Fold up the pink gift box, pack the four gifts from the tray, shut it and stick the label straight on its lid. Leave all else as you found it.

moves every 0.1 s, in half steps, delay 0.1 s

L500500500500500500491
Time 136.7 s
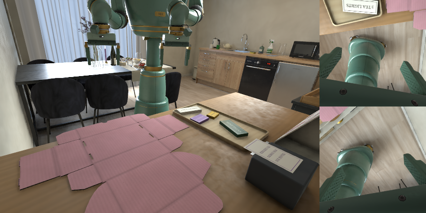C522 R438532444501600499403500476110e444483516 L517533449500600500404500473110e548472516

L504494507497508497500
L511486520494522491490
R500498502 L516482527493532489500
L516482527493534487491
L516484527493532487500
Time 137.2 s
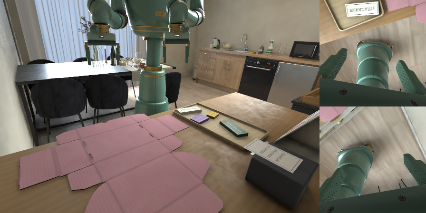C522 R438532444501600499403501476110e444483515 L519530453506600495401505491083e551474520

L516482525493532487490
L516482525493532487500
L517482523493532487491
L517484523493532487500
L517484521493532487491
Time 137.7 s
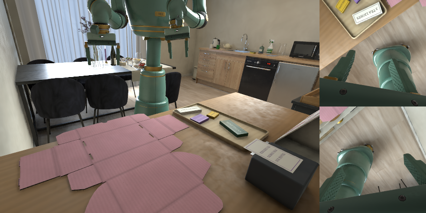C522 R438532444501600499403501476110e444483516 L523525460515598484404518521064e558478528

L515484521493532487500
L513482524495534487491e538498514
L514482526493534487500
L513484524493532487491
L513484524493532487500
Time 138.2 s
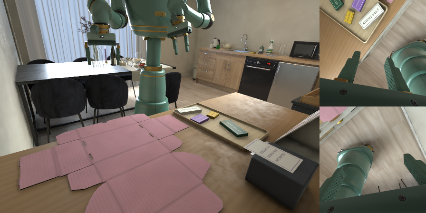C522 R438532444501600499403501476110e444483516 L527521467519594472418531548037e568478533

L515482523493532487491
L515482523493532487500
L513482522493532487490
L511482522493532487500
L512482524493532487492
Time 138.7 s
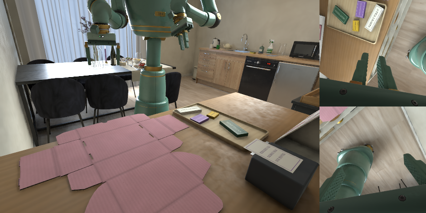C522 R438532444501600499403501476110e444483516 L531516473520589459441545567018e579476537

L512482524493532487500
L512482524493532487490e548476504
L513482524493532487500
L513482524493532489500
L508486519494524491500
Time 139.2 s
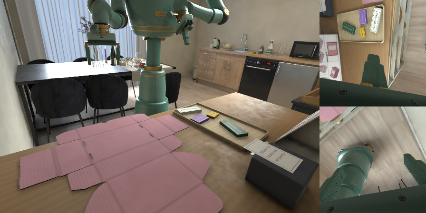C522 R438532444501600499403500476110e444483516 L534511480516583447470555578000e592470539

hold
hold
hold
hold
hold
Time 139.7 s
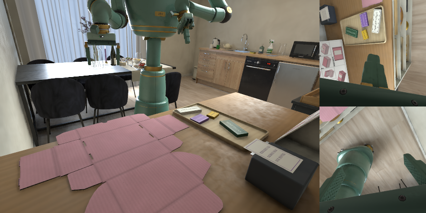C522 R438532444501600499403500476110e444483516 L535510482514582444478558579000e596468540

R500498498498496502500
R496496493495488507500
R495494487490480510500
R496492480489472515500
R498488474486464520500
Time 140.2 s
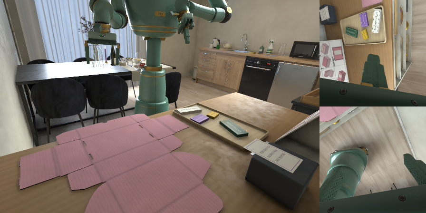C522 R438531442495600494406493466110e444483516 L535510482514582444477557579000e596468540

R501482467483456524500
R508476461479448527500
R515470456476440532500
R524462452475434536500
R540452450472428541500
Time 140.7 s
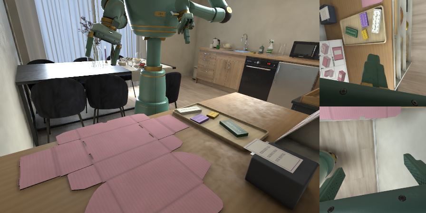C522 R440525431478593469439462431110e443483518 L535510482514582444477557579000e596468540

R559444450469422546500
R580436455466416549500e486504520
R598430462465412553500e488504521
R610424471461412556500e488504519
R610424478456416561500e485504516
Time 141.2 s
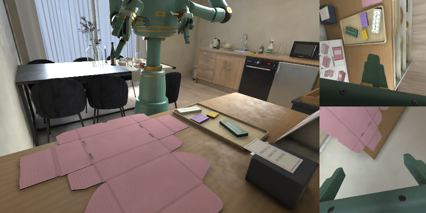C522 R461508418482566427525431432110e440484522 L535510482514582444477557579000e596468540

R598424478453424566500e485502507
R587428476452430568500e485500499
R581434476449434573500e486500493 L500500500
R579440485444438578500e487500489
R583444496440442581500e487498487
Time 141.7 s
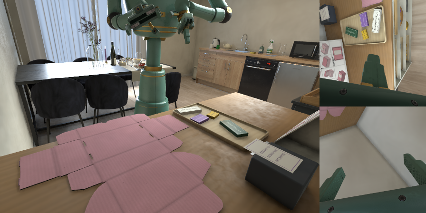C522 R487488413513523404591459502110e436485523 L535510482514582444477557579000e596468540

R590446509436444580500e490498484
R593444520433446574500e494498483
R592440529429448569500e500496480
R588438536424452564500
R581444543423454560500
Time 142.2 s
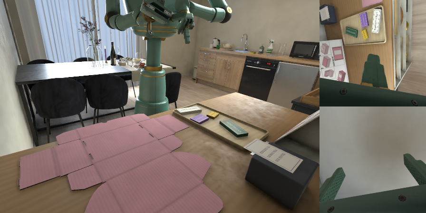C522 R512473418556489418577544547110e435484518 L535510482514582444477558579000e596468540

R577458550423454560500
R568478557423454560500e505494468
R558498559425456558500e515494474
R548516559427456557500e514492472
R533534556429456559500e512492471
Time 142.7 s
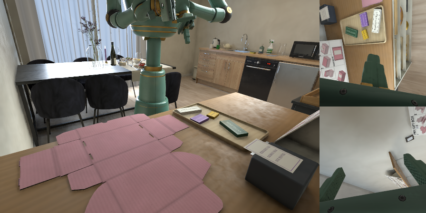C522 R532469435594490466513599506110e439482510 L535510482514582444477557579000e596468540

R519550549431456558500e512492473
R503562542435456558500e512490473
R489568533439456557500e510488473
R474572522443456556500e510488473
R460572513447456555500e512490473
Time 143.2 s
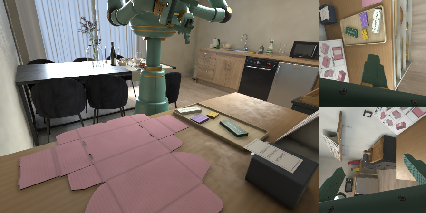C522 R532484445596528498475582449110e442480505 L535510482514582444477557579000e596468540

R448568504451456554500e511490475
R439562495456458553500e511488475
R432554489462460550500e511488477
R427548486466460549500e512490479
R426538482470462548500e512490479
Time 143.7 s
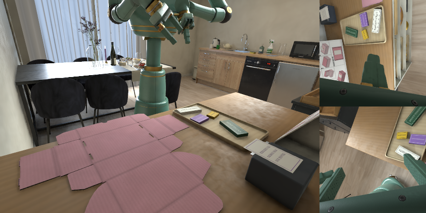C522 R516501444569571511475538411110e444478500 L535510482514582444477557579000e596468540

R426530480475464544500e510490481
R428522481477466542500e509490484
R434514482481468541500e507490484
R441506482482468539500e505490485
R447502483483470535500e503492487
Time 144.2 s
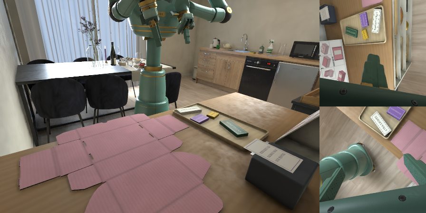C522 R498508439532594509498510401110e446475495 L535510482514582444477557579000e596468540

R454498486486474530500
R460494486490478527500e504496491
R469492489491482523500
R478494493493484516500
R484496493496490511500
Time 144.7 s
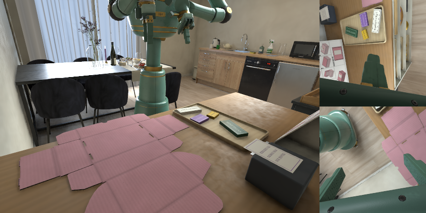C522 R487506435506600502520501402110e447474493 L535510482514582444477557579000e596468540

R491498496497494507500
R498498498499498504500
R500498500
hold
hold
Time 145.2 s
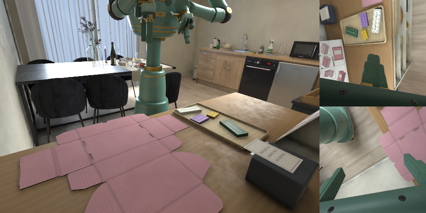C522 R485506434501600501524501403110e446473492 L535510482514582444477557579000e596468540

B501498501
B502493504
B505484509
B508475514
B511467518
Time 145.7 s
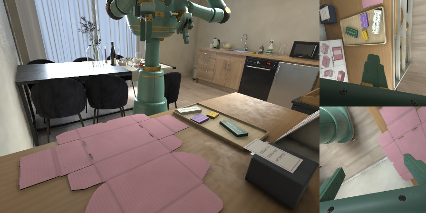C522 R483506431501600501526500403110e442473487 L532510480515582444475558578000e590468539

B514459523
B516453527
B518448530
B520443532
B521440533
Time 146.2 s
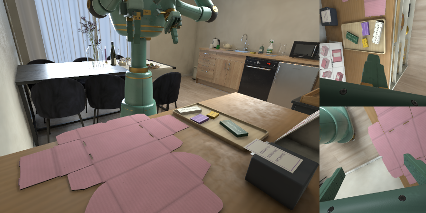C522 R473506417501600501535501406110e429473471 L517510470520582446468558575000e573468535

B521438534
B521438535
B521439535
B520441533
B519445531
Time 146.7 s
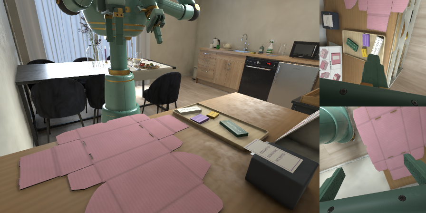C522 R461506395501600501547501412110e411473443 L498510453527582449459558571000e545468526

B518449528
B515455525
B512463521
B510471516
B507479511
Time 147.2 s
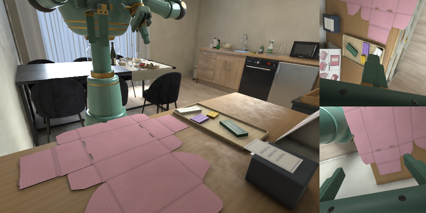C522 R454506378501600501555501417110e399473420 L485510439532582452452557566000e524468516

B504488507
hold
hold
hold
hold
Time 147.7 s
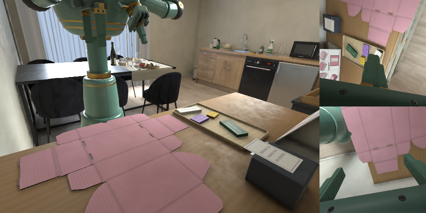C522 R454506375501600501557501417110e397473415 L484510437533582453451557565000e520468513

hold
hold
R500504500 L500504500e495508505
R500512502e498512498 L500512502e486524512
R500522502e498524498 L500522502e481538518
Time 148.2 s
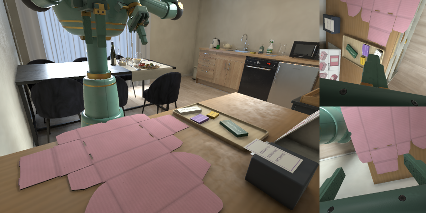C522 R454507375501600501556501417110e397474415 L484511437533582453451557566000e519469513

R500530500e498532498 L500530500e481548518
R500540500e497538495 L498540500e481552518
R500550500e493540493 L498550500e481552518
R498548500e493540495 L500548502e484550514
R498542500e497540495 L500542502e486548512
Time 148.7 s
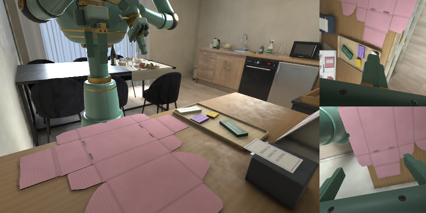C522 R454518375500600501556501417110e396483414 L484522437533582453451557566000e514481518

R500540500e497540495 L500540500e488548510
R500540500e499540496 L500540500e489548508
R500538500e500542498 L500538500e489548506
R500540502e498542498 L500538500e489548506
R500542502e497542495 L500542502e489548508
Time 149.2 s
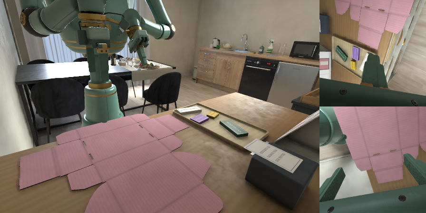C522 R454529375501600501556501417110e395494413 L484533437533582453451557566000e511495521

R500542500e497542495 L498544502e489548508
R500540500e499542496 L500540500e489548506
R500540500e499542496 L500538500e489548506
R500540500e499542496 L500540500e487548506
R500540500e497542495 L500540500e487548506
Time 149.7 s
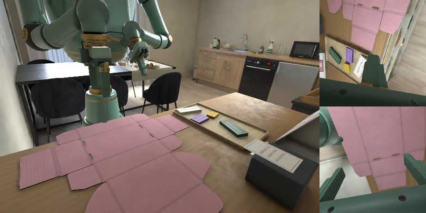C522 R454541375501600501556501417110e395506411 L484545437533582453451557566000e508508522

R498542500e495542493 L498542500e487548506
R500540502e495542493 L500540500e487546506
R500540502e497540492 L500540502e487546508
R500540500e495540489 L500540502e485546508
R500540500e494538487 L500540500e483548508
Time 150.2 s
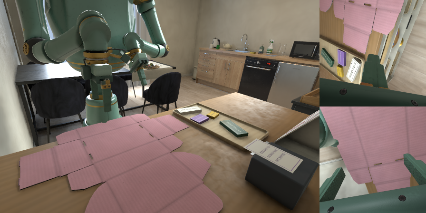C522 R454553375500600501556501417110e393517410 L484556437533582453451557566000e504521524

R500538500e492538483 L498538500e481548507
R498532500e491536480 L500532500e479550507
R498522500e491528477 L500522500e475544506
R500510500e490510474 L500510500e475526508
hold
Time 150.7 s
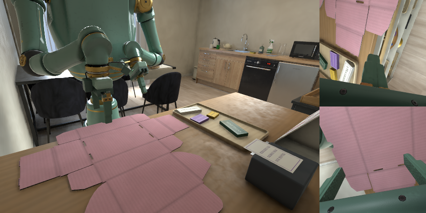C522 R454561375501600501556500417110e391527405 L484565437533582453451557566000e499534527

L498502502
hold
hold
L500500500
Le485504506
Le462508515
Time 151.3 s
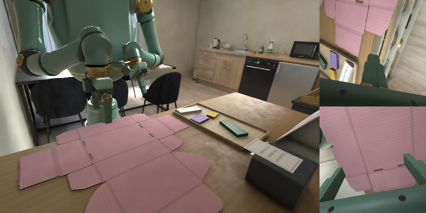C522 R454561375501600501556501417110e390527403 L484565437533582453451557566000e497535527

Le445510518
R500500500500500500484 Le439508517
R503508490 L487510492496506497500e464504513
R509518479500500500473 L472524482492516497500e495500505
R512524471 L465532475492520497500
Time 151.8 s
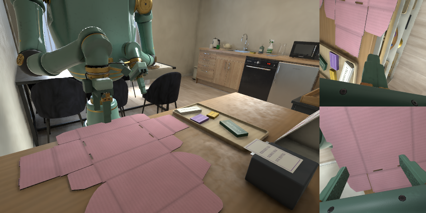C522 R454562374501600501556501417094e391526403 L482566437532581452452558566000e485537531

R512526469498498500484 L461534474490522497500
R510524471 L461534476490522497500
R510522471500498498484 L461532478490522497500
R510524473 L461532478490522497500
R510526473498500498494 L461534478490522497500
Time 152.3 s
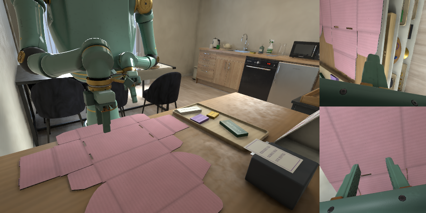C522 R457569366500600501557501418046e394524400 L472575430525576440468565569000e490537529

R510528475 L461534478490522497500
R507530477 L461532478490522499500
R505530482 L463534478494518499500
R502528486 L469538479496510499500
R501524490 L471542480
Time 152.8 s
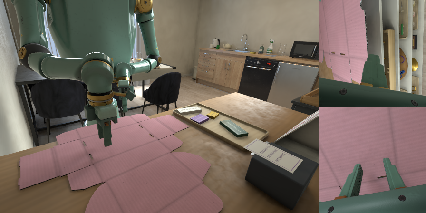C522 R460577360501600501558500418040e398521398 L462584424514570430483571568000e493537524

R501520496 L474542482
R500516498 L484536482
R500512498 L495528481
R500510500 L507516479
R502510502 L516506476
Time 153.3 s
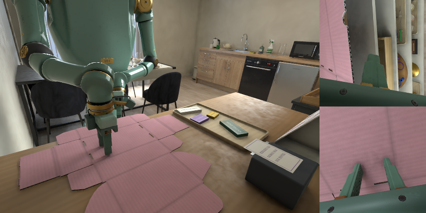C522 R460582358501600501557500418040e399520397 L457595418513569429484572568000e488539518

L518502474
L518500474
L515500482
R500508502500500500500
hold
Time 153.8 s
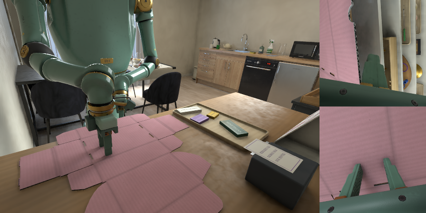C522 R460583358501600501558500418040e399520397 L461596412513569429484572568000e490539512

hold
L500490500
L500478500
L500474500
L500472498
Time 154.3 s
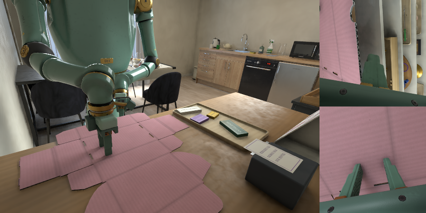C522 R460583358501600501558500418040e399520397 L461593412513569429484572568000e490539513

L500472500
L500472500
R500508502 L500472498
L503472494e509496495
L503472490
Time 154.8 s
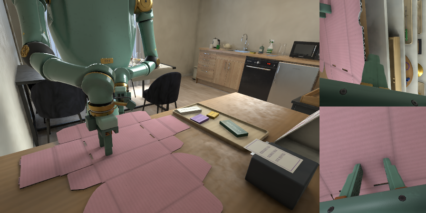C522 R460583358501600501558500418040e400520397 L461586412513570429484572568000e490539514

L506472489
L506474487
L506476485
L509478483
L509478483
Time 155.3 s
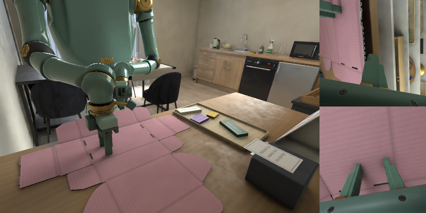C522 R460582358501600501558500418040e400519397 L462580410513570430484572568000e492538512

L511480481
L511482479
L513482478
L514484476
L514488474
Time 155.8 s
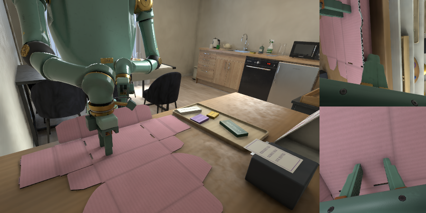C522 R460583358501600501558500418040e400519397 L466575406513570430484572568000e493538509

L514490476
L514492476
L514496474
L514500474
L514502476
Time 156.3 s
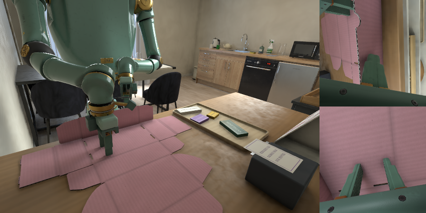C522 R460583358501600501558500418040e400519397 L470573400513570430484572568000e495537504

L508502485
L501502494
L497502508
L491504519
L491506523
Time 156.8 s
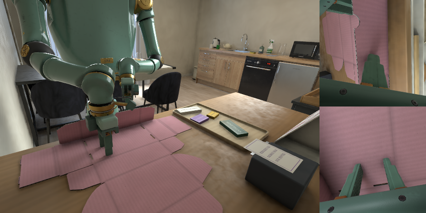C522 R460583358501600501558500418040e400519397 L471573398513569429484572568000e496536503

L492506525
L492506525
L492506525
L492506525
L490504525
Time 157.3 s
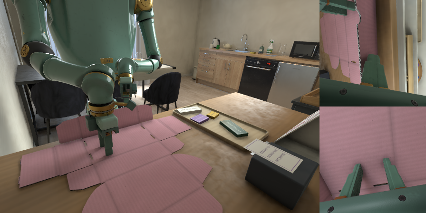C522 R460583358501600501558500418040e400519397 L468574405513569429484572568000e495537509

L489504523
L491504521
L494502513
L497500506
hold
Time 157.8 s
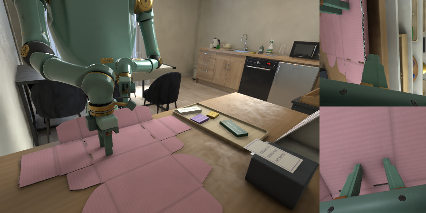C522 R460583358501600501558500418040e400519397 L466575410513569429484572568000e494537514

hold
L496510501
L491520505
L489524505
L490526503
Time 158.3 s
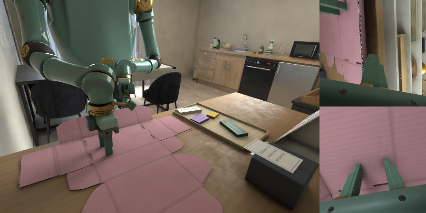C522 R460583358501600501558500418040e400519397 L465577411513569429484572568000e493538514

L490526501
L490524499
L490522499
L490520499
L494514499
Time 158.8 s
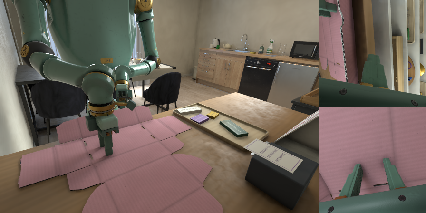C522 R460583358501600501558500418040e400519397 L462584411513569429484572568000e491538514

hold
hold
hold
L499490492
L498482484
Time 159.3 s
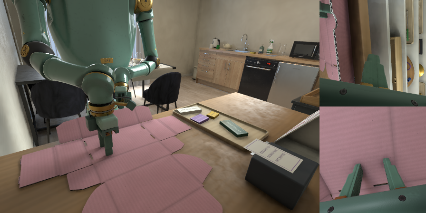C522 R460583358501600501558500418040e400519397 L462586411513569429484572568000e491538513

L499478482
L498478484
L498478486
L500478486e506498485
L504478486
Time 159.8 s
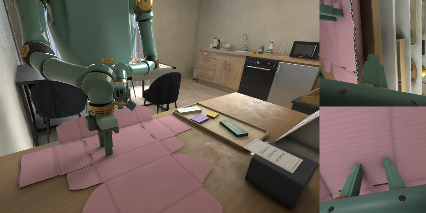C522 R460583358501600501558500418040e400519397 L461580406513569429484572568000e490538510

L506480487
L506480485
L509478483
L511480481
L513484482
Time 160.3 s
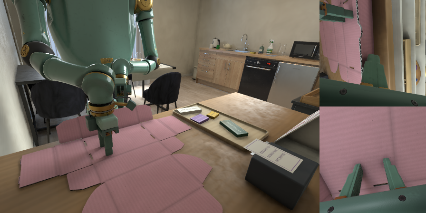C522 R460583358501600501558500418040e400519397 L463575402513570429484572568000e491538506

L515486480
L515488480
L515490478
L516494476
L516496476
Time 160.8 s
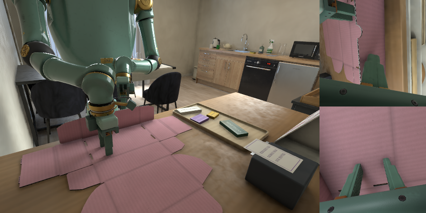C522 R460583358501600501557500418039e400519397 L467572397513570429484572568000e493537501

L514498476
L514502476
L513506478
L513510478
L513512478
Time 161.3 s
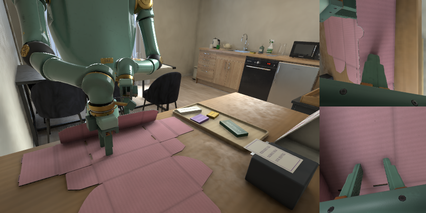C522 R460583358501600501558500418040e400519397 L471573390513569429484572568000e494536496

L513514480
L510514483
L508510489
hold
hold
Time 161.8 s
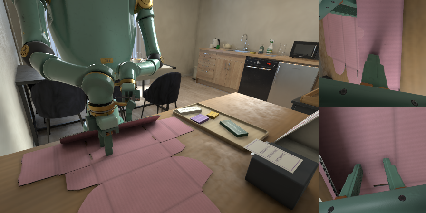C522 R460583358501600501558500418040e400519397 L474576386513569429484572568000e495534493

L500500500
L495494509
L489488519
L485486522
L484486524
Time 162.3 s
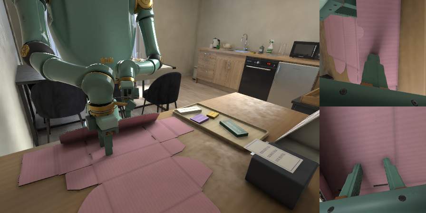C522 R460583358501600501558500418040e400519397 L472573389513569429484572567000e495535494

L482490524
L482494524
L480498525
L482500526
L490504527
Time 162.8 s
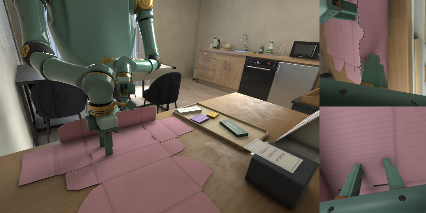C522 R460583358501600501558500418040e400519397 L467572396513569429484572568000e493537500

L496508528
L502510529
L506512529
L506512529
L504510527
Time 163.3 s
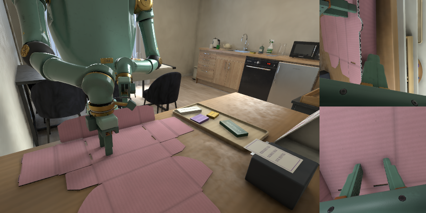C522 R460583358501600501558500418040e400519397 L467574404513569429484572568000e493537507

L502506516
hold
L500500500
hold
R498506502500500500504
R500498498 L500500500
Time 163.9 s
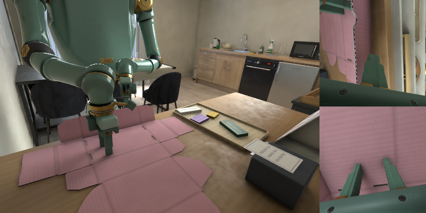C522 R460583358501600501558500418041e400519397 L468575407513569429484572568000e494537511

R505490493500502500508
R514490484500506500500
R521496479500508500508
R524498477498508500500
R521498479498506500500
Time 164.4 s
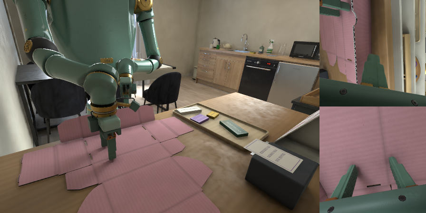C522 R464582354501600501554501416059e404516396 L468575407513569429484572568000e494537511

R514502486500504500500
R507506493 L498500500
R502508498 L494502487
R500508500 L490500474
L496494473502502500500
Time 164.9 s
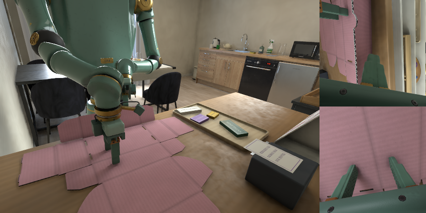C522 R466583352501600501552500414059e411510395 L467575405513569429484572568000e494537509

L505488477
L512486475504500501500
L514486474504500501500
L516490474506500501500
L516492474510500501500
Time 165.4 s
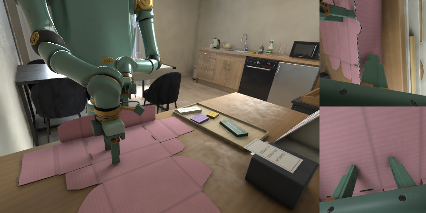C522 R466583352501600501552501414059e411510395 L469573398512572431484570570000e494537502

L516496474512500502500
L516500474514500502500
R498506502 L518504474514500502500
L516506474514500504500
L516510474514500504500
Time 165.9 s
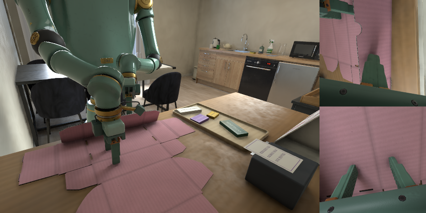C522 R467583351501600501552500414059e411510395 L473573391511580441483560578000e494535492

R498506502 L516514474516500502500
L514518476516500502500
L511522479514500502500
L509526483516500502500
L509530483516500502500
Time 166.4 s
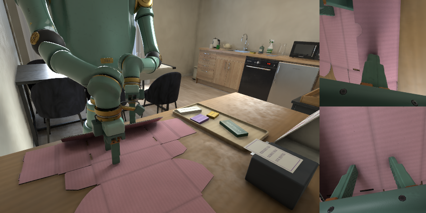C522 R466583352501600501552500414059e411510395 L477577385508589455481546587000e493530479

L506528487510500501500
hold
hold
L502522500
L502522502504500503500
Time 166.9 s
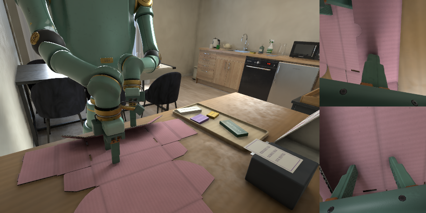C522 R466583352501600501552500415059e411510395 L477578384508590457481544588000e492529477

hold
hold
hold
hold
hold
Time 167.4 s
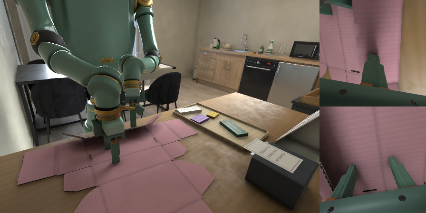C522 R466583352501600501552500415059e411510395 L478578383508590457481544588000e492529477

hold
hold
L502510502
L502504502
hold
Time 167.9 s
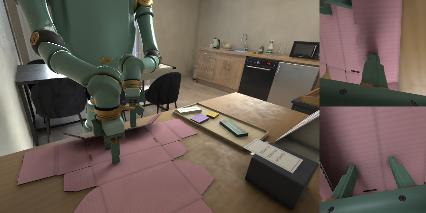C522 R466583352501600501552500415059e411510395 L477578384508590458481543588000e492529476

L504506501
hold
hold
hold
hold
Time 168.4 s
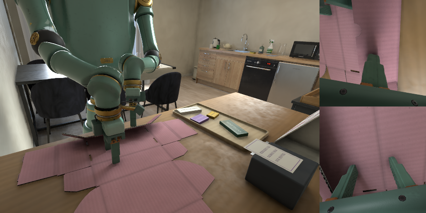C522 R466583352501600501552500415059e411510395 L477578384507591458481542589000e492529476

hold
hold
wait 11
L504504501
L505492507496500497500
L506480513492498497500
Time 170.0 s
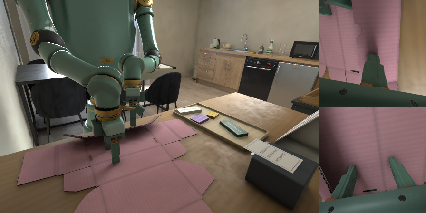C522 R466583352501600501552500414059e411510395 L477577384507590458481543589000e493529477

L501476520494498499500
L492480525
L488486529
L484490530
L481494532
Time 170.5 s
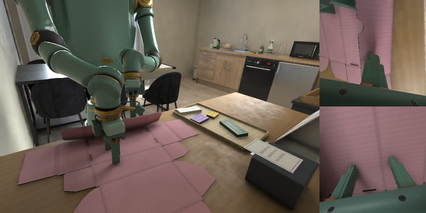C522 R467583352501600501552500414059e411510395 L476572389508589455481546587000e493532483

L481500534
L483506534
L485512532
L493514531
L506510529
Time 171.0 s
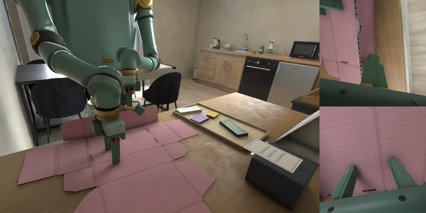C522 R467583352501600501552500414059e411510395 L472572398508589455481546587000e491535490

L516508529
L522510527500500500500
L525510526
L523508525
L514504516
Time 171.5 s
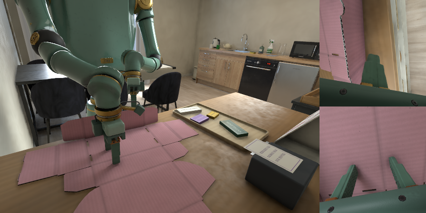C522 R467583352501600501552500414059e411510395 L476575406508589455481546587000e495536499

hold
hold
hold
L511508506510492503514
L520518513519484507515
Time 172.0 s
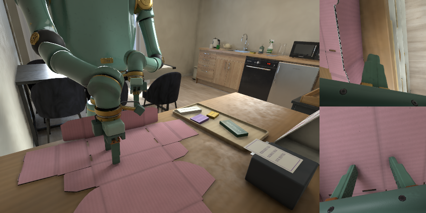C522 R467583352501600501552500414059e411510395 L478576409508589456480545587000e497536501

L524520514521482507500
L524518514521482507508
L526518514523480507500
L526518514523480507507
L524516516523482507500
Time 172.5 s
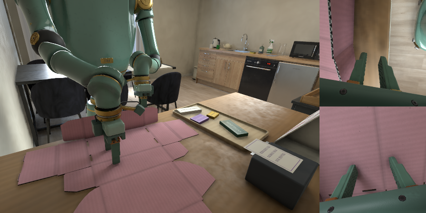C522 R467583352501600501552500414059e411510395 L485581413508597477461525589030e493536497

L524514514521482507508
L525508497514488504500
L523500483504496501510
L521498479
L520498477
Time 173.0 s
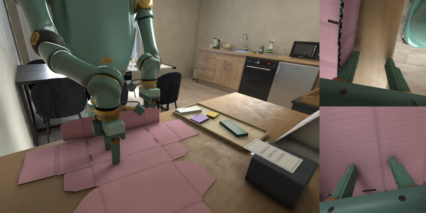C522 R467583352501600501552500414059e411510395 L491583413505599489452512587048e492535490

L514498474
L508498471
R498506502500500500500 L503496468
L499494467
R498506502 L490494468
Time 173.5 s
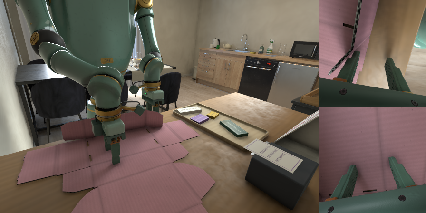C522 R467583352501600501551500414059e411510395 L494583405506599490451512587047e494532484

L486496470
L482496471
L478496473500502500503
L477496476500502500503
L475496476500502500491
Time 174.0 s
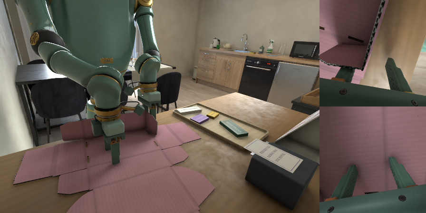C522 R466583351501600501552500414059e411510395 L490582398506599490452512587051e492529476

L473498480
L468498481498500500484
L468498485
L469500488
L481502493
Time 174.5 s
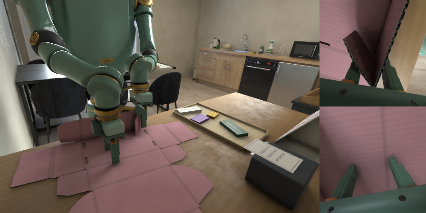C522 R466583352501600501552500414059e411510395 L483581393506599489452513587032e488527471

hold
L500500500
hold
hold
hold
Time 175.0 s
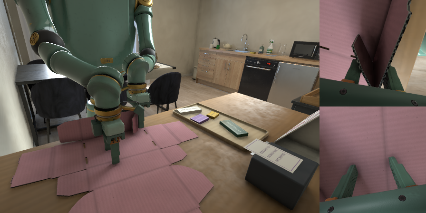C522 R466583352501600501552500414059e411510395 L481582393506599489452513587032e487527470

hold
hold
hold
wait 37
L509500493502504500513
L520500489500506500519
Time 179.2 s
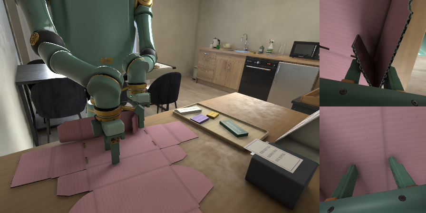C522 R466583352501600501552500414059e411510395 L481582393506599489452513587032e487527470

L527498498
L531498512
L531496521
L531494525
L527490526
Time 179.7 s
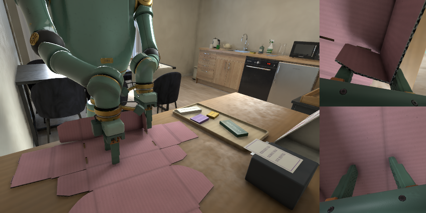C522 R466583352501600501552500414059e411510395 L488581394506599489454513588051e491527472

L522490529500500500497
L515488535494502497500
L511486538487506494500
L508486544479508493500
L503484547475510490495
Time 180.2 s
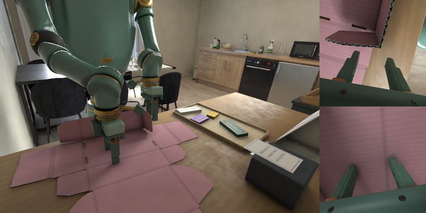C522 R466583352501600501552500414059e411510395 L494578403508598483456519588048e495531483

L501482547475512490500
L500482544473512490500
L502482545473510490500
L502482545473510490496
L500486544473512490500
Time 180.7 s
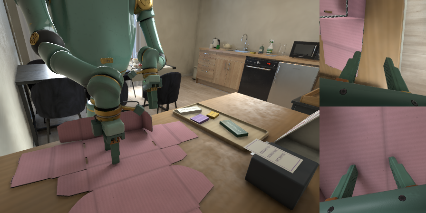C522 R466583352501600501552500414059e411510395 L495573416514590458467544584043e501535508

R500506502 L498490542473512492500
R496506512500498500500 L492496539473510492500
R491506521500496500500 L488502539471510494500
R486506526500494500500 L486504538470510496500
R484506526500494500500 L484506538470512496497
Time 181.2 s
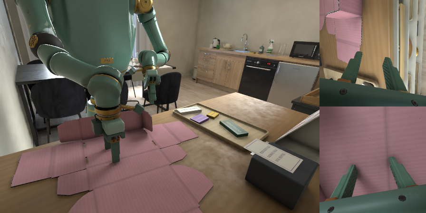C522 R466583353501600501553500415059e408513395 L493571427515575435480566572039e508530532

R484506526500494500500 L484506538471512494500
R484506528500492500500 L484506538471510494500
R482508528500492500500 L482504538470510496500
R482508528500494500500 L483504536472510496500
R484506528502494500500 L489502523484506496500
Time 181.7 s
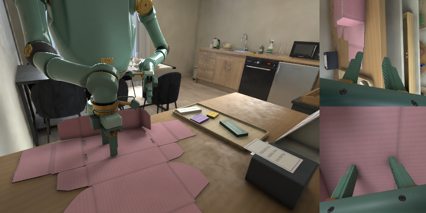C522 R462583360501600501558500419059e401519398 L489572437510553416490584553036e505522551

R484506528500494500500 L497502508494502497503
R486506524500496500500 L500500500
R486508526500496500500 L500500500500500500495
R484508528500496500500
R484508530500496500500
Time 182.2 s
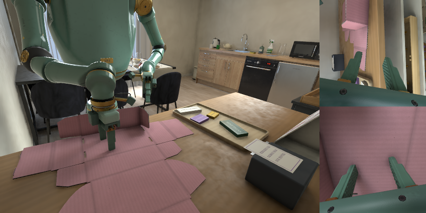C522 R459583367501600501562500422059e395524401 L488572440508547412493588546034e501521556

R486506528500496500500
R486506528500496500500
R486506528500496500500
R486508526500496500500
R490508517
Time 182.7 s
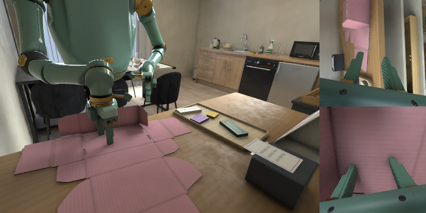C522 R455583374501600501565500424059e389528405 L488572440508547412493588546035e501521555

hold
hold
R497484504500500500503
R495462503500500500494
R498446500
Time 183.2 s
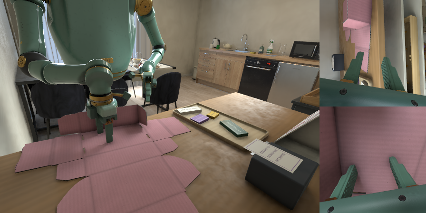C522 R454582376501600501566501425062e388529406 L488572440508547412493588546035e501521555

R498446502500500500495
R497448504
R497450506500500500494
R494454511
R490458515500500500497e488492482
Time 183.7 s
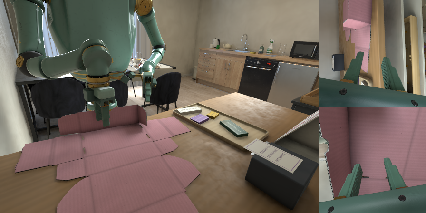C522 R453566377501600501566500425042e388528405 L488572440508547412493588546035e501521555

R487468522496506497500e473492476
R484480530493514495500e464496483
R481490536491520495500
R480496538489522492497
R482502538487524492507
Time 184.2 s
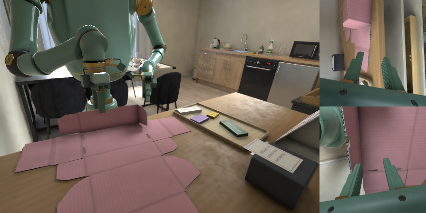C522 R450560383505600495558493419039e381528402 L488572439508547412493588546035e501521555

R483506536489522492500
R488516527491516495500
R494528515494512497496
R498538502496506497500
R501546492
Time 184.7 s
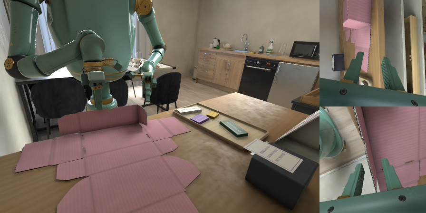C522 R446563391509598484542482411032e374532409 L488572440508547412493588546035e501521555

R501550492
R503548496
R502528498
R500508498500500500503
R500500500
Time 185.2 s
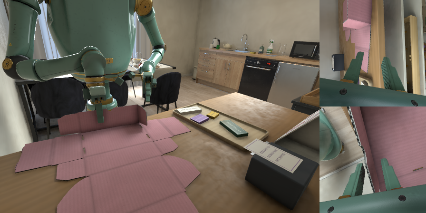C522 R446575390509598483542481411032e371532409 L488572440508547412493588546035e501521555

R500498500500500500466
hold
R500500500
hold
hold
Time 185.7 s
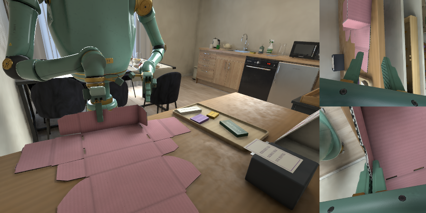C522 R446575390509598483542481411003e371532409 L488572440508547412493588546035e501521555

hold
R488500510502494500500
R475500517504488503500
R471500520506484503500
R473500520506486503500
R475500523506488503500
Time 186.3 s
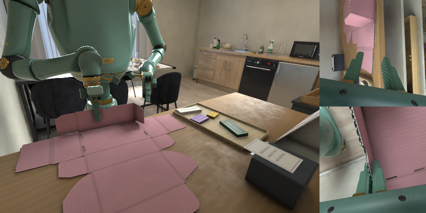C522 R442575393509599486549483414003e367532409 L488572440508547412493588546035e501521555

R474500525504490503500
R474500525504492503500
R477500521506492503500
R486500512
hold
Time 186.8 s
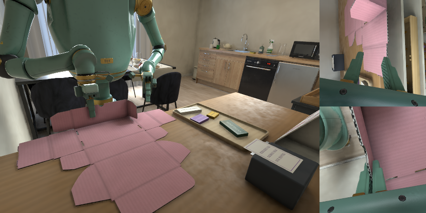C522 R436575399508599490557488419003e361531410 L488572440508547412493588546035e501521555

hold
hold
Re503508519
Re508522546
Re513528563
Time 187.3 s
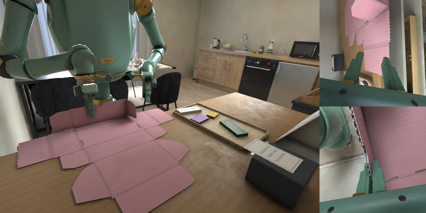C522 R435575399508599491557488419003e361532411 L488572439508547412493588546035e501521555

Re518526569
Re519522565
hold
Re504504515
hold
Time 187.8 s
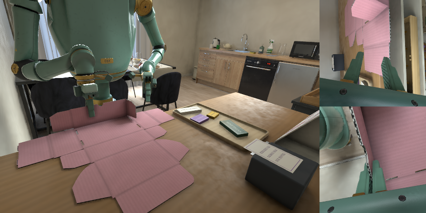C522 R435575399508599491557488419003e364538426 L488572440508547412493588546035e501521555

hold
L498502498498500500500
L491510493486500500500
L482518485474500498503
L476524486470502498500
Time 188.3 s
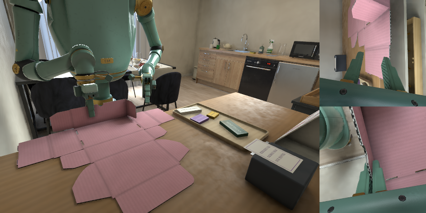C522 R435575399508599491557488419003e365538427 L487574438508540409493592540035e496523556

L473532492474504498494
L472536496476504499500
L473530492472502498500
L473526488470500498500
L478522487470500498500
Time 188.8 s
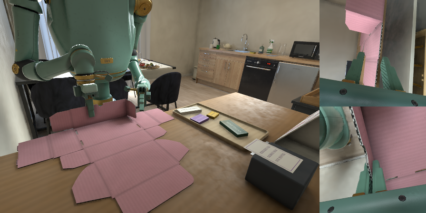C522 R435575399508599491557488419003e365538427 L479582435506515401496599515032e452530546

L484516482478502499500
L491512477486502498503
L496508473e518514476
L500504470500500500494e522512485
L502502470
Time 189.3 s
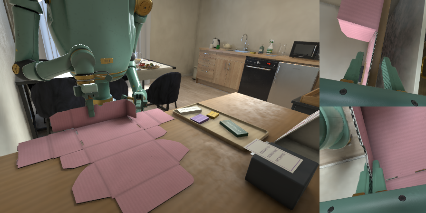C522 R435575399508599491557488419003e365538427 L476585429506500400497600500032e451534533

L502500470e516508484
L502498470500500500500
L502500470e515508482
L501500468
L502500472e514508484
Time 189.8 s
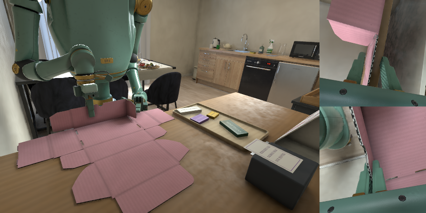C522 R435575399508599491557488419003e365538427 L477586420506500400497600500029e455536528

L500500484
hold
hold
L500500500500500500471
hold
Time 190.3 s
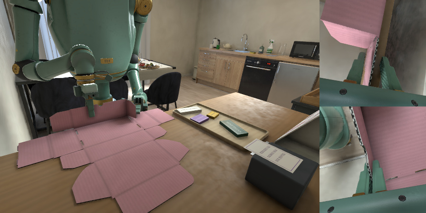C522 R435575399508599491557488419003e365538427 L477586417506500400497600500029e457537526

hold
hold
hold
hold
R500490502500500500523
R500478502500500500526
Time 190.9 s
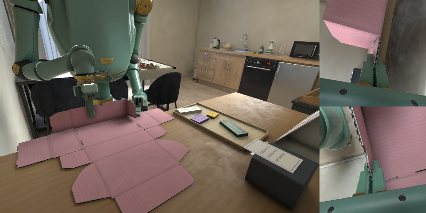C522 R435575399508599491557488419004e365538427 L477585417506499400497600499002e457537526

R499460504
R499446506
R500438500
R503438494498500498503
R517440482493500495500e517492464
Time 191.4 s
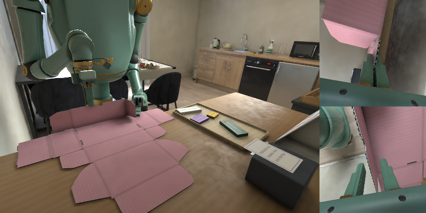C522 R435561400509599491557488419032e371539432 L477585417506499400497600499002e457538526

R524442473487500492500e490474389
R525444465487500492500e489464377
R527444466489500492500e502458391
R529442466489500492500e506454404
R527444466489500490506e506452416
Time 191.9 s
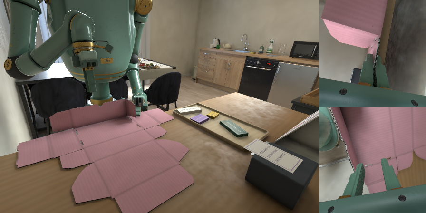C522 R442545392516597480556474421032e372533410 L477585417506499400497600499002e457537526

R523444465487500490500e505448422
R523442465487500490500e507446426
R527444468489500490500e509444435
R526448471489500490500e512446447
R515468482
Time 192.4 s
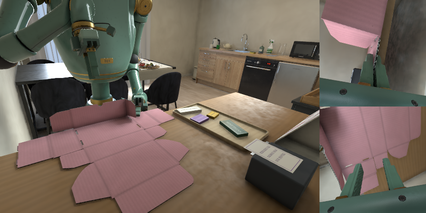C522 R448530383524592468553460425038e375518389 L477585417506499400497600499002e457537526

R505490495
R500498498500500500503
hold
R500500500500500500496
hold
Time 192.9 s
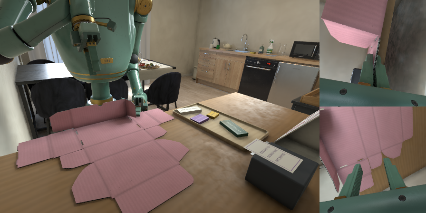C522 R450527381525591467552458426037e376514385 L477585417506499400497600499002e457537526

hold
L500494500509500505500
L498484498517500510500
L500480498518500513500
L502478500516500512500
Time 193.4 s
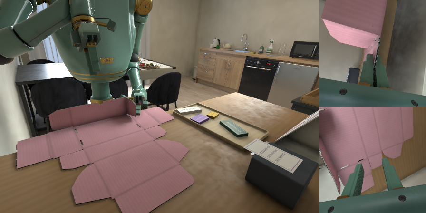C522 R450528381525591467552458426035e376514385 L477583417506508400492599507002e457537529

L502478500516502512500
L500480500516502512500
L500482500516500514500
L500482500518502515500
L502484502518502513500
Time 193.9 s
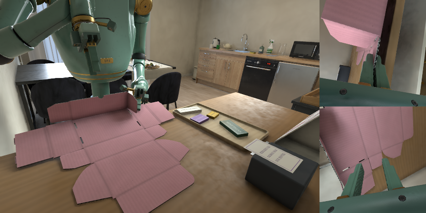C522 R450528381525591467552458426035e376514385 L478577417505523403481596522002e468536538

L502486502518502513500
L500486502520502515500
L500486502520502515500
L500486500520502513500
L500486498520502513500
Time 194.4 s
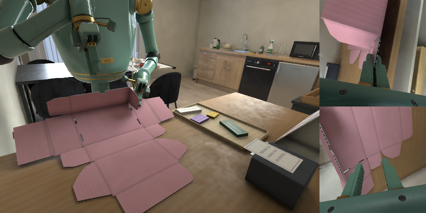C522 R450528381525591467552458426035e376514385 L478572417502538408470588536002e491534539

L500486498520502515500
L498488498520502515500
L498486498520502515500
L498486500520502515500
L500486500520502515500
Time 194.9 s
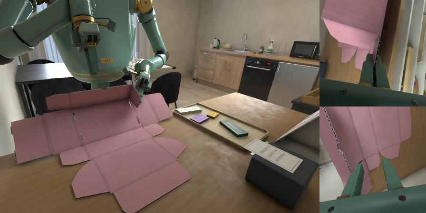C522 R450528381525591467552458426035e376514385 L478568417496553415461577550002e505531533

L500488500520502515500
L498488498520500513500
L500488498520500513500
L500488498520500515500
L500490498520500515500
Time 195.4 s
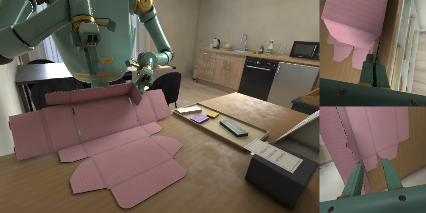C522 R450528381525591467552458426035e376514385 L478564417488565425453563562002e513528526

L500490498520500513500
L500490498518502513500
L500494498513502508500
hold
hold
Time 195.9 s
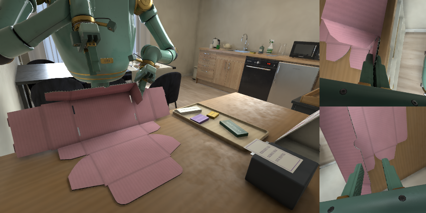C522 R450528381525591467552458426035e376514385 L478561416482573434448550570002e518526520

hold
L500498498511500508500
L501494496518500513500
L503492494520500515500
L503494496520500515500
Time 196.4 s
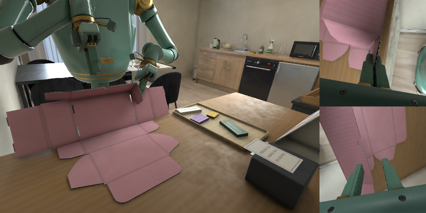C522 R450528381525591467552458426035e376514385 L478560416478577440445541573002e519525517

L500494498520500513500
L500496500520500513500
L500498500520500515500
L500498500520500515500
L498498502520500515500
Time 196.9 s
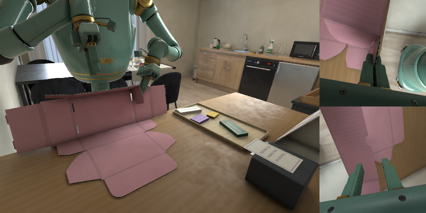C522 R450528381525591467552458426035e376514385 L479558415468582453441522578002e524522509

L497498504522500515500
L497500504522500515500
L500500502520500513500
L498502502520500513500
L497504504520500515500
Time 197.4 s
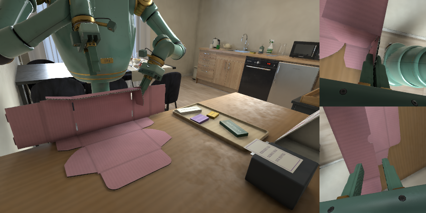C522 R450528381525591467552458426035e376514385 L479557415458585468440500580002e527518502

L497506506520500515500
L495508505520500513500
L495508505520500513500
L495508507520500513500
L495512509521502511500
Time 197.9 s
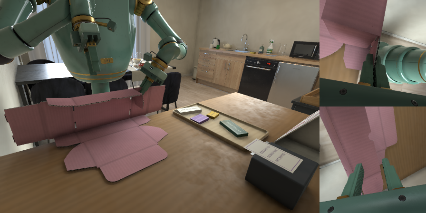C522 R450528381525591467552458426035e376514385 L478558416447583482441479578002e528516497

L493518509521502511500
L490524511521500511500
L493526509519500511500
L497530506513500508500
L498534502509502505500
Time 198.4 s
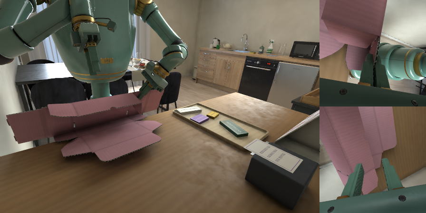C522 R450528381525591467552458426035e376514385 L476562418437578496445459573002e527516492

L500524500
hold
hold
hold
L505510497504498503500
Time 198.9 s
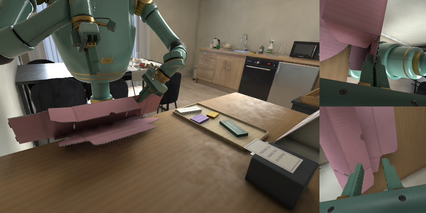C522 R450528381525591467552458426035e376514385 L476565419436576499447456572002e525516490

L505514493507498505500
L505514495506500503500
L502512498
hold
hold
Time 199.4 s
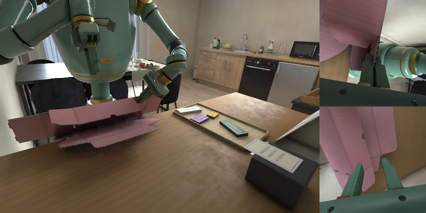C522 R449528381525591467552458426035e376514385 L477565418433574503448450570002e524516487

hold
hold
hold
hold
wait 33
Le487514506
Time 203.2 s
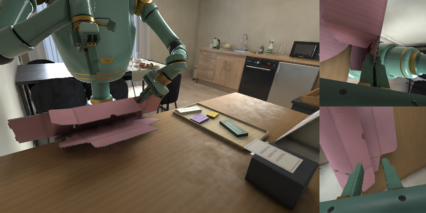C522 R449527381525591467552458426035e376514385 L477565418433574502448451570002e524516487

Le479522507
Le477524507
L498506502495500495500e482522514
L495492507487500490500
L493480509482500485500
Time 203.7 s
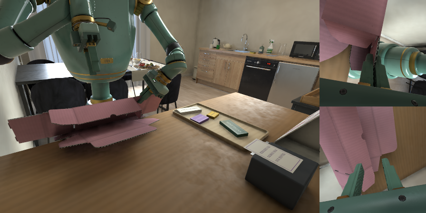C522 R449528381525591467552458426035e376514385 L477565418434575502448452570002e521520489

L493474507480500485500
L497474504480500487500
L502476500482500487500
L503480496482500487500
L505484495482500487500
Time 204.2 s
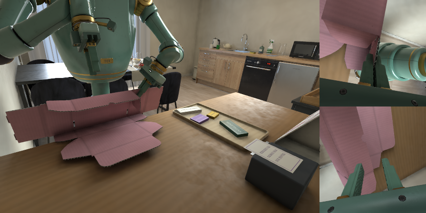C522 R450528381525591467552458426035e376514385 L476558419445582487442474577002e523520497

L505488491482498487500
L506494489482500487500
L508498489482500487500
L510500489482500487500e488514516
L507502491481500489500
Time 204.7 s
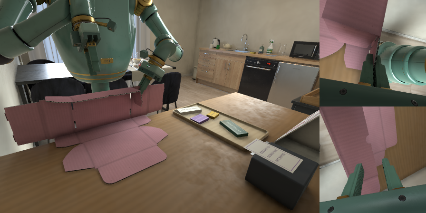C522 R450528381525591467552458426035e376514385 L478557416456585472440495580002e522523501

L505502495482500487500
L500502498482500487500
L500504502482500487500
L500506502482500487500
L500506502482498485500
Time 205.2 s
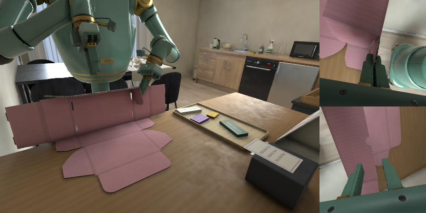C522 R450528381525591467552458426035e376514385 L479558415464584458441514579002e519525507

L498508502482498485500
L498508502484500486500
L500510502484500486500
L499512504482498485500
L500516502482498483500
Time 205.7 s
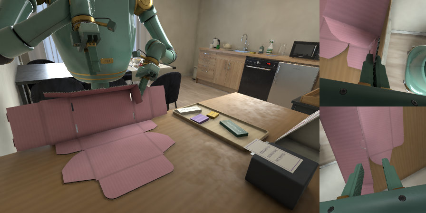C522 R450528381525591467552458426035e376514385 L478559416473579444444534575002e516528515

L500516502484500486500
L500518500484500486500e469512532
L502518500482500485500e460516537
L502518502482500487500
L500518502482500487500
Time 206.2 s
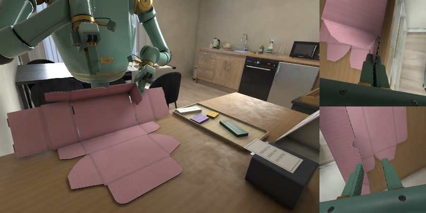C522 R449527381525591467552458426035e376514385 L478562417484571431450554567002e508531524

L498516500482498487500
L496516501484498488500
L496516501484500488500
L498518502482500487500
L500520502482498487500
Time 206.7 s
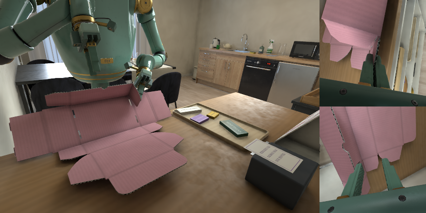C522 R450528381525591467552458426035e376514385 L477566417492559420458571556002e502532532

L500520502484498488500
L500520502483500490500
L498520502484500488500
L498518500486498488500
L498518500485498490500
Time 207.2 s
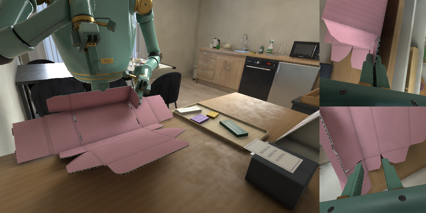C522 R450528381525591467552458426035e376514385 L477571418498544410468585542002e493533538

L498518500484500488500
L498518500484500488500
L498518500484498488500
L500518500482498487500
L500520500482498487500
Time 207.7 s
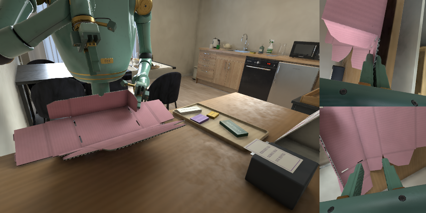C522 R450528381525591467552458426035e376514385 L477576417502528404478594527002e478535540

L500522500484496488500
L500522502484496488500
L500520500484496488500
L500520500484500488500
L500520502484500488500
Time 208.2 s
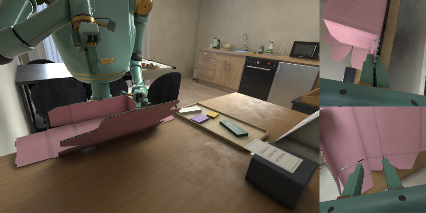C522 R450528381525591467552458426035e376514385 L477582417506510401490599510002e461537533

L502516502485498490500
hold
L500502500
hold
hold
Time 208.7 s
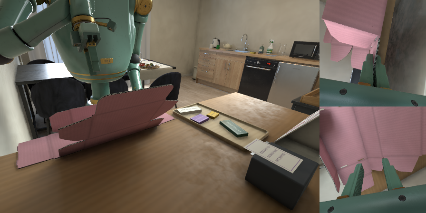C522 R450528381525591467552458426035e376514385 L477585417506500400497600500002e459538527

L500500500500502500523
L499500506
L500500512500500500523
L498500526
L499500538
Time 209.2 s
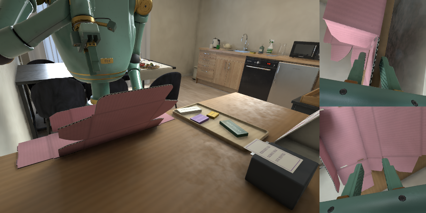C522 R450528381525591467552458426035e376514385 L477585418506500400497600500027e459537528

L496500544
L496498544500500500503
L500496544
L502490541500504500500
L510470532498512500500
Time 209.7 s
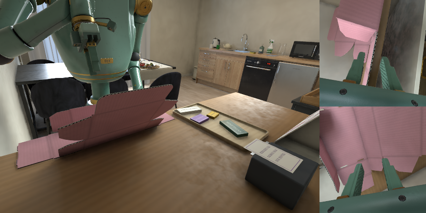C522 R450528381525591467552458426035e376514385 L477585431506500400497600500030e458534540

L517452525498520500500
L519446523500524500500
L518444517500524500500
L518452503497524492500
L520460489494524483500
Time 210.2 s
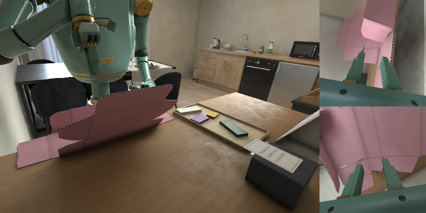C522 R450528381525591467552458426035e376514385 L480573437489501401497600501030e473530551

L522466477491524477500
L520470471492524475500
L520472471492524475500
L520472473492526475505
L520472473492526475500
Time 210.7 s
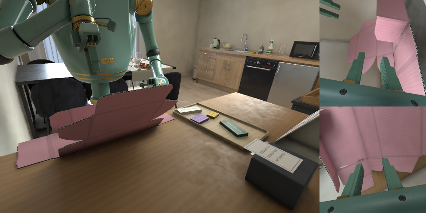C522 R450528381525591467552458426035e376514385 L486564431464499407520598491030e496529545

L522472473492524475500
L522472473492524475500
L520472473494524475500
L520472475494524475500
L522474475492524473500
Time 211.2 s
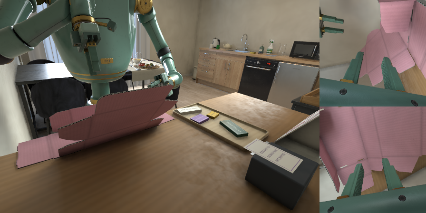C522 R450528381525591467552458426035e376514385 L492557424445503416538590479035e510527537

L522474475492524473503
L520472475494524475500
L522474473494524475496
L524474473492524475497
L524474473492524475500
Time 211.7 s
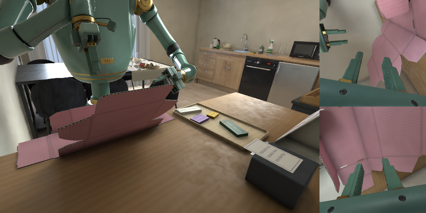C522 R450528381525591467552458426035e376514385 L498550417430513430552577462034e524521524

L524474475492524473500
L524474475494524473500
L524476475493522477500
L514484484496512485500
L503494494499504494500
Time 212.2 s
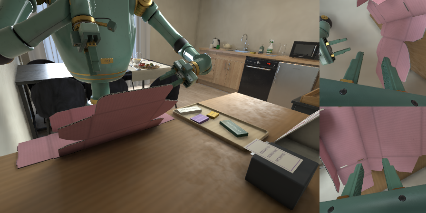C522 R450528381525591467552458426035e376514385 L506543409420527447558559443035e533512508

hold
L500500502
hold
B500506495
B500518486
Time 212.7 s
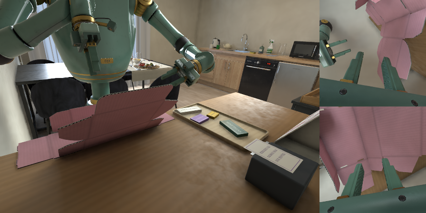C522 R450528381525591467552458426035e376514386 L506543409420529447558558443035e534512508

B501529477
B502537470
B502541466
B501541466
B501537470
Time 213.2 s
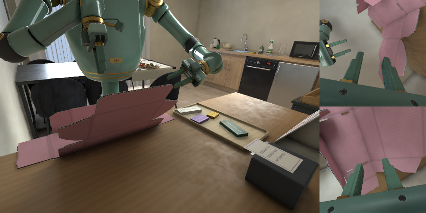C522 R454528387522591464545458421035e381514398 L513543410415528455553558438035e549512506

B501529477
B500518486
hold
hold
hold
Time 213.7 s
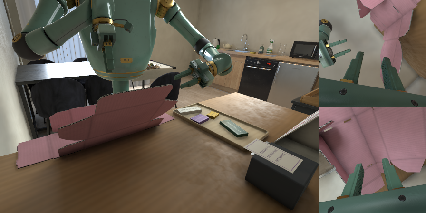C522 R458528392519591463539458418035e385514408 L518543410412528461548558434035e561512503

hold
hold
hold
hold
hold
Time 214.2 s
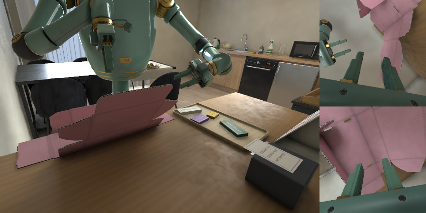C522 R458528392519591463539458418035e385514408 L518543410412528461548558434035e561512503

hold
hold
R500508500e487476474 L500508500e502506500
R500522500e475456448 L498522500e506518500
R500538500e475460444 L500538500e508532500
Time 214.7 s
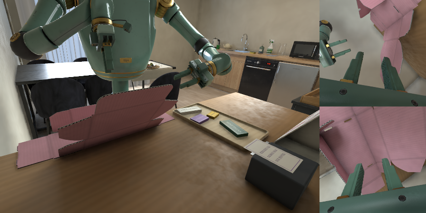C522 R458528392519591463539458418035e384512406 L517544410412528461548558434035e561513503

R500550500e481474454 L500548500e506540498
R498550500e487486466 L500550500e504542498
R498542500e491494472 L500544500e506540498
R498538502e497496474 L500538500e508538500
R500530502e501494474 L500530502e510536502
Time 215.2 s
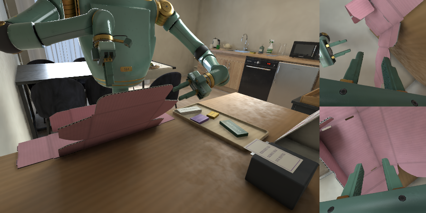C522 R458541392519591463539458418035e380506394 L517556410412528461548558434035e562523503

R500514500e502484476 L500516502e510524504
hold
hold
hold
hold
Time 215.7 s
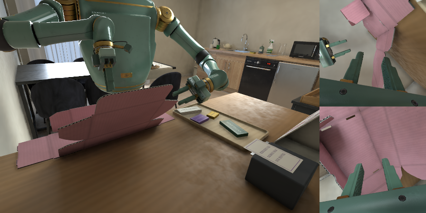C522 R458545392520591463539458418035e380504390 L517560410413528461548558434035e564528503

L494508480
L487514458502500500503
L485516450
L487518452502500502496
L489518454
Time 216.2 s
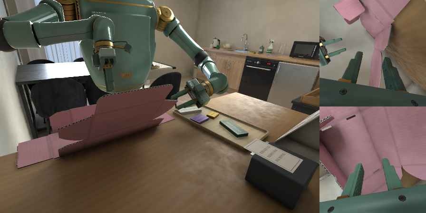C522 R458545392519591463539458418035e380504390 L515563403412529461548559435038e561529496

L487516454500500500497
L481514460
L473514471
L468512479
L464510483500498500500
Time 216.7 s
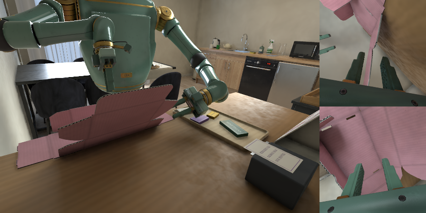C522 R458545392519591463539458418035e380504390 L510567392412528462547560435030e554531483

L464512483
L464512483500500500497
L464512483500500500500
L464512485
L464512487
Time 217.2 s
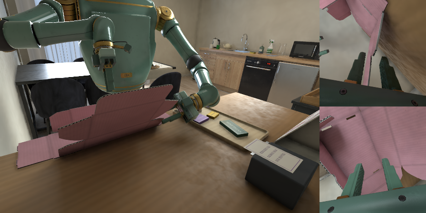C522 R458545392519591463539458418035e380504390 L500571386412527462547560435027e548533478

L462510487
L466510487
L472508489500500500496
L476506490
L480504492
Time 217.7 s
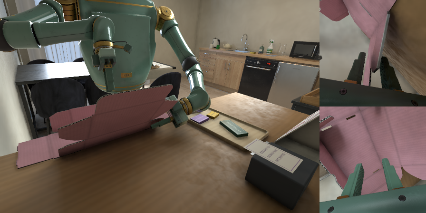C522 R458545392519591463539458418035e380504390 L491574383412527462547560435023e542534473

L486502494
hold
hold
hold
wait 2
L496500498500500500491
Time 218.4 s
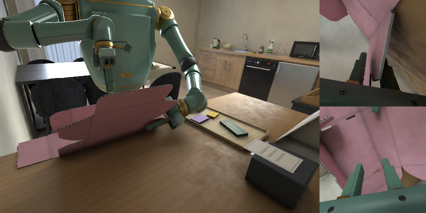C522 R458545392519591463539458418035e380504390 L488575381412528462547560435023e540535472

L494500496502500500476
L494500496
hold
hold
hold
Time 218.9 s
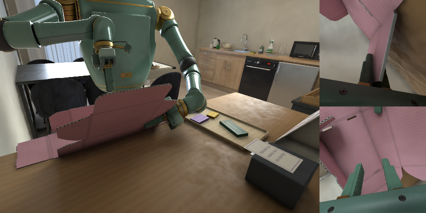C522 R458545392519591463539458418035e380504390 L487575381412528462547561436002e539534471

R478506500504498502500 L498500504494500496500
R454512503506494504503 L496498506488500492500
R444514503506492504500 L494496506486500490500
R446514503508494504496 L494496506486500490500
R448514503508494506500 L496496506488500490500
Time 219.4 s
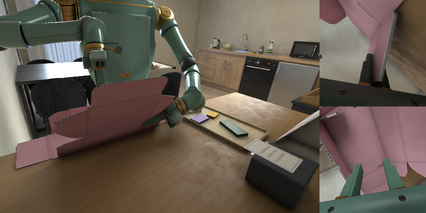C522 R448548392519593468544463418037e371504392 L486574381413529460550553431002e540535473

R448514505508494506500 L496496506488500490500
R448514505508494504500 L496496508486500490500
R448514503508494504500 L496496508486500490500
R498500500500500500500 L498500500502500500500
R498500502500500500503
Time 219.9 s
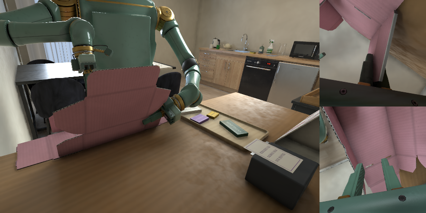C522 R440550393517595473548468418033e360503397 L486573383416531456554540426002e543537478

R498500500500500500500
R500500500500500500496
R498500500
hold
Re500522508
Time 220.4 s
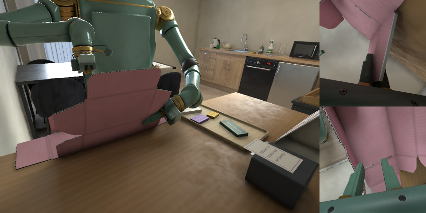C522 R439550393517595473548468418032e360503397 L486573382415531457553544427002e542537477

Re502548518
Re505562526
Re509566530
Re513566532
Re519568536
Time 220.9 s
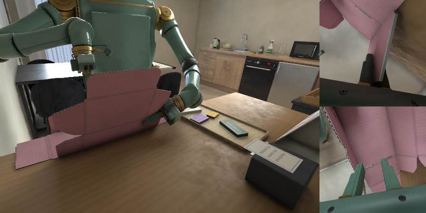C522 R439550393517595474548468418032e361515402 L486573382415531457553544427002e542537477

Re523568540
Re529566541
Re533564543
Re535558543
hold
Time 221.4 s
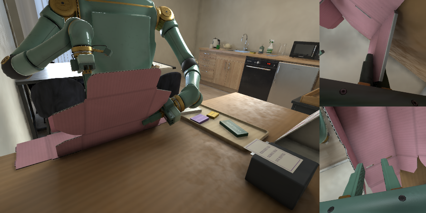C522 R439550393518595474548468418032e367533413 L486573382415531457553544427002e542537477

Re510512510
hold
hold
R478506492502496502505e476498508 L498498504494500496500
R458512485502494502500e454494517 L496496508490500492500
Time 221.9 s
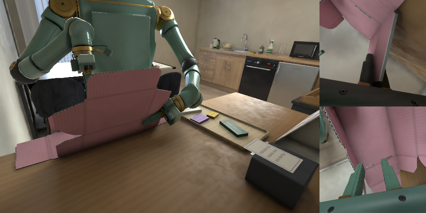C522 R439550393517595474549468418032e370538417 L486573382415531457553543427002e542536477

R452514485502494502496e446490521 L494498508488500490500
R452514485502494502494e446486521 L494498508488502490500
R452516485504494502500 L494498508488502490500
R452518485504494502500 L494498508488500490500
R450520493504494502500 L496498508488500490500
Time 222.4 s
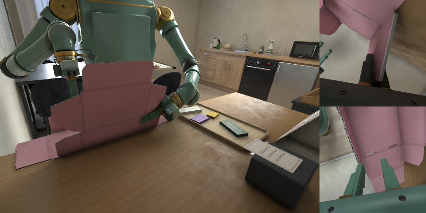C522 R425555388517596478554472421031e357535422 L485572384418533453556529423002e544538481

R450522503 L496498508488502490500
R452524511504500504500e467502545 L496500508488502490500
R454524517504500506500 L496500506488500490500
R456526521504500504500 L496500506488500490500
R458526523504500504500 L496500506490500492500
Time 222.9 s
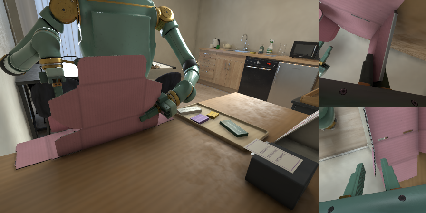C522 R412561390515597482556476421031e347535434 L484572385421534449558515420002e545539484

R466532519506500504500 L496500504494500494500
R474540513506500504500e499512538
R486548506504500506500 L500500500
R498554502504500506500
R502554500506500504500e524524516
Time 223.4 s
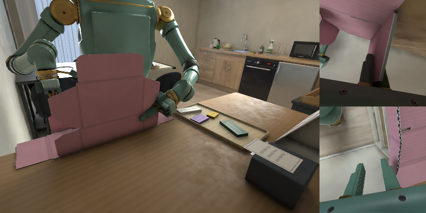C522 R406573394511598486557482420031e344537445 L483571386422534447559509420002e545539486

R502550498506500504500
R502530500
R500508500
hold
hold
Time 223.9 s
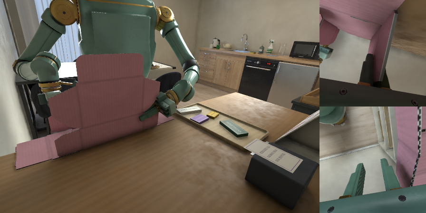C522 R406581394509599490558487420031e348541447 L483571386422534447559510420002e545539486

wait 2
R500498490500500500503
R500496480500500500508
R500496476
R502496476500500500512
R504496478
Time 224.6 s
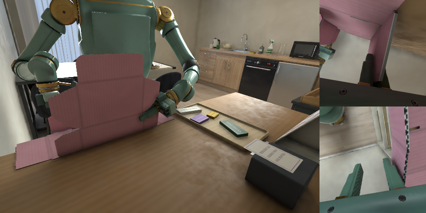C522 R406581390509599490558487420039e349541445 L483571386422534447559510420002e545539486

R508496478
R512496480e518508484
R516496482
R520496484
R520498488
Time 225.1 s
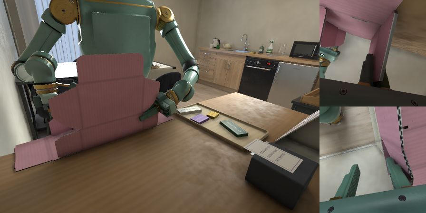C522 R408580384509599490558487420050e353542439 L483571386423534446559510420002e545540486

R522496492
R524496494
R524496496 L498500502
R524496498
R524496500
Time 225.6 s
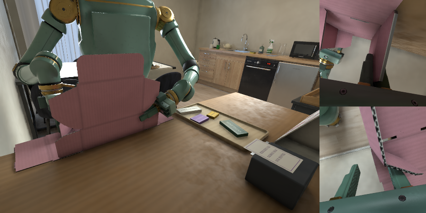C522 R414579382509599490558487419050e357543435 L483571386423534446560509420002e545540486

R524498502
R524498506
R522500508500498500503e520510500
R522498510500498500503
R524496512500500500493
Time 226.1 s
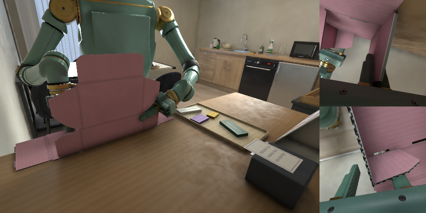C522 R421579382509599490558487420053e362545433 L483571386422534447559509420002e545540486

R522498512
R520500514500500500490
R520498516
R520498516500500500493
R516500518
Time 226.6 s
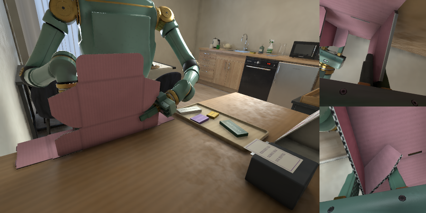C522 R426579386509599490558487420042e366546432 L483571386422534447559509419002e545539486

R514500518
R508500512
R504500504500500498497
hold
hold
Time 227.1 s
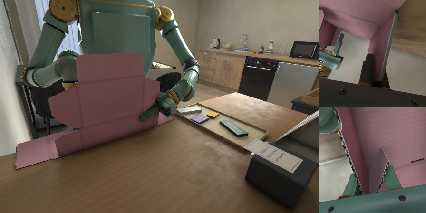C522 R429579389509599490558487420032e367547433 L484571386422534447559509420002e545539486

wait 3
R502500500500500500505
hold
R500500500498500500497
L498500500500500500500
R500498500500500498497
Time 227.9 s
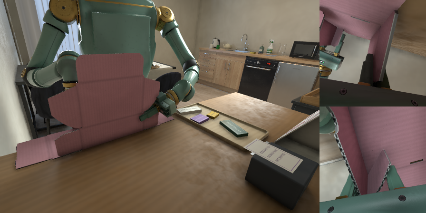C522 R429579389509599490558487420035e367547433 L483571386422534447559509420002e545539486

L498500500
hold
hold
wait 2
R502498500500498500505
hold
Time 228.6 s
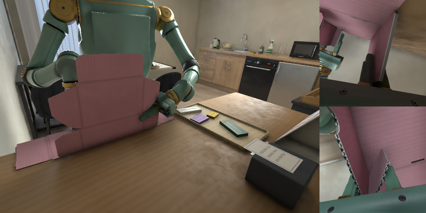C522 R429579389509599490558487420036e367547433 L483571386422534447559509420002e545539486

R500500500500500500497
hold
R500500502500500500497
hold
hold
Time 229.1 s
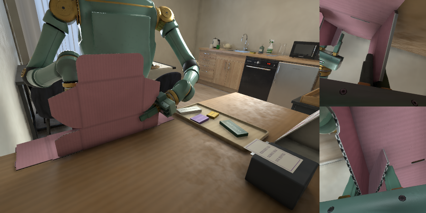C522 R429579389509599490558487420032e367547433 L483571386422534447559509420002e545539486

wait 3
R500498500500500500505
hold
hold
R500500500498500500497
hold
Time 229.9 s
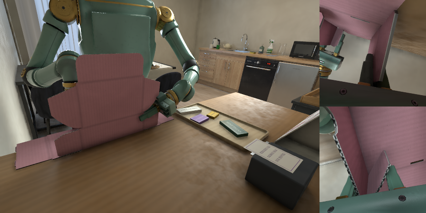C522 R429579389509599490558487420037e367547433 L483571386422534447559510420002e545539486

hold
hold
hold
R488500488500500500513e496500502
R474500477500500500519
R465498475
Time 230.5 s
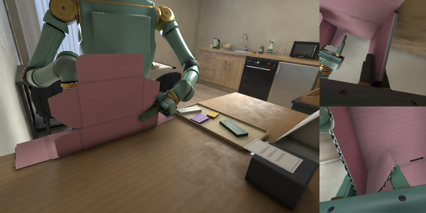C522 R427579387509599490558486420054e367547433 L483571386422534447559510420002e545540486

R462498477
R460496483e476490506
R460494489
R462494491
R466494487500500498497
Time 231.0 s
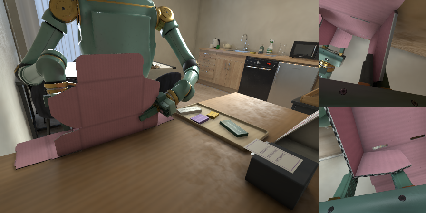C522 R416578382509599490558486420053e358543434 L483571386422534447559510420002e545539485

R484492476500500494500
R499492468500502492496
R507492462498502492500e518504488
R511492458498502490500
R511496458498502490500
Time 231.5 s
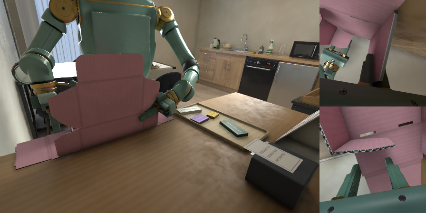C522 R415576374515598489557482419046e359542432 L483571386422534447559510420002e545539485

R511498458498500492496
R511502460498500494500
R511502460498500494500
R509502458498500494500e526504485
R509504458498500494500
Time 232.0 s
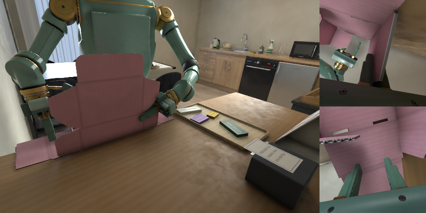C522 R418576362522597488555478419042e364542427 L483571386422534447559510420002e545539486

R511504460498502494500
R513504460498502494503
R519502462
R525502463498500498495
R527502465498500498500
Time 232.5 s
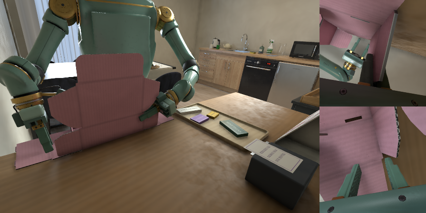C522 R422578351526596487553475419045e372542421 L483571386422534447559510420002e545539486

R525502469500500496500
R524502486506500488500
R524500502510502482500
R524500510512502480500
R524500514514500480500e514504502
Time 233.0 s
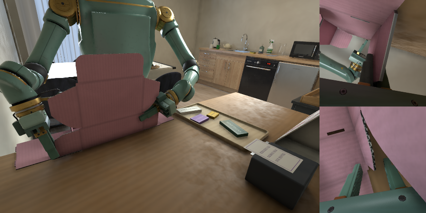C522 R429579346536593492550474418040e378540416 L483571386422534447559510420002e545539485

R524498520516498480500
R522496522516498480500
R512498516
R504498506502500496500
hold
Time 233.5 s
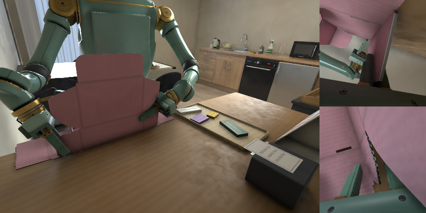C522 R434579350549587503547476415040e380541417 L483571386422534447559510420002e545539486

hold
R490500506498500500503
R482498512496500500497
R480498516496500502500
R482498518496502504500
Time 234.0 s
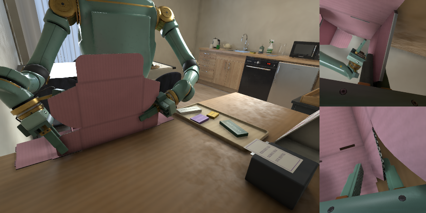C522 R432578352550587501547474416038e378542418 L483571386422534447559510420002e545539485

R484498518494502504500
R486500518492500506497
R488500520490500508507
R490498522490502508500
R496498524490500510500e492512524
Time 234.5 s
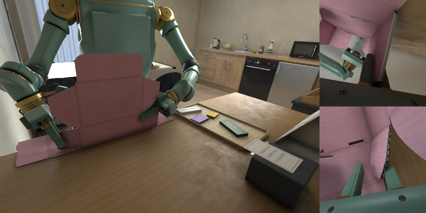C522 R428578358544590493547470417035e371544426 L483571386422534448558510419002e545539485

R500496522490500510496
R504496522492500510500
R506498522494500510496
R508498520494500508500
R510496516492500508490
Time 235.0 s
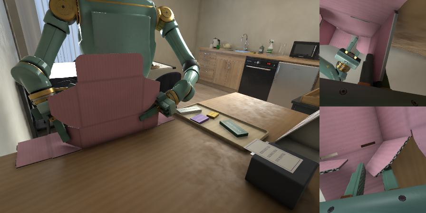C522 R429577363535593486550469419028e370546430 L483571386422534447558509419002e545539486

R516494512492498510500
R524494512490498510483
R528494509488496508500
R530494511486494506476
R530494513486494504500
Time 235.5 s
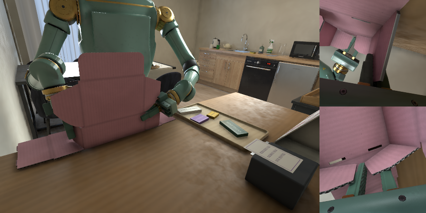C522 R432577365526595480552469420024e373547429 L485571386423533446560507420002e546540487

R526494515488496502500
R518498514490498502500
R518500514490500500500
R518500514490500498500
R518502514490500496500
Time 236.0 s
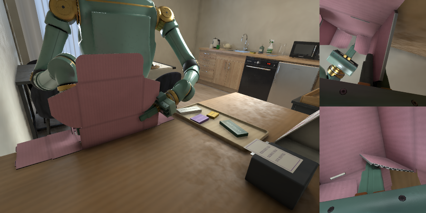C522 R438576369524593471554463424000e375549432 L483571386422534448558510419002e545539485

R522502512490498494500e506510522
R524500508490498494500
R516500504494500496500
hold
hold
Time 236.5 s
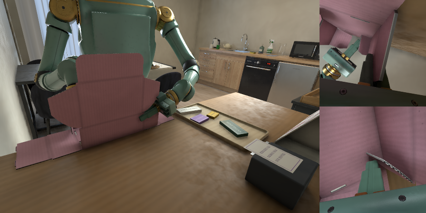C522 R443576371527589464552455428000e377551437 L483571386422534447559509420002e545539485

hold
hold
hold
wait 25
R482498492508500504500
R462498485516500508500
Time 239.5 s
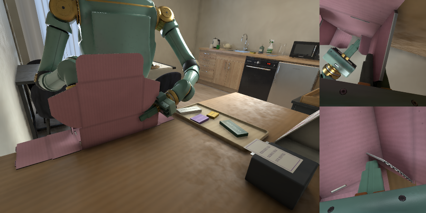C522 R443576371527590465553456427000e377551437 L483571386422534447559509420002e545539485

R458498479518500504500
R462498477516500498500
R462498481516502494500
R460494489514508492500
R458488495510516490500e476496506
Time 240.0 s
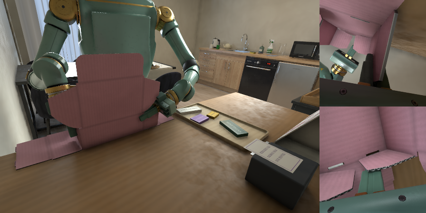C522 R431576366528594479551467421000e373547431 L483571386422534447559510420002e545539485

R458488503510524490500
R462490507510528492500
R466492509508530494500
R472496513508532496500
R476498514510534500500e494504516
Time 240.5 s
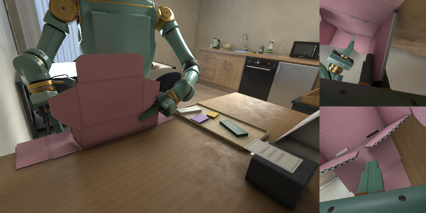C522 R421573367530593480527471408000e366547434 L483571386422534447559509420002e545539485

R478500514510534500500 L500500500502500502500
R476500514510534500500 L502500498506500506500
R476500514510532500500 L502500498508500506500
R476500514508532500500 L502500498508500506500
R476498514508534500500e494502512 L502500498506500506500
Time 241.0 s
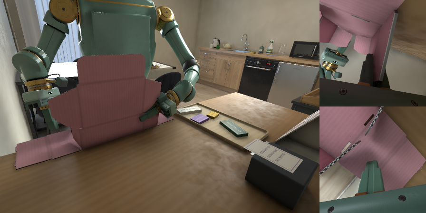C522 R414573371525595480496480402000e363547438 L484572385421534449558515420002e545539484

R478500514510534498500 L504500498506500504500
R478502512510532498500
R478500512508532498500
R484504514502530492500e501510532 L500500500500500500500
R490510514496526484500
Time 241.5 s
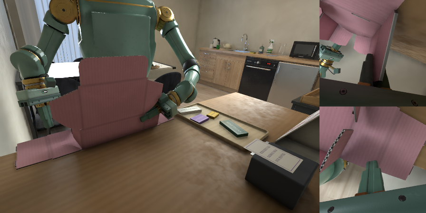C522 R408574375521596480465488407000e361547441 L484572385420534450558520421002e545538483

R492512512490524480500
R492512510488524478500
R492512510488526478500
R492512510490526478500
R492512510490524478500
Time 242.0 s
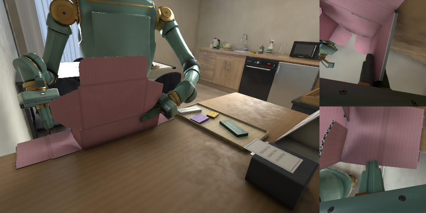C522 R406578379533587463439490421000e364552463 L484572385420534450558520421002e545538483

R492514512488524480500
R492514512488524480500e533504573
R492516510488524478500
R496522506486518478500
R502530504482510478500
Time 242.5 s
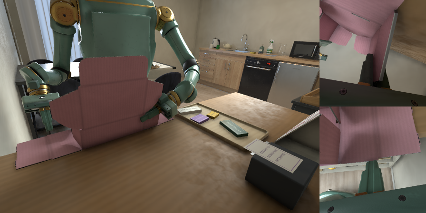C522 R404582381539576448423495436000e370553478 L484572385420534450558520421002e545538483

R506538504482506478500
R508540502482506478500
R510534496484504482500
R512526492490502488500e514502504
R516514484494502494500
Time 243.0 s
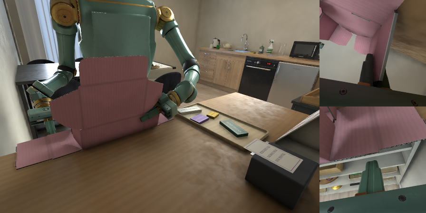C522 R406592381548558435420500441000e374551488 L484572385420534450558520421002e545538483

R520506476
R520504476
R518504478
R512502486
hold
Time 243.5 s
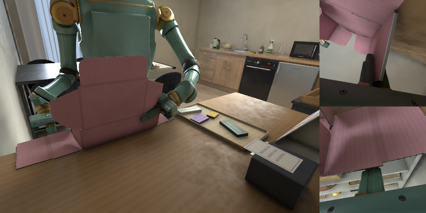C522 R411594375549556433419500441000e379554483 L484572385420534450558520421002e545538483

hold
hold
R500490496
R500482490
R498478488
R494476488502500498500
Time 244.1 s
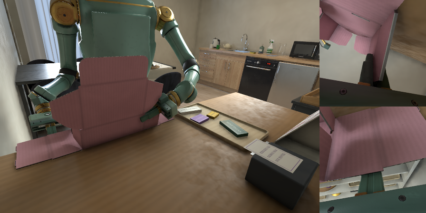C522 R411592374549556433419500441000e379554482 L484572385420534450558520421002e545538483

R496476492504500496500
R498474494506500494500
R500474494506500492500
R502474496508500492514
R504474498510500494507e494502484
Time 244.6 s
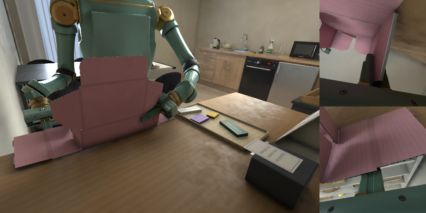C522 R410585372551557435419506441000e376554478 L484572385420534450558520421002e545538484

R504472498510498494509
R508474500512498492500
R510474502514498492503
R512474504514498490500
R514474504514498490504e492500480
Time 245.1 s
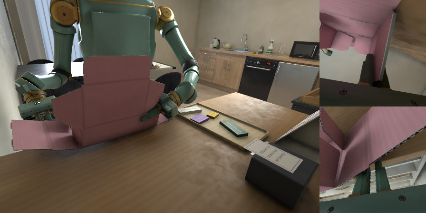C522 R411579372556560442421518442011e372554474 L484571385420531449558521421002e544539484

R514476506516498492500
R516480506516498494503
R518482506516496496500 L498502502498502492500
R518484508518496496504 L498502504494502490500
R516486508518496496500 L496502506492502490500
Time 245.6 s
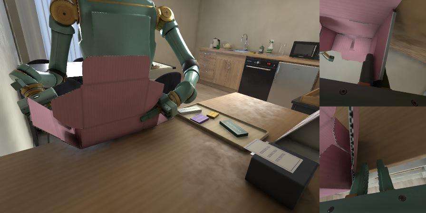C522 R416573373561563452423531444017e369554467 L484572385420533449558520421002e544539484

R516486506516496498505 L496502504492502492500
R516488504516494500500 L496502504494502492500
R516490502516492500505 L496502504494500492500
R516492502516494502500e489494458 L496502504494500492500
R516490502516494502500 L492502504494502490500
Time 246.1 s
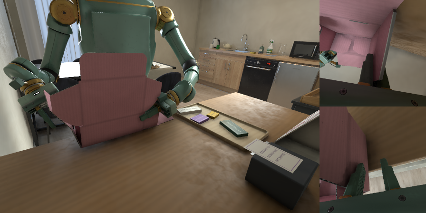C522 R419570374564569466426541446030e364552458 L484571386421532447559511420002e545540486

R512492502
R510494502
R508496502502500496500
R508496502 L492506502502502492500
R508496502
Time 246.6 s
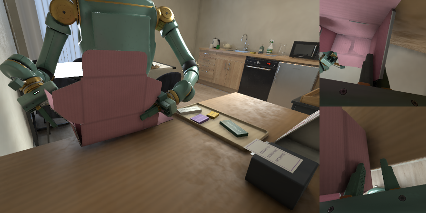C522 R420569374563573472427543447029e362550452 L484571386422531446559508420002e545540487

hold
R506496502500500496503
R498500498496502496503 L492506498504502494500
R490506492492502496496 L492506496508502496500
R486508490492504496500 L496506494510502500500
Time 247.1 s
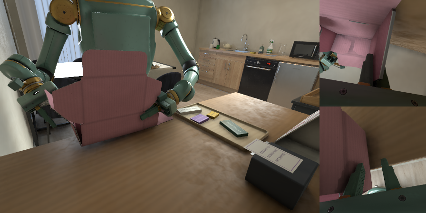C522 R420570374563572472427543447031e362551453 L484571387422532446559508420002e545540487

R484510490492504498500 L500504494508502502500
R480510490490504500500e514506520 L502502494506500504500
R480510488490504500497 L502502494506500504500
R478510488488504500500 L502502496506500504500
R478506488488504500500 L504502496506498506500
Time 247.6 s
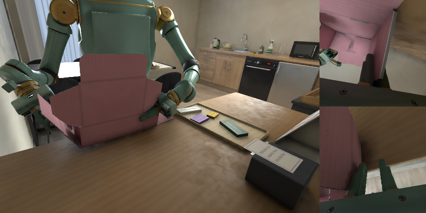C522 R415572371563569464426539446024e365552458 L484572386421534450558516420002e545539484

R480502490486504500500 L502502496504498504500
R480502490484504500497
R480502490484506500500
R480500488484506500500
R478498486484504502500
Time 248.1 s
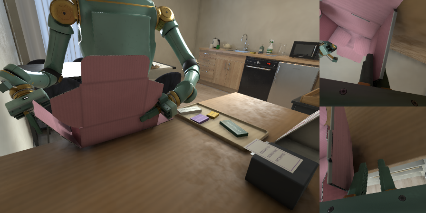C522 R409573368561563452424532444021e367553463 L484572385420534450558520421002e545538483

R478496488486504502500e510504512
R478492488486504502500
R480490488486502502500
R488494492
R496498498
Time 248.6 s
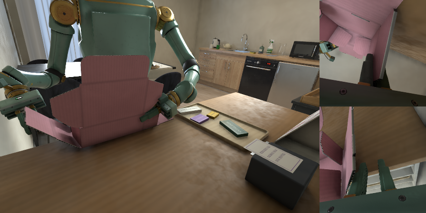C522 R403572365559557442421522442021e368554467 L484572385420534450558520421002e545538483

hold
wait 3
R502498498
hold
hold
hold
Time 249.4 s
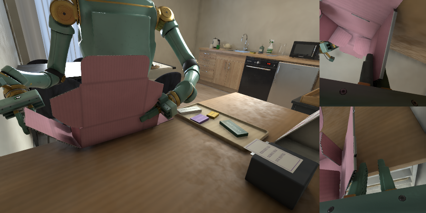C522 R403572364558556442421522442021e368554466 L484572385420534450558520421002e545538483

R500492500504500500505 L500500498500500498500
R502484500508500498504 L498500498502500498500
R506482504508498498500 L498502498502500498500
R510482508508498498500 L498502500502500498500
R512482510508498496500
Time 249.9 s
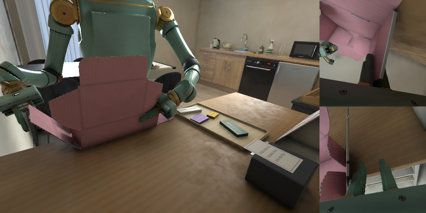C522 R404568365559559445422525443025e366553464 L484572385421536451558520421002e545538483

R512480510508498496504e494498490
R512480510508498496500
R512482510510498498503
R514484512510498498500
R516488512510498498500
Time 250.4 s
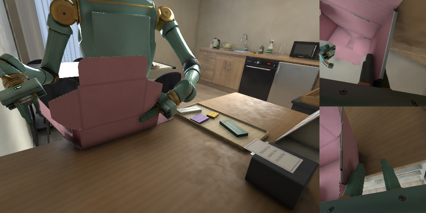C522 R407564368562561451424532444031e363552462 L484572385421536451558520421002e545538483

R518488514512496500500
R518488514512496500505
R518490514512496500500
R518490514514494502504
R518492516516492502500e483488470
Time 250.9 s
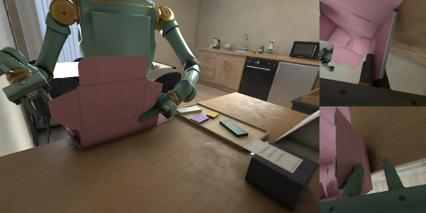C522 R412561371564566460425539446040e359549457 L484572385421536451558520421002e545538483

R516494516516492502500
R518496516516492504500
R518498516516494506504
R520498516516492504500
R520498516514492504500
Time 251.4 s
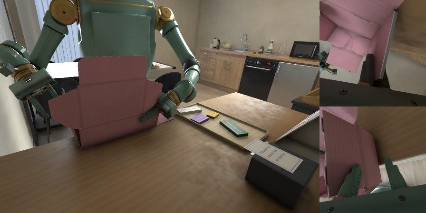C522 R417560375563573475427544447044e354545449 L483572385420536451558520421002e545538483

R516500514514492504500
R514502514516492504503e495486468
R516506512516492504500
R518506512516492504500
R518508512516492504500
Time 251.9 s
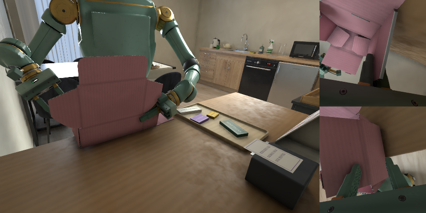C522 R422560379561579490429549449046e352541440 L483572385420536451558520421002e545538482

R516508512514492502500
R512506508508494500500
R506502504504498500500 L500502498500498498500
R504500502
hold
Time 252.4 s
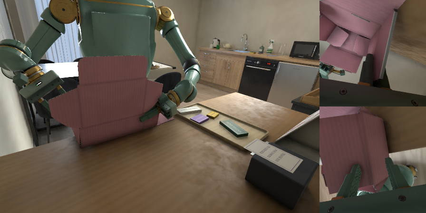C522 R424562380560580500431552450046e351539434 L484572385420536452557520420002e545538482

Re508508506
Re528524511
Re546538517
Re558542519
Re562540519
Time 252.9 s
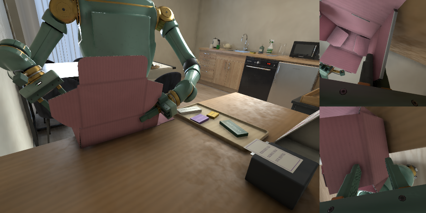C522 R424562380560580500431552450046e360545437 L484572385420536451557520421002e545538482

Re562534517
Re544522511
hold
hold
hold
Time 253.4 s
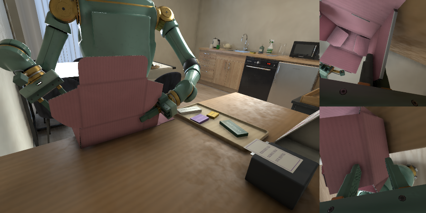C522 R424562380560580500431552450046e368550439 L484572385420536452557520421002e545537482

R494498496498502500500
R486494492496502500500
R480492488496502500500
R480492486496504502500
R482490486496504502500
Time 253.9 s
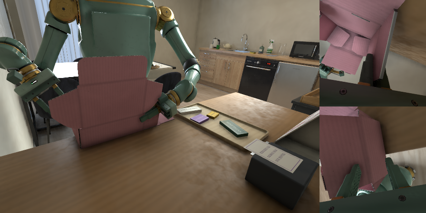C522 R421560378560580498430550449047e367549439 L484572385421536451558520421002e545537482

R484488486494502502504e498498494
R490486486496500502500 L498500502496500498500
R498484488500500504500 L496500504492500494500
R504480490500498504500 L496500504492500494500
R504478490500498502500 L496500504492500494500
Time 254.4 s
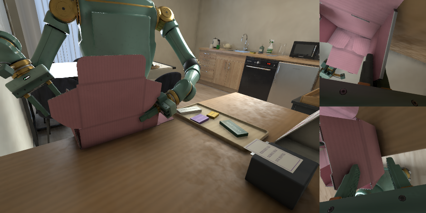C522 R418557375557582495428547449051e365547436 L483572385422536450558515420002e546538483

R504478490502500502500 L496500504492500494500
R506480492502500502500 L496500504492500494500
R510490502 L496500504492500494500
R516498510502500500504e508504500 L496500504492500494500
R520502516
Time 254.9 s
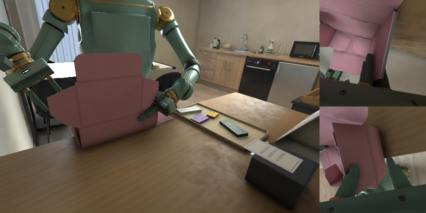C522 R420552373556583496427546449052e362543430 L483572386424537447559506419002e546538485

R520502516502498500500
R516504516504500498500
R516506514504500498500
R516510514
R516512512502498500505e516510506
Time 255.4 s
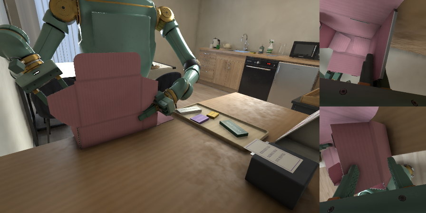C522 R425554377556583499428548450055e364544431 L483572386424537447559504419002e546539486

R516514512504498500500
R516516510504498500500
R516518508504498500500
R514518508504498500500
R512518506504498502500
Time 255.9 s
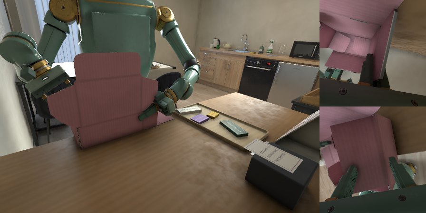C522 R430558380556583503429550450060e368547432 L483572386424537446559504419002e546539486

R510520504504498504505
R508522504502498504500e516506504
R506522502502498504500
R504514502500498504497
R500506500500500502500
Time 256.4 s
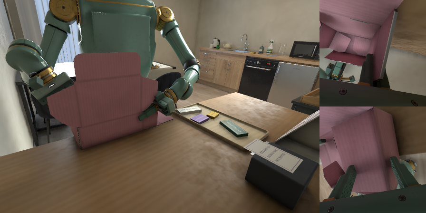C522 R432563381554584507429549450065e371548433 L483572386424537446559504419002e546539486

hold
hold
hold
hold
R502508498498498506503
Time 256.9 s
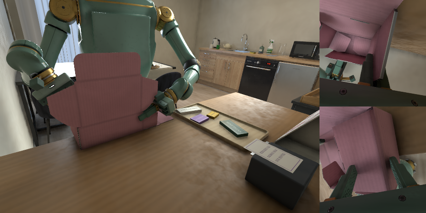C522 R432564381554584507429549450062e371548433 L483572386424537446559504419002e546539486

R504512496496496510496
R504512496496496512500
R502512496496498514500
R502514496494498514500
R502510496494498514497e512502496
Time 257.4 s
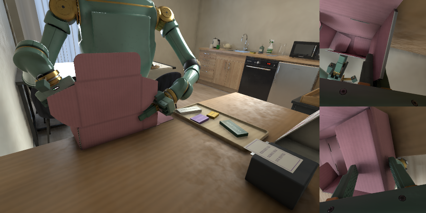C522 R432566380545589506426541447058e372547430 L483571386424537446559504420002e546539486

R502508498494500514500
R502510498492500514497
R502510498492500514500
R502510498494500514497
R500510498494500514500
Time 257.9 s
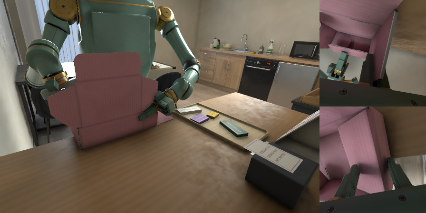C522 R432568379532595501422527444051e373546428 L483572386424537446559504420002e546539486

R500510498494498514496
R502512498494498514500
R502514498492500514494
R500518496492500514500
R500520494492500514490
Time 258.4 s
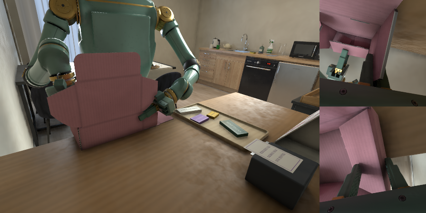C522 R432569379520598496420514442045e374545425 L483572386424537446559504420002e546539486

R500524492492500514490e518510508
R498528490494500514490
R498534488494500514490
R496538488494502512490
R494544486496502510490
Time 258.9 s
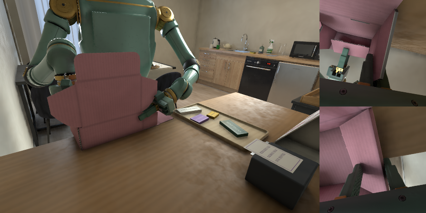C522 R432569378510599492419504441040e376544423 L483571387425537445560503420002e546539486

R500504494502500500500 L500504494502500500500
hold
hold
hold
R500504500496500502500
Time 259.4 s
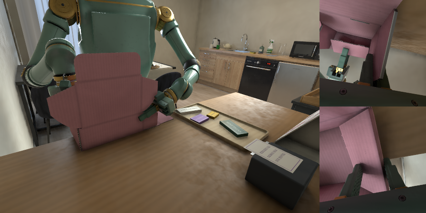C522 R432569377511599494419506441040e376543421 L483572386425537445560503420002e546539486

hold
R500504500494502500515
R502504500488504496500e494512522
R502504502484504494489
R500502502484504492500
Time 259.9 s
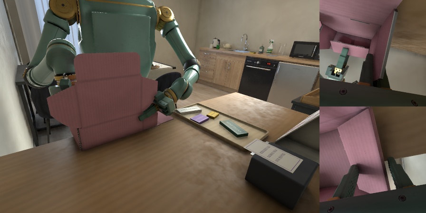C522 R432570378513599489418505442055e375545424 L483572386425537445560503420002e546539486

R500502500484506490500
R500502500486506490500
R502504500486506490490
R502504500486506490500
R502506502486508490504
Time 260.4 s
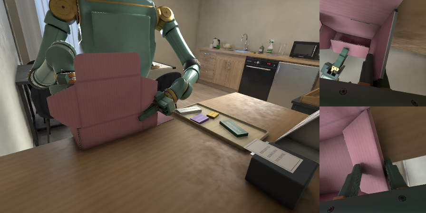C522 R432569378522594475417505445043e373548432 L483572386425537445560503420002e546539486

R502506502486508488500
R502506500486508488500
R500506500488506490500e491508538
R500506500488506490500
R502506500488506490500
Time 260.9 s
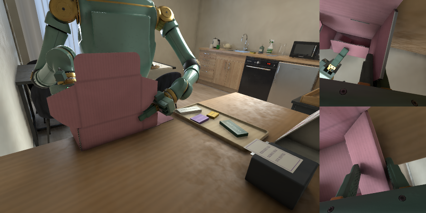C522 R433570378529588462414507449048e369550441 L483572386425537445560503420002e546538486

R502504502488504488505
R500506502488504488500
R500506500488504490497
R500502500488504488500
R500502500488504488500
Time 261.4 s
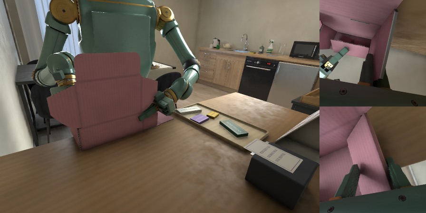C522 R433570378537579451413510451051e365551450 L483572386425537445560503420002e546538486

R500502500488504488500
R500502500488502488500
R500504500488502488500
R500504498488504488504
R500504498488504488500
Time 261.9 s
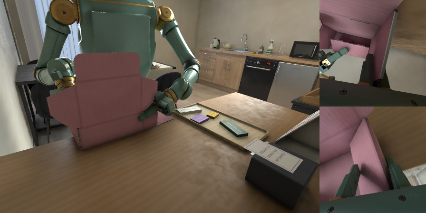C522 R433571378544568441413514452050e361550458 L483572386425537445560503420002e546538486

R500502498488502488497
R500502500488502488500
R500502500488502488500 L500502500
R500502500488502488500
R500500500488502488500 L500502500500500500500
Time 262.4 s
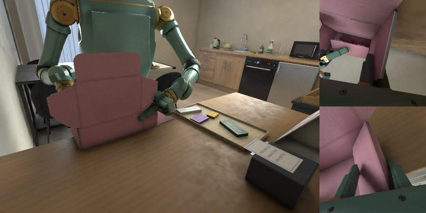C522 R433571378551554432415519451052e358549467 L483572386425537445560503420002e546538486

R500502500488504488500
R500502500490502490500
hold
hold
hold
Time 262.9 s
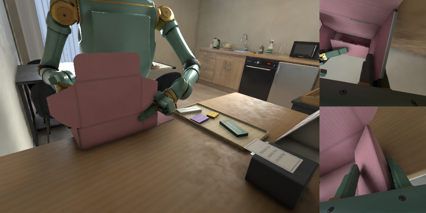C522 R433571378553545428416521451052e358548471 L483572386425537445560503420002e546538486

hold
R502500496500502500500
R504500494
R504502492
R506502492
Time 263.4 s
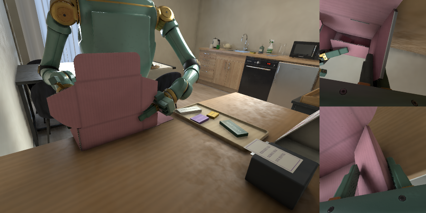C522 R433571377553545428415521451052e359549471 L483572386425537445560503420002e546538486

R506502490500502500500
R506502490
R506500492
R508500492500502500500
hold
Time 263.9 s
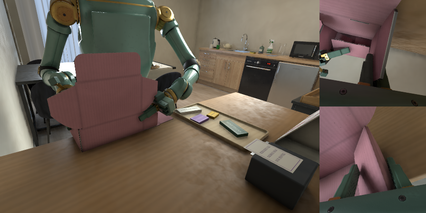C522 R434571375553546428415521451053e360549469 L483572386426537444561503421002e546538486

hold
hold
R506498496502506494505
R506496496506510490504
R504496496508510488500
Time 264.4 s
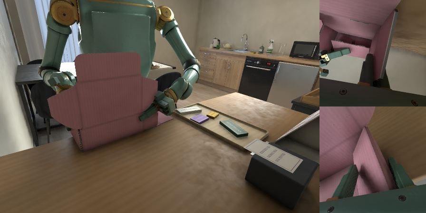C522 R435571375552545428415525454058e361550469 L483572386426537444561503421002e546538486

R502496496508508488500
R502496496508508488500
R502496496510510488504
R502496496510510488500
R502496496508508488500
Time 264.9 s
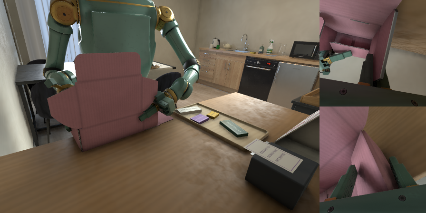C522 R435570374552545427415539464061e366552471 L483572386426537444561503421002e546538486

R500494496508508488500
R500494496508508488504
R502496496508508490500
R502496496508508490500
R500496496508508488500
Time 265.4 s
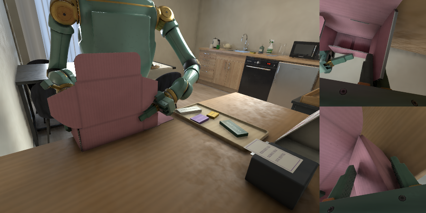C522 R436569373552545427418549472066e368553472 L483572386425537445561503420002e546538486

R498496498508508488500
hold
R500498500502502498505
hold
R500500498500500500497
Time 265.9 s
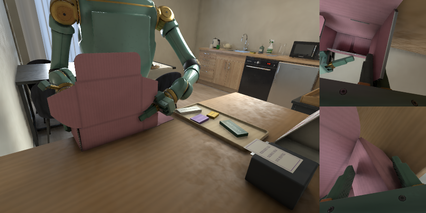C522 R435569373552545427420556478071e370553473 L483572386425537445560503420002e546538486

hold
hold
R502500498500500502497
R506500496498498502500
R508500496498498502500
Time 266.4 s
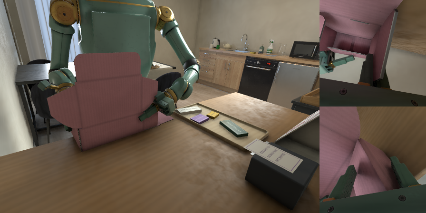C522 R436569373552545428420556478065e370553472 L483572386425537445560503420002e546538486

R506498496498496502500
R504500498496494506500
R504502500494494508500
R502502502492494510497
R500502502492492512506
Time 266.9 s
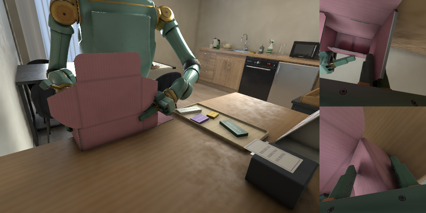C522 R437569372553545428418549471065e368553470 L483572386425537445561503420002e546538486

R500502502492492512500
R502502502490492512496
R500502502490492512500
R500502502490492512497
R500504500492492512500
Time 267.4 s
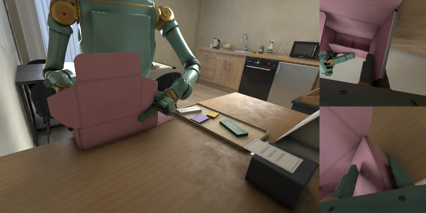C522 R437569372553545428416538461055e366552468 L483572386425537445560503420002e546538486

R500504500492492512497
R500502500490492512500
R500502502490492512495
R498504500490492512496
R500502500492492512495
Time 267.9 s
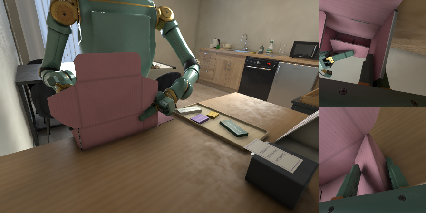C522 R436570373553545428416524452048e362551467 L483572386425537445560503420002e546538486

R498504500492494512500
R498502500490492510494
R496502500490492512500
R498502500492494510497
R498502498496496506500
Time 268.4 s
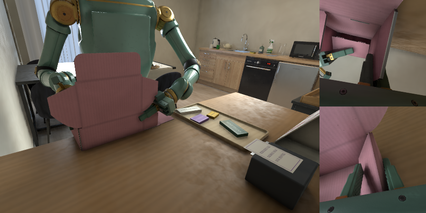C522 R435571372553545428417510445036e359549465 L483572386425537445560503420002e546538486

hold
hold
R498500500498498504497
R496502498494496506492
R496502498494496506500
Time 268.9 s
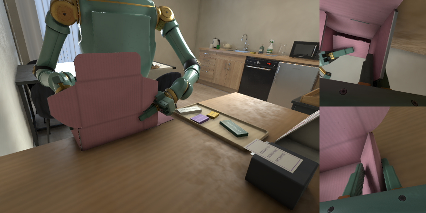C522 R435571372553546429418506443029e358549464 L483572386425537445560503420002e546538486

R498502498496496508496
R496502498496496508500
R496502498496496504495
hold
R498500498498498502495
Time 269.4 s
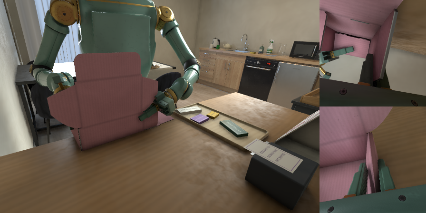C522 R434571372554545429420499440021e355547462 L483572386425537445560503420002e546538486

R496500498
R498500498500500500495
R496500498
R498502498500500500493
R498502496500500500494
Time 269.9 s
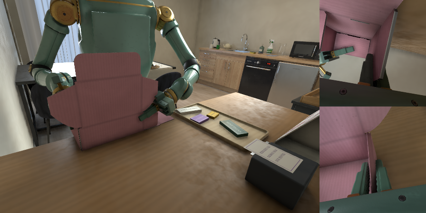C522 R433571371553545428420499440011e355547462 L483572386425537445560503420002e546538486

R498500498500500500495
R498500498500500502495
R498500498498500502495
hold
hold
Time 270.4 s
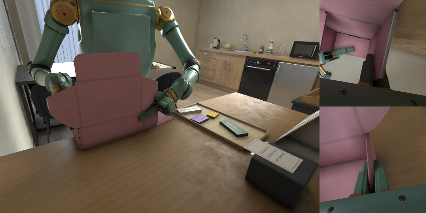C522 R433571371554545429420499440009e354547461 L483572386425537445560503420002e546538486

hold
hold
hold
hold
hold
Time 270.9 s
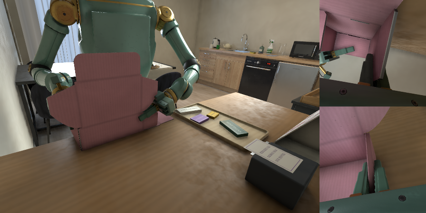C522 R433571371553545428420499440009e354547462 L483572386425537445560503420002e546538486

R500500500
R500500500500498500507
hold
hold
R498502500502500502500
R498504502504500504500
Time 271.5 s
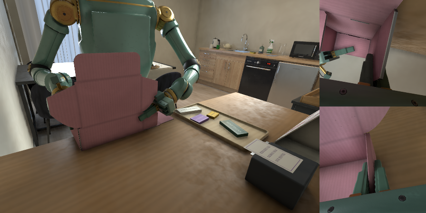C522 R433571371554545429420499440009e354546461 L483572386425537445560503420002e546538486

R496508502506502506500
R496512502508502508500
R496514502508500510500
R496514504510500510500
R496516504510500510500
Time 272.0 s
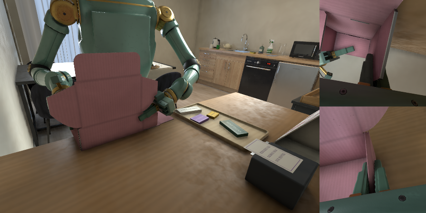C522 R432571371552549430420499440009e354547460 L483572386425537445560503420002e546538486

R496518504508500510500
R496518506508500510500
R494520506510500510500
R494522506510500508500
R494522506510500510500
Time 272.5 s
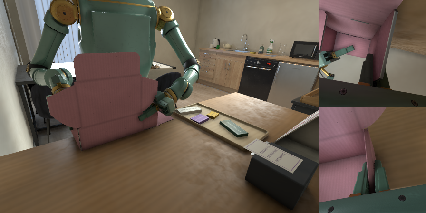C522 R432572371549556433420499440009e354547458 L483572386425537445560503420002e546538486

R494522506510500510500
R494522506510500510500
R492524506510500510500
R492524506510500510500
R492524506510500510500
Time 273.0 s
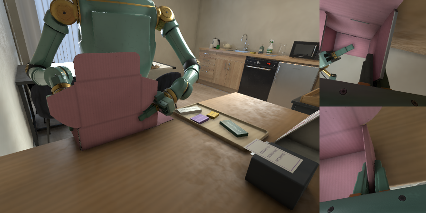C522 R432573372547562437420500441009e355547455 L483572386425537445560503420002e546538486

R492524506510500510500
R494522506508500510500
R494520506
R494518504504500506507
hold
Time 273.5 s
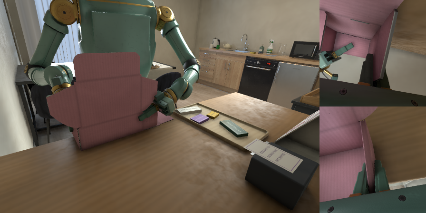C522 R431574373544566440419500441009e356547453 L483572386425537445560503420002e546538486

hold
hold
hold
R496510502504500506500
R498508502506500506500
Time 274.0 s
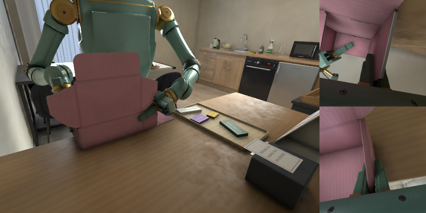C522 R431575373543568440419499441009e356547453 L483572386425537445560503420002e546538486

R498506502508500508500
R498506502508500510500
R498504502508500510500
R498504502510500510500
R498506502510500510500
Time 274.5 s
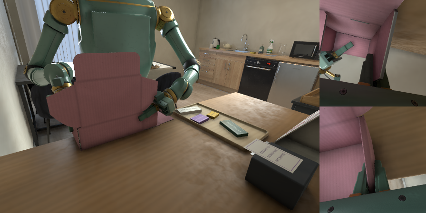C522 R431575373540573445419499441009e357547451 L483572386425537445560503420002e546538486

R496508502510500510500
R498508502510500510500
R498510500510500510500
R498510500508500510500
R498512500510500510500
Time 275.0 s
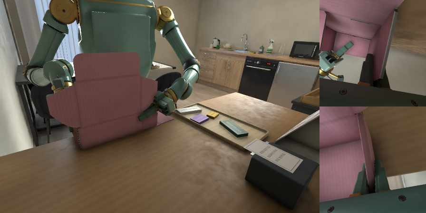C522 R430576374535580451419500441009e359547446 L483572386425537445560503420002e546538486

R498514500510500510500
R498514500508500510500
R498516500510500510500
R498518500510500510500
R498520500510500510500
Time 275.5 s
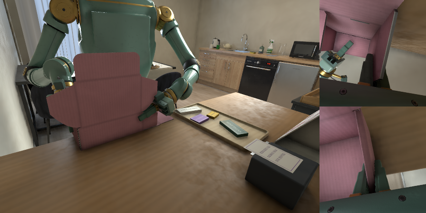C522 R430576374530585458419500441009e362547442 L483572386425537445560503420002e546538486

R498522502510500510500
R498524502510500510500
R500524502510500510500
R500520500
hold
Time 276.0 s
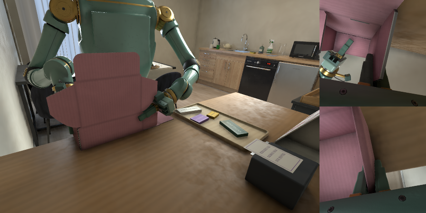C522 R430578374526590465419500441009e364548439 L483572386425537445560503420002e546539486

hold
R500514498500500504508
R502516498
R502516498
R502514498
R502512498
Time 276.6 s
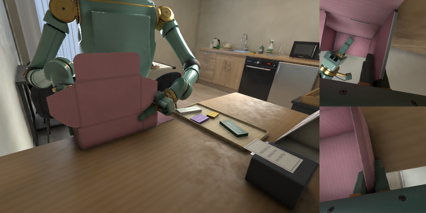C522 R430580374525590465419500441010e365548438 L483572386425537445560503420002e546539486

R502514496
hold
R504516496
hold
R504518496
hold
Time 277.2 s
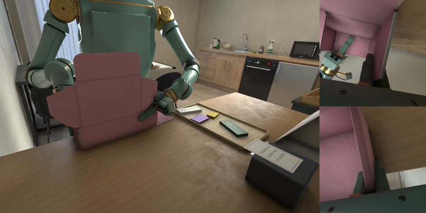C522 R430580374525590465419500441009e365548438 L483572386425537445560503420002e546539486

R504520496
hold
R504520494
hold
hold
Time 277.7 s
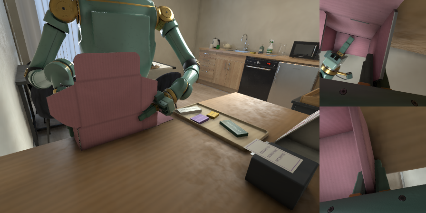C522 R430581374525591466419500441010e366548438 L483572386425537445560503420002e546539486

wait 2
R504518494
R502520494498502502500
R502522494
R502522492
R502524492496502504500
hold
R502524492496502504508
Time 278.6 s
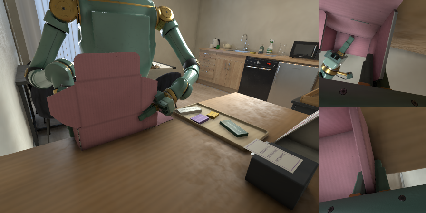C522 R430581374524591465420499440010e366548438 L483572386425537445560503420002e546539486

hold
hold
hold
hold
R502522494498504502514
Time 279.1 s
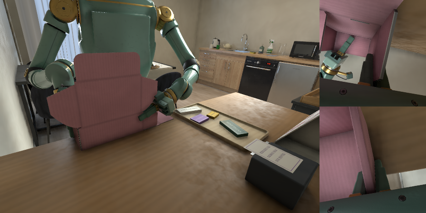C522 R430581374524591465420498440010e366548438 L483572386425537445560503420002e546539486

R502518494498504502506
R504514496496502500497
R504512496
R504510498500502498497
R502506498500502496500
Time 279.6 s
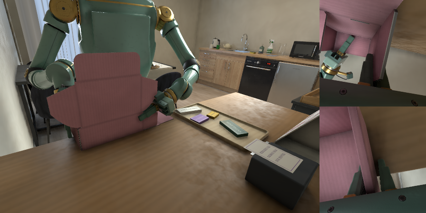C522 R430581374522591465420497441021e366548438 L483572386425537445560503420002e546539486

R502504498
R502502500
R502500500
R500498500
R500498502
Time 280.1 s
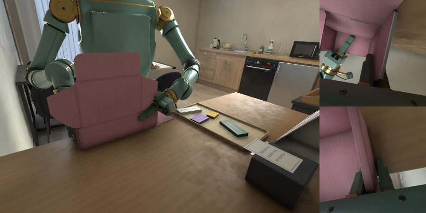C522 R430581374523591465419498441018e366548438 L483572386425537445560503420002e546539486

R500498502500500498503
hold
R500498500498500500497
hold
R500500500500500500500
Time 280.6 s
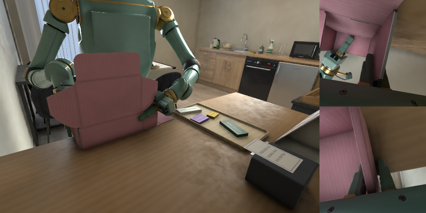C522 R430580374524591465419499441018e365548438 L483572386425537445560503420002e546539486

hold
hold
hold
R500500500500500500503
hold
R498500500500500500497
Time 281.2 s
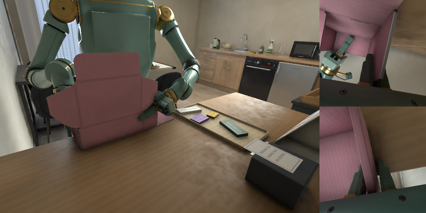C522 R430580374524591465419499441021e365548438 L483572386425537445560503420002e546539486

hold
hold
hold
hold
hold
R500500502500500500482
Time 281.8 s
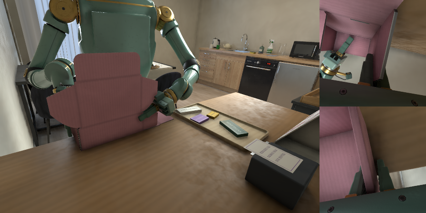C522 R430580374524591465419499441018e365548438 L483572386425537445560503420002e546539486

hold
hold
R498500498
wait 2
L504502502500500500514
L506502506500500500525
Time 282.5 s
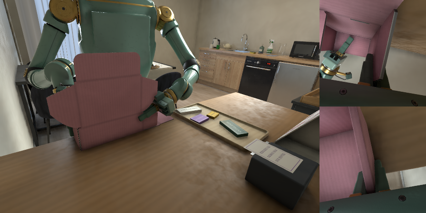C522 R430580374524591466419500441009e365548438 L483572386425537445560503420002e546539486

L508500506
L510498506
L522500516504498502500
L535502529510494506500
L541504535512494510500
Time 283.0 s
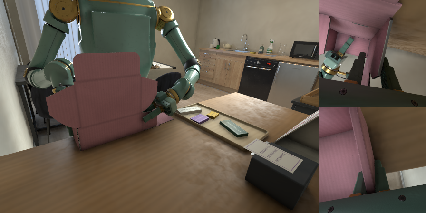C522 R429580374524591466419500441009e365548438 L486572388425537445560505421027e548538489

L537506535512494512504
L521504528514490514500
L502500520516486516500
L494496514518484518500
L490496512518484518504
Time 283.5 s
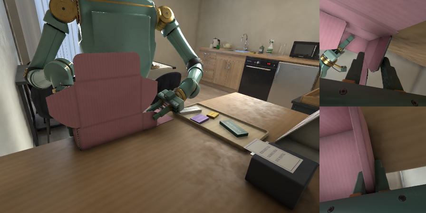C522 R430580374524591466419499441009e365548438 L493573396426536443566523428031e552538498

L488496512518484518500
L486496512520484520500
L484494512518484520500
L484494512518484520503
L482494510518484520500
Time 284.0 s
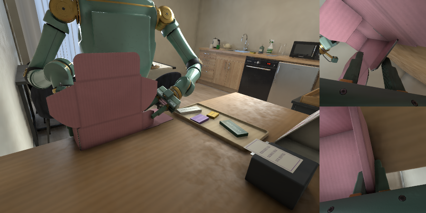C522 R430580374525591466420499441009e365548438 L489572400430533437570549447039e552539504

L480496508518484520500
L478496506516484520500
L476496504514484520500
L474496501510488516500
L474498497506490512504
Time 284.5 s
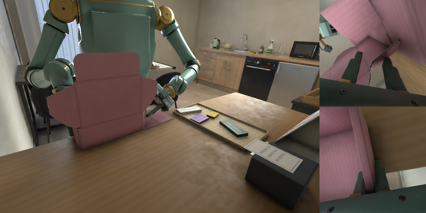C522 R429580374525591466420499440009e365547438 L484571402433531432566567466039e550541506

L476498494504492508500
L476498492502492504497
L476496488500492502500
L476496486500492502500
L478498484500492500500
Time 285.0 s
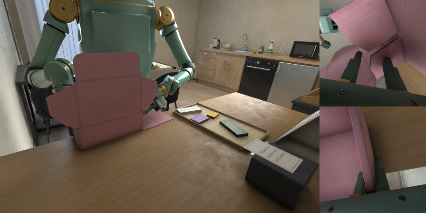C522 R429580374524591466419499441009e365548438 L477571400437529428564572473040e543546506

L480498482500492500500
L482498480500492500500
L486500480500492500500
L488500478500494500500
L490498478500494500500
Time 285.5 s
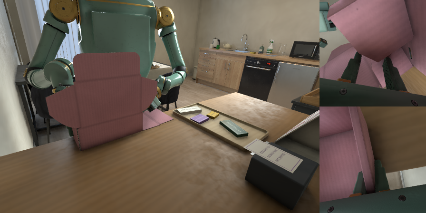C522 R429580374524591466419499441009e365548438 L472571395443529424566572478040e533551505

L492498486
hold
hold
hold
hold
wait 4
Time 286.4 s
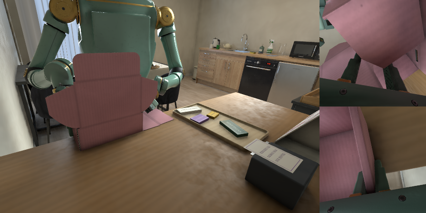C522 R429580374524591465419499442009e365548439 L471571392445529422566572480040e529553503

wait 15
L508492516500500500503
L519484530500500500496
L523478538
L523478538500500500493e531492533
L521478538
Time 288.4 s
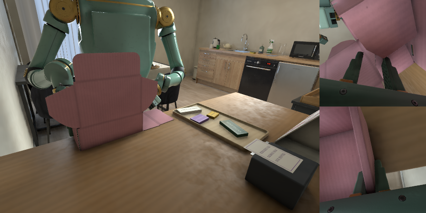C522 R430580374524591465419499442009e365548439 L474568398445530422566572480036e532552508

L519476538498502500488
L517474538
L515474536500500500490
L513474536
L513474534
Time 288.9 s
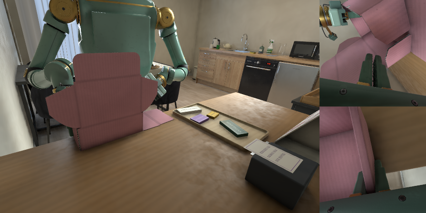C522 R430580374524591465419499441009e365548438 L480561408445530422567572480003e538550518

L508484520
hold
hold
hold
L498496502500500502500
L494490504500500508500
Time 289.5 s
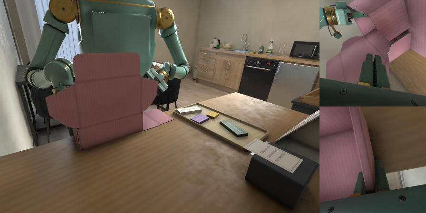C522 R430580374524591465419499441009e365548438 L481558412445530422567572480003e540548522

L486484506498502516500
L482474506498502524500e506496502
L480466508499500532500
L478458510501500540500e502498506
L480450512501498546500e506496506
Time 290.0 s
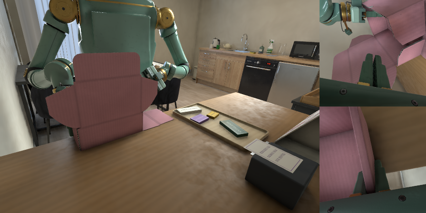C522 R430580374524591465419499441009e365548438 L477552414440519422552583479003e540548523

L486446512503496552500
L494444510507494560500e502498510
L504444506509490566500
L518450504513488570500
L530460499517484572500e510492510
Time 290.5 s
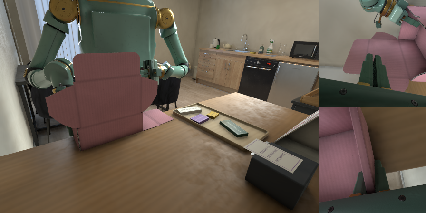C522 R430580374524591465419499441009e365548438 L474537416442491419504599486003e540548526

L540476497523480572500e504496512
L546494495529478573500e500498512
L552516493535474571500e500496512
L552538497539472567500e500496514
L550560503545472563500e500496514
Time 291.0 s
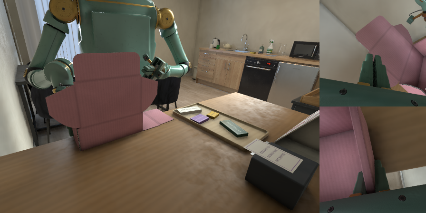C522 R430580374524591465419499441009e365548438 L485532415470482406440580503003e542546529

L542576511549472559500e500498514
L532588521551474553500e500496512
L521596534553476545500e502496512
L511596544555478539500e502496510
L501592550555480533500e500498508
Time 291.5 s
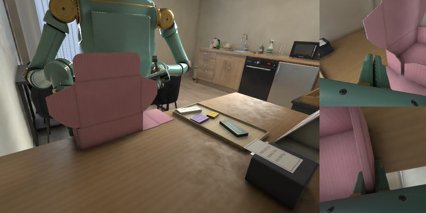C522 R430580374524591465419499441009e365548438 L496553419496519402407534510003e543545533

L495586556551484529500e500498508
L491576560546488523500e502496508
L489564558542490517500e500498506
L487552552536492513500
L487540546530496511500e500498502
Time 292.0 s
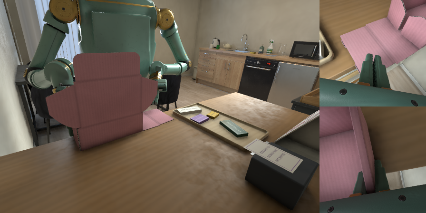C522 R430580374524591465419499441009e365548438 L495577435499563422400504504003e542544536

L489528536524498508500
L494518524516498506500
L496510514508498504500
Le504498496
hold
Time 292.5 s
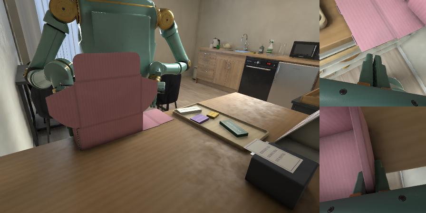C522 R430580374524591465419499441009e365548438 L493583443497574433400498502003e543543537

hold
hold
L496510494498498500500
L494520486494496500495
L494524482492494500500
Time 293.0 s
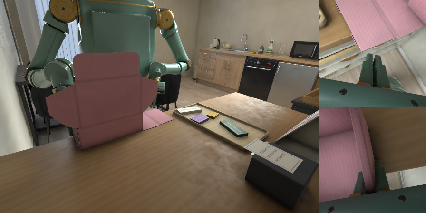C522 R430580374524591465419499441009e365548438 L493584442497574433400498502003e542544536

L496526484492494500500
L496526484492496500500
L496524484492496500500
L498522480494494500500
L500520476494494498500
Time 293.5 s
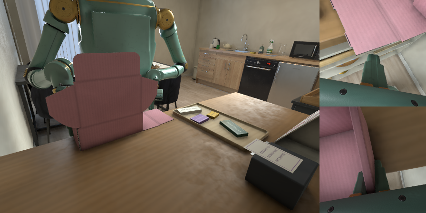C522 R430580374524591465419499441009e365548438 L491592437501568427400498496000e536548535

L501516474494496498500
L501516474496496500500
L503516474496496500500
L504514478496496500500
L506498488498496502500
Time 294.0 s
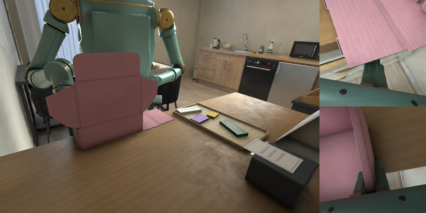C522 R430580374524591465419499441009e365548438 L492596430504565424400498492000e533550532

L506482498498496502500e508498498
L508476504500496502500
L508474506500496502514
L506474504500496502506
L504474500500496504500
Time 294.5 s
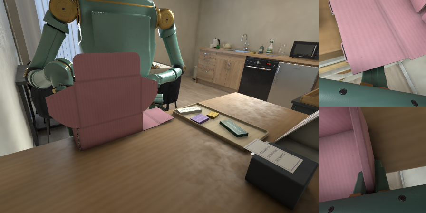C522 R430580374524591465419499442009e365548438 L494592429506564424401496489006e534550531

L504474500500496504500
L504474502498494504506
L504474502498494504500
L504474500500496506503
L504474496500494506500
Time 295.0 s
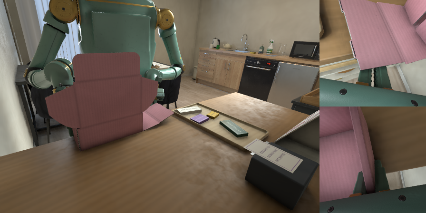C522 R430580374524591465419499442009e365548438 L495585429507564424402492484006e533550533

L504474494500494506500
L502474494500494506503
L502472492500494508505
L500472492502492508500e492506488
L500472492502492506503
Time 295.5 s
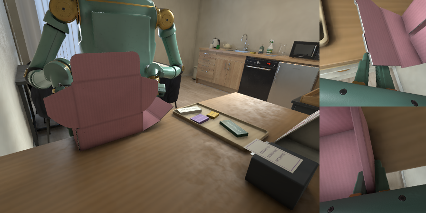C522 R430580374525591466418501443009e365548438 L496578428507565424403486479013e531551533

L498474492500494508500
L496476492500494508503
L494478492502492508500
L494478490502492508500
L492476490502494508500
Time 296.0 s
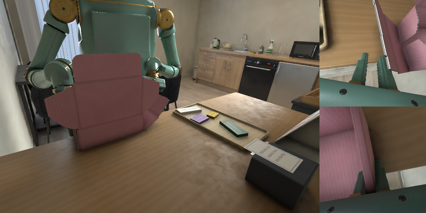C522 R429580374524591465418499442009e365548439 L495571426507567426406480472019e527553530

L490476488500494508505
L490478490500492508500
L492478492502494508500
L496486496
L500494498500498502500
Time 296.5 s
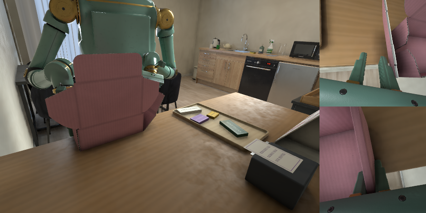C522 R429580374524591465419499442009e365548438 L493565423507568427410473466023e519555526

hold
hold
L492494494502498502503
L486486486502496506505
L484484484502496508500
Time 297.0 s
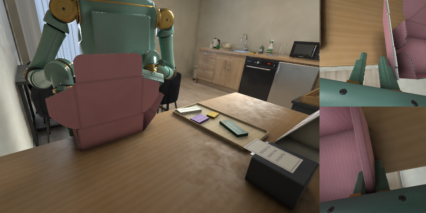C522 R430580374524591465419499442009e365548438 L492564422507569428411472465026e517556524

L486484484502496508503
L486484484502496506500e471506471
L486484484504494506503
L486486484504496508500
L486488484504496510503
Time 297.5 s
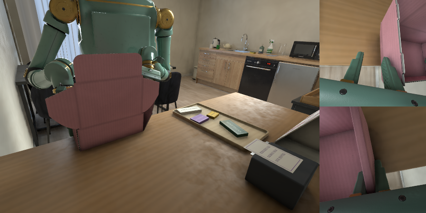C522 R429580374524591465419499442009e365548438 L488560418505571430414467460034e508558517

L484490484506496512500
L482490482506498512504
L482490482504498512500e481496470
L484490484504498512500e493496470
L490492490e514498476
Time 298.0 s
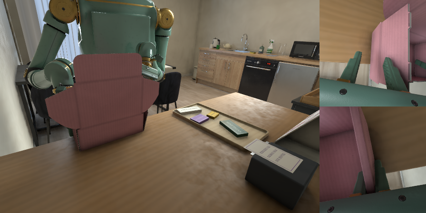C522 R429580374524591465419499442009e365548438 L483557412498575434420459456041e499557508

Le536498481
L498498498500500502503e536498483
L492498490504498506500
L486498484506498508504
L482498480504498510500
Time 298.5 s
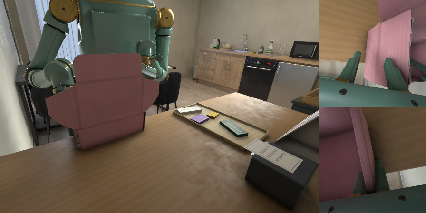C522 R430580374524591465419499442009e365548438 L482556411496576436422457454044e504557504

L482498482504498510503e486494476
L482498482504498510500e493494474
L482500482504498508503e499494474
L484504480504498508500e506494476
L484508480504496508503
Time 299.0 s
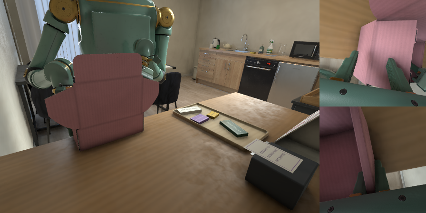C522 R429580374524591466419500442009e365548438 L477556406491579439427453451053e500556497

L486510480502496508500e502496482
L486510480502498506500
L490516482502500504500
L494522484502502504504
L498524488504502502500
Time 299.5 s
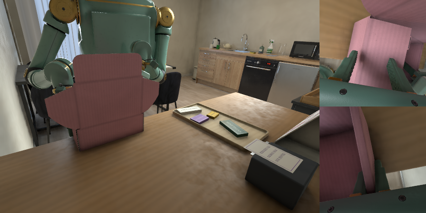C522 R429580374524591465418499442009e365548438 L473560400487580442431451448056e501555492

L498522490504502502500
L498512494
L500504498
hold
hold
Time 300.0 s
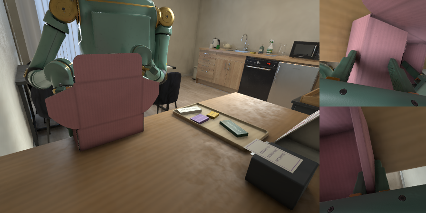C522 R429580374524591465418499442009e365548439 L472564398484581444431450448060e502554491

L502508498502500496503
L502514494504500492497
L502514494506500490497
L502512496508500490497
L504514496510500486500e506490476
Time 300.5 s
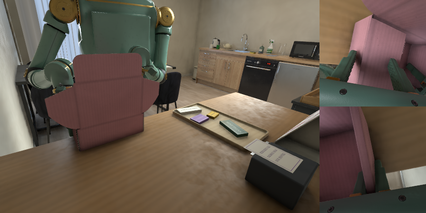C522 R429580374524591465418499442009e365548439 L473566397489584447428456446057e501554490

L504512496512500484497e513488468
L506512494512500482500
L504512494512500482497e501488470
L504512496512500482500e509486468
L504512496510500482497e509486470
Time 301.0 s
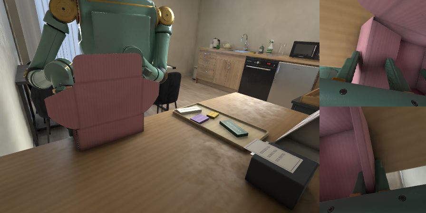C522 R429580374524591465418499442009e365548439 L474570396503590456422475443049e501551482

L506514498508500482500
L506516500508500484497
L506518502508498484500
L506516500506500488497
L508512500504500492500
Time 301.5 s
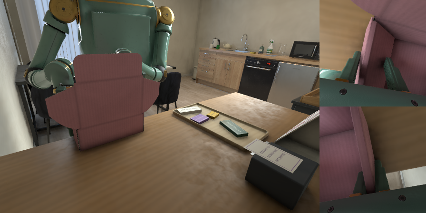C522 R430580374524591465419499442009e365548439 L476574396519591464420493441041e500548477

L506510500504500496497
L504508500502500496500
L504508500502500496497
L504510502
L504510502502500498497
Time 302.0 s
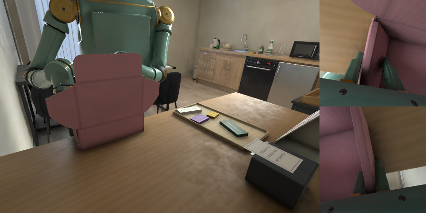C522 R430580374524591465419499442009e365548438 L477576396522591466420497441035e500548476

L504508502
L504506500502500498497e510498496
L506508500
L506510502500500498497
L506508502
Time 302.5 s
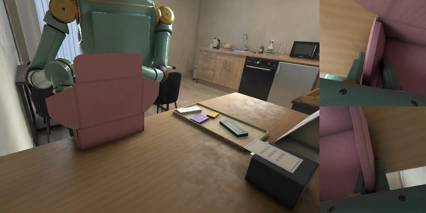C522 R430580374524591465419499442009e365548438 L478579396523591467419498441028e502548476

L510510502502500498497
L512512504
L514512504502500498497
L514514504
hold
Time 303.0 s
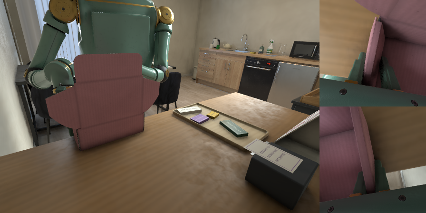C522 R430580374524591465418500442009e365548439 L478579396522591465419497441026e503548476

L514512502504498496497
hold
hold
L510508502502498496497
L508506502
L506502502
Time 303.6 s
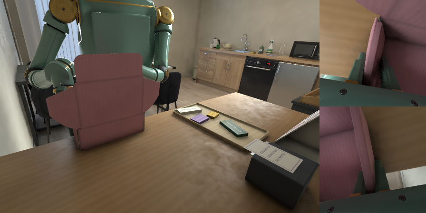C522 R430580374524591465419500442009e365548438 L478579396521592466419497441026e503548476

L506500502
L506498502
L506496502
L506496504
L506498504502500496497
L506498502502500496497
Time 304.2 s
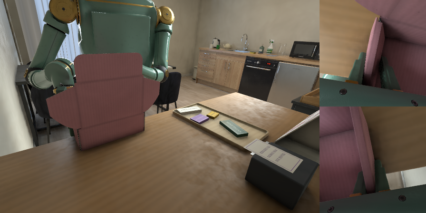C522 R430580374525591466419500442009e365548438 L478578396522592466420497441025e502548477

L506498502
hold
L506498502500500498497
hold
L506498502502500496497
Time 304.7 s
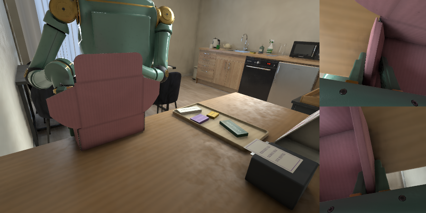C522 R430580374525591466419500442009e365548439 L479578396522592466420497441025e502548477

L506500502502500496497
hold
L506498502500500496497
L506498502500500496497
L504500502502500498497
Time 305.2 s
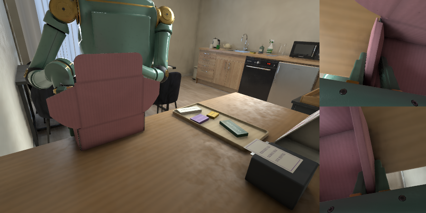C522 R430580374525591466419500442009e365548439 L479578396522591466419498441024e502548477

L504500502502500498497
L506498502500500496497
L506498502500500496496
L506498504
L506498504502500496505
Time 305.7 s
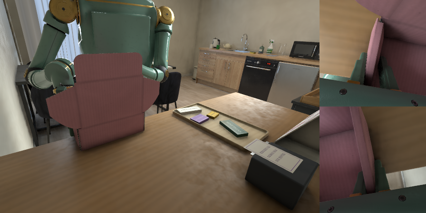C522 R430580374525591466419500442009e365548439 L479578397522591466419497441022e502548477

L508498504
L508498504502500496505
L508496504
L510496502500500496505
L510496502
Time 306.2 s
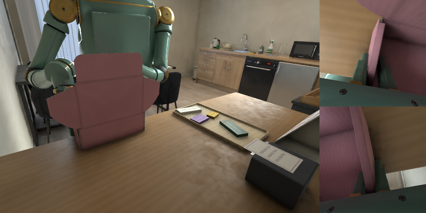C522 R430580374525591466419500442009e365548439 L479578397522592467419498441016e502549477

L508496502500500498505
L508498504
L510498504502500498505
hold
L510498504500498498505
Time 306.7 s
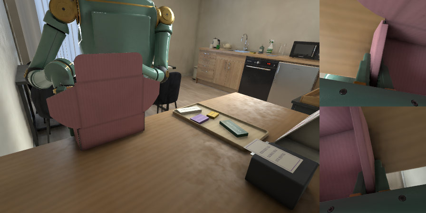C522 R430580374525591466419501442009e365548439 L480578398522592467419498441010e503549478

hold
L510496504500500498500
L510496504
hold
hold
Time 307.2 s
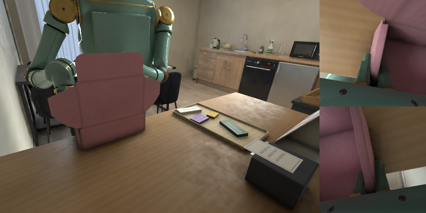C522 R431580375525591466419500442009e366548439 L481578398523592467420499440009e502549478

L508498502498500500508
L504500500
L502502500
L502502500
L502506498
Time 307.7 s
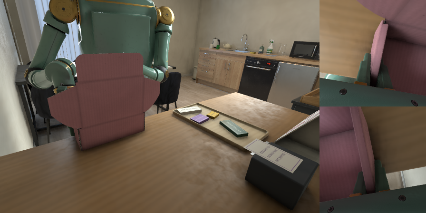C522 R430580374525591465419500442009e365548439 L480578398523592467420499440009e502549478

L502508498
L504510500500500498500
L504514500
L504516498
L504520498
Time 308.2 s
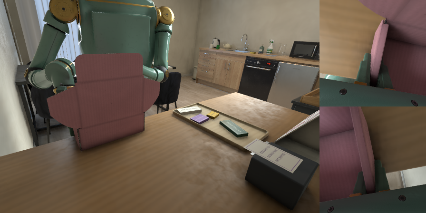C522 R430580374524591465419500442009e365548439 L480579397524591466420499440009e503549478

L504520498502500498508
L504520498
L504516500e510496496
L504514500
L504512500
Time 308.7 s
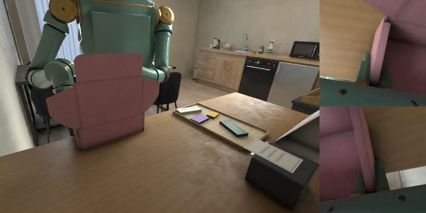C522 R430580374524591465419500442009e365548439 L480581397524591466420499440010e504548477

L504512500
L504512500
L504512500
L504514500
L504516498502500498500
hold
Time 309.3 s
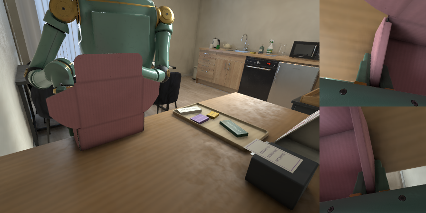C522 R430580374524591465419500442009e365548439 L480582397524591467420499440010e504548477

L506516498
L506518498
hold
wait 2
R498500498498498502506 L504514498500500498506
R498502500 L504510498
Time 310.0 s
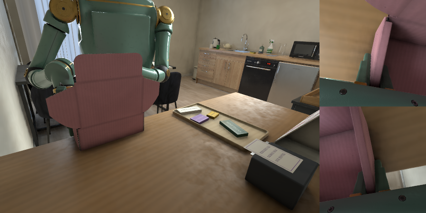C522 R430580374524591465419499442009e365548439 L480582397524591467420500441009e504548477

R496502500 L502506500
R496502502 L500502500
R496500502 L500498500
R498496502 L502496500
R506494502 L508492500
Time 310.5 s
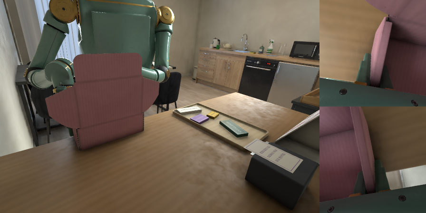C522 R429580375524590465418499442009e365548439 L480582397524591467419500441009e504548477

R516492502500500500500 L518492500
R526494503 L530494497500502500500
R536494503500502502500 L540496497
R544498505500502502500 L546498497500504498500
R548500505500504500500 L550500497500504498500e542498501
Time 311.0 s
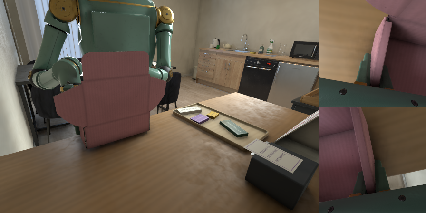C522 R436579375523591464417499444009e370549438 L487581396523592467418500442009e508548478

R552502505500504500500 L554498495500504498500
R556500505500504500500 L556496495500504498500
R554500505 L556496495500504500500
R552500505500504502500 L554496495500504500500
R548500505 L550498495500504500500
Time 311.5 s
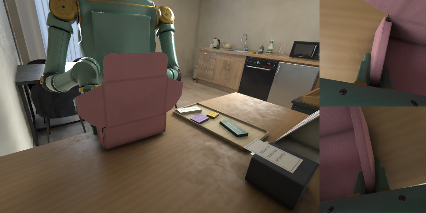C522 R450579376522591464415499448010e383552436 L502581395521592466416500447009e519548479

R542502505498502502500 L544498495498504498500
R530504507498502500500 L532502497e530492505
R522506506 L522504500500502500500
R512506504500500502500 L512504500500500500500
R504506502 L504506500
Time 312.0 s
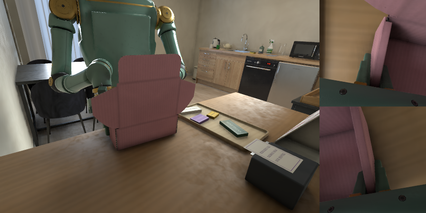C522 R460580377521590463413500450010e393553435 L512581394521592465414500449009e528546481

R500506502 L500506500
R498508502
hold
hold
R498508502498498500514 L500502500498500498514
R498506502498498500503 L500502500498500498504
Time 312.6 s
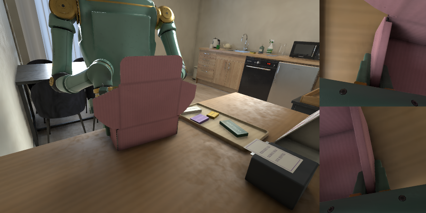C522 R460580377520591463413499450009e393553435 L512582394520592466414500449009e528546481

R498504502500500500507 L500502500500500498511
R498502500 L500502500
R498502500498500500500
hold
R498490502498500500503 L498490504500500498503
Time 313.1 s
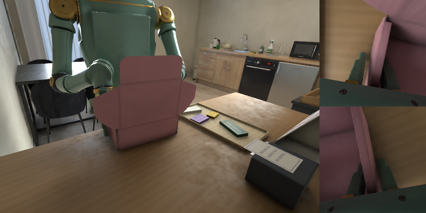C522 R460581377520591463413499450025e393553435 L512582394520592465414500449025e528546481

R496470508 L494468510
R492454510 L492450514498498500503
R492448510 L490442516
R492446510 L492438518502500502507
R490440508 L498434520502502502500e478502490
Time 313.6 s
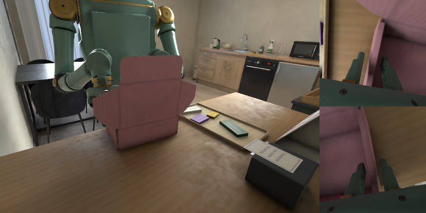C522 R458570379520590462413499450028e396553437 L510571397520591465414500449038e526547481

R490442506500496498505 L514442524502504502504
R490450500498490496500 L541464527504504502500
R492462492496484494497 L559486529504504502504
R492472484494478490500 L569500529504504502500
R490478480492472488500 L573506529506504502504
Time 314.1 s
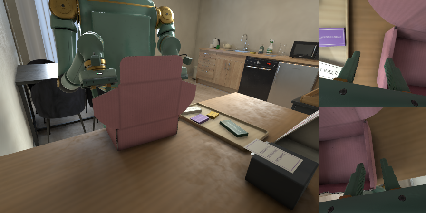C522 R456557379528589463419501442030e400553437 L520561404517593466412499452046e525548483

R490480480492470486500 L573504529506506502500
R492480480492472486500 L573504531504506502503
R492480480492472486500 L571506531504506502500
R492480480492472486500 L570508523506504502505
R490482480492472486500 L572510507508504502500
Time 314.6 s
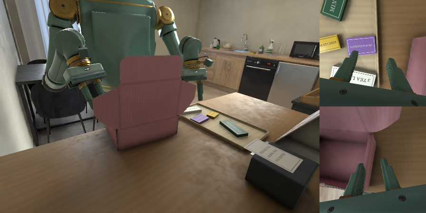C522 R453552373548581466438505422030e388551431 L540562412513594470410499457058e538546493

R490482480492470486500 L572510493508506502504
R490482480492470486500 L572510485508506502500
R490480480492472488500 L572508481508506504504
R492480480494472490500 L570508481510506504500
R494480480496470492500 L566510475508504502500
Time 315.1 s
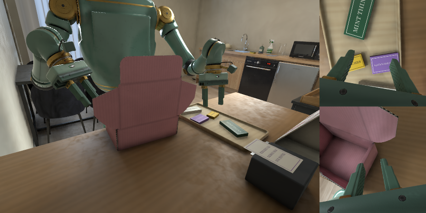C522 R451547367565572477462504407030e380548428 L559566409508597477407499462066e547540491

R496480480498468498500 L561512463506506502500
R500478482500466500500 L553514453506506502503
R500480482500466500500e505468452 L545518447506506500500
R498480480500468500500 L533514457504506498500
R498478482502468500500 L514504480
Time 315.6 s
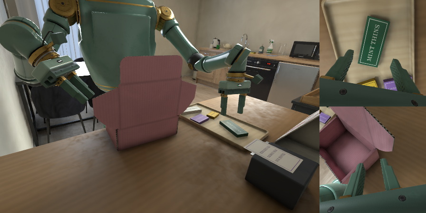C522 R450542361571570498493504400030e378540416 L574570398505599484405499468069e550530478

R498482488500476500500 L502498496498500498500
R498490494500488500500
hold
hold
hold
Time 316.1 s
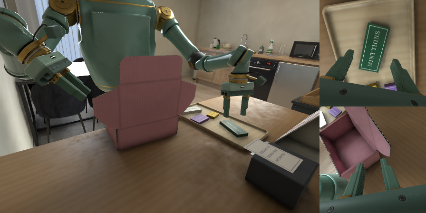C522 R450539358571570509508504400030e379534409 L575570397505598484405500468069e550528475

L500518498500500500503
L502536494500500500496
L502542492500500500496
L500540494
L500530496498500500496
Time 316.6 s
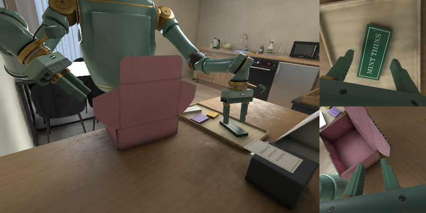C522 R450539358571570509508504400030e379534409 L576578395505599484405500468068e549529474

L500520498
L500514498500500500497
L502512498
L502508500
hold
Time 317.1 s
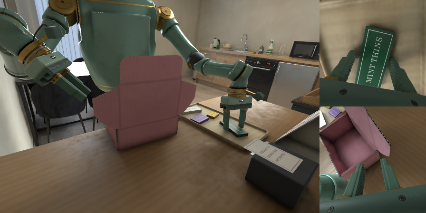C522 R450539358571570509508504400030e379534409 L576583394505599484405500468062e548529473

hold
L500498500500500500496
hold
L498498500500500500496
hold
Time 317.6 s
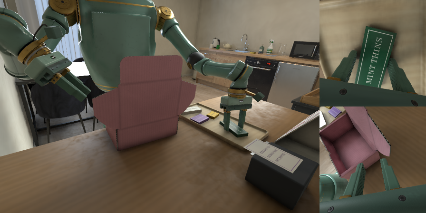C522 R450539358571570509508504400030e379534409 L576583394505599484405500468054e548529473

L500500502500500500496
hold
L500500502500500500496
hold
L500498500
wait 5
L498498502
hold
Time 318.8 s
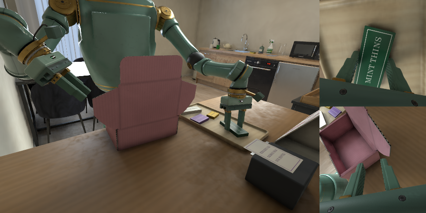C522 R450539358571570509508504400030e379534409 L576583394505599484405500468049e548529473

hold
hold
L500484502
L498470504
L492466508
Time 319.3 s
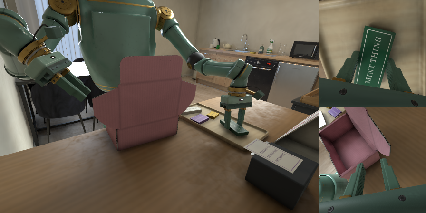C522 R450539358571570509508504400030e379534409 L576581395505598484405500468049e548529474

L486466514498498500500
L473464527496496498500
L457462537494494498500
L451460541494494498500
L449462539494494500500
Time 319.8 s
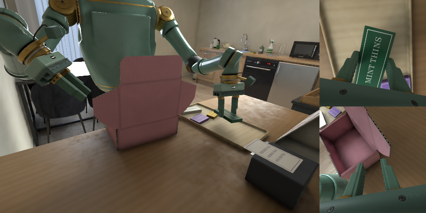C522 R450539358571570509508505400030e379534409 L568571401508598479406500465049e549534481

L443470533496494500500
L437476527496494500500
L432480521496494498500
L428484519498494498500
L426486519498494500500
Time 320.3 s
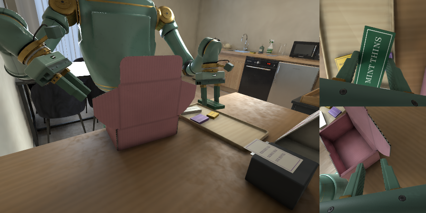C522 R450539358571570509508504400030e379534409 L552563409511596475409500460049e545541489

L426484519496494500500
L426482519496494498500e492506504
L428482513496496500500e516488498
L430488495500496500500e524476478
L431496475502496502500e517468458
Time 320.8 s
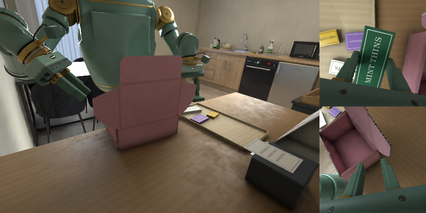C522 R450539359571570509508504400030e379534409 L531559412514595472411500454049e544541489

L433500463e511466448
L433500461502498502500
L433500463502496502500
L431498463
L431498463500498502500
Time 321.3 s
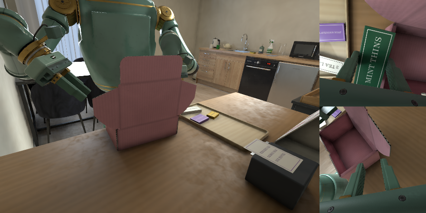C522 R450539358571570509508504400030e379534409 L514559403514596475412500452049e542536477

L433498463502498502500
L435498463502498502500
L435500461502498502500
L435504463502498502500
L435506463502498504500
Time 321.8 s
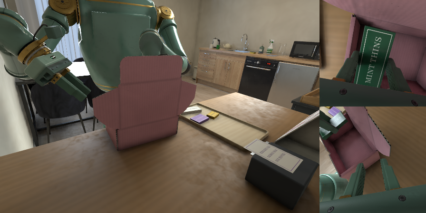C522 R450539358570570509508504400030e379534409 L496560392513597478414500450049e528533464

L437506463504498504500
L441512465504500504500
L455524473504500504500
L468538483504500504500
L476544486504500504500
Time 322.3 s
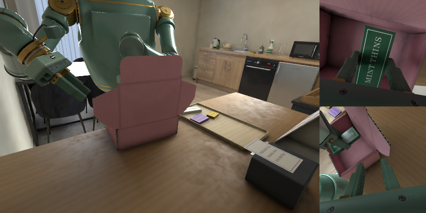C522 R450539358571570509508504400030e379534409 L482565383511598483414500449049e515528454

L482546486502500504500
L490544490
L498542496500500502500
L502540500
L502538502
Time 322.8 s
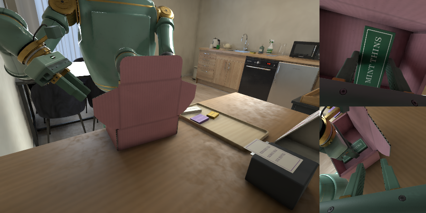C522 R450539358571570509508504400030e379534409 L478578381508599485414500448049e510528454

L500528502
L500518502
L500512502
L500510502
hold
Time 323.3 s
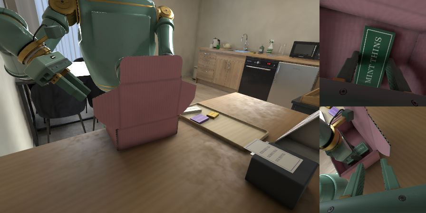C522 R450539358571570509508504400030e379534409 L478584381508599485414499448049e510529455

L500500502
hold
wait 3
L502496502500500500514
L500494502500500500511
L500490502
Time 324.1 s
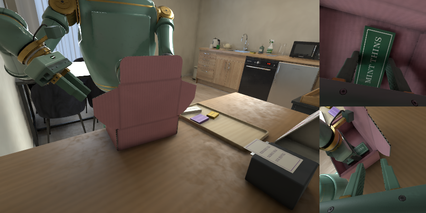C522 R450539358571570509508504400030e379534409 L478584381508599485414499449058e510530455

L500472502
L502452502500502498500
L502440504496504496500
L506434506492508496496
L510428510488514494500
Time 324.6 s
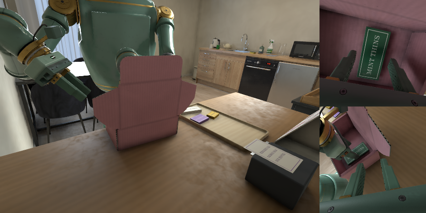C522 R450539358571570509508504400030e379534409 L479574382509598483413499450060e511529455

L512428514484520492500
L527456525486526494500
L543484535492532496500
R500500502 L551498539496534498500e571514539
L551498539498534500503
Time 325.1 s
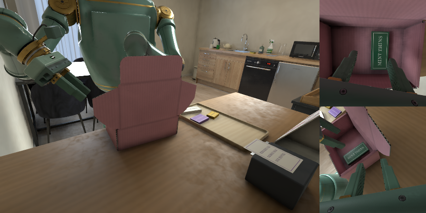C522 R450539358571570509508504400030e379534409 L484560387508595469405498470056e522533460

L547496539496534500500
L547496541496534500496
L549496541496536498500
L549498541496536498497
L547500541498534500500
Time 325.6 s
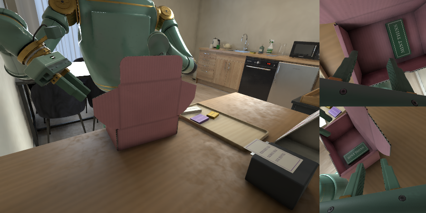C522 R450539359571570509508504400030e379534409 L497559398498593464400499502055e540535473

L545502541500534500500
L545506539502534498500
L543508539504534498500e535496545
L543510539504534498500
L545510537504534498500
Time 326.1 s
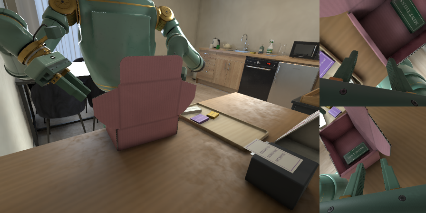C522 R450539359571570509508504400030e379534409 L509560410487593466406500535054e553534487

L545510539504534498500
L545510539504534498500
L543510539504534498500e521490540
L543510539504534498500
L543516537506534494500
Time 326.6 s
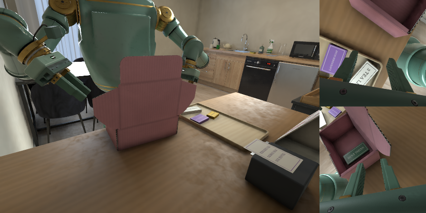C522 R450539359571570509508504400030e379534409 L521563421479595475423500563054e561531500

L543522535506532492500
L543526531508532490500
L545528529508532488500
L545530529508532488500
L541530527508530490500e500502512
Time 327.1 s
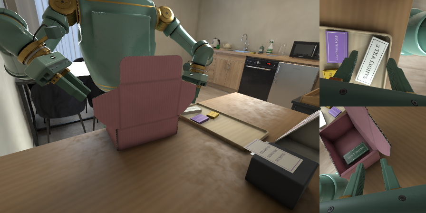C522 R450539359571570509508504400030e379534409 L533569431480597487446500584054e565528506

L524518516504518494500
hold
hold
L500498500
L500502500500500500503
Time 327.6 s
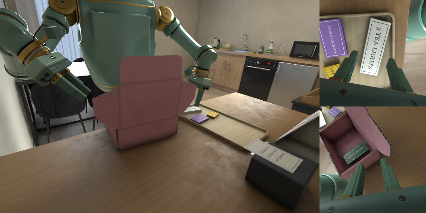C522 R450539359571570509508504400030e379534409 L539573435484598493459500591054e565528508

L498514500
L494528498500500500496
L492530498
L492526500
L494520500
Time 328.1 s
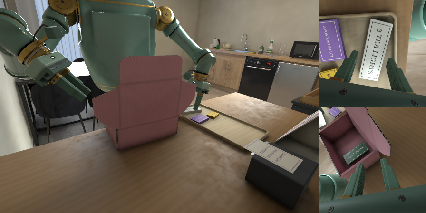C522 R450539359571570509508504400030e379534409 L538578435483598493459499591053e563530508

L496516500
L498512500
L498510500
L498506500500500498503
L500502500
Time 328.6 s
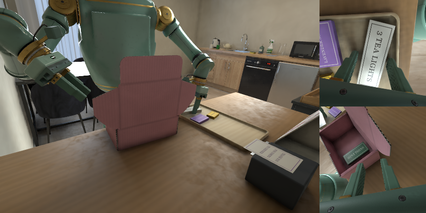C522 R450539359571570509508504400030e379534409 L537583434484598493459499591056e561533508

L500500500500500500496
hold
L500498500500500500496
hold
L500498502500500500496
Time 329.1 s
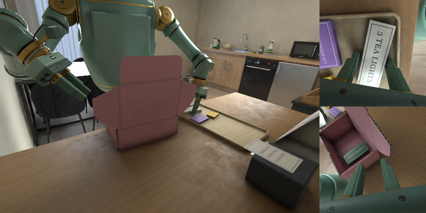C522 R450539359571570509508504400030e379534409 L537583434484598493459500591048e561533508

hold
L500500500500500500496
hold
L500500500500500500496
hold
hold
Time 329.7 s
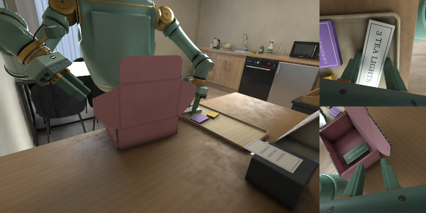C522 R450539359571570509508504400030e379534409 L537583434484598493459499591040e561533508

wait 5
L500502502
hold
hold
L500488502
L502472502500498500500
L500462500500494502500
L496460498498490504500
L494456492496480504500e508490498
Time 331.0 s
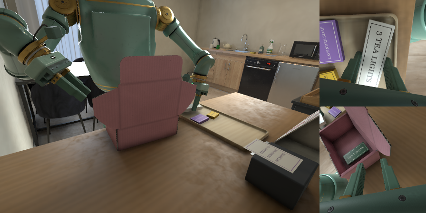C522 R450539359571570509508504400030e379534409 L537578434484598493457499590040e563530508

L490454488496472506500
L486458482496468508500
L482462478496466508500
L476472476496464506500
L469480475496464504500
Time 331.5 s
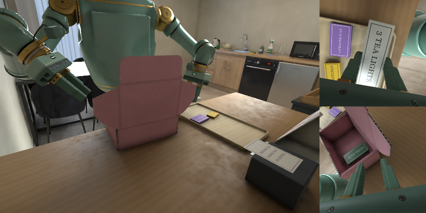C522 R450539359571570509508504400030e379534409 L534567430481597485435499576040e565527507

L467482475496466502500
L469480475496466502500
L470480477496466502500e487508474
L472480477496464502500
L471482475496464502500
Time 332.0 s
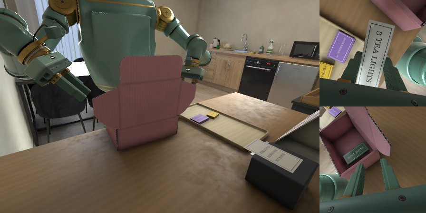C522 R450539359571570509508504400030e379534409 L526561422486596476414500550040e563528500

L469482473496466504500
L469488471498466502500
L467494469500464500500
L465498469500464500500
L465498469500464500500
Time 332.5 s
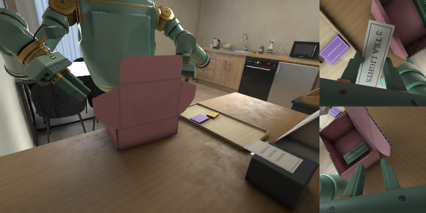C522 R450539359571570509508504400030e379534409 L518558413494595470402499518040e559529489

L467498469500464500500e465504451
L467498467500466500500
L465498469500466500500
L465498471500464500500
L461502469502466502500
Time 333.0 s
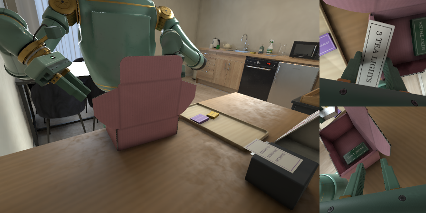C522 R450539359571570509508504400030e379534409 L509558404504595471401499484040e550529476

L455508467504468502500
L449514465506468502500
L445518465508470504500
L455526473508478506500
L468536483508488506500
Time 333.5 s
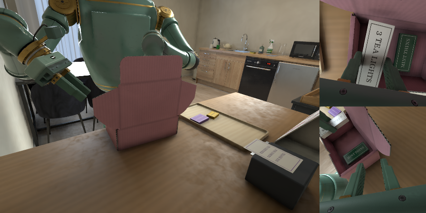C522 R450539358571570509508504400030e379534409 L496562393511597480412500452040e534527460

L480544490506496504500
L488548496504498504500
L494548500
L500546500
L502544500500502500500
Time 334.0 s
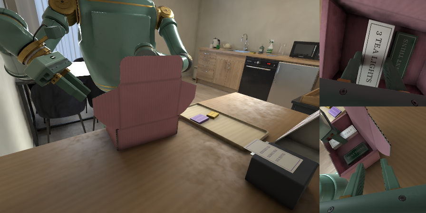C522 R450539359571570509508504400030e379534409 L492573391509598485414500448040e529530460

L500540502
L498530502
L500518500
L500512500
L500510500
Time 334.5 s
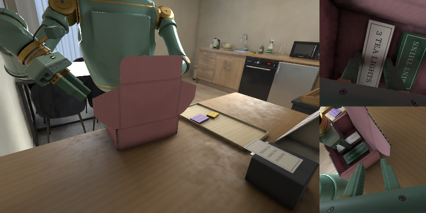C522 R450539359571570509508504400030e379534409 L492583391509598485414500449040e527532462

hold
L500506502
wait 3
L500504502
L500500502500500500514
L500492502500500500509
L498476502
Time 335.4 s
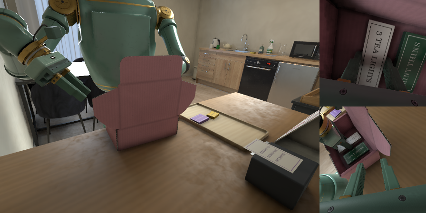C522 R450539359571570509508504400030e379534409 L492584391509598485414500449040e527533462

L498456502
L502440504496502498516
L506428508492508494500
L512426514488516492506
L516432518484522494500
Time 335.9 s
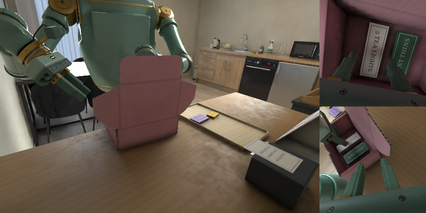C522 R450539358571570509508504400030e379534409 L492571392510598481413499452056e530530461

L520452520486526494500
L524476522492532496500e537506531
L527490525494534498500
L529494527494534498500
L529496527494536498500
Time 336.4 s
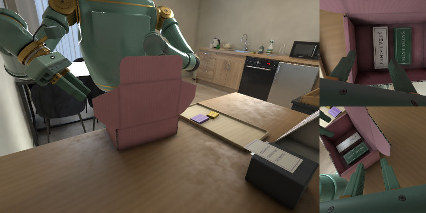C522 R450539358571570509508504400030e379534409 L498560397506594468403498477062e541530468

L527496527494536498500
L537500527496534500500
L555506527502534500500
L569512529504536498500
L571512529504536498500
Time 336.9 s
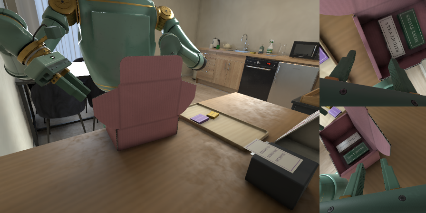C522 R450539359571570509508504400030e379534409 L507560405496593464401499510062e553530481

L571510531506536498500e537488553
L571510531506536498500
L571512529506534498500
L571516525506534498500
L564522513508534496500
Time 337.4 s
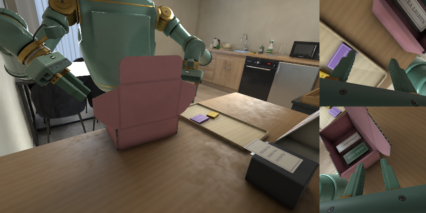C522 R450539359571570509508504400030e379534409 L527563414486595472410499543062e564526496

L556530499510532492500
L554534489512532488500
L554538487512532488500
L540528493510524492500
L518512500
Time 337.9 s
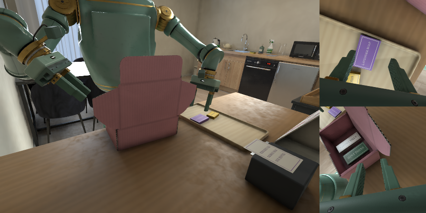C522 R450539358571570509508504400030e379534409 L543572414486598486428499569062e565524494

L504502500
L500500500500500498500
hold
L500506498500500498503
L498520496
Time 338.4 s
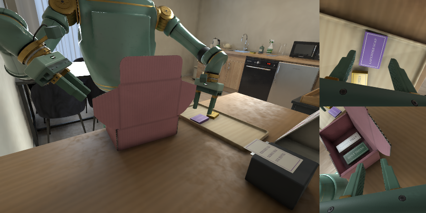C522 R450539359571570509508504400030e379534409 L545574414487598489431499572062e564523492

L496528496500500500496
L496528496
L496524498500500500497
L498518498
L500514498
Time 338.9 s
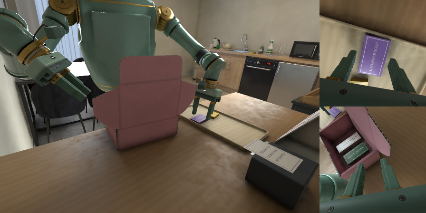C522 R450539359571570509508504400030e379534409 L545580413487599489431499573060e562526491

L498512500
L496510500
L498504500498500500503
hold
L500498502500500500496
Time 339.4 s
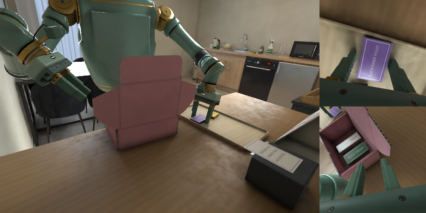C522 R450539359571570509508504400030e379534409 L544583413487598488431500573063e561528491

hold
L500500500
L500500500500500500496
hold
L500498500500500500496
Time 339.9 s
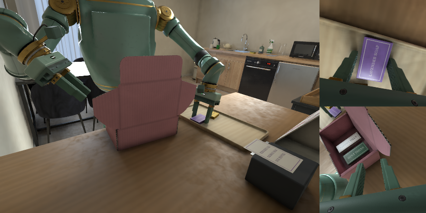C522 R450539359571570509508504400030e379534409 L544583413487598488431500573055e561528491

hold
L500500502500500500496
L500500502
L500500502500500500496
hold
hold
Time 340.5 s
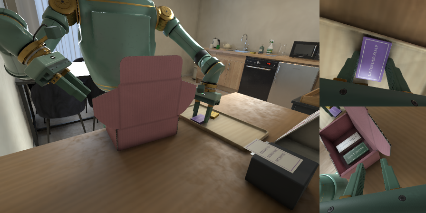C522 R450539359571570509508504400030e379534409 L544583413487598488431500573047e561527491

hold
L500484502e500500500
L500470502
L494462506498496502500
L486458510498490502500
L472450519496480504500
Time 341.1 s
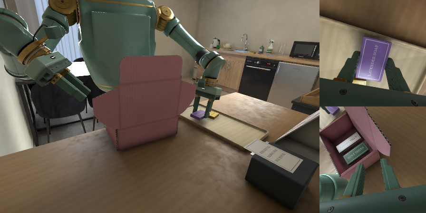C522 R450539358571570509508504400030e379534409 L544577414487598487429500571047e562526492

L458446525494472506500
L454452523494470508500
L458464515494468506500
L460472505494464504500
L460476501494464504500
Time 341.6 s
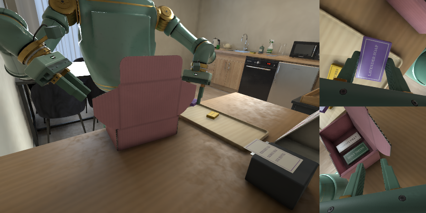C522 R450539359571570509508504400030e379534409 L533565418488597478413500549047e566523498

L462478501496466502500
L462478501496466502500
L462478497496464502500
L460482493496464502500e485508470
L460488479498464502500
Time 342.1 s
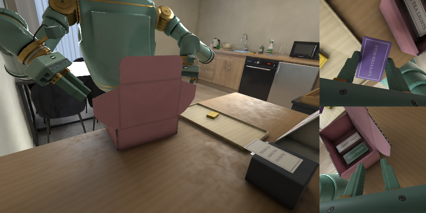C522 R450539359571570509508504400030e379534409 L522558416496595470401500513047e564524493

L457494465500464502500
L455498459502464500500
L455498459502464500500
L455498461500464500500
L453498463500466500500e453500441
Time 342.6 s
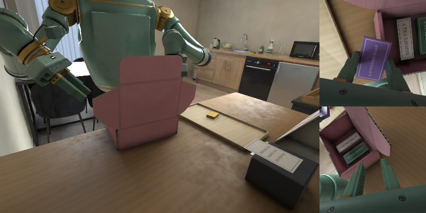C522 R450539359571570509508504400030e379534409 L512558406505596471402499482047e557524478

L449500461500470500500
L443504457502476502500
L439506457502482502500
L437508459504486502500
L437508459504488502500
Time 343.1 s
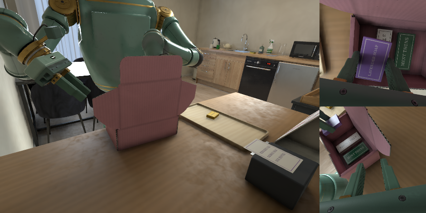C522 R450539358570570509508504400030e379534409 L497559394511596475409500459047e542523462

L437508459502490504500
L437508457502490504500
L441512457504490502500
L457526471506494504500
L478544488506498506500
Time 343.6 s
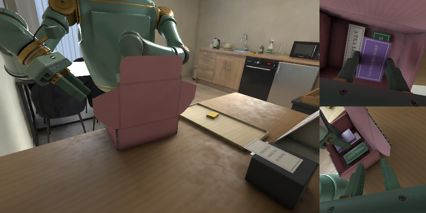C522 R450539359571570509508504400030e379534409 L481563383511598482414501449047e523520450

L492550496504500506500
L494550498
L496548500
L498542500
L500530500
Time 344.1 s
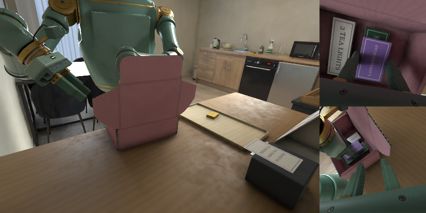C522 R450539359571570509508504400030e379534409 L478576381509598485414500449047e517523451

L502518502
L502512502
L502512500
hold
L500504500
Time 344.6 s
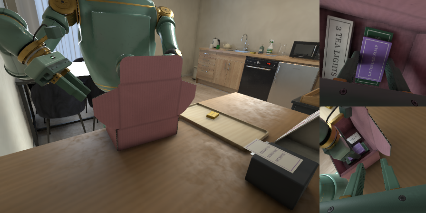C522 R450539359571570509508504400030e379534409 L479581381509598484414499449047e516524451

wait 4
L500500500500500500514
L502496500500500500511
L502480500
L500458500
L502444502498502500497
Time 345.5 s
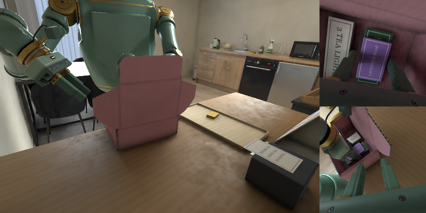C522 R450539358571570509508504400030e379534409 L479579381509598485414500449058e516524451

L506438506494508496500
L514438514488514492497
L522440522484520492500
L537454533486526494500
L553476545490528496500
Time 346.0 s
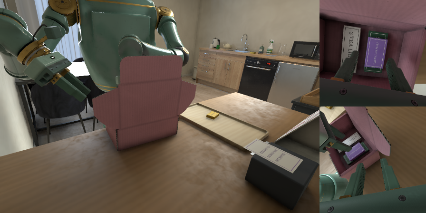C522 R450539358571570509508504400030e379534409 L481563384510596475409499458052e525522452

L563492553494530498500
L565498555494532498500
L565498555494532498500
L565498553496530498500
L567500547498532498500
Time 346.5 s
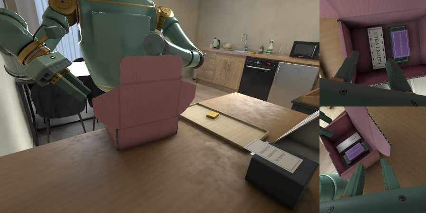C522 R450539359571570509508504400030e379534409 L497559397504593464401498486052e546525468

L571506539502534498500
L575510533504534498500e549494567
L575514533506534500500
L577516530506534500500
L579514528506534498500
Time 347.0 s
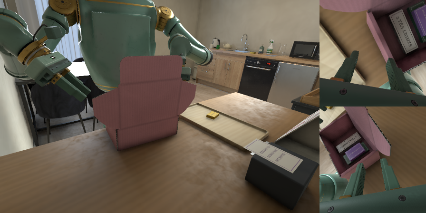C522 R450539359571570509508504400030e379534409 L516561408493594466402499517052e562524487

L579514528506532498500
L579516530506530498500
L577518530506526496500
L579520526508522494500
L581524524510520494500
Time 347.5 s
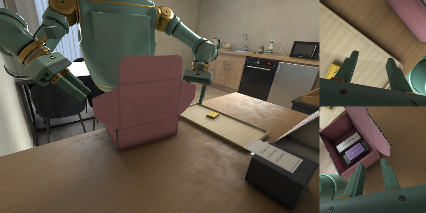C522 R450539359571570509508504400030e379534409 L537565417486596474411499545052e570518500

L581524524510518494500
L581524524508518494500
L581524526508518494500e502498512
L560518521508514494500
L526508509
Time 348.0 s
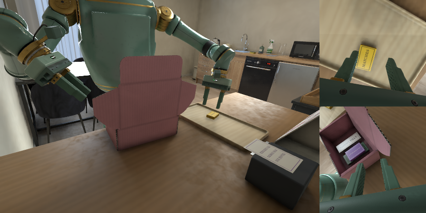C522 R450539359571570509508504400030e379534409 L560572424487598485421499561052e572516505

hold
hold
hold
hold
L498514500500500500503
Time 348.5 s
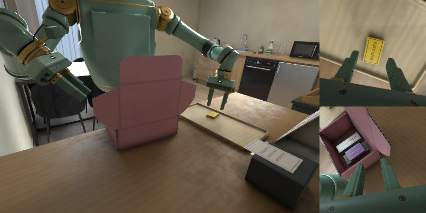C522 R450539359571570509508504400030e379534409 L563573425489599487422499563052e572516505

L496528498500500500497
L496532496
L498526496
L498520496
L498514498
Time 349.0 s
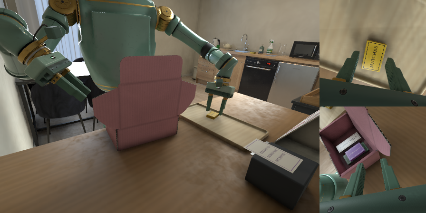C522 R450539359571570509508504400030e379534409 L563580424489599487422499563049e571519504

L498512500
L498512500500500500503
hold
L498502500500500500496
hold
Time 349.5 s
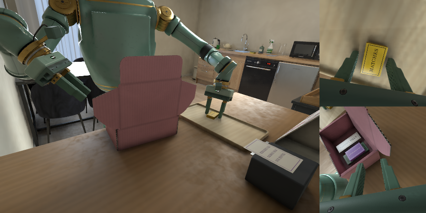C522 R450539359571570509508504400030e379534409 L562583424489599487422499563048e569520503

L500498500498500500496
L500498500
L500500500500500500496
hold
L500498500500500500496
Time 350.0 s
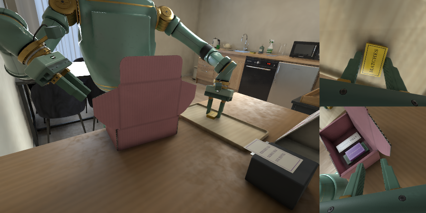C522 R450539359571570509508504400030e379534409 L562583424488598487422499563040e569520503

hold
L500498502500500500496
hold
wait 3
L500486500
L500472502
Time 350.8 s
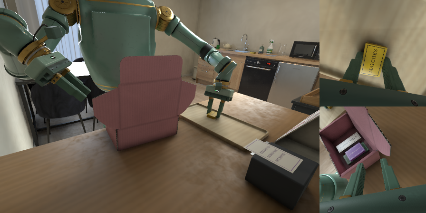C522 R450539359571570509508504400030e379534409 L562583424488598487422499563036e569520504

L496464506500496500500
L488462510498492500500
L472456517494484504500
L460452523492478506500
L450456519494476506500
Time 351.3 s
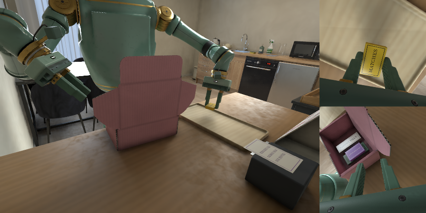C522 R450539358571570509508504400030e379534409 L558572426489598482417500555036e572516508

L442462507494474506500
L436470489494474504500
L432478477496474502500
L431480473496474502500
L431480475496474502500
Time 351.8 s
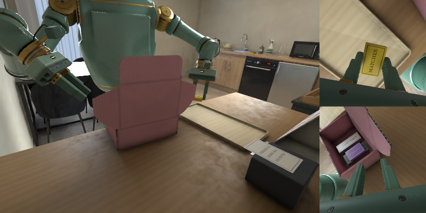C522 R450539359571570509508504400030e379534409 L541564424491596475406500533036e573515508

L431480475496474502500
L431482475496474502500
L433484473496472502500e473520443
L437486469498470502500
L443492465500468500500
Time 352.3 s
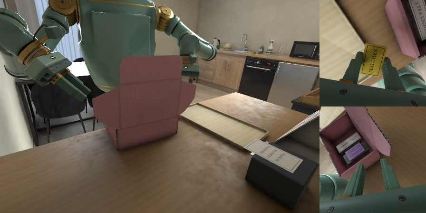C522 R450539359571570509508504400030e379534409 L523559416497595470400499508036e568519495

L449496461500466500500
L453500459500466500500
L455500459500466500500
L453500459500466500500
L451500459502466502500
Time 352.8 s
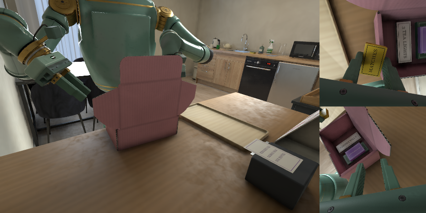C522 R450539359570570509508504400030e379534409 L511558405507596471403499475036e558521476

L447504457504470502500
L445508455506476502500e437500443
L445514455506480504500
L451520459506482506500
L467532475508488506500
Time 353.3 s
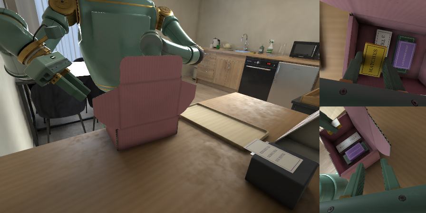C522 R450539359570570509508504400030e379534409 L497561392511597479412500452036e541520459

L484546488508496506500
L492552496
L496550500502502502500
L498546502
L500540502
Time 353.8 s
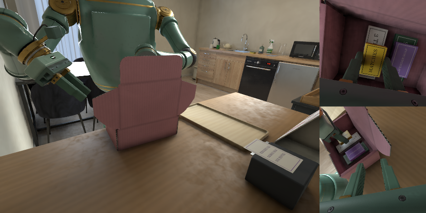C522 R450539359571570509508504400030e379534409 L493574390509598485414500449036e533523457

L502528502
L502516500
L500512500
L500512502
hold
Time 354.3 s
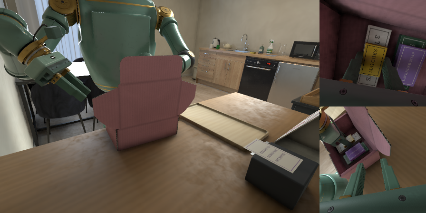C522 R450539359571570509508504400030e379534409 L493580389509598485414500449036e531526458

L500506502
hold
hold
L500506502500500500490
hold
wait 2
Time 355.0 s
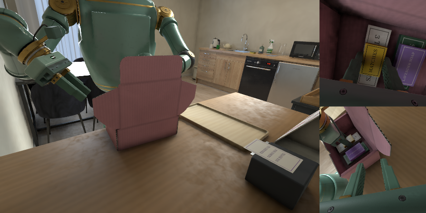C522 R450539359571570509508504400030e379534409 L493580389508598484414499449036e532526459

L500506502502498500514
L500506502502498500510
hold
hold
hold
hold
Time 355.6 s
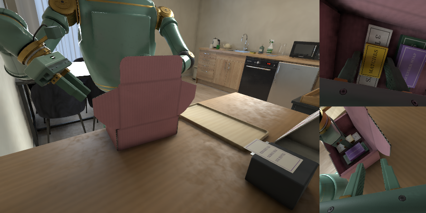C522 R450539359571570509508504400030e379534409 L493581390508599485414500448046e531527458

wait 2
L500476500
L500452502
L498446504
L500448504
L500448502
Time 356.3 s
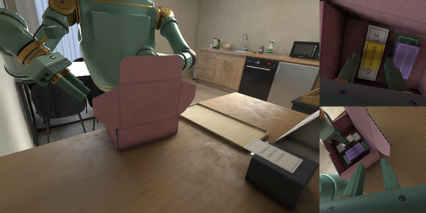C522 R450539359571570509508504400030e379534409 L493573390508598485414499449046e533524457

L502448502500502500500
L506454506496506500500
L512462508494512502503
L518472510490520504500
L522478512488524506496
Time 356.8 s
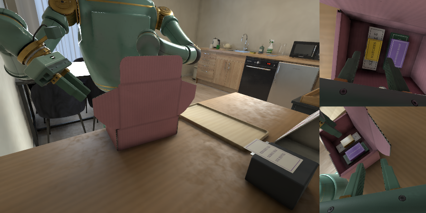C522 R450539359571570509508504400030e379534409 L494560391507598482412498453047e538519456

L526484513486526504500
L526486513486526504494
L524484514486526506500
L524484516486526506500
L526484515484526504500e529516547
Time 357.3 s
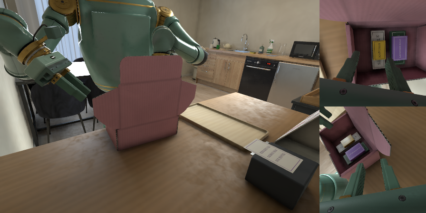C522 R450539359571570509508504400030e379534409 L500555394496595469404488477043e549522467

L526482515484526504500
L524482516486526504500
L524484514486524506496
L526486509486524506500
L528488507486526504500
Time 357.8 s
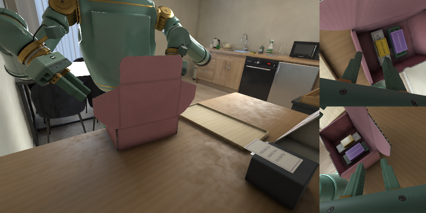C522 R450539359571570509508504400030e379534409 L507550398482589458402482503039e557524480

L528488505486526504500
R502498500 L528488503486526506497
R506492498500494498500 L528490501484526506500
R510484496502486496500 L528490503484526504500
R514482496502484494500 L528490503486526504500
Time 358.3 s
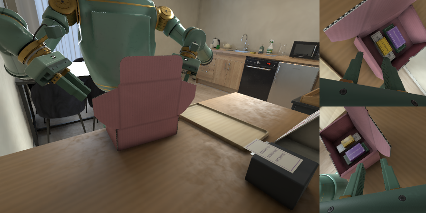C522 R451538358571570511511505401030e380532407 L515546400465580452408479533036e563525492

R514482496502484494500 L528490503486526506497
R512484494502484494500 L530488503484526506507
R512486492502486494500 L528488503484526504500e502506516
R514490492502486494500 L528490503486526504500
R514492492502484494500 L528490503486526506497
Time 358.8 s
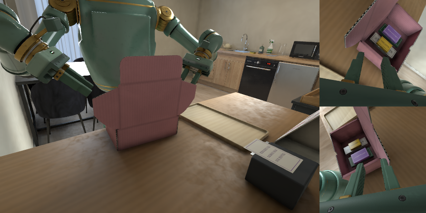C522 R454534356572566522525506403030e384528403 L522543401451572452419481555033e565525497

R514494492502484494500 L530492497486526506500
R514496492502484494500 L530494491486526504500
R514496490502484494500 L528494479486526504500
R514496490502486494500 L525496467486526504500
R516498490502486494500 L523496462484526504500
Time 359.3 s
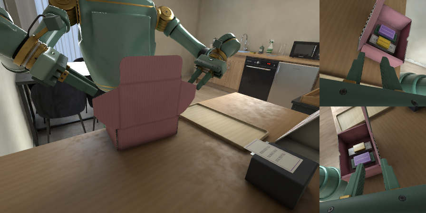C522 R459533353571560536541506409030e392521397 L530541399434562458438487577030e564524491

R514498492502486496500 L519496464486524504500
R508498496500492498500 L512498478492514502500
hold
R498498502500500500500
hold
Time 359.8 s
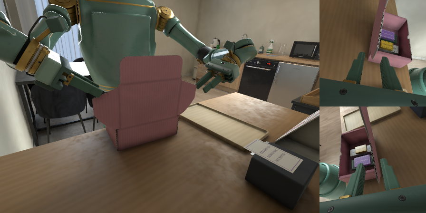C522 R461533351570558542549505413030e396517394 L534540393427557463450492586030e561522483

hold
R502516502 L490508494
R504532504500500500503 L480514490500500500503
R504538504 L476518488
R504536502500500500494 L478518488500500500497
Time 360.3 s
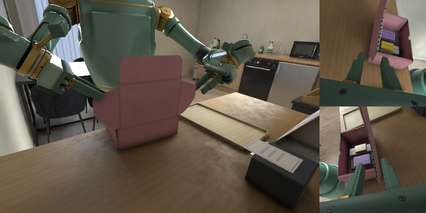C522 R462536352570558543549506413033e397519395 L532542392427557463450492586030e560523482

R504536502e516514510 L478516490
R504538502 L478514490500500500496
R506538502 L476516490
R504534502 L478516488
R502520502 L488508492
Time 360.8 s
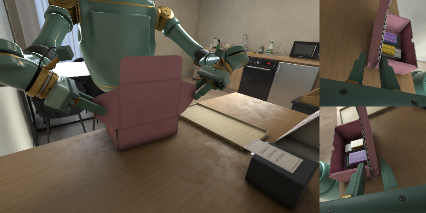C522 R463547352570557543549506413027e400522397 L526547389427557463450491586026e556526479

R500506502498500500503
L500498502
R498498500500500500496
hold
R500500500
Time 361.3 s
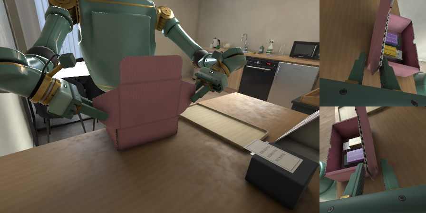C522 R463550352570558543549505413028e401523398 L524548388427557463450492586026e555526479

R500500502
hold
hold
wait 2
R500498500500500500494 L498500502498500500494
hold
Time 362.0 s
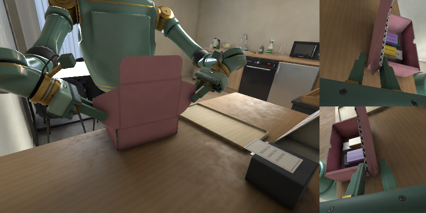C522 R463550352570558543549505413026e401523398 L524548388427557463450491586026e555526479

R500498502500500500494
L500498500
R498500502500500500495
L500498500500500500494
R500500500500500500497
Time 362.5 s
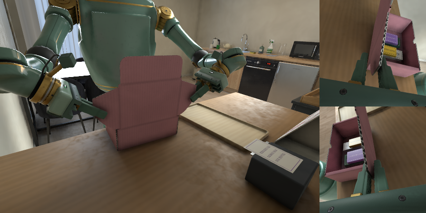C522 R463550352570558543549505413008e401523398 L524548388427557463450492586020e555526479

L500500502500500500495
R500498500500500500497
L500500500500500500497
hold
R500498502500500500504 L500498500500498500497
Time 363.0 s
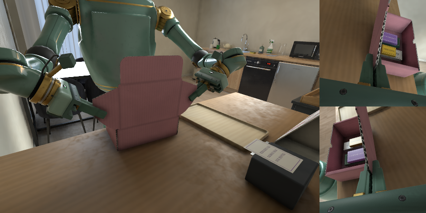C522 R463550352570557543549506413002e401522398 L524548388427557463450492586002e555526479

hold
hold
L498500502500500500504
hold
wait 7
R498496504498510500500 L496498504500492498500
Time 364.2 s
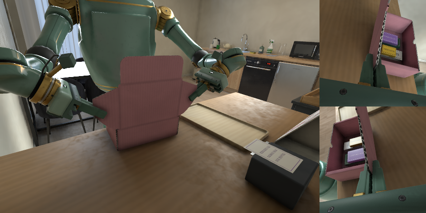C522 R463550352570558543549506413003e401522398 L524548388427557462450492586002e555527479

R498496508498520500500 L494498506502482498500
R496496512498522500500 L492498510502478498500
R498496512498522500500 L492498510502478498500
R498498510500522500500 L494500508502478500500
R498498508500522500500 L494500506502478500500
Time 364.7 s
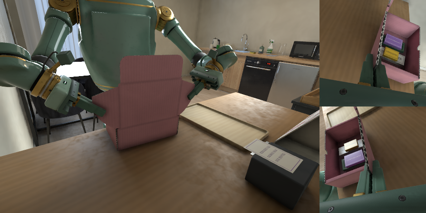C522 R462549354576558529532505405003e395531404 L523548389435558450435493576002e557530487

R498498508498522500500 L492500506502476498500
R500498510498524500500 L492500506502476498500
R500498510500524500500 L492500508502478500500
R500498510500522500500e497526532 L492500506502480500500e492514520
R500500510498522500500 L492500506502478498500
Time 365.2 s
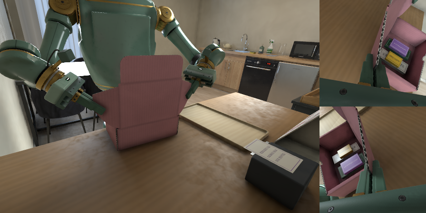C522 R461549357580559511510505401003e390539412 L521548390448559438420493559002e557533495

R500500510498522500500 L492500506502478498500
R500498510498522500500 L490502504502478500500
R502498510498522500500 L490502502502478500500
R504498510498522500500 L490500504502478498500
R504498510498520500500 L490500504502480498500
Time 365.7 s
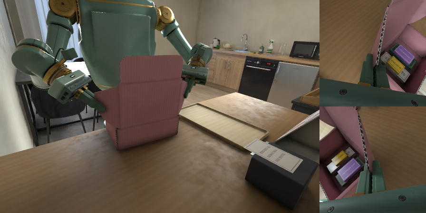C522 R461549359580560493488504401003e388545421 L520548391464559428409493540002e554537499

R502498510498520500500 L490502504502480500500
R502500510500520500500 L490502502502480500500
R502500506500512500500
L498500500502498500500
hold
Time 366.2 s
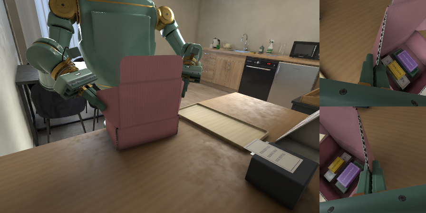C522 R462549361577560480472503404003e389549428 L518548391476560424403494525002e550541500

hold
R502498506498508500500e512510518 L494502502502490500500
R504498508498518500500 L492500502502480498500
R504498510498522500500 L490500502502478498500
R504500510498520500500 L490500502502480500500
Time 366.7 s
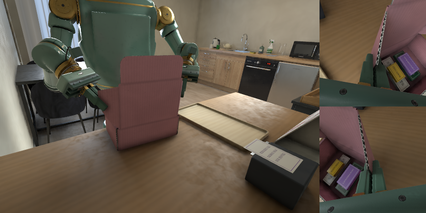C522 R462549363574561471461503408003e391551432 L518548391486561422401494513002e545544500

R504500508498520500500 L490502502502480500500
R504498508498520500500 L490500502502480500500
R504498508498522500500 L490500500502480500500
R504498508498522500500 L490500500502478500500
R506498506498520500500 L492500500502478498500
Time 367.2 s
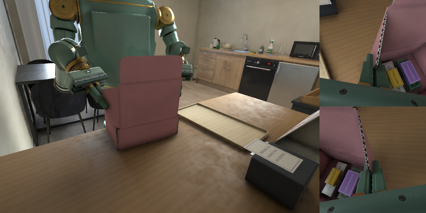C522 R463549365567561457444502417003e395554439 L516548391501561421400495495002e538548498

R506498506498520500500 L492502498502480500500
R506498508498520500500 L492502498502480500500
R506498510498520500500 L492500498502478500500
R506498508498520500500 L490500498502478500500
R506498506498520500500 L490500498502480500500
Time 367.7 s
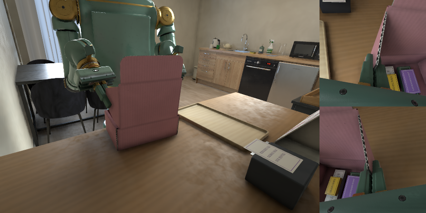C522 R464549367556561443428501430003e402556446 L514548390519561423404496473002e526552494

R508498506498520502500 L492500498502480500500
R508498506496522500500 L492500496502480500500
R506500506496520500500e514500520 L492500498502480498500
R506500508496518500500e500502510 L490502500500480498500
R506500510492518498500 L490502500496480498500
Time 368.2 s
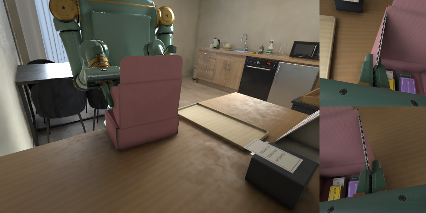C522 R466549368542560432415499447003e410556453 L513548390535561429411498454002e514553490

R504502510490516496500e482504512 L488502502494484496500
R504500508494508498500 L492502502496492498500
R502500504
R502500502498498500500 L498500500
hold
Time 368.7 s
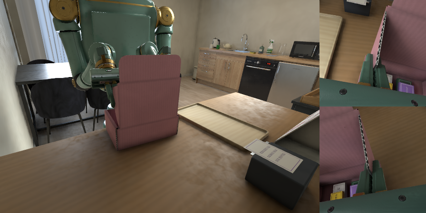C522 R467549370536556426410499456003e408556455 L512548390544557431417497445002e509553489

hold
R500502504492500498500 L498502504496500496500
R496504508486500494500 L496504506488500492500
R494506510484498492500 L494506510486500492500
R496506508484498492500 L494506510486500492500
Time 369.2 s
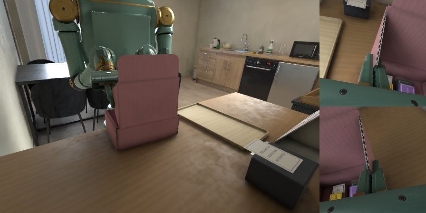C522 R466550371538550422410500456003e404557457 L511549391546551428416497445002e511554492

R496506506484498492500 L496508508486500492500
R496508506484498492500 L496508508486502490500
R496508508484500492500 L494508508486502490500
R494508510484500494500 L494508508486500492500
R494508510484498494500e466500513 L496508508486500492500
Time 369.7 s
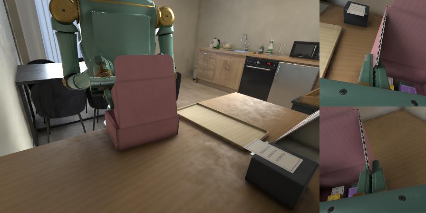C522 R465553372542535416410501456003e393558461 L510550393549537421416496446002e516555498

R496508508484498494500 L496508506486502490500
R496508506484498492500 L496510504486502490500
R496508506486498492500 L496510506486500490500
R496508506486500492500 L496510508486500490500
R496510506486500492500 L496512508486500490500
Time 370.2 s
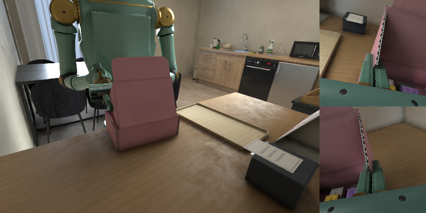C522 R464555374545519413411501454003e386557466 L509552395551522417415495447002e520555502

R496508506484500492500 L498512508486502490500
R496508508486500494500 L498510508486502490500
R498506506
L500504502
L500502500
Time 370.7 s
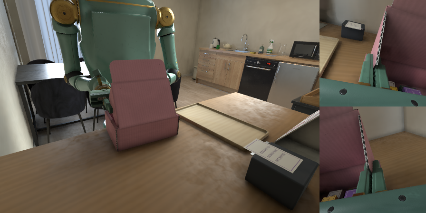C522 R463557375546506411411501454003e388557475 L508554396551509414414495449002e522555505

hold
R502500500500500502490 L500502500500498500514
hold
hold
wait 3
L490498518504502502500e504500510
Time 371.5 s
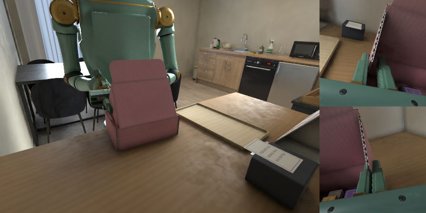C522 R463557375546507411411501454002e388557474 L508555396551509415415495448016e522555505

L481498538510502504500
L475498545512500504500
R498500502500500502500 L475498543510500504500
L483498534512502506500
L495496528516504506503
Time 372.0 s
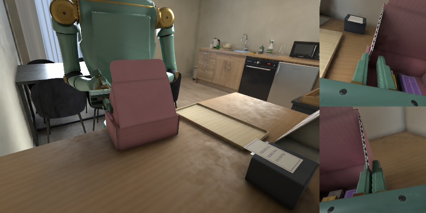C522 R464557375546507412411501453002e388557474 L503554405550517415414496449016e520556511

L510496518520506510500e514496512
L520496510526510513500
L526496505528512513500
L528496505528512513504
L528496503528512513500
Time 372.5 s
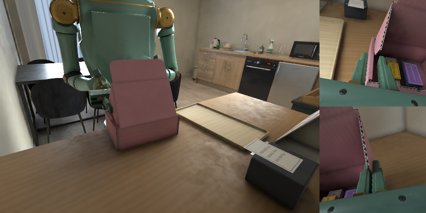C522 R463557375547507412412501453002e387557474 L506554410541540418411498455019e523555514

L526494503528512513503
L522492502524516510500
L518488498520520506500e528492479
L514484494516526504500
L510480494512530502504
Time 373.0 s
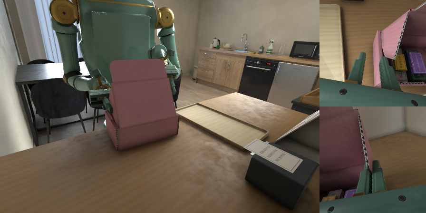C522 R463557375547507412412501453002e387557474 L512553410524562425405499468026e527554511

L510480494510532502500
L510480494510532502500
L510478494510532502500
L510476494508532502504
L510478494508532500500
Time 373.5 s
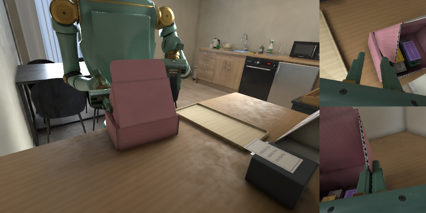C522 R463557375547507412412501453002e387557474 L514547409501569428400499498030e540548506

L510480496510532500500
L510480492506532502500
L508478488502532504504
L504478486500532502500
L504478482496532502500
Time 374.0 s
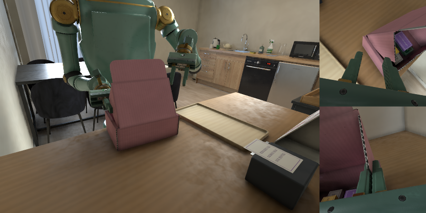C522 R463557375547507412412501453002e387557474 L516542407479573435404498528038e552539501

L504478480494534504500
L504478482496534504504
L502476484496532504500
L502476484494532504500
L500476484494532502500
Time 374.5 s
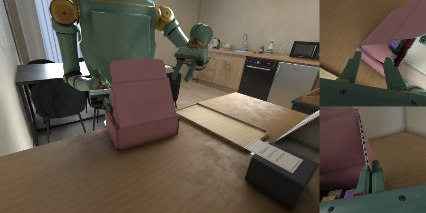C522 R463557375547507412412501453002e387557474 L517535403458570443418497557042e557533496

L498476484494532502505e499484464
L492468480494532506500
L482458478492530510500
L474456477492528512500
L468458477492526512503
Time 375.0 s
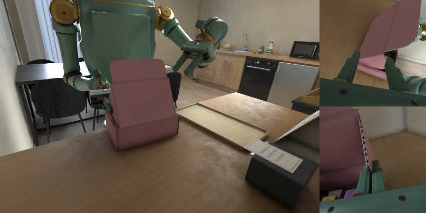C522 R463557375547507412412500453002e387557474 L515527398438564454439498579047e558528486

L466468477494518508500
L464482479496510504500
L464494481
L464500481
L462504479e472510477
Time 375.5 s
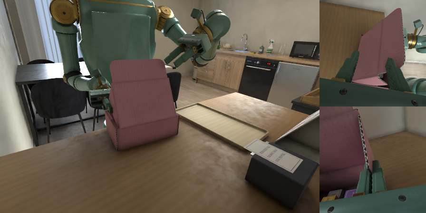C522 R463557375547507412412500453002e387557474 L505520392428558462452498588050e554525475

L464502481
L478500488
hold
hold
hold
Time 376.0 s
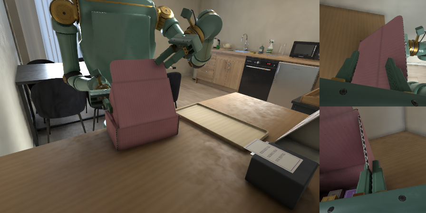C522 R463557375547507412412500453002e387557474 L498520388428558462452498588050e549526471

L498504506
L496506512
L496508514
L494508512500502502500
L494508512
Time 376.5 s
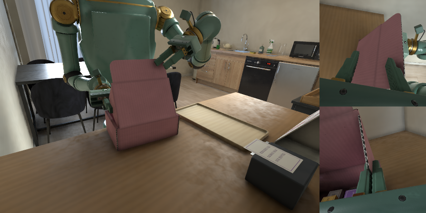C522 R463557375547507412412501453002e387557474 L498522391428558462452498587050e549527473

L494508512500500500500
L494510514
L492512514
L494514512
L494516510
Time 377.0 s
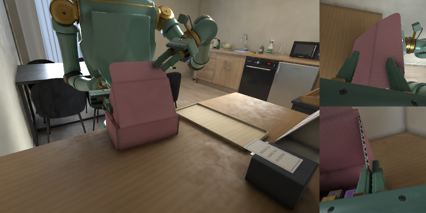C522 R463557375547506412412500453002e388557475 L496524394428557461452498587050e549530476

L494516510
L496518508
L496520506
L498520504
L498522504
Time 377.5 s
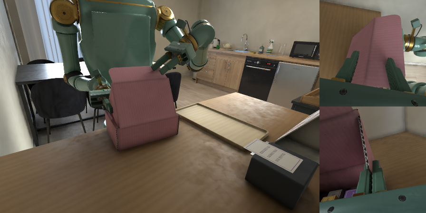C522 R463557375547506412412500453002e388557475 L495527396427557462452497588050e549532478

L500522502
L500522502
L500520500
L500514500
hold
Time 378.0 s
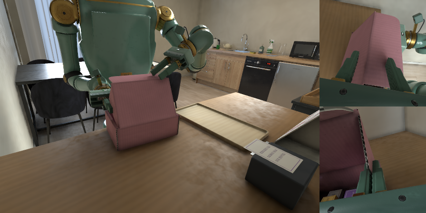C522 R463557375547506412412500453002e387557474 L495532397427557462452497588050e548534480

hold
L500510498
L500516498
L500518498
L502518496500500498503e488510502
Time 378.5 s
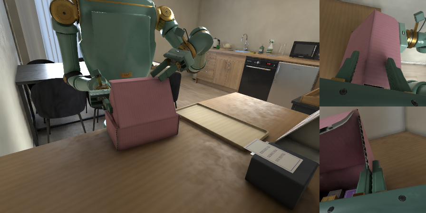C522 R463557375547507412412500453002e387557474 L494534397427557462452497588050e547535481

L504518494
L504518494500500498493
L504518494
L504516494500500498495
L504518494
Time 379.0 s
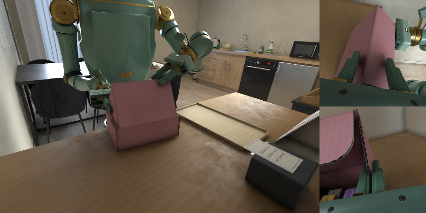C522 R463557375546507412411500454002e388557474 L495537395427557462452497588047e545536481

L504520496
hold
L502514498
hold
L500510500
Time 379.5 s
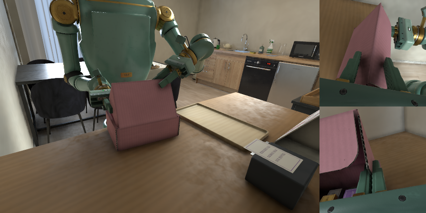C522 R463557375546506412411500454002e388557475 L496538394427556462452498588042e545537481

hold
L500508500502500498495
hold
L500506500
hold
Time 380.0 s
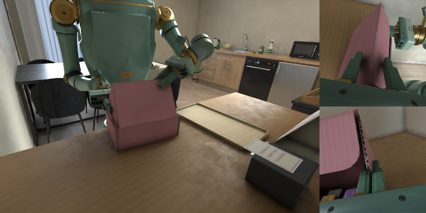C522 R463557375546507412411500454002e388557475 L496539394427557462452498588039e545537481

L500506500
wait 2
R500500500500500500516 L498506502498500498500
R500498502 L496504504496500498500
R492496514
R483494526 L498502502
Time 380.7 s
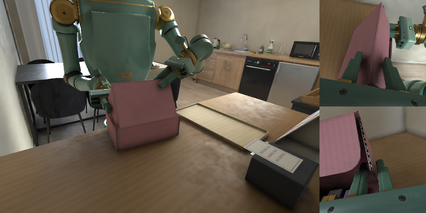C522 R463557376546506412411500454018e388557475 L496539395428556460452500588039e544538482

R481494534e477492528
R483494534
R483494534
R481494534
R481494534
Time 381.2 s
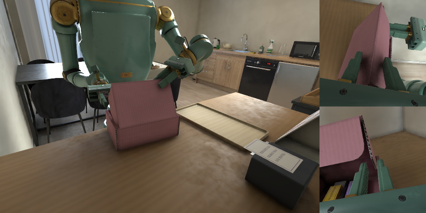C522 R458555385546507412411500453018e382554483 L496539395428557460452500588039e544538482

R485494530
R490496518
hold
hold
hold
hold
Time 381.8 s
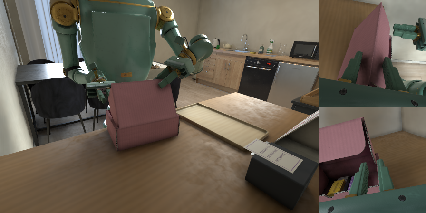C522 R455555390546507412411500454018e380552490 L495539395428557460452500588039e544538482

hold
R500500500
hold
R500500500
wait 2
R490498496510494506503
R482496494518490512496
R482496496522486516500
R484496498522486516492 L498502500498500498500
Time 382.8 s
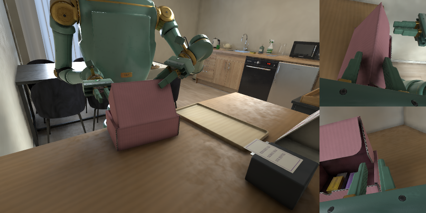C522 R453554389550517415414499449021e372552482 L495539395428557460452500588039e544538482

R486496496522486516500 L498504504494500496500
R486494494520486516500 L496508510490500496500
R488494494518482516500 L494510510490502494500
R494494492516480514497 L494512510490502494500
R498496486512478514500 L494512510488500494500
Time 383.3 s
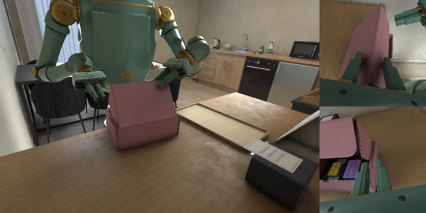C522 R449552388558540429423498436010e358549462 L495541396430556457453509588038e543540485

R502496484510476514500 L494512510488500494500
R504494484510476514500 L494512508490500494500
R504494484508476514500 L496512508490500494500
R504496484508474514500 L496512508488500494500
R502496484510474514503 L496514508488500492500e480518520
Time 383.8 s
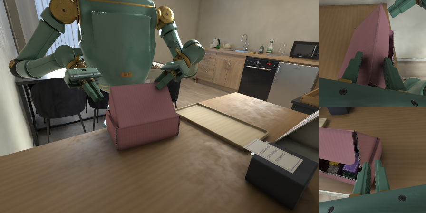C522 R449551384565554446439495421010e351540440 L493544399433554450453521586038e540544491

R502496482510476514503 L496514508490500492500
R502494480508476514494 L496516508490500494500
R502494482508474514500 L496516506488500494500
R502494484508474514487 L496516506488500494500
R502494482508476514500 L496514506490500494500
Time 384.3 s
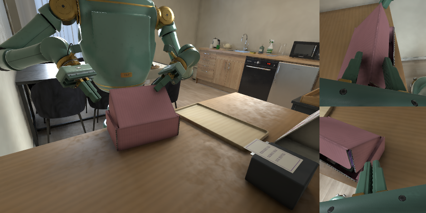C522 R450550378567566467461495408000e348527422 L492547401436552444455533583038e536548497

R500494482510476514500 L498514506492500494500
R500494484510474514500 L498510502494500496500
R500494486508476512500
R500500498500500500500 L500498500502500500500
hold
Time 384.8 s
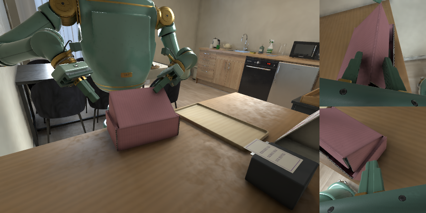C522 R450549375566572479473497404000e350522414 L492549402437551441456540581038e533551500

hold
hold
hold
Re502508504
Re514532516
Re529554527
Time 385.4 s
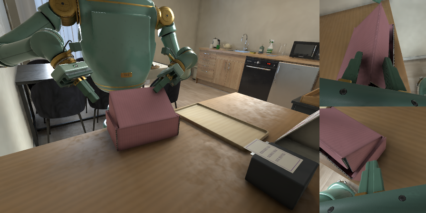C522 R450549375566572479473497404000e350522415 L492549402437551442456539581038e534550500

Re539562535
Re547562537
Re553562537
Re561558539
Re567554539
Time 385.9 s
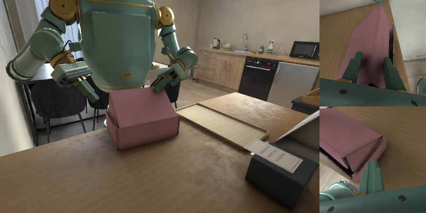C522 R450549375566572480474497404000e361538424 L492549402437551442456539581038e534550500

Re551536527
hold
hold
hold
R510488506502494504500 L498506502496500498500
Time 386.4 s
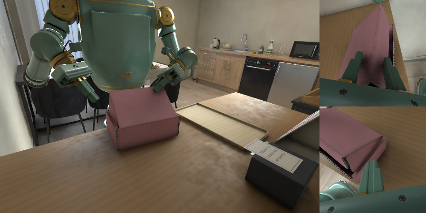C522 R450549375566572480473497404000e371546429 L492549402437551441456539581038e534550500

R520480512506490506500 L498510504492500496500
R522478516506488506500 L498512506490500494500
R524480516506488506500 L498512506490500494500
R528484515504490506500e523488472 L498512506490500494500
R530492515502492504500 L498510506490500494500
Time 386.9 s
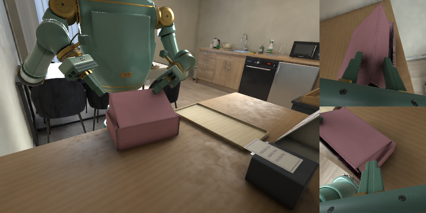C522 R456544378563577489482500402000e373542421 L491551403439549438458547578038e531552504

R532498517500494500500 L498512504490500494500
R532500519500494500500 L496512504492500494500
R532502521 L496514504492500494500
R532504519500496500500 L498514504490500496500
R530502517500494500500e528506499 L498514504490500496500
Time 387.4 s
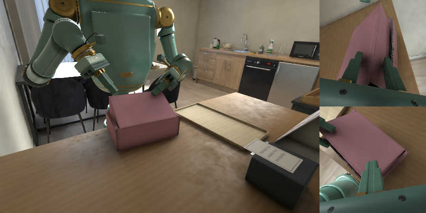C522 R465544383563577492487500401000e379541418 L490555405441546433461556573038e527554509

R530502515500494502500 L498510502492498494500
R530506515 L500506500
R526510513500496500500 L500502500
R520512512 L500502500500500500500
R514516512
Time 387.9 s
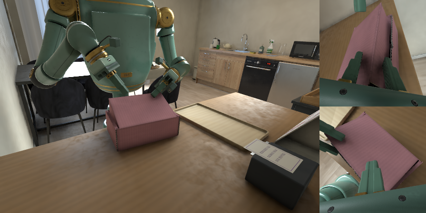C522 R473546387562578495492500400000e387543418 L490556405443544431462561570038e525555512

R512518510
R508518508
R504512504
hold
hold
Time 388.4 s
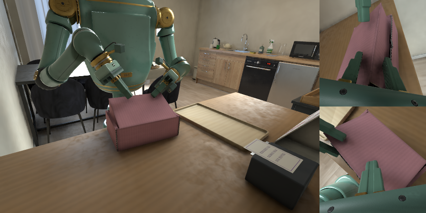C522 R475550389563578495492500400000e388545421 L490556405443544431462561570038e525555512

hold
R500504502e504506506
R498508502
R498508502
R498508502
R498508502
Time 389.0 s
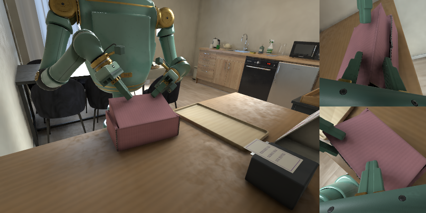C522 R475551389563578495492500400000e388546422 L490557405443544431462561570038e525555512

R500508502 L500500500500500500517
L500498498
L504496500
R500502500 L514484514e508496510
L527474529
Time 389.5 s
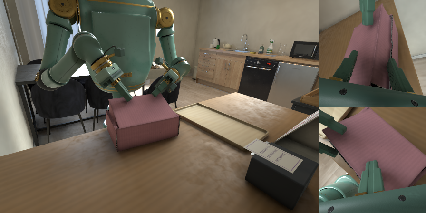C522 R474553390563578495492500400000e388547423 L490556405443544431462561570055e525555511

R498506502 L531472537
R498512504 L535474533
R498512504 L538476517498496496503
R498510504 L538482503496492494500e512496510
R498508502 L524492500498494496495
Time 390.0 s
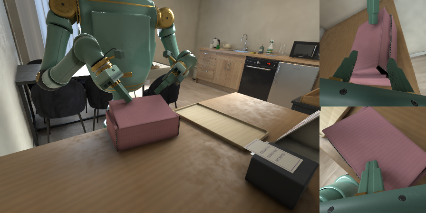C522 R474555390563578495492500400000e387547425 L501549412445544429461562568058e533552518

L508498500
hold
hold
hold
hold
R500506502 L524496486494490492496
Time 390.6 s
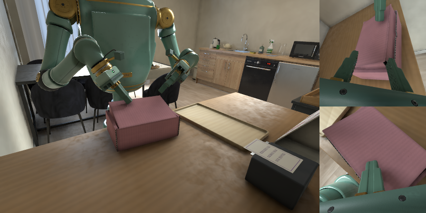C522 R474555391563578495492500400000e387548425 L503549412447544428461563567053e534552518

R498510504 L549494469490482482492
R498512504 L559492461490478480500e486506478
R498512502 L561492457490476480497
R498512502 L561494457490476480500
R498514502 L561494457490476480496
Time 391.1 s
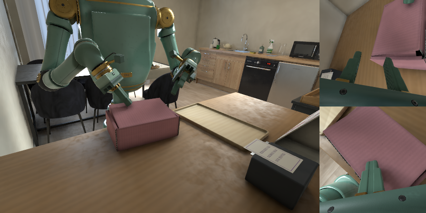C522 R474558391563578495492500400000e386548427 L517547402468544416461574554042e531553515

R498512502 L561496457490476480500e473508471
R498512502 L557502457490476482497
R498512502 L553508455490474480500
R498512502e502504510 L549510453490474480496
L545512453490476480500
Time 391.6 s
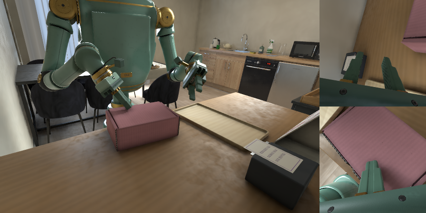C522 R474561392563578495492500400000e385549429 L533548389495539408465586538031e525554507

L545514455490476480497
L545514457490474480500
R498500500 L545514457490474480497
L543514457490476480500
L541516457490476480500
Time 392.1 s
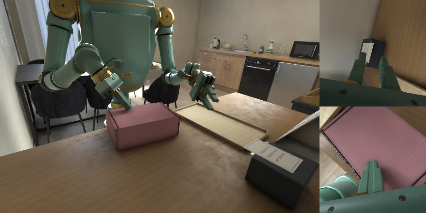C522 R473562392563578495492500400000e386550430 L546552376522529407475594523025e517555497

L537520455492480484500
L533526453494484486496
L533528453494486488500
L533530455494486490500
L533530455496486490500
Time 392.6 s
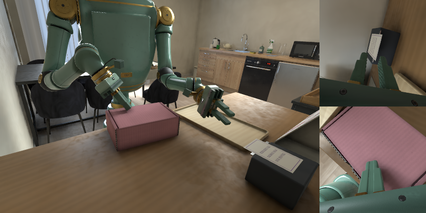C522 R473562392563578495492500400000e386550430 L557559363540518410485598513021e510551484

L529528453496488490500
L523524456
L519518462500498500503
L512510478
L502502492500500500495
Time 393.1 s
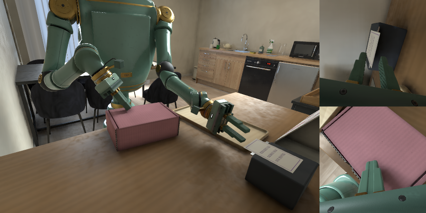C522 R473562392563578495492500400000e386550430 L565565352546513412489599509024e508541466

hold
hold
hold
hold
R500502502 L506502492
R500504502 L512502482500500500495
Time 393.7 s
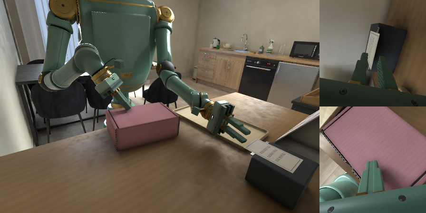C522 R473562392563578495492500400000e386550430 L565566351546513412489599509019e509540465

R500506502 L514502478
L512502478502500500497
R500504502 L514504478
L510504478500500500500
L504500486
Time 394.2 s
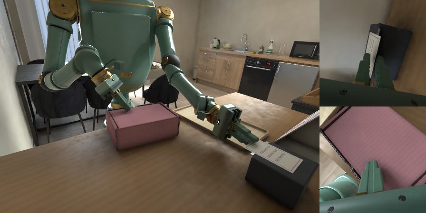C522 R473563392563578495492500400000e385550431 L568567345546513412490599510011e514531457

hold
hold
L498498500500500500497
hold
L500498500500500500497
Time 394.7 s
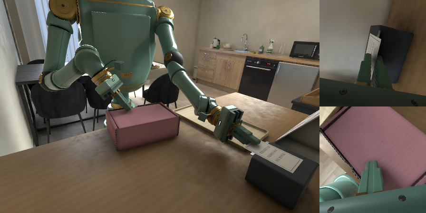C522 R473563392563578495492500400000e385550431 L568567344546513412490599510007e517527454

hold
hold
L500502502
hold
hold
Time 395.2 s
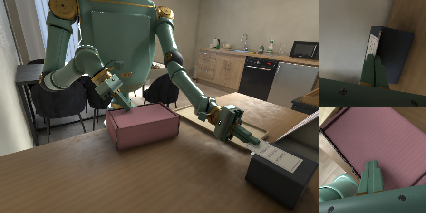C522 R473563392563578495492500400000e385550431 L568566343546513412490599509001e517527454

L500500504
L498496506
L496492508
L496490508
L496488504
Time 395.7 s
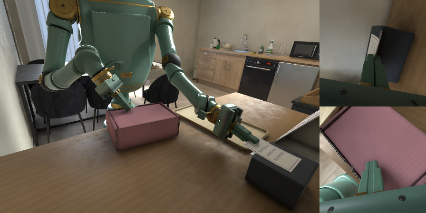C522 R473563392563578495492500400000e385550431 L568565345546513412490599510000e514530456

L496488504
L496490506
L496488506
L496488504
L496490504
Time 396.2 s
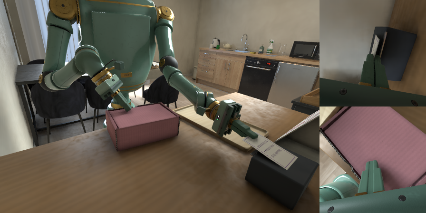C522 R473563392563578495492500400000e385550431 L567563346546514412490599510000e512533458

hold
L500498502
hold
hold
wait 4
R500488500 L496482506
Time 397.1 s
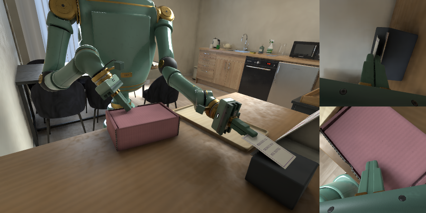C522 R473563392563578495492500400000e385550431 L567562346546513412490599510000e511535460

R500478498 L490464514e501528530
R500476494 L484458516
R500480488500498500500 L480460516
R500484476500490500500 L472466519
R499488466500482500500 L466470523500502500500
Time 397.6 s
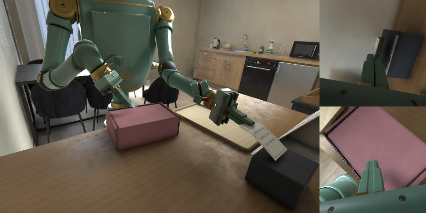C522 R473559390563578496493500400000e386548427 L564554349546514413489599510000e511540466

R501490458500478500500e515480460 L461476527500504502500
R503492454500478500500 L455480531500504502500
R503494454500478500500 L451480533500504500500
R501494452500478500500 L449480531500504500500
R499496450500478500500 L449484531500504500500e483518536
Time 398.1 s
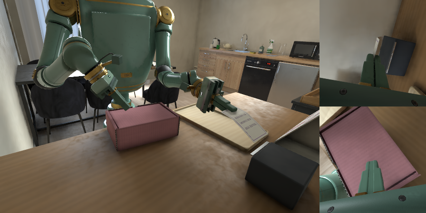C522 R474557378562578508512501401000e390542416 L552547357544515411489599511000e506548476

R501496454500480500500 L449486531500504500500e495518538
R501496474500488500500 L449490531500504500500e501516538
R500498492498496500500 L447494529500504500500
R498498500 L445496529e491514534
L445500529498504498500e503514536
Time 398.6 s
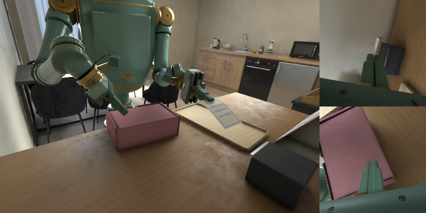C522 R474556369560578517527501404000e394536409 L537544365540515410488599512000e503552486

L445502527e499512534
L445500527500504500500e495508530
L445500527500504500500e495508528
L445500529e497508528
L445502529500502500500e495506528
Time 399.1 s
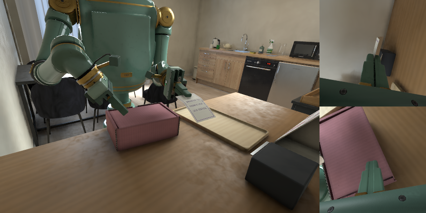C522 R474556369560578517527500404000e394536409 L521544373537515408489599512000e501555495

L445502529500504500500e495504528
L443500529498504498500e493504526
L441500529498504498500e488504524
L441500527e494504520
L443500527500504500500e498502518
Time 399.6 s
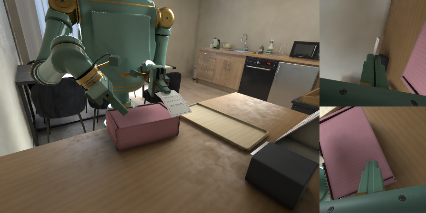C522 R474556369560578517527500404000e394536409 L505545382535514407491599511000e499557503

L445500527e496502516
L446500525500504500500
L450502523e490502514
L452504521498502500500e500500508
L454504519498502500500e504500504
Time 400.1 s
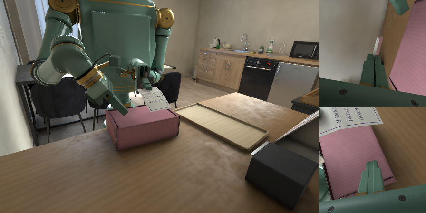C522 R474556369560578517527500404000e394536409 L490545389532514406491599511000e497557507

L460502517500502500500
L476502510
L492500502
hold
L500498500
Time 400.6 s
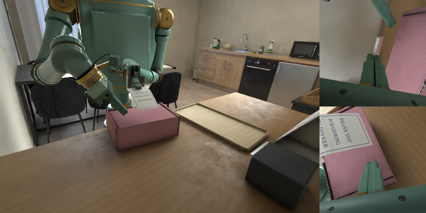C522 R474556369560578517527500404000e394536409 L482546392531513406491599511000e496557508

L500500500
L500510502
L502520502
L502524500
L502526500
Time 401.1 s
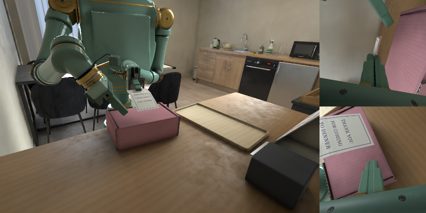C522 R474556369560578517527500404000e394536409 L482548392531513406491599511000e497557509

L500526502
L500524504
L502518502
L502512500
L502510500
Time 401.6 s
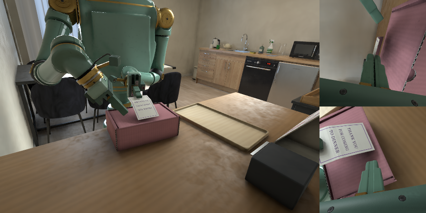C522 R474556369560578517527500404000e394536409 L482554392531513406491599511000e498557510

R502500502 L500510502
R514500508 L498510504
R528500513 L498510504
R534500517 L498510504
R536500517 L498508504
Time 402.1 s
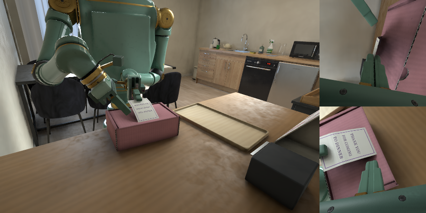C522 R477556370560578517527500404000e396536409 L482557393531513406491599511000e498557511

R534498515e530504507 L498508504
R534498517 L498508504
R532504515 L498510504
R526506513 L498510504
R520508512 L498508502
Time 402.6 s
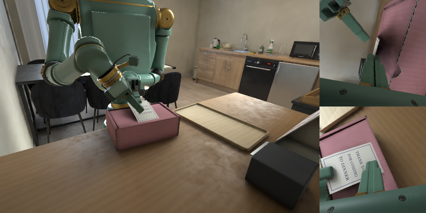C522 R487556375560578517527500404000e403537411 L482560394531513406491599511000e498557512

R518510510 L498508502
R516510510
R514510510 L500500502
R508506506
R502502502
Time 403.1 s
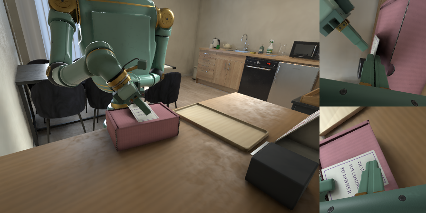C522 R492559377560578517527500404000e407538413 L482562394531513406491599511000e498557512

R500500500
hold
hold
R500502500
R502506500
R502510500
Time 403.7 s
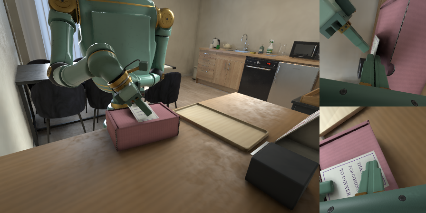C522 R492560378560578517527500404000e407538413 L482562394531513406491599511000e498557512

R500510498
R500508498
R500508500
R500508500
R500508500
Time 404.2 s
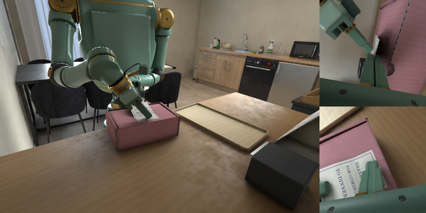C522 R493562377560578517527500404000e407539414 L482562394531513406491599511000e498557512

hold
hold
hold
L498498502500502500509
hold
L496498510500500500500
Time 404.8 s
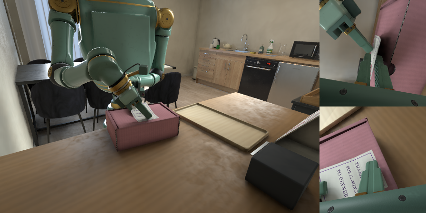C522 R493562377561578517527500404000e407539414 L482562394530513406491599511009e499557512

L494496518
L496496524e504502516
L498498522
L498498520
L494496518
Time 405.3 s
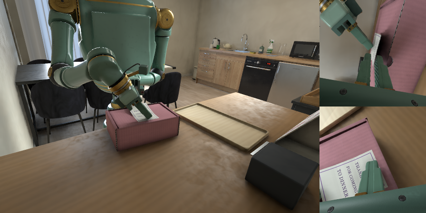C522 R493562377561578517527500404000e407539414 L481561399531513406491599511009e499558516

L494496518
L496496518
hold
L500500504
hold
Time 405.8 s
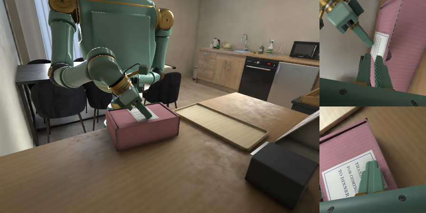C522 R493562377561578517526500404000e407539414 L479560403531513406491599511009e499558520

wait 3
L502500498
hold
hold
L500500498
hold
hold
R500498502 L516490504502500502500
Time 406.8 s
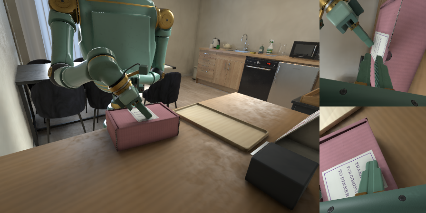C522 R493562377561578517527500404000e407539414 L480560403531513406491599511009e499558520

R498488506 L530478505506500502500
R490488520 L536472507506500502500
R483496530 L536472509504500504510
R486506522 L540472511504500502500
R496510508 L544472511502498500514
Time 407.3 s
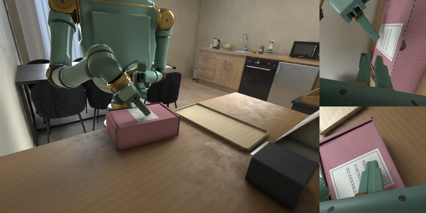C522 R491561381560578517526500404000e404540415 L487555405530518406489598515014e502558522

R500512502 L550474511
R500508502 L552474511502500502509
L552474513e542496507
R500504502 L552476511500498500509
R498496504e504502504 L554482509
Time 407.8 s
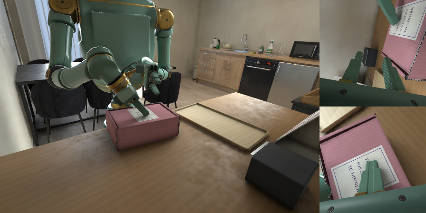C522 R490563382561578516526500404000e403541416 L502547408530520407488598517046e513557525

R496490508 L556486509500498500508
R492490520 L558488509500496500500
R487498530 L558492509500496500509
R488504522 L558494509
R494510508 L558496509500496500508
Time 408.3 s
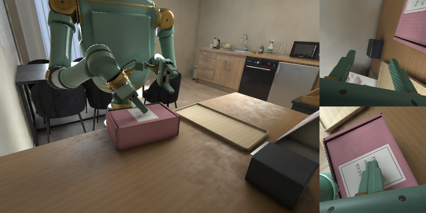C522 R488561386560578517526500404000e401543418 L516544410532520408487598517063e522555528

R498510502 L560496509
R500506500 L562496509500496500509
L562494509
L556496507500498500500
R498496502 L534498503
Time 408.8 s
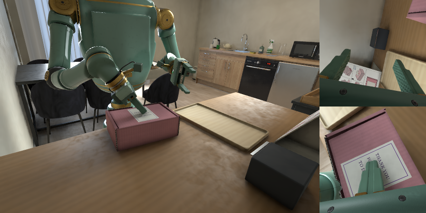C522 R488563387561578517526500404000e400544419 L533543412535520408487598516080e533550532

R496490506 L510498502
R488488518
R485496530
R488506524
R496510510 L500500500
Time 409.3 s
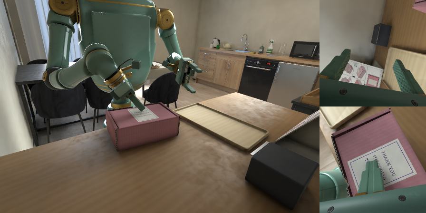C522 R485562391560578517526500404000e397545420 L537543413535520409487598516080e536548533

R500510500
R500508500
hold
hold
R498496502
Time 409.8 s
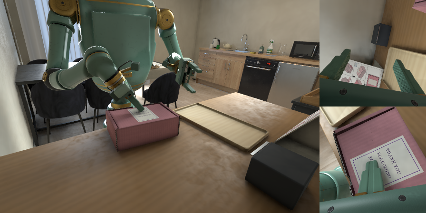C522 R485563392561578517526500404000e397545421 L537543413535520409487598516080e536548533

R496488506e502500500
R490488520
R485498530
R488506522
R496510510
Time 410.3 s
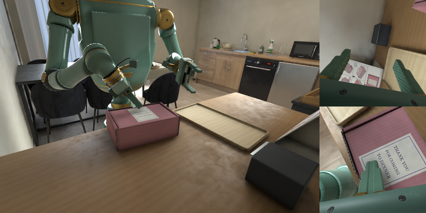C522 R483562396560578517526500404000e394546422 L537543413535520409487598516080e536548533

R500508504
R498506502
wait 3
R500504500
hold
hold
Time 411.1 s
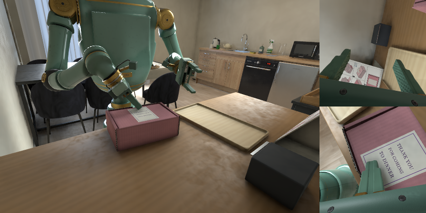C522 R483563397561578517527500404000e393547424 L537543413535520409487598516080e536548533

R498506500
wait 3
R498494500
R496482500
R494472496
R492470490500500500514
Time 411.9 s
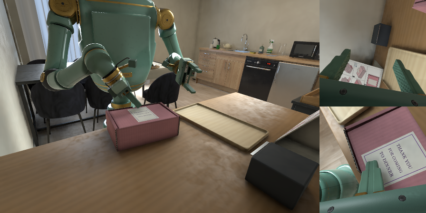C522 R482561397560578517527500404000e393547423 L537543413535520409487598516080e536548533

R486470482502504498513e494492488
R480470476502510496527
R477470472500510494500
R477470468500510494513
R475468466502512494500
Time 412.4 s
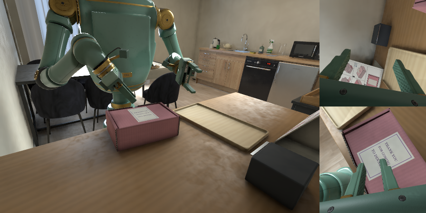C522 R477553391564576513520500402039e390544419 L537543413535520409487598516080e536548533

R475468466502512494514
R477468468500512496500
R477468468500512496513
R477470468502510494500e488492492
R477470466500510494513
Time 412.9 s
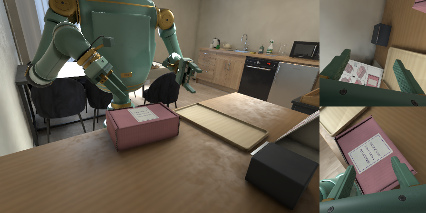C522 R470544382569573506509500400067e384541415 L537543413535520409487598516080e536548533

R477470466500512494500
R477470470500510496500
R486480482500506498500
hold
hold
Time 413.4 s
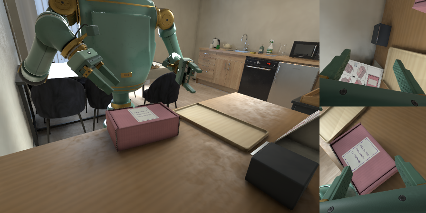C522 R465537375572570501501500400080e381538413 L537543413535520409487598516080e536548533

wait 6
R498500500
hold
hold
hold
hold
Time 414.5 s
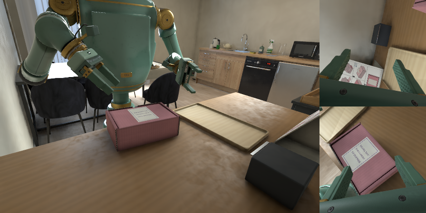C522 R465538375572570501501500400080e381538413 L537543413535520409487598516080e536548533

hold
hold
hold
hold
hold
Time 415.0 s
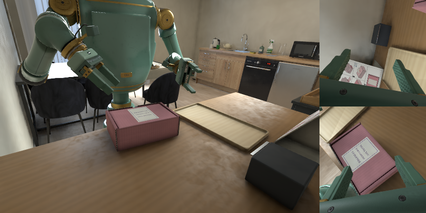C522 R465538375571570501501500400080e381538413 L537543413535520409487598516080e536548533

hold
hold
hold
hold
hold
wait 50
done
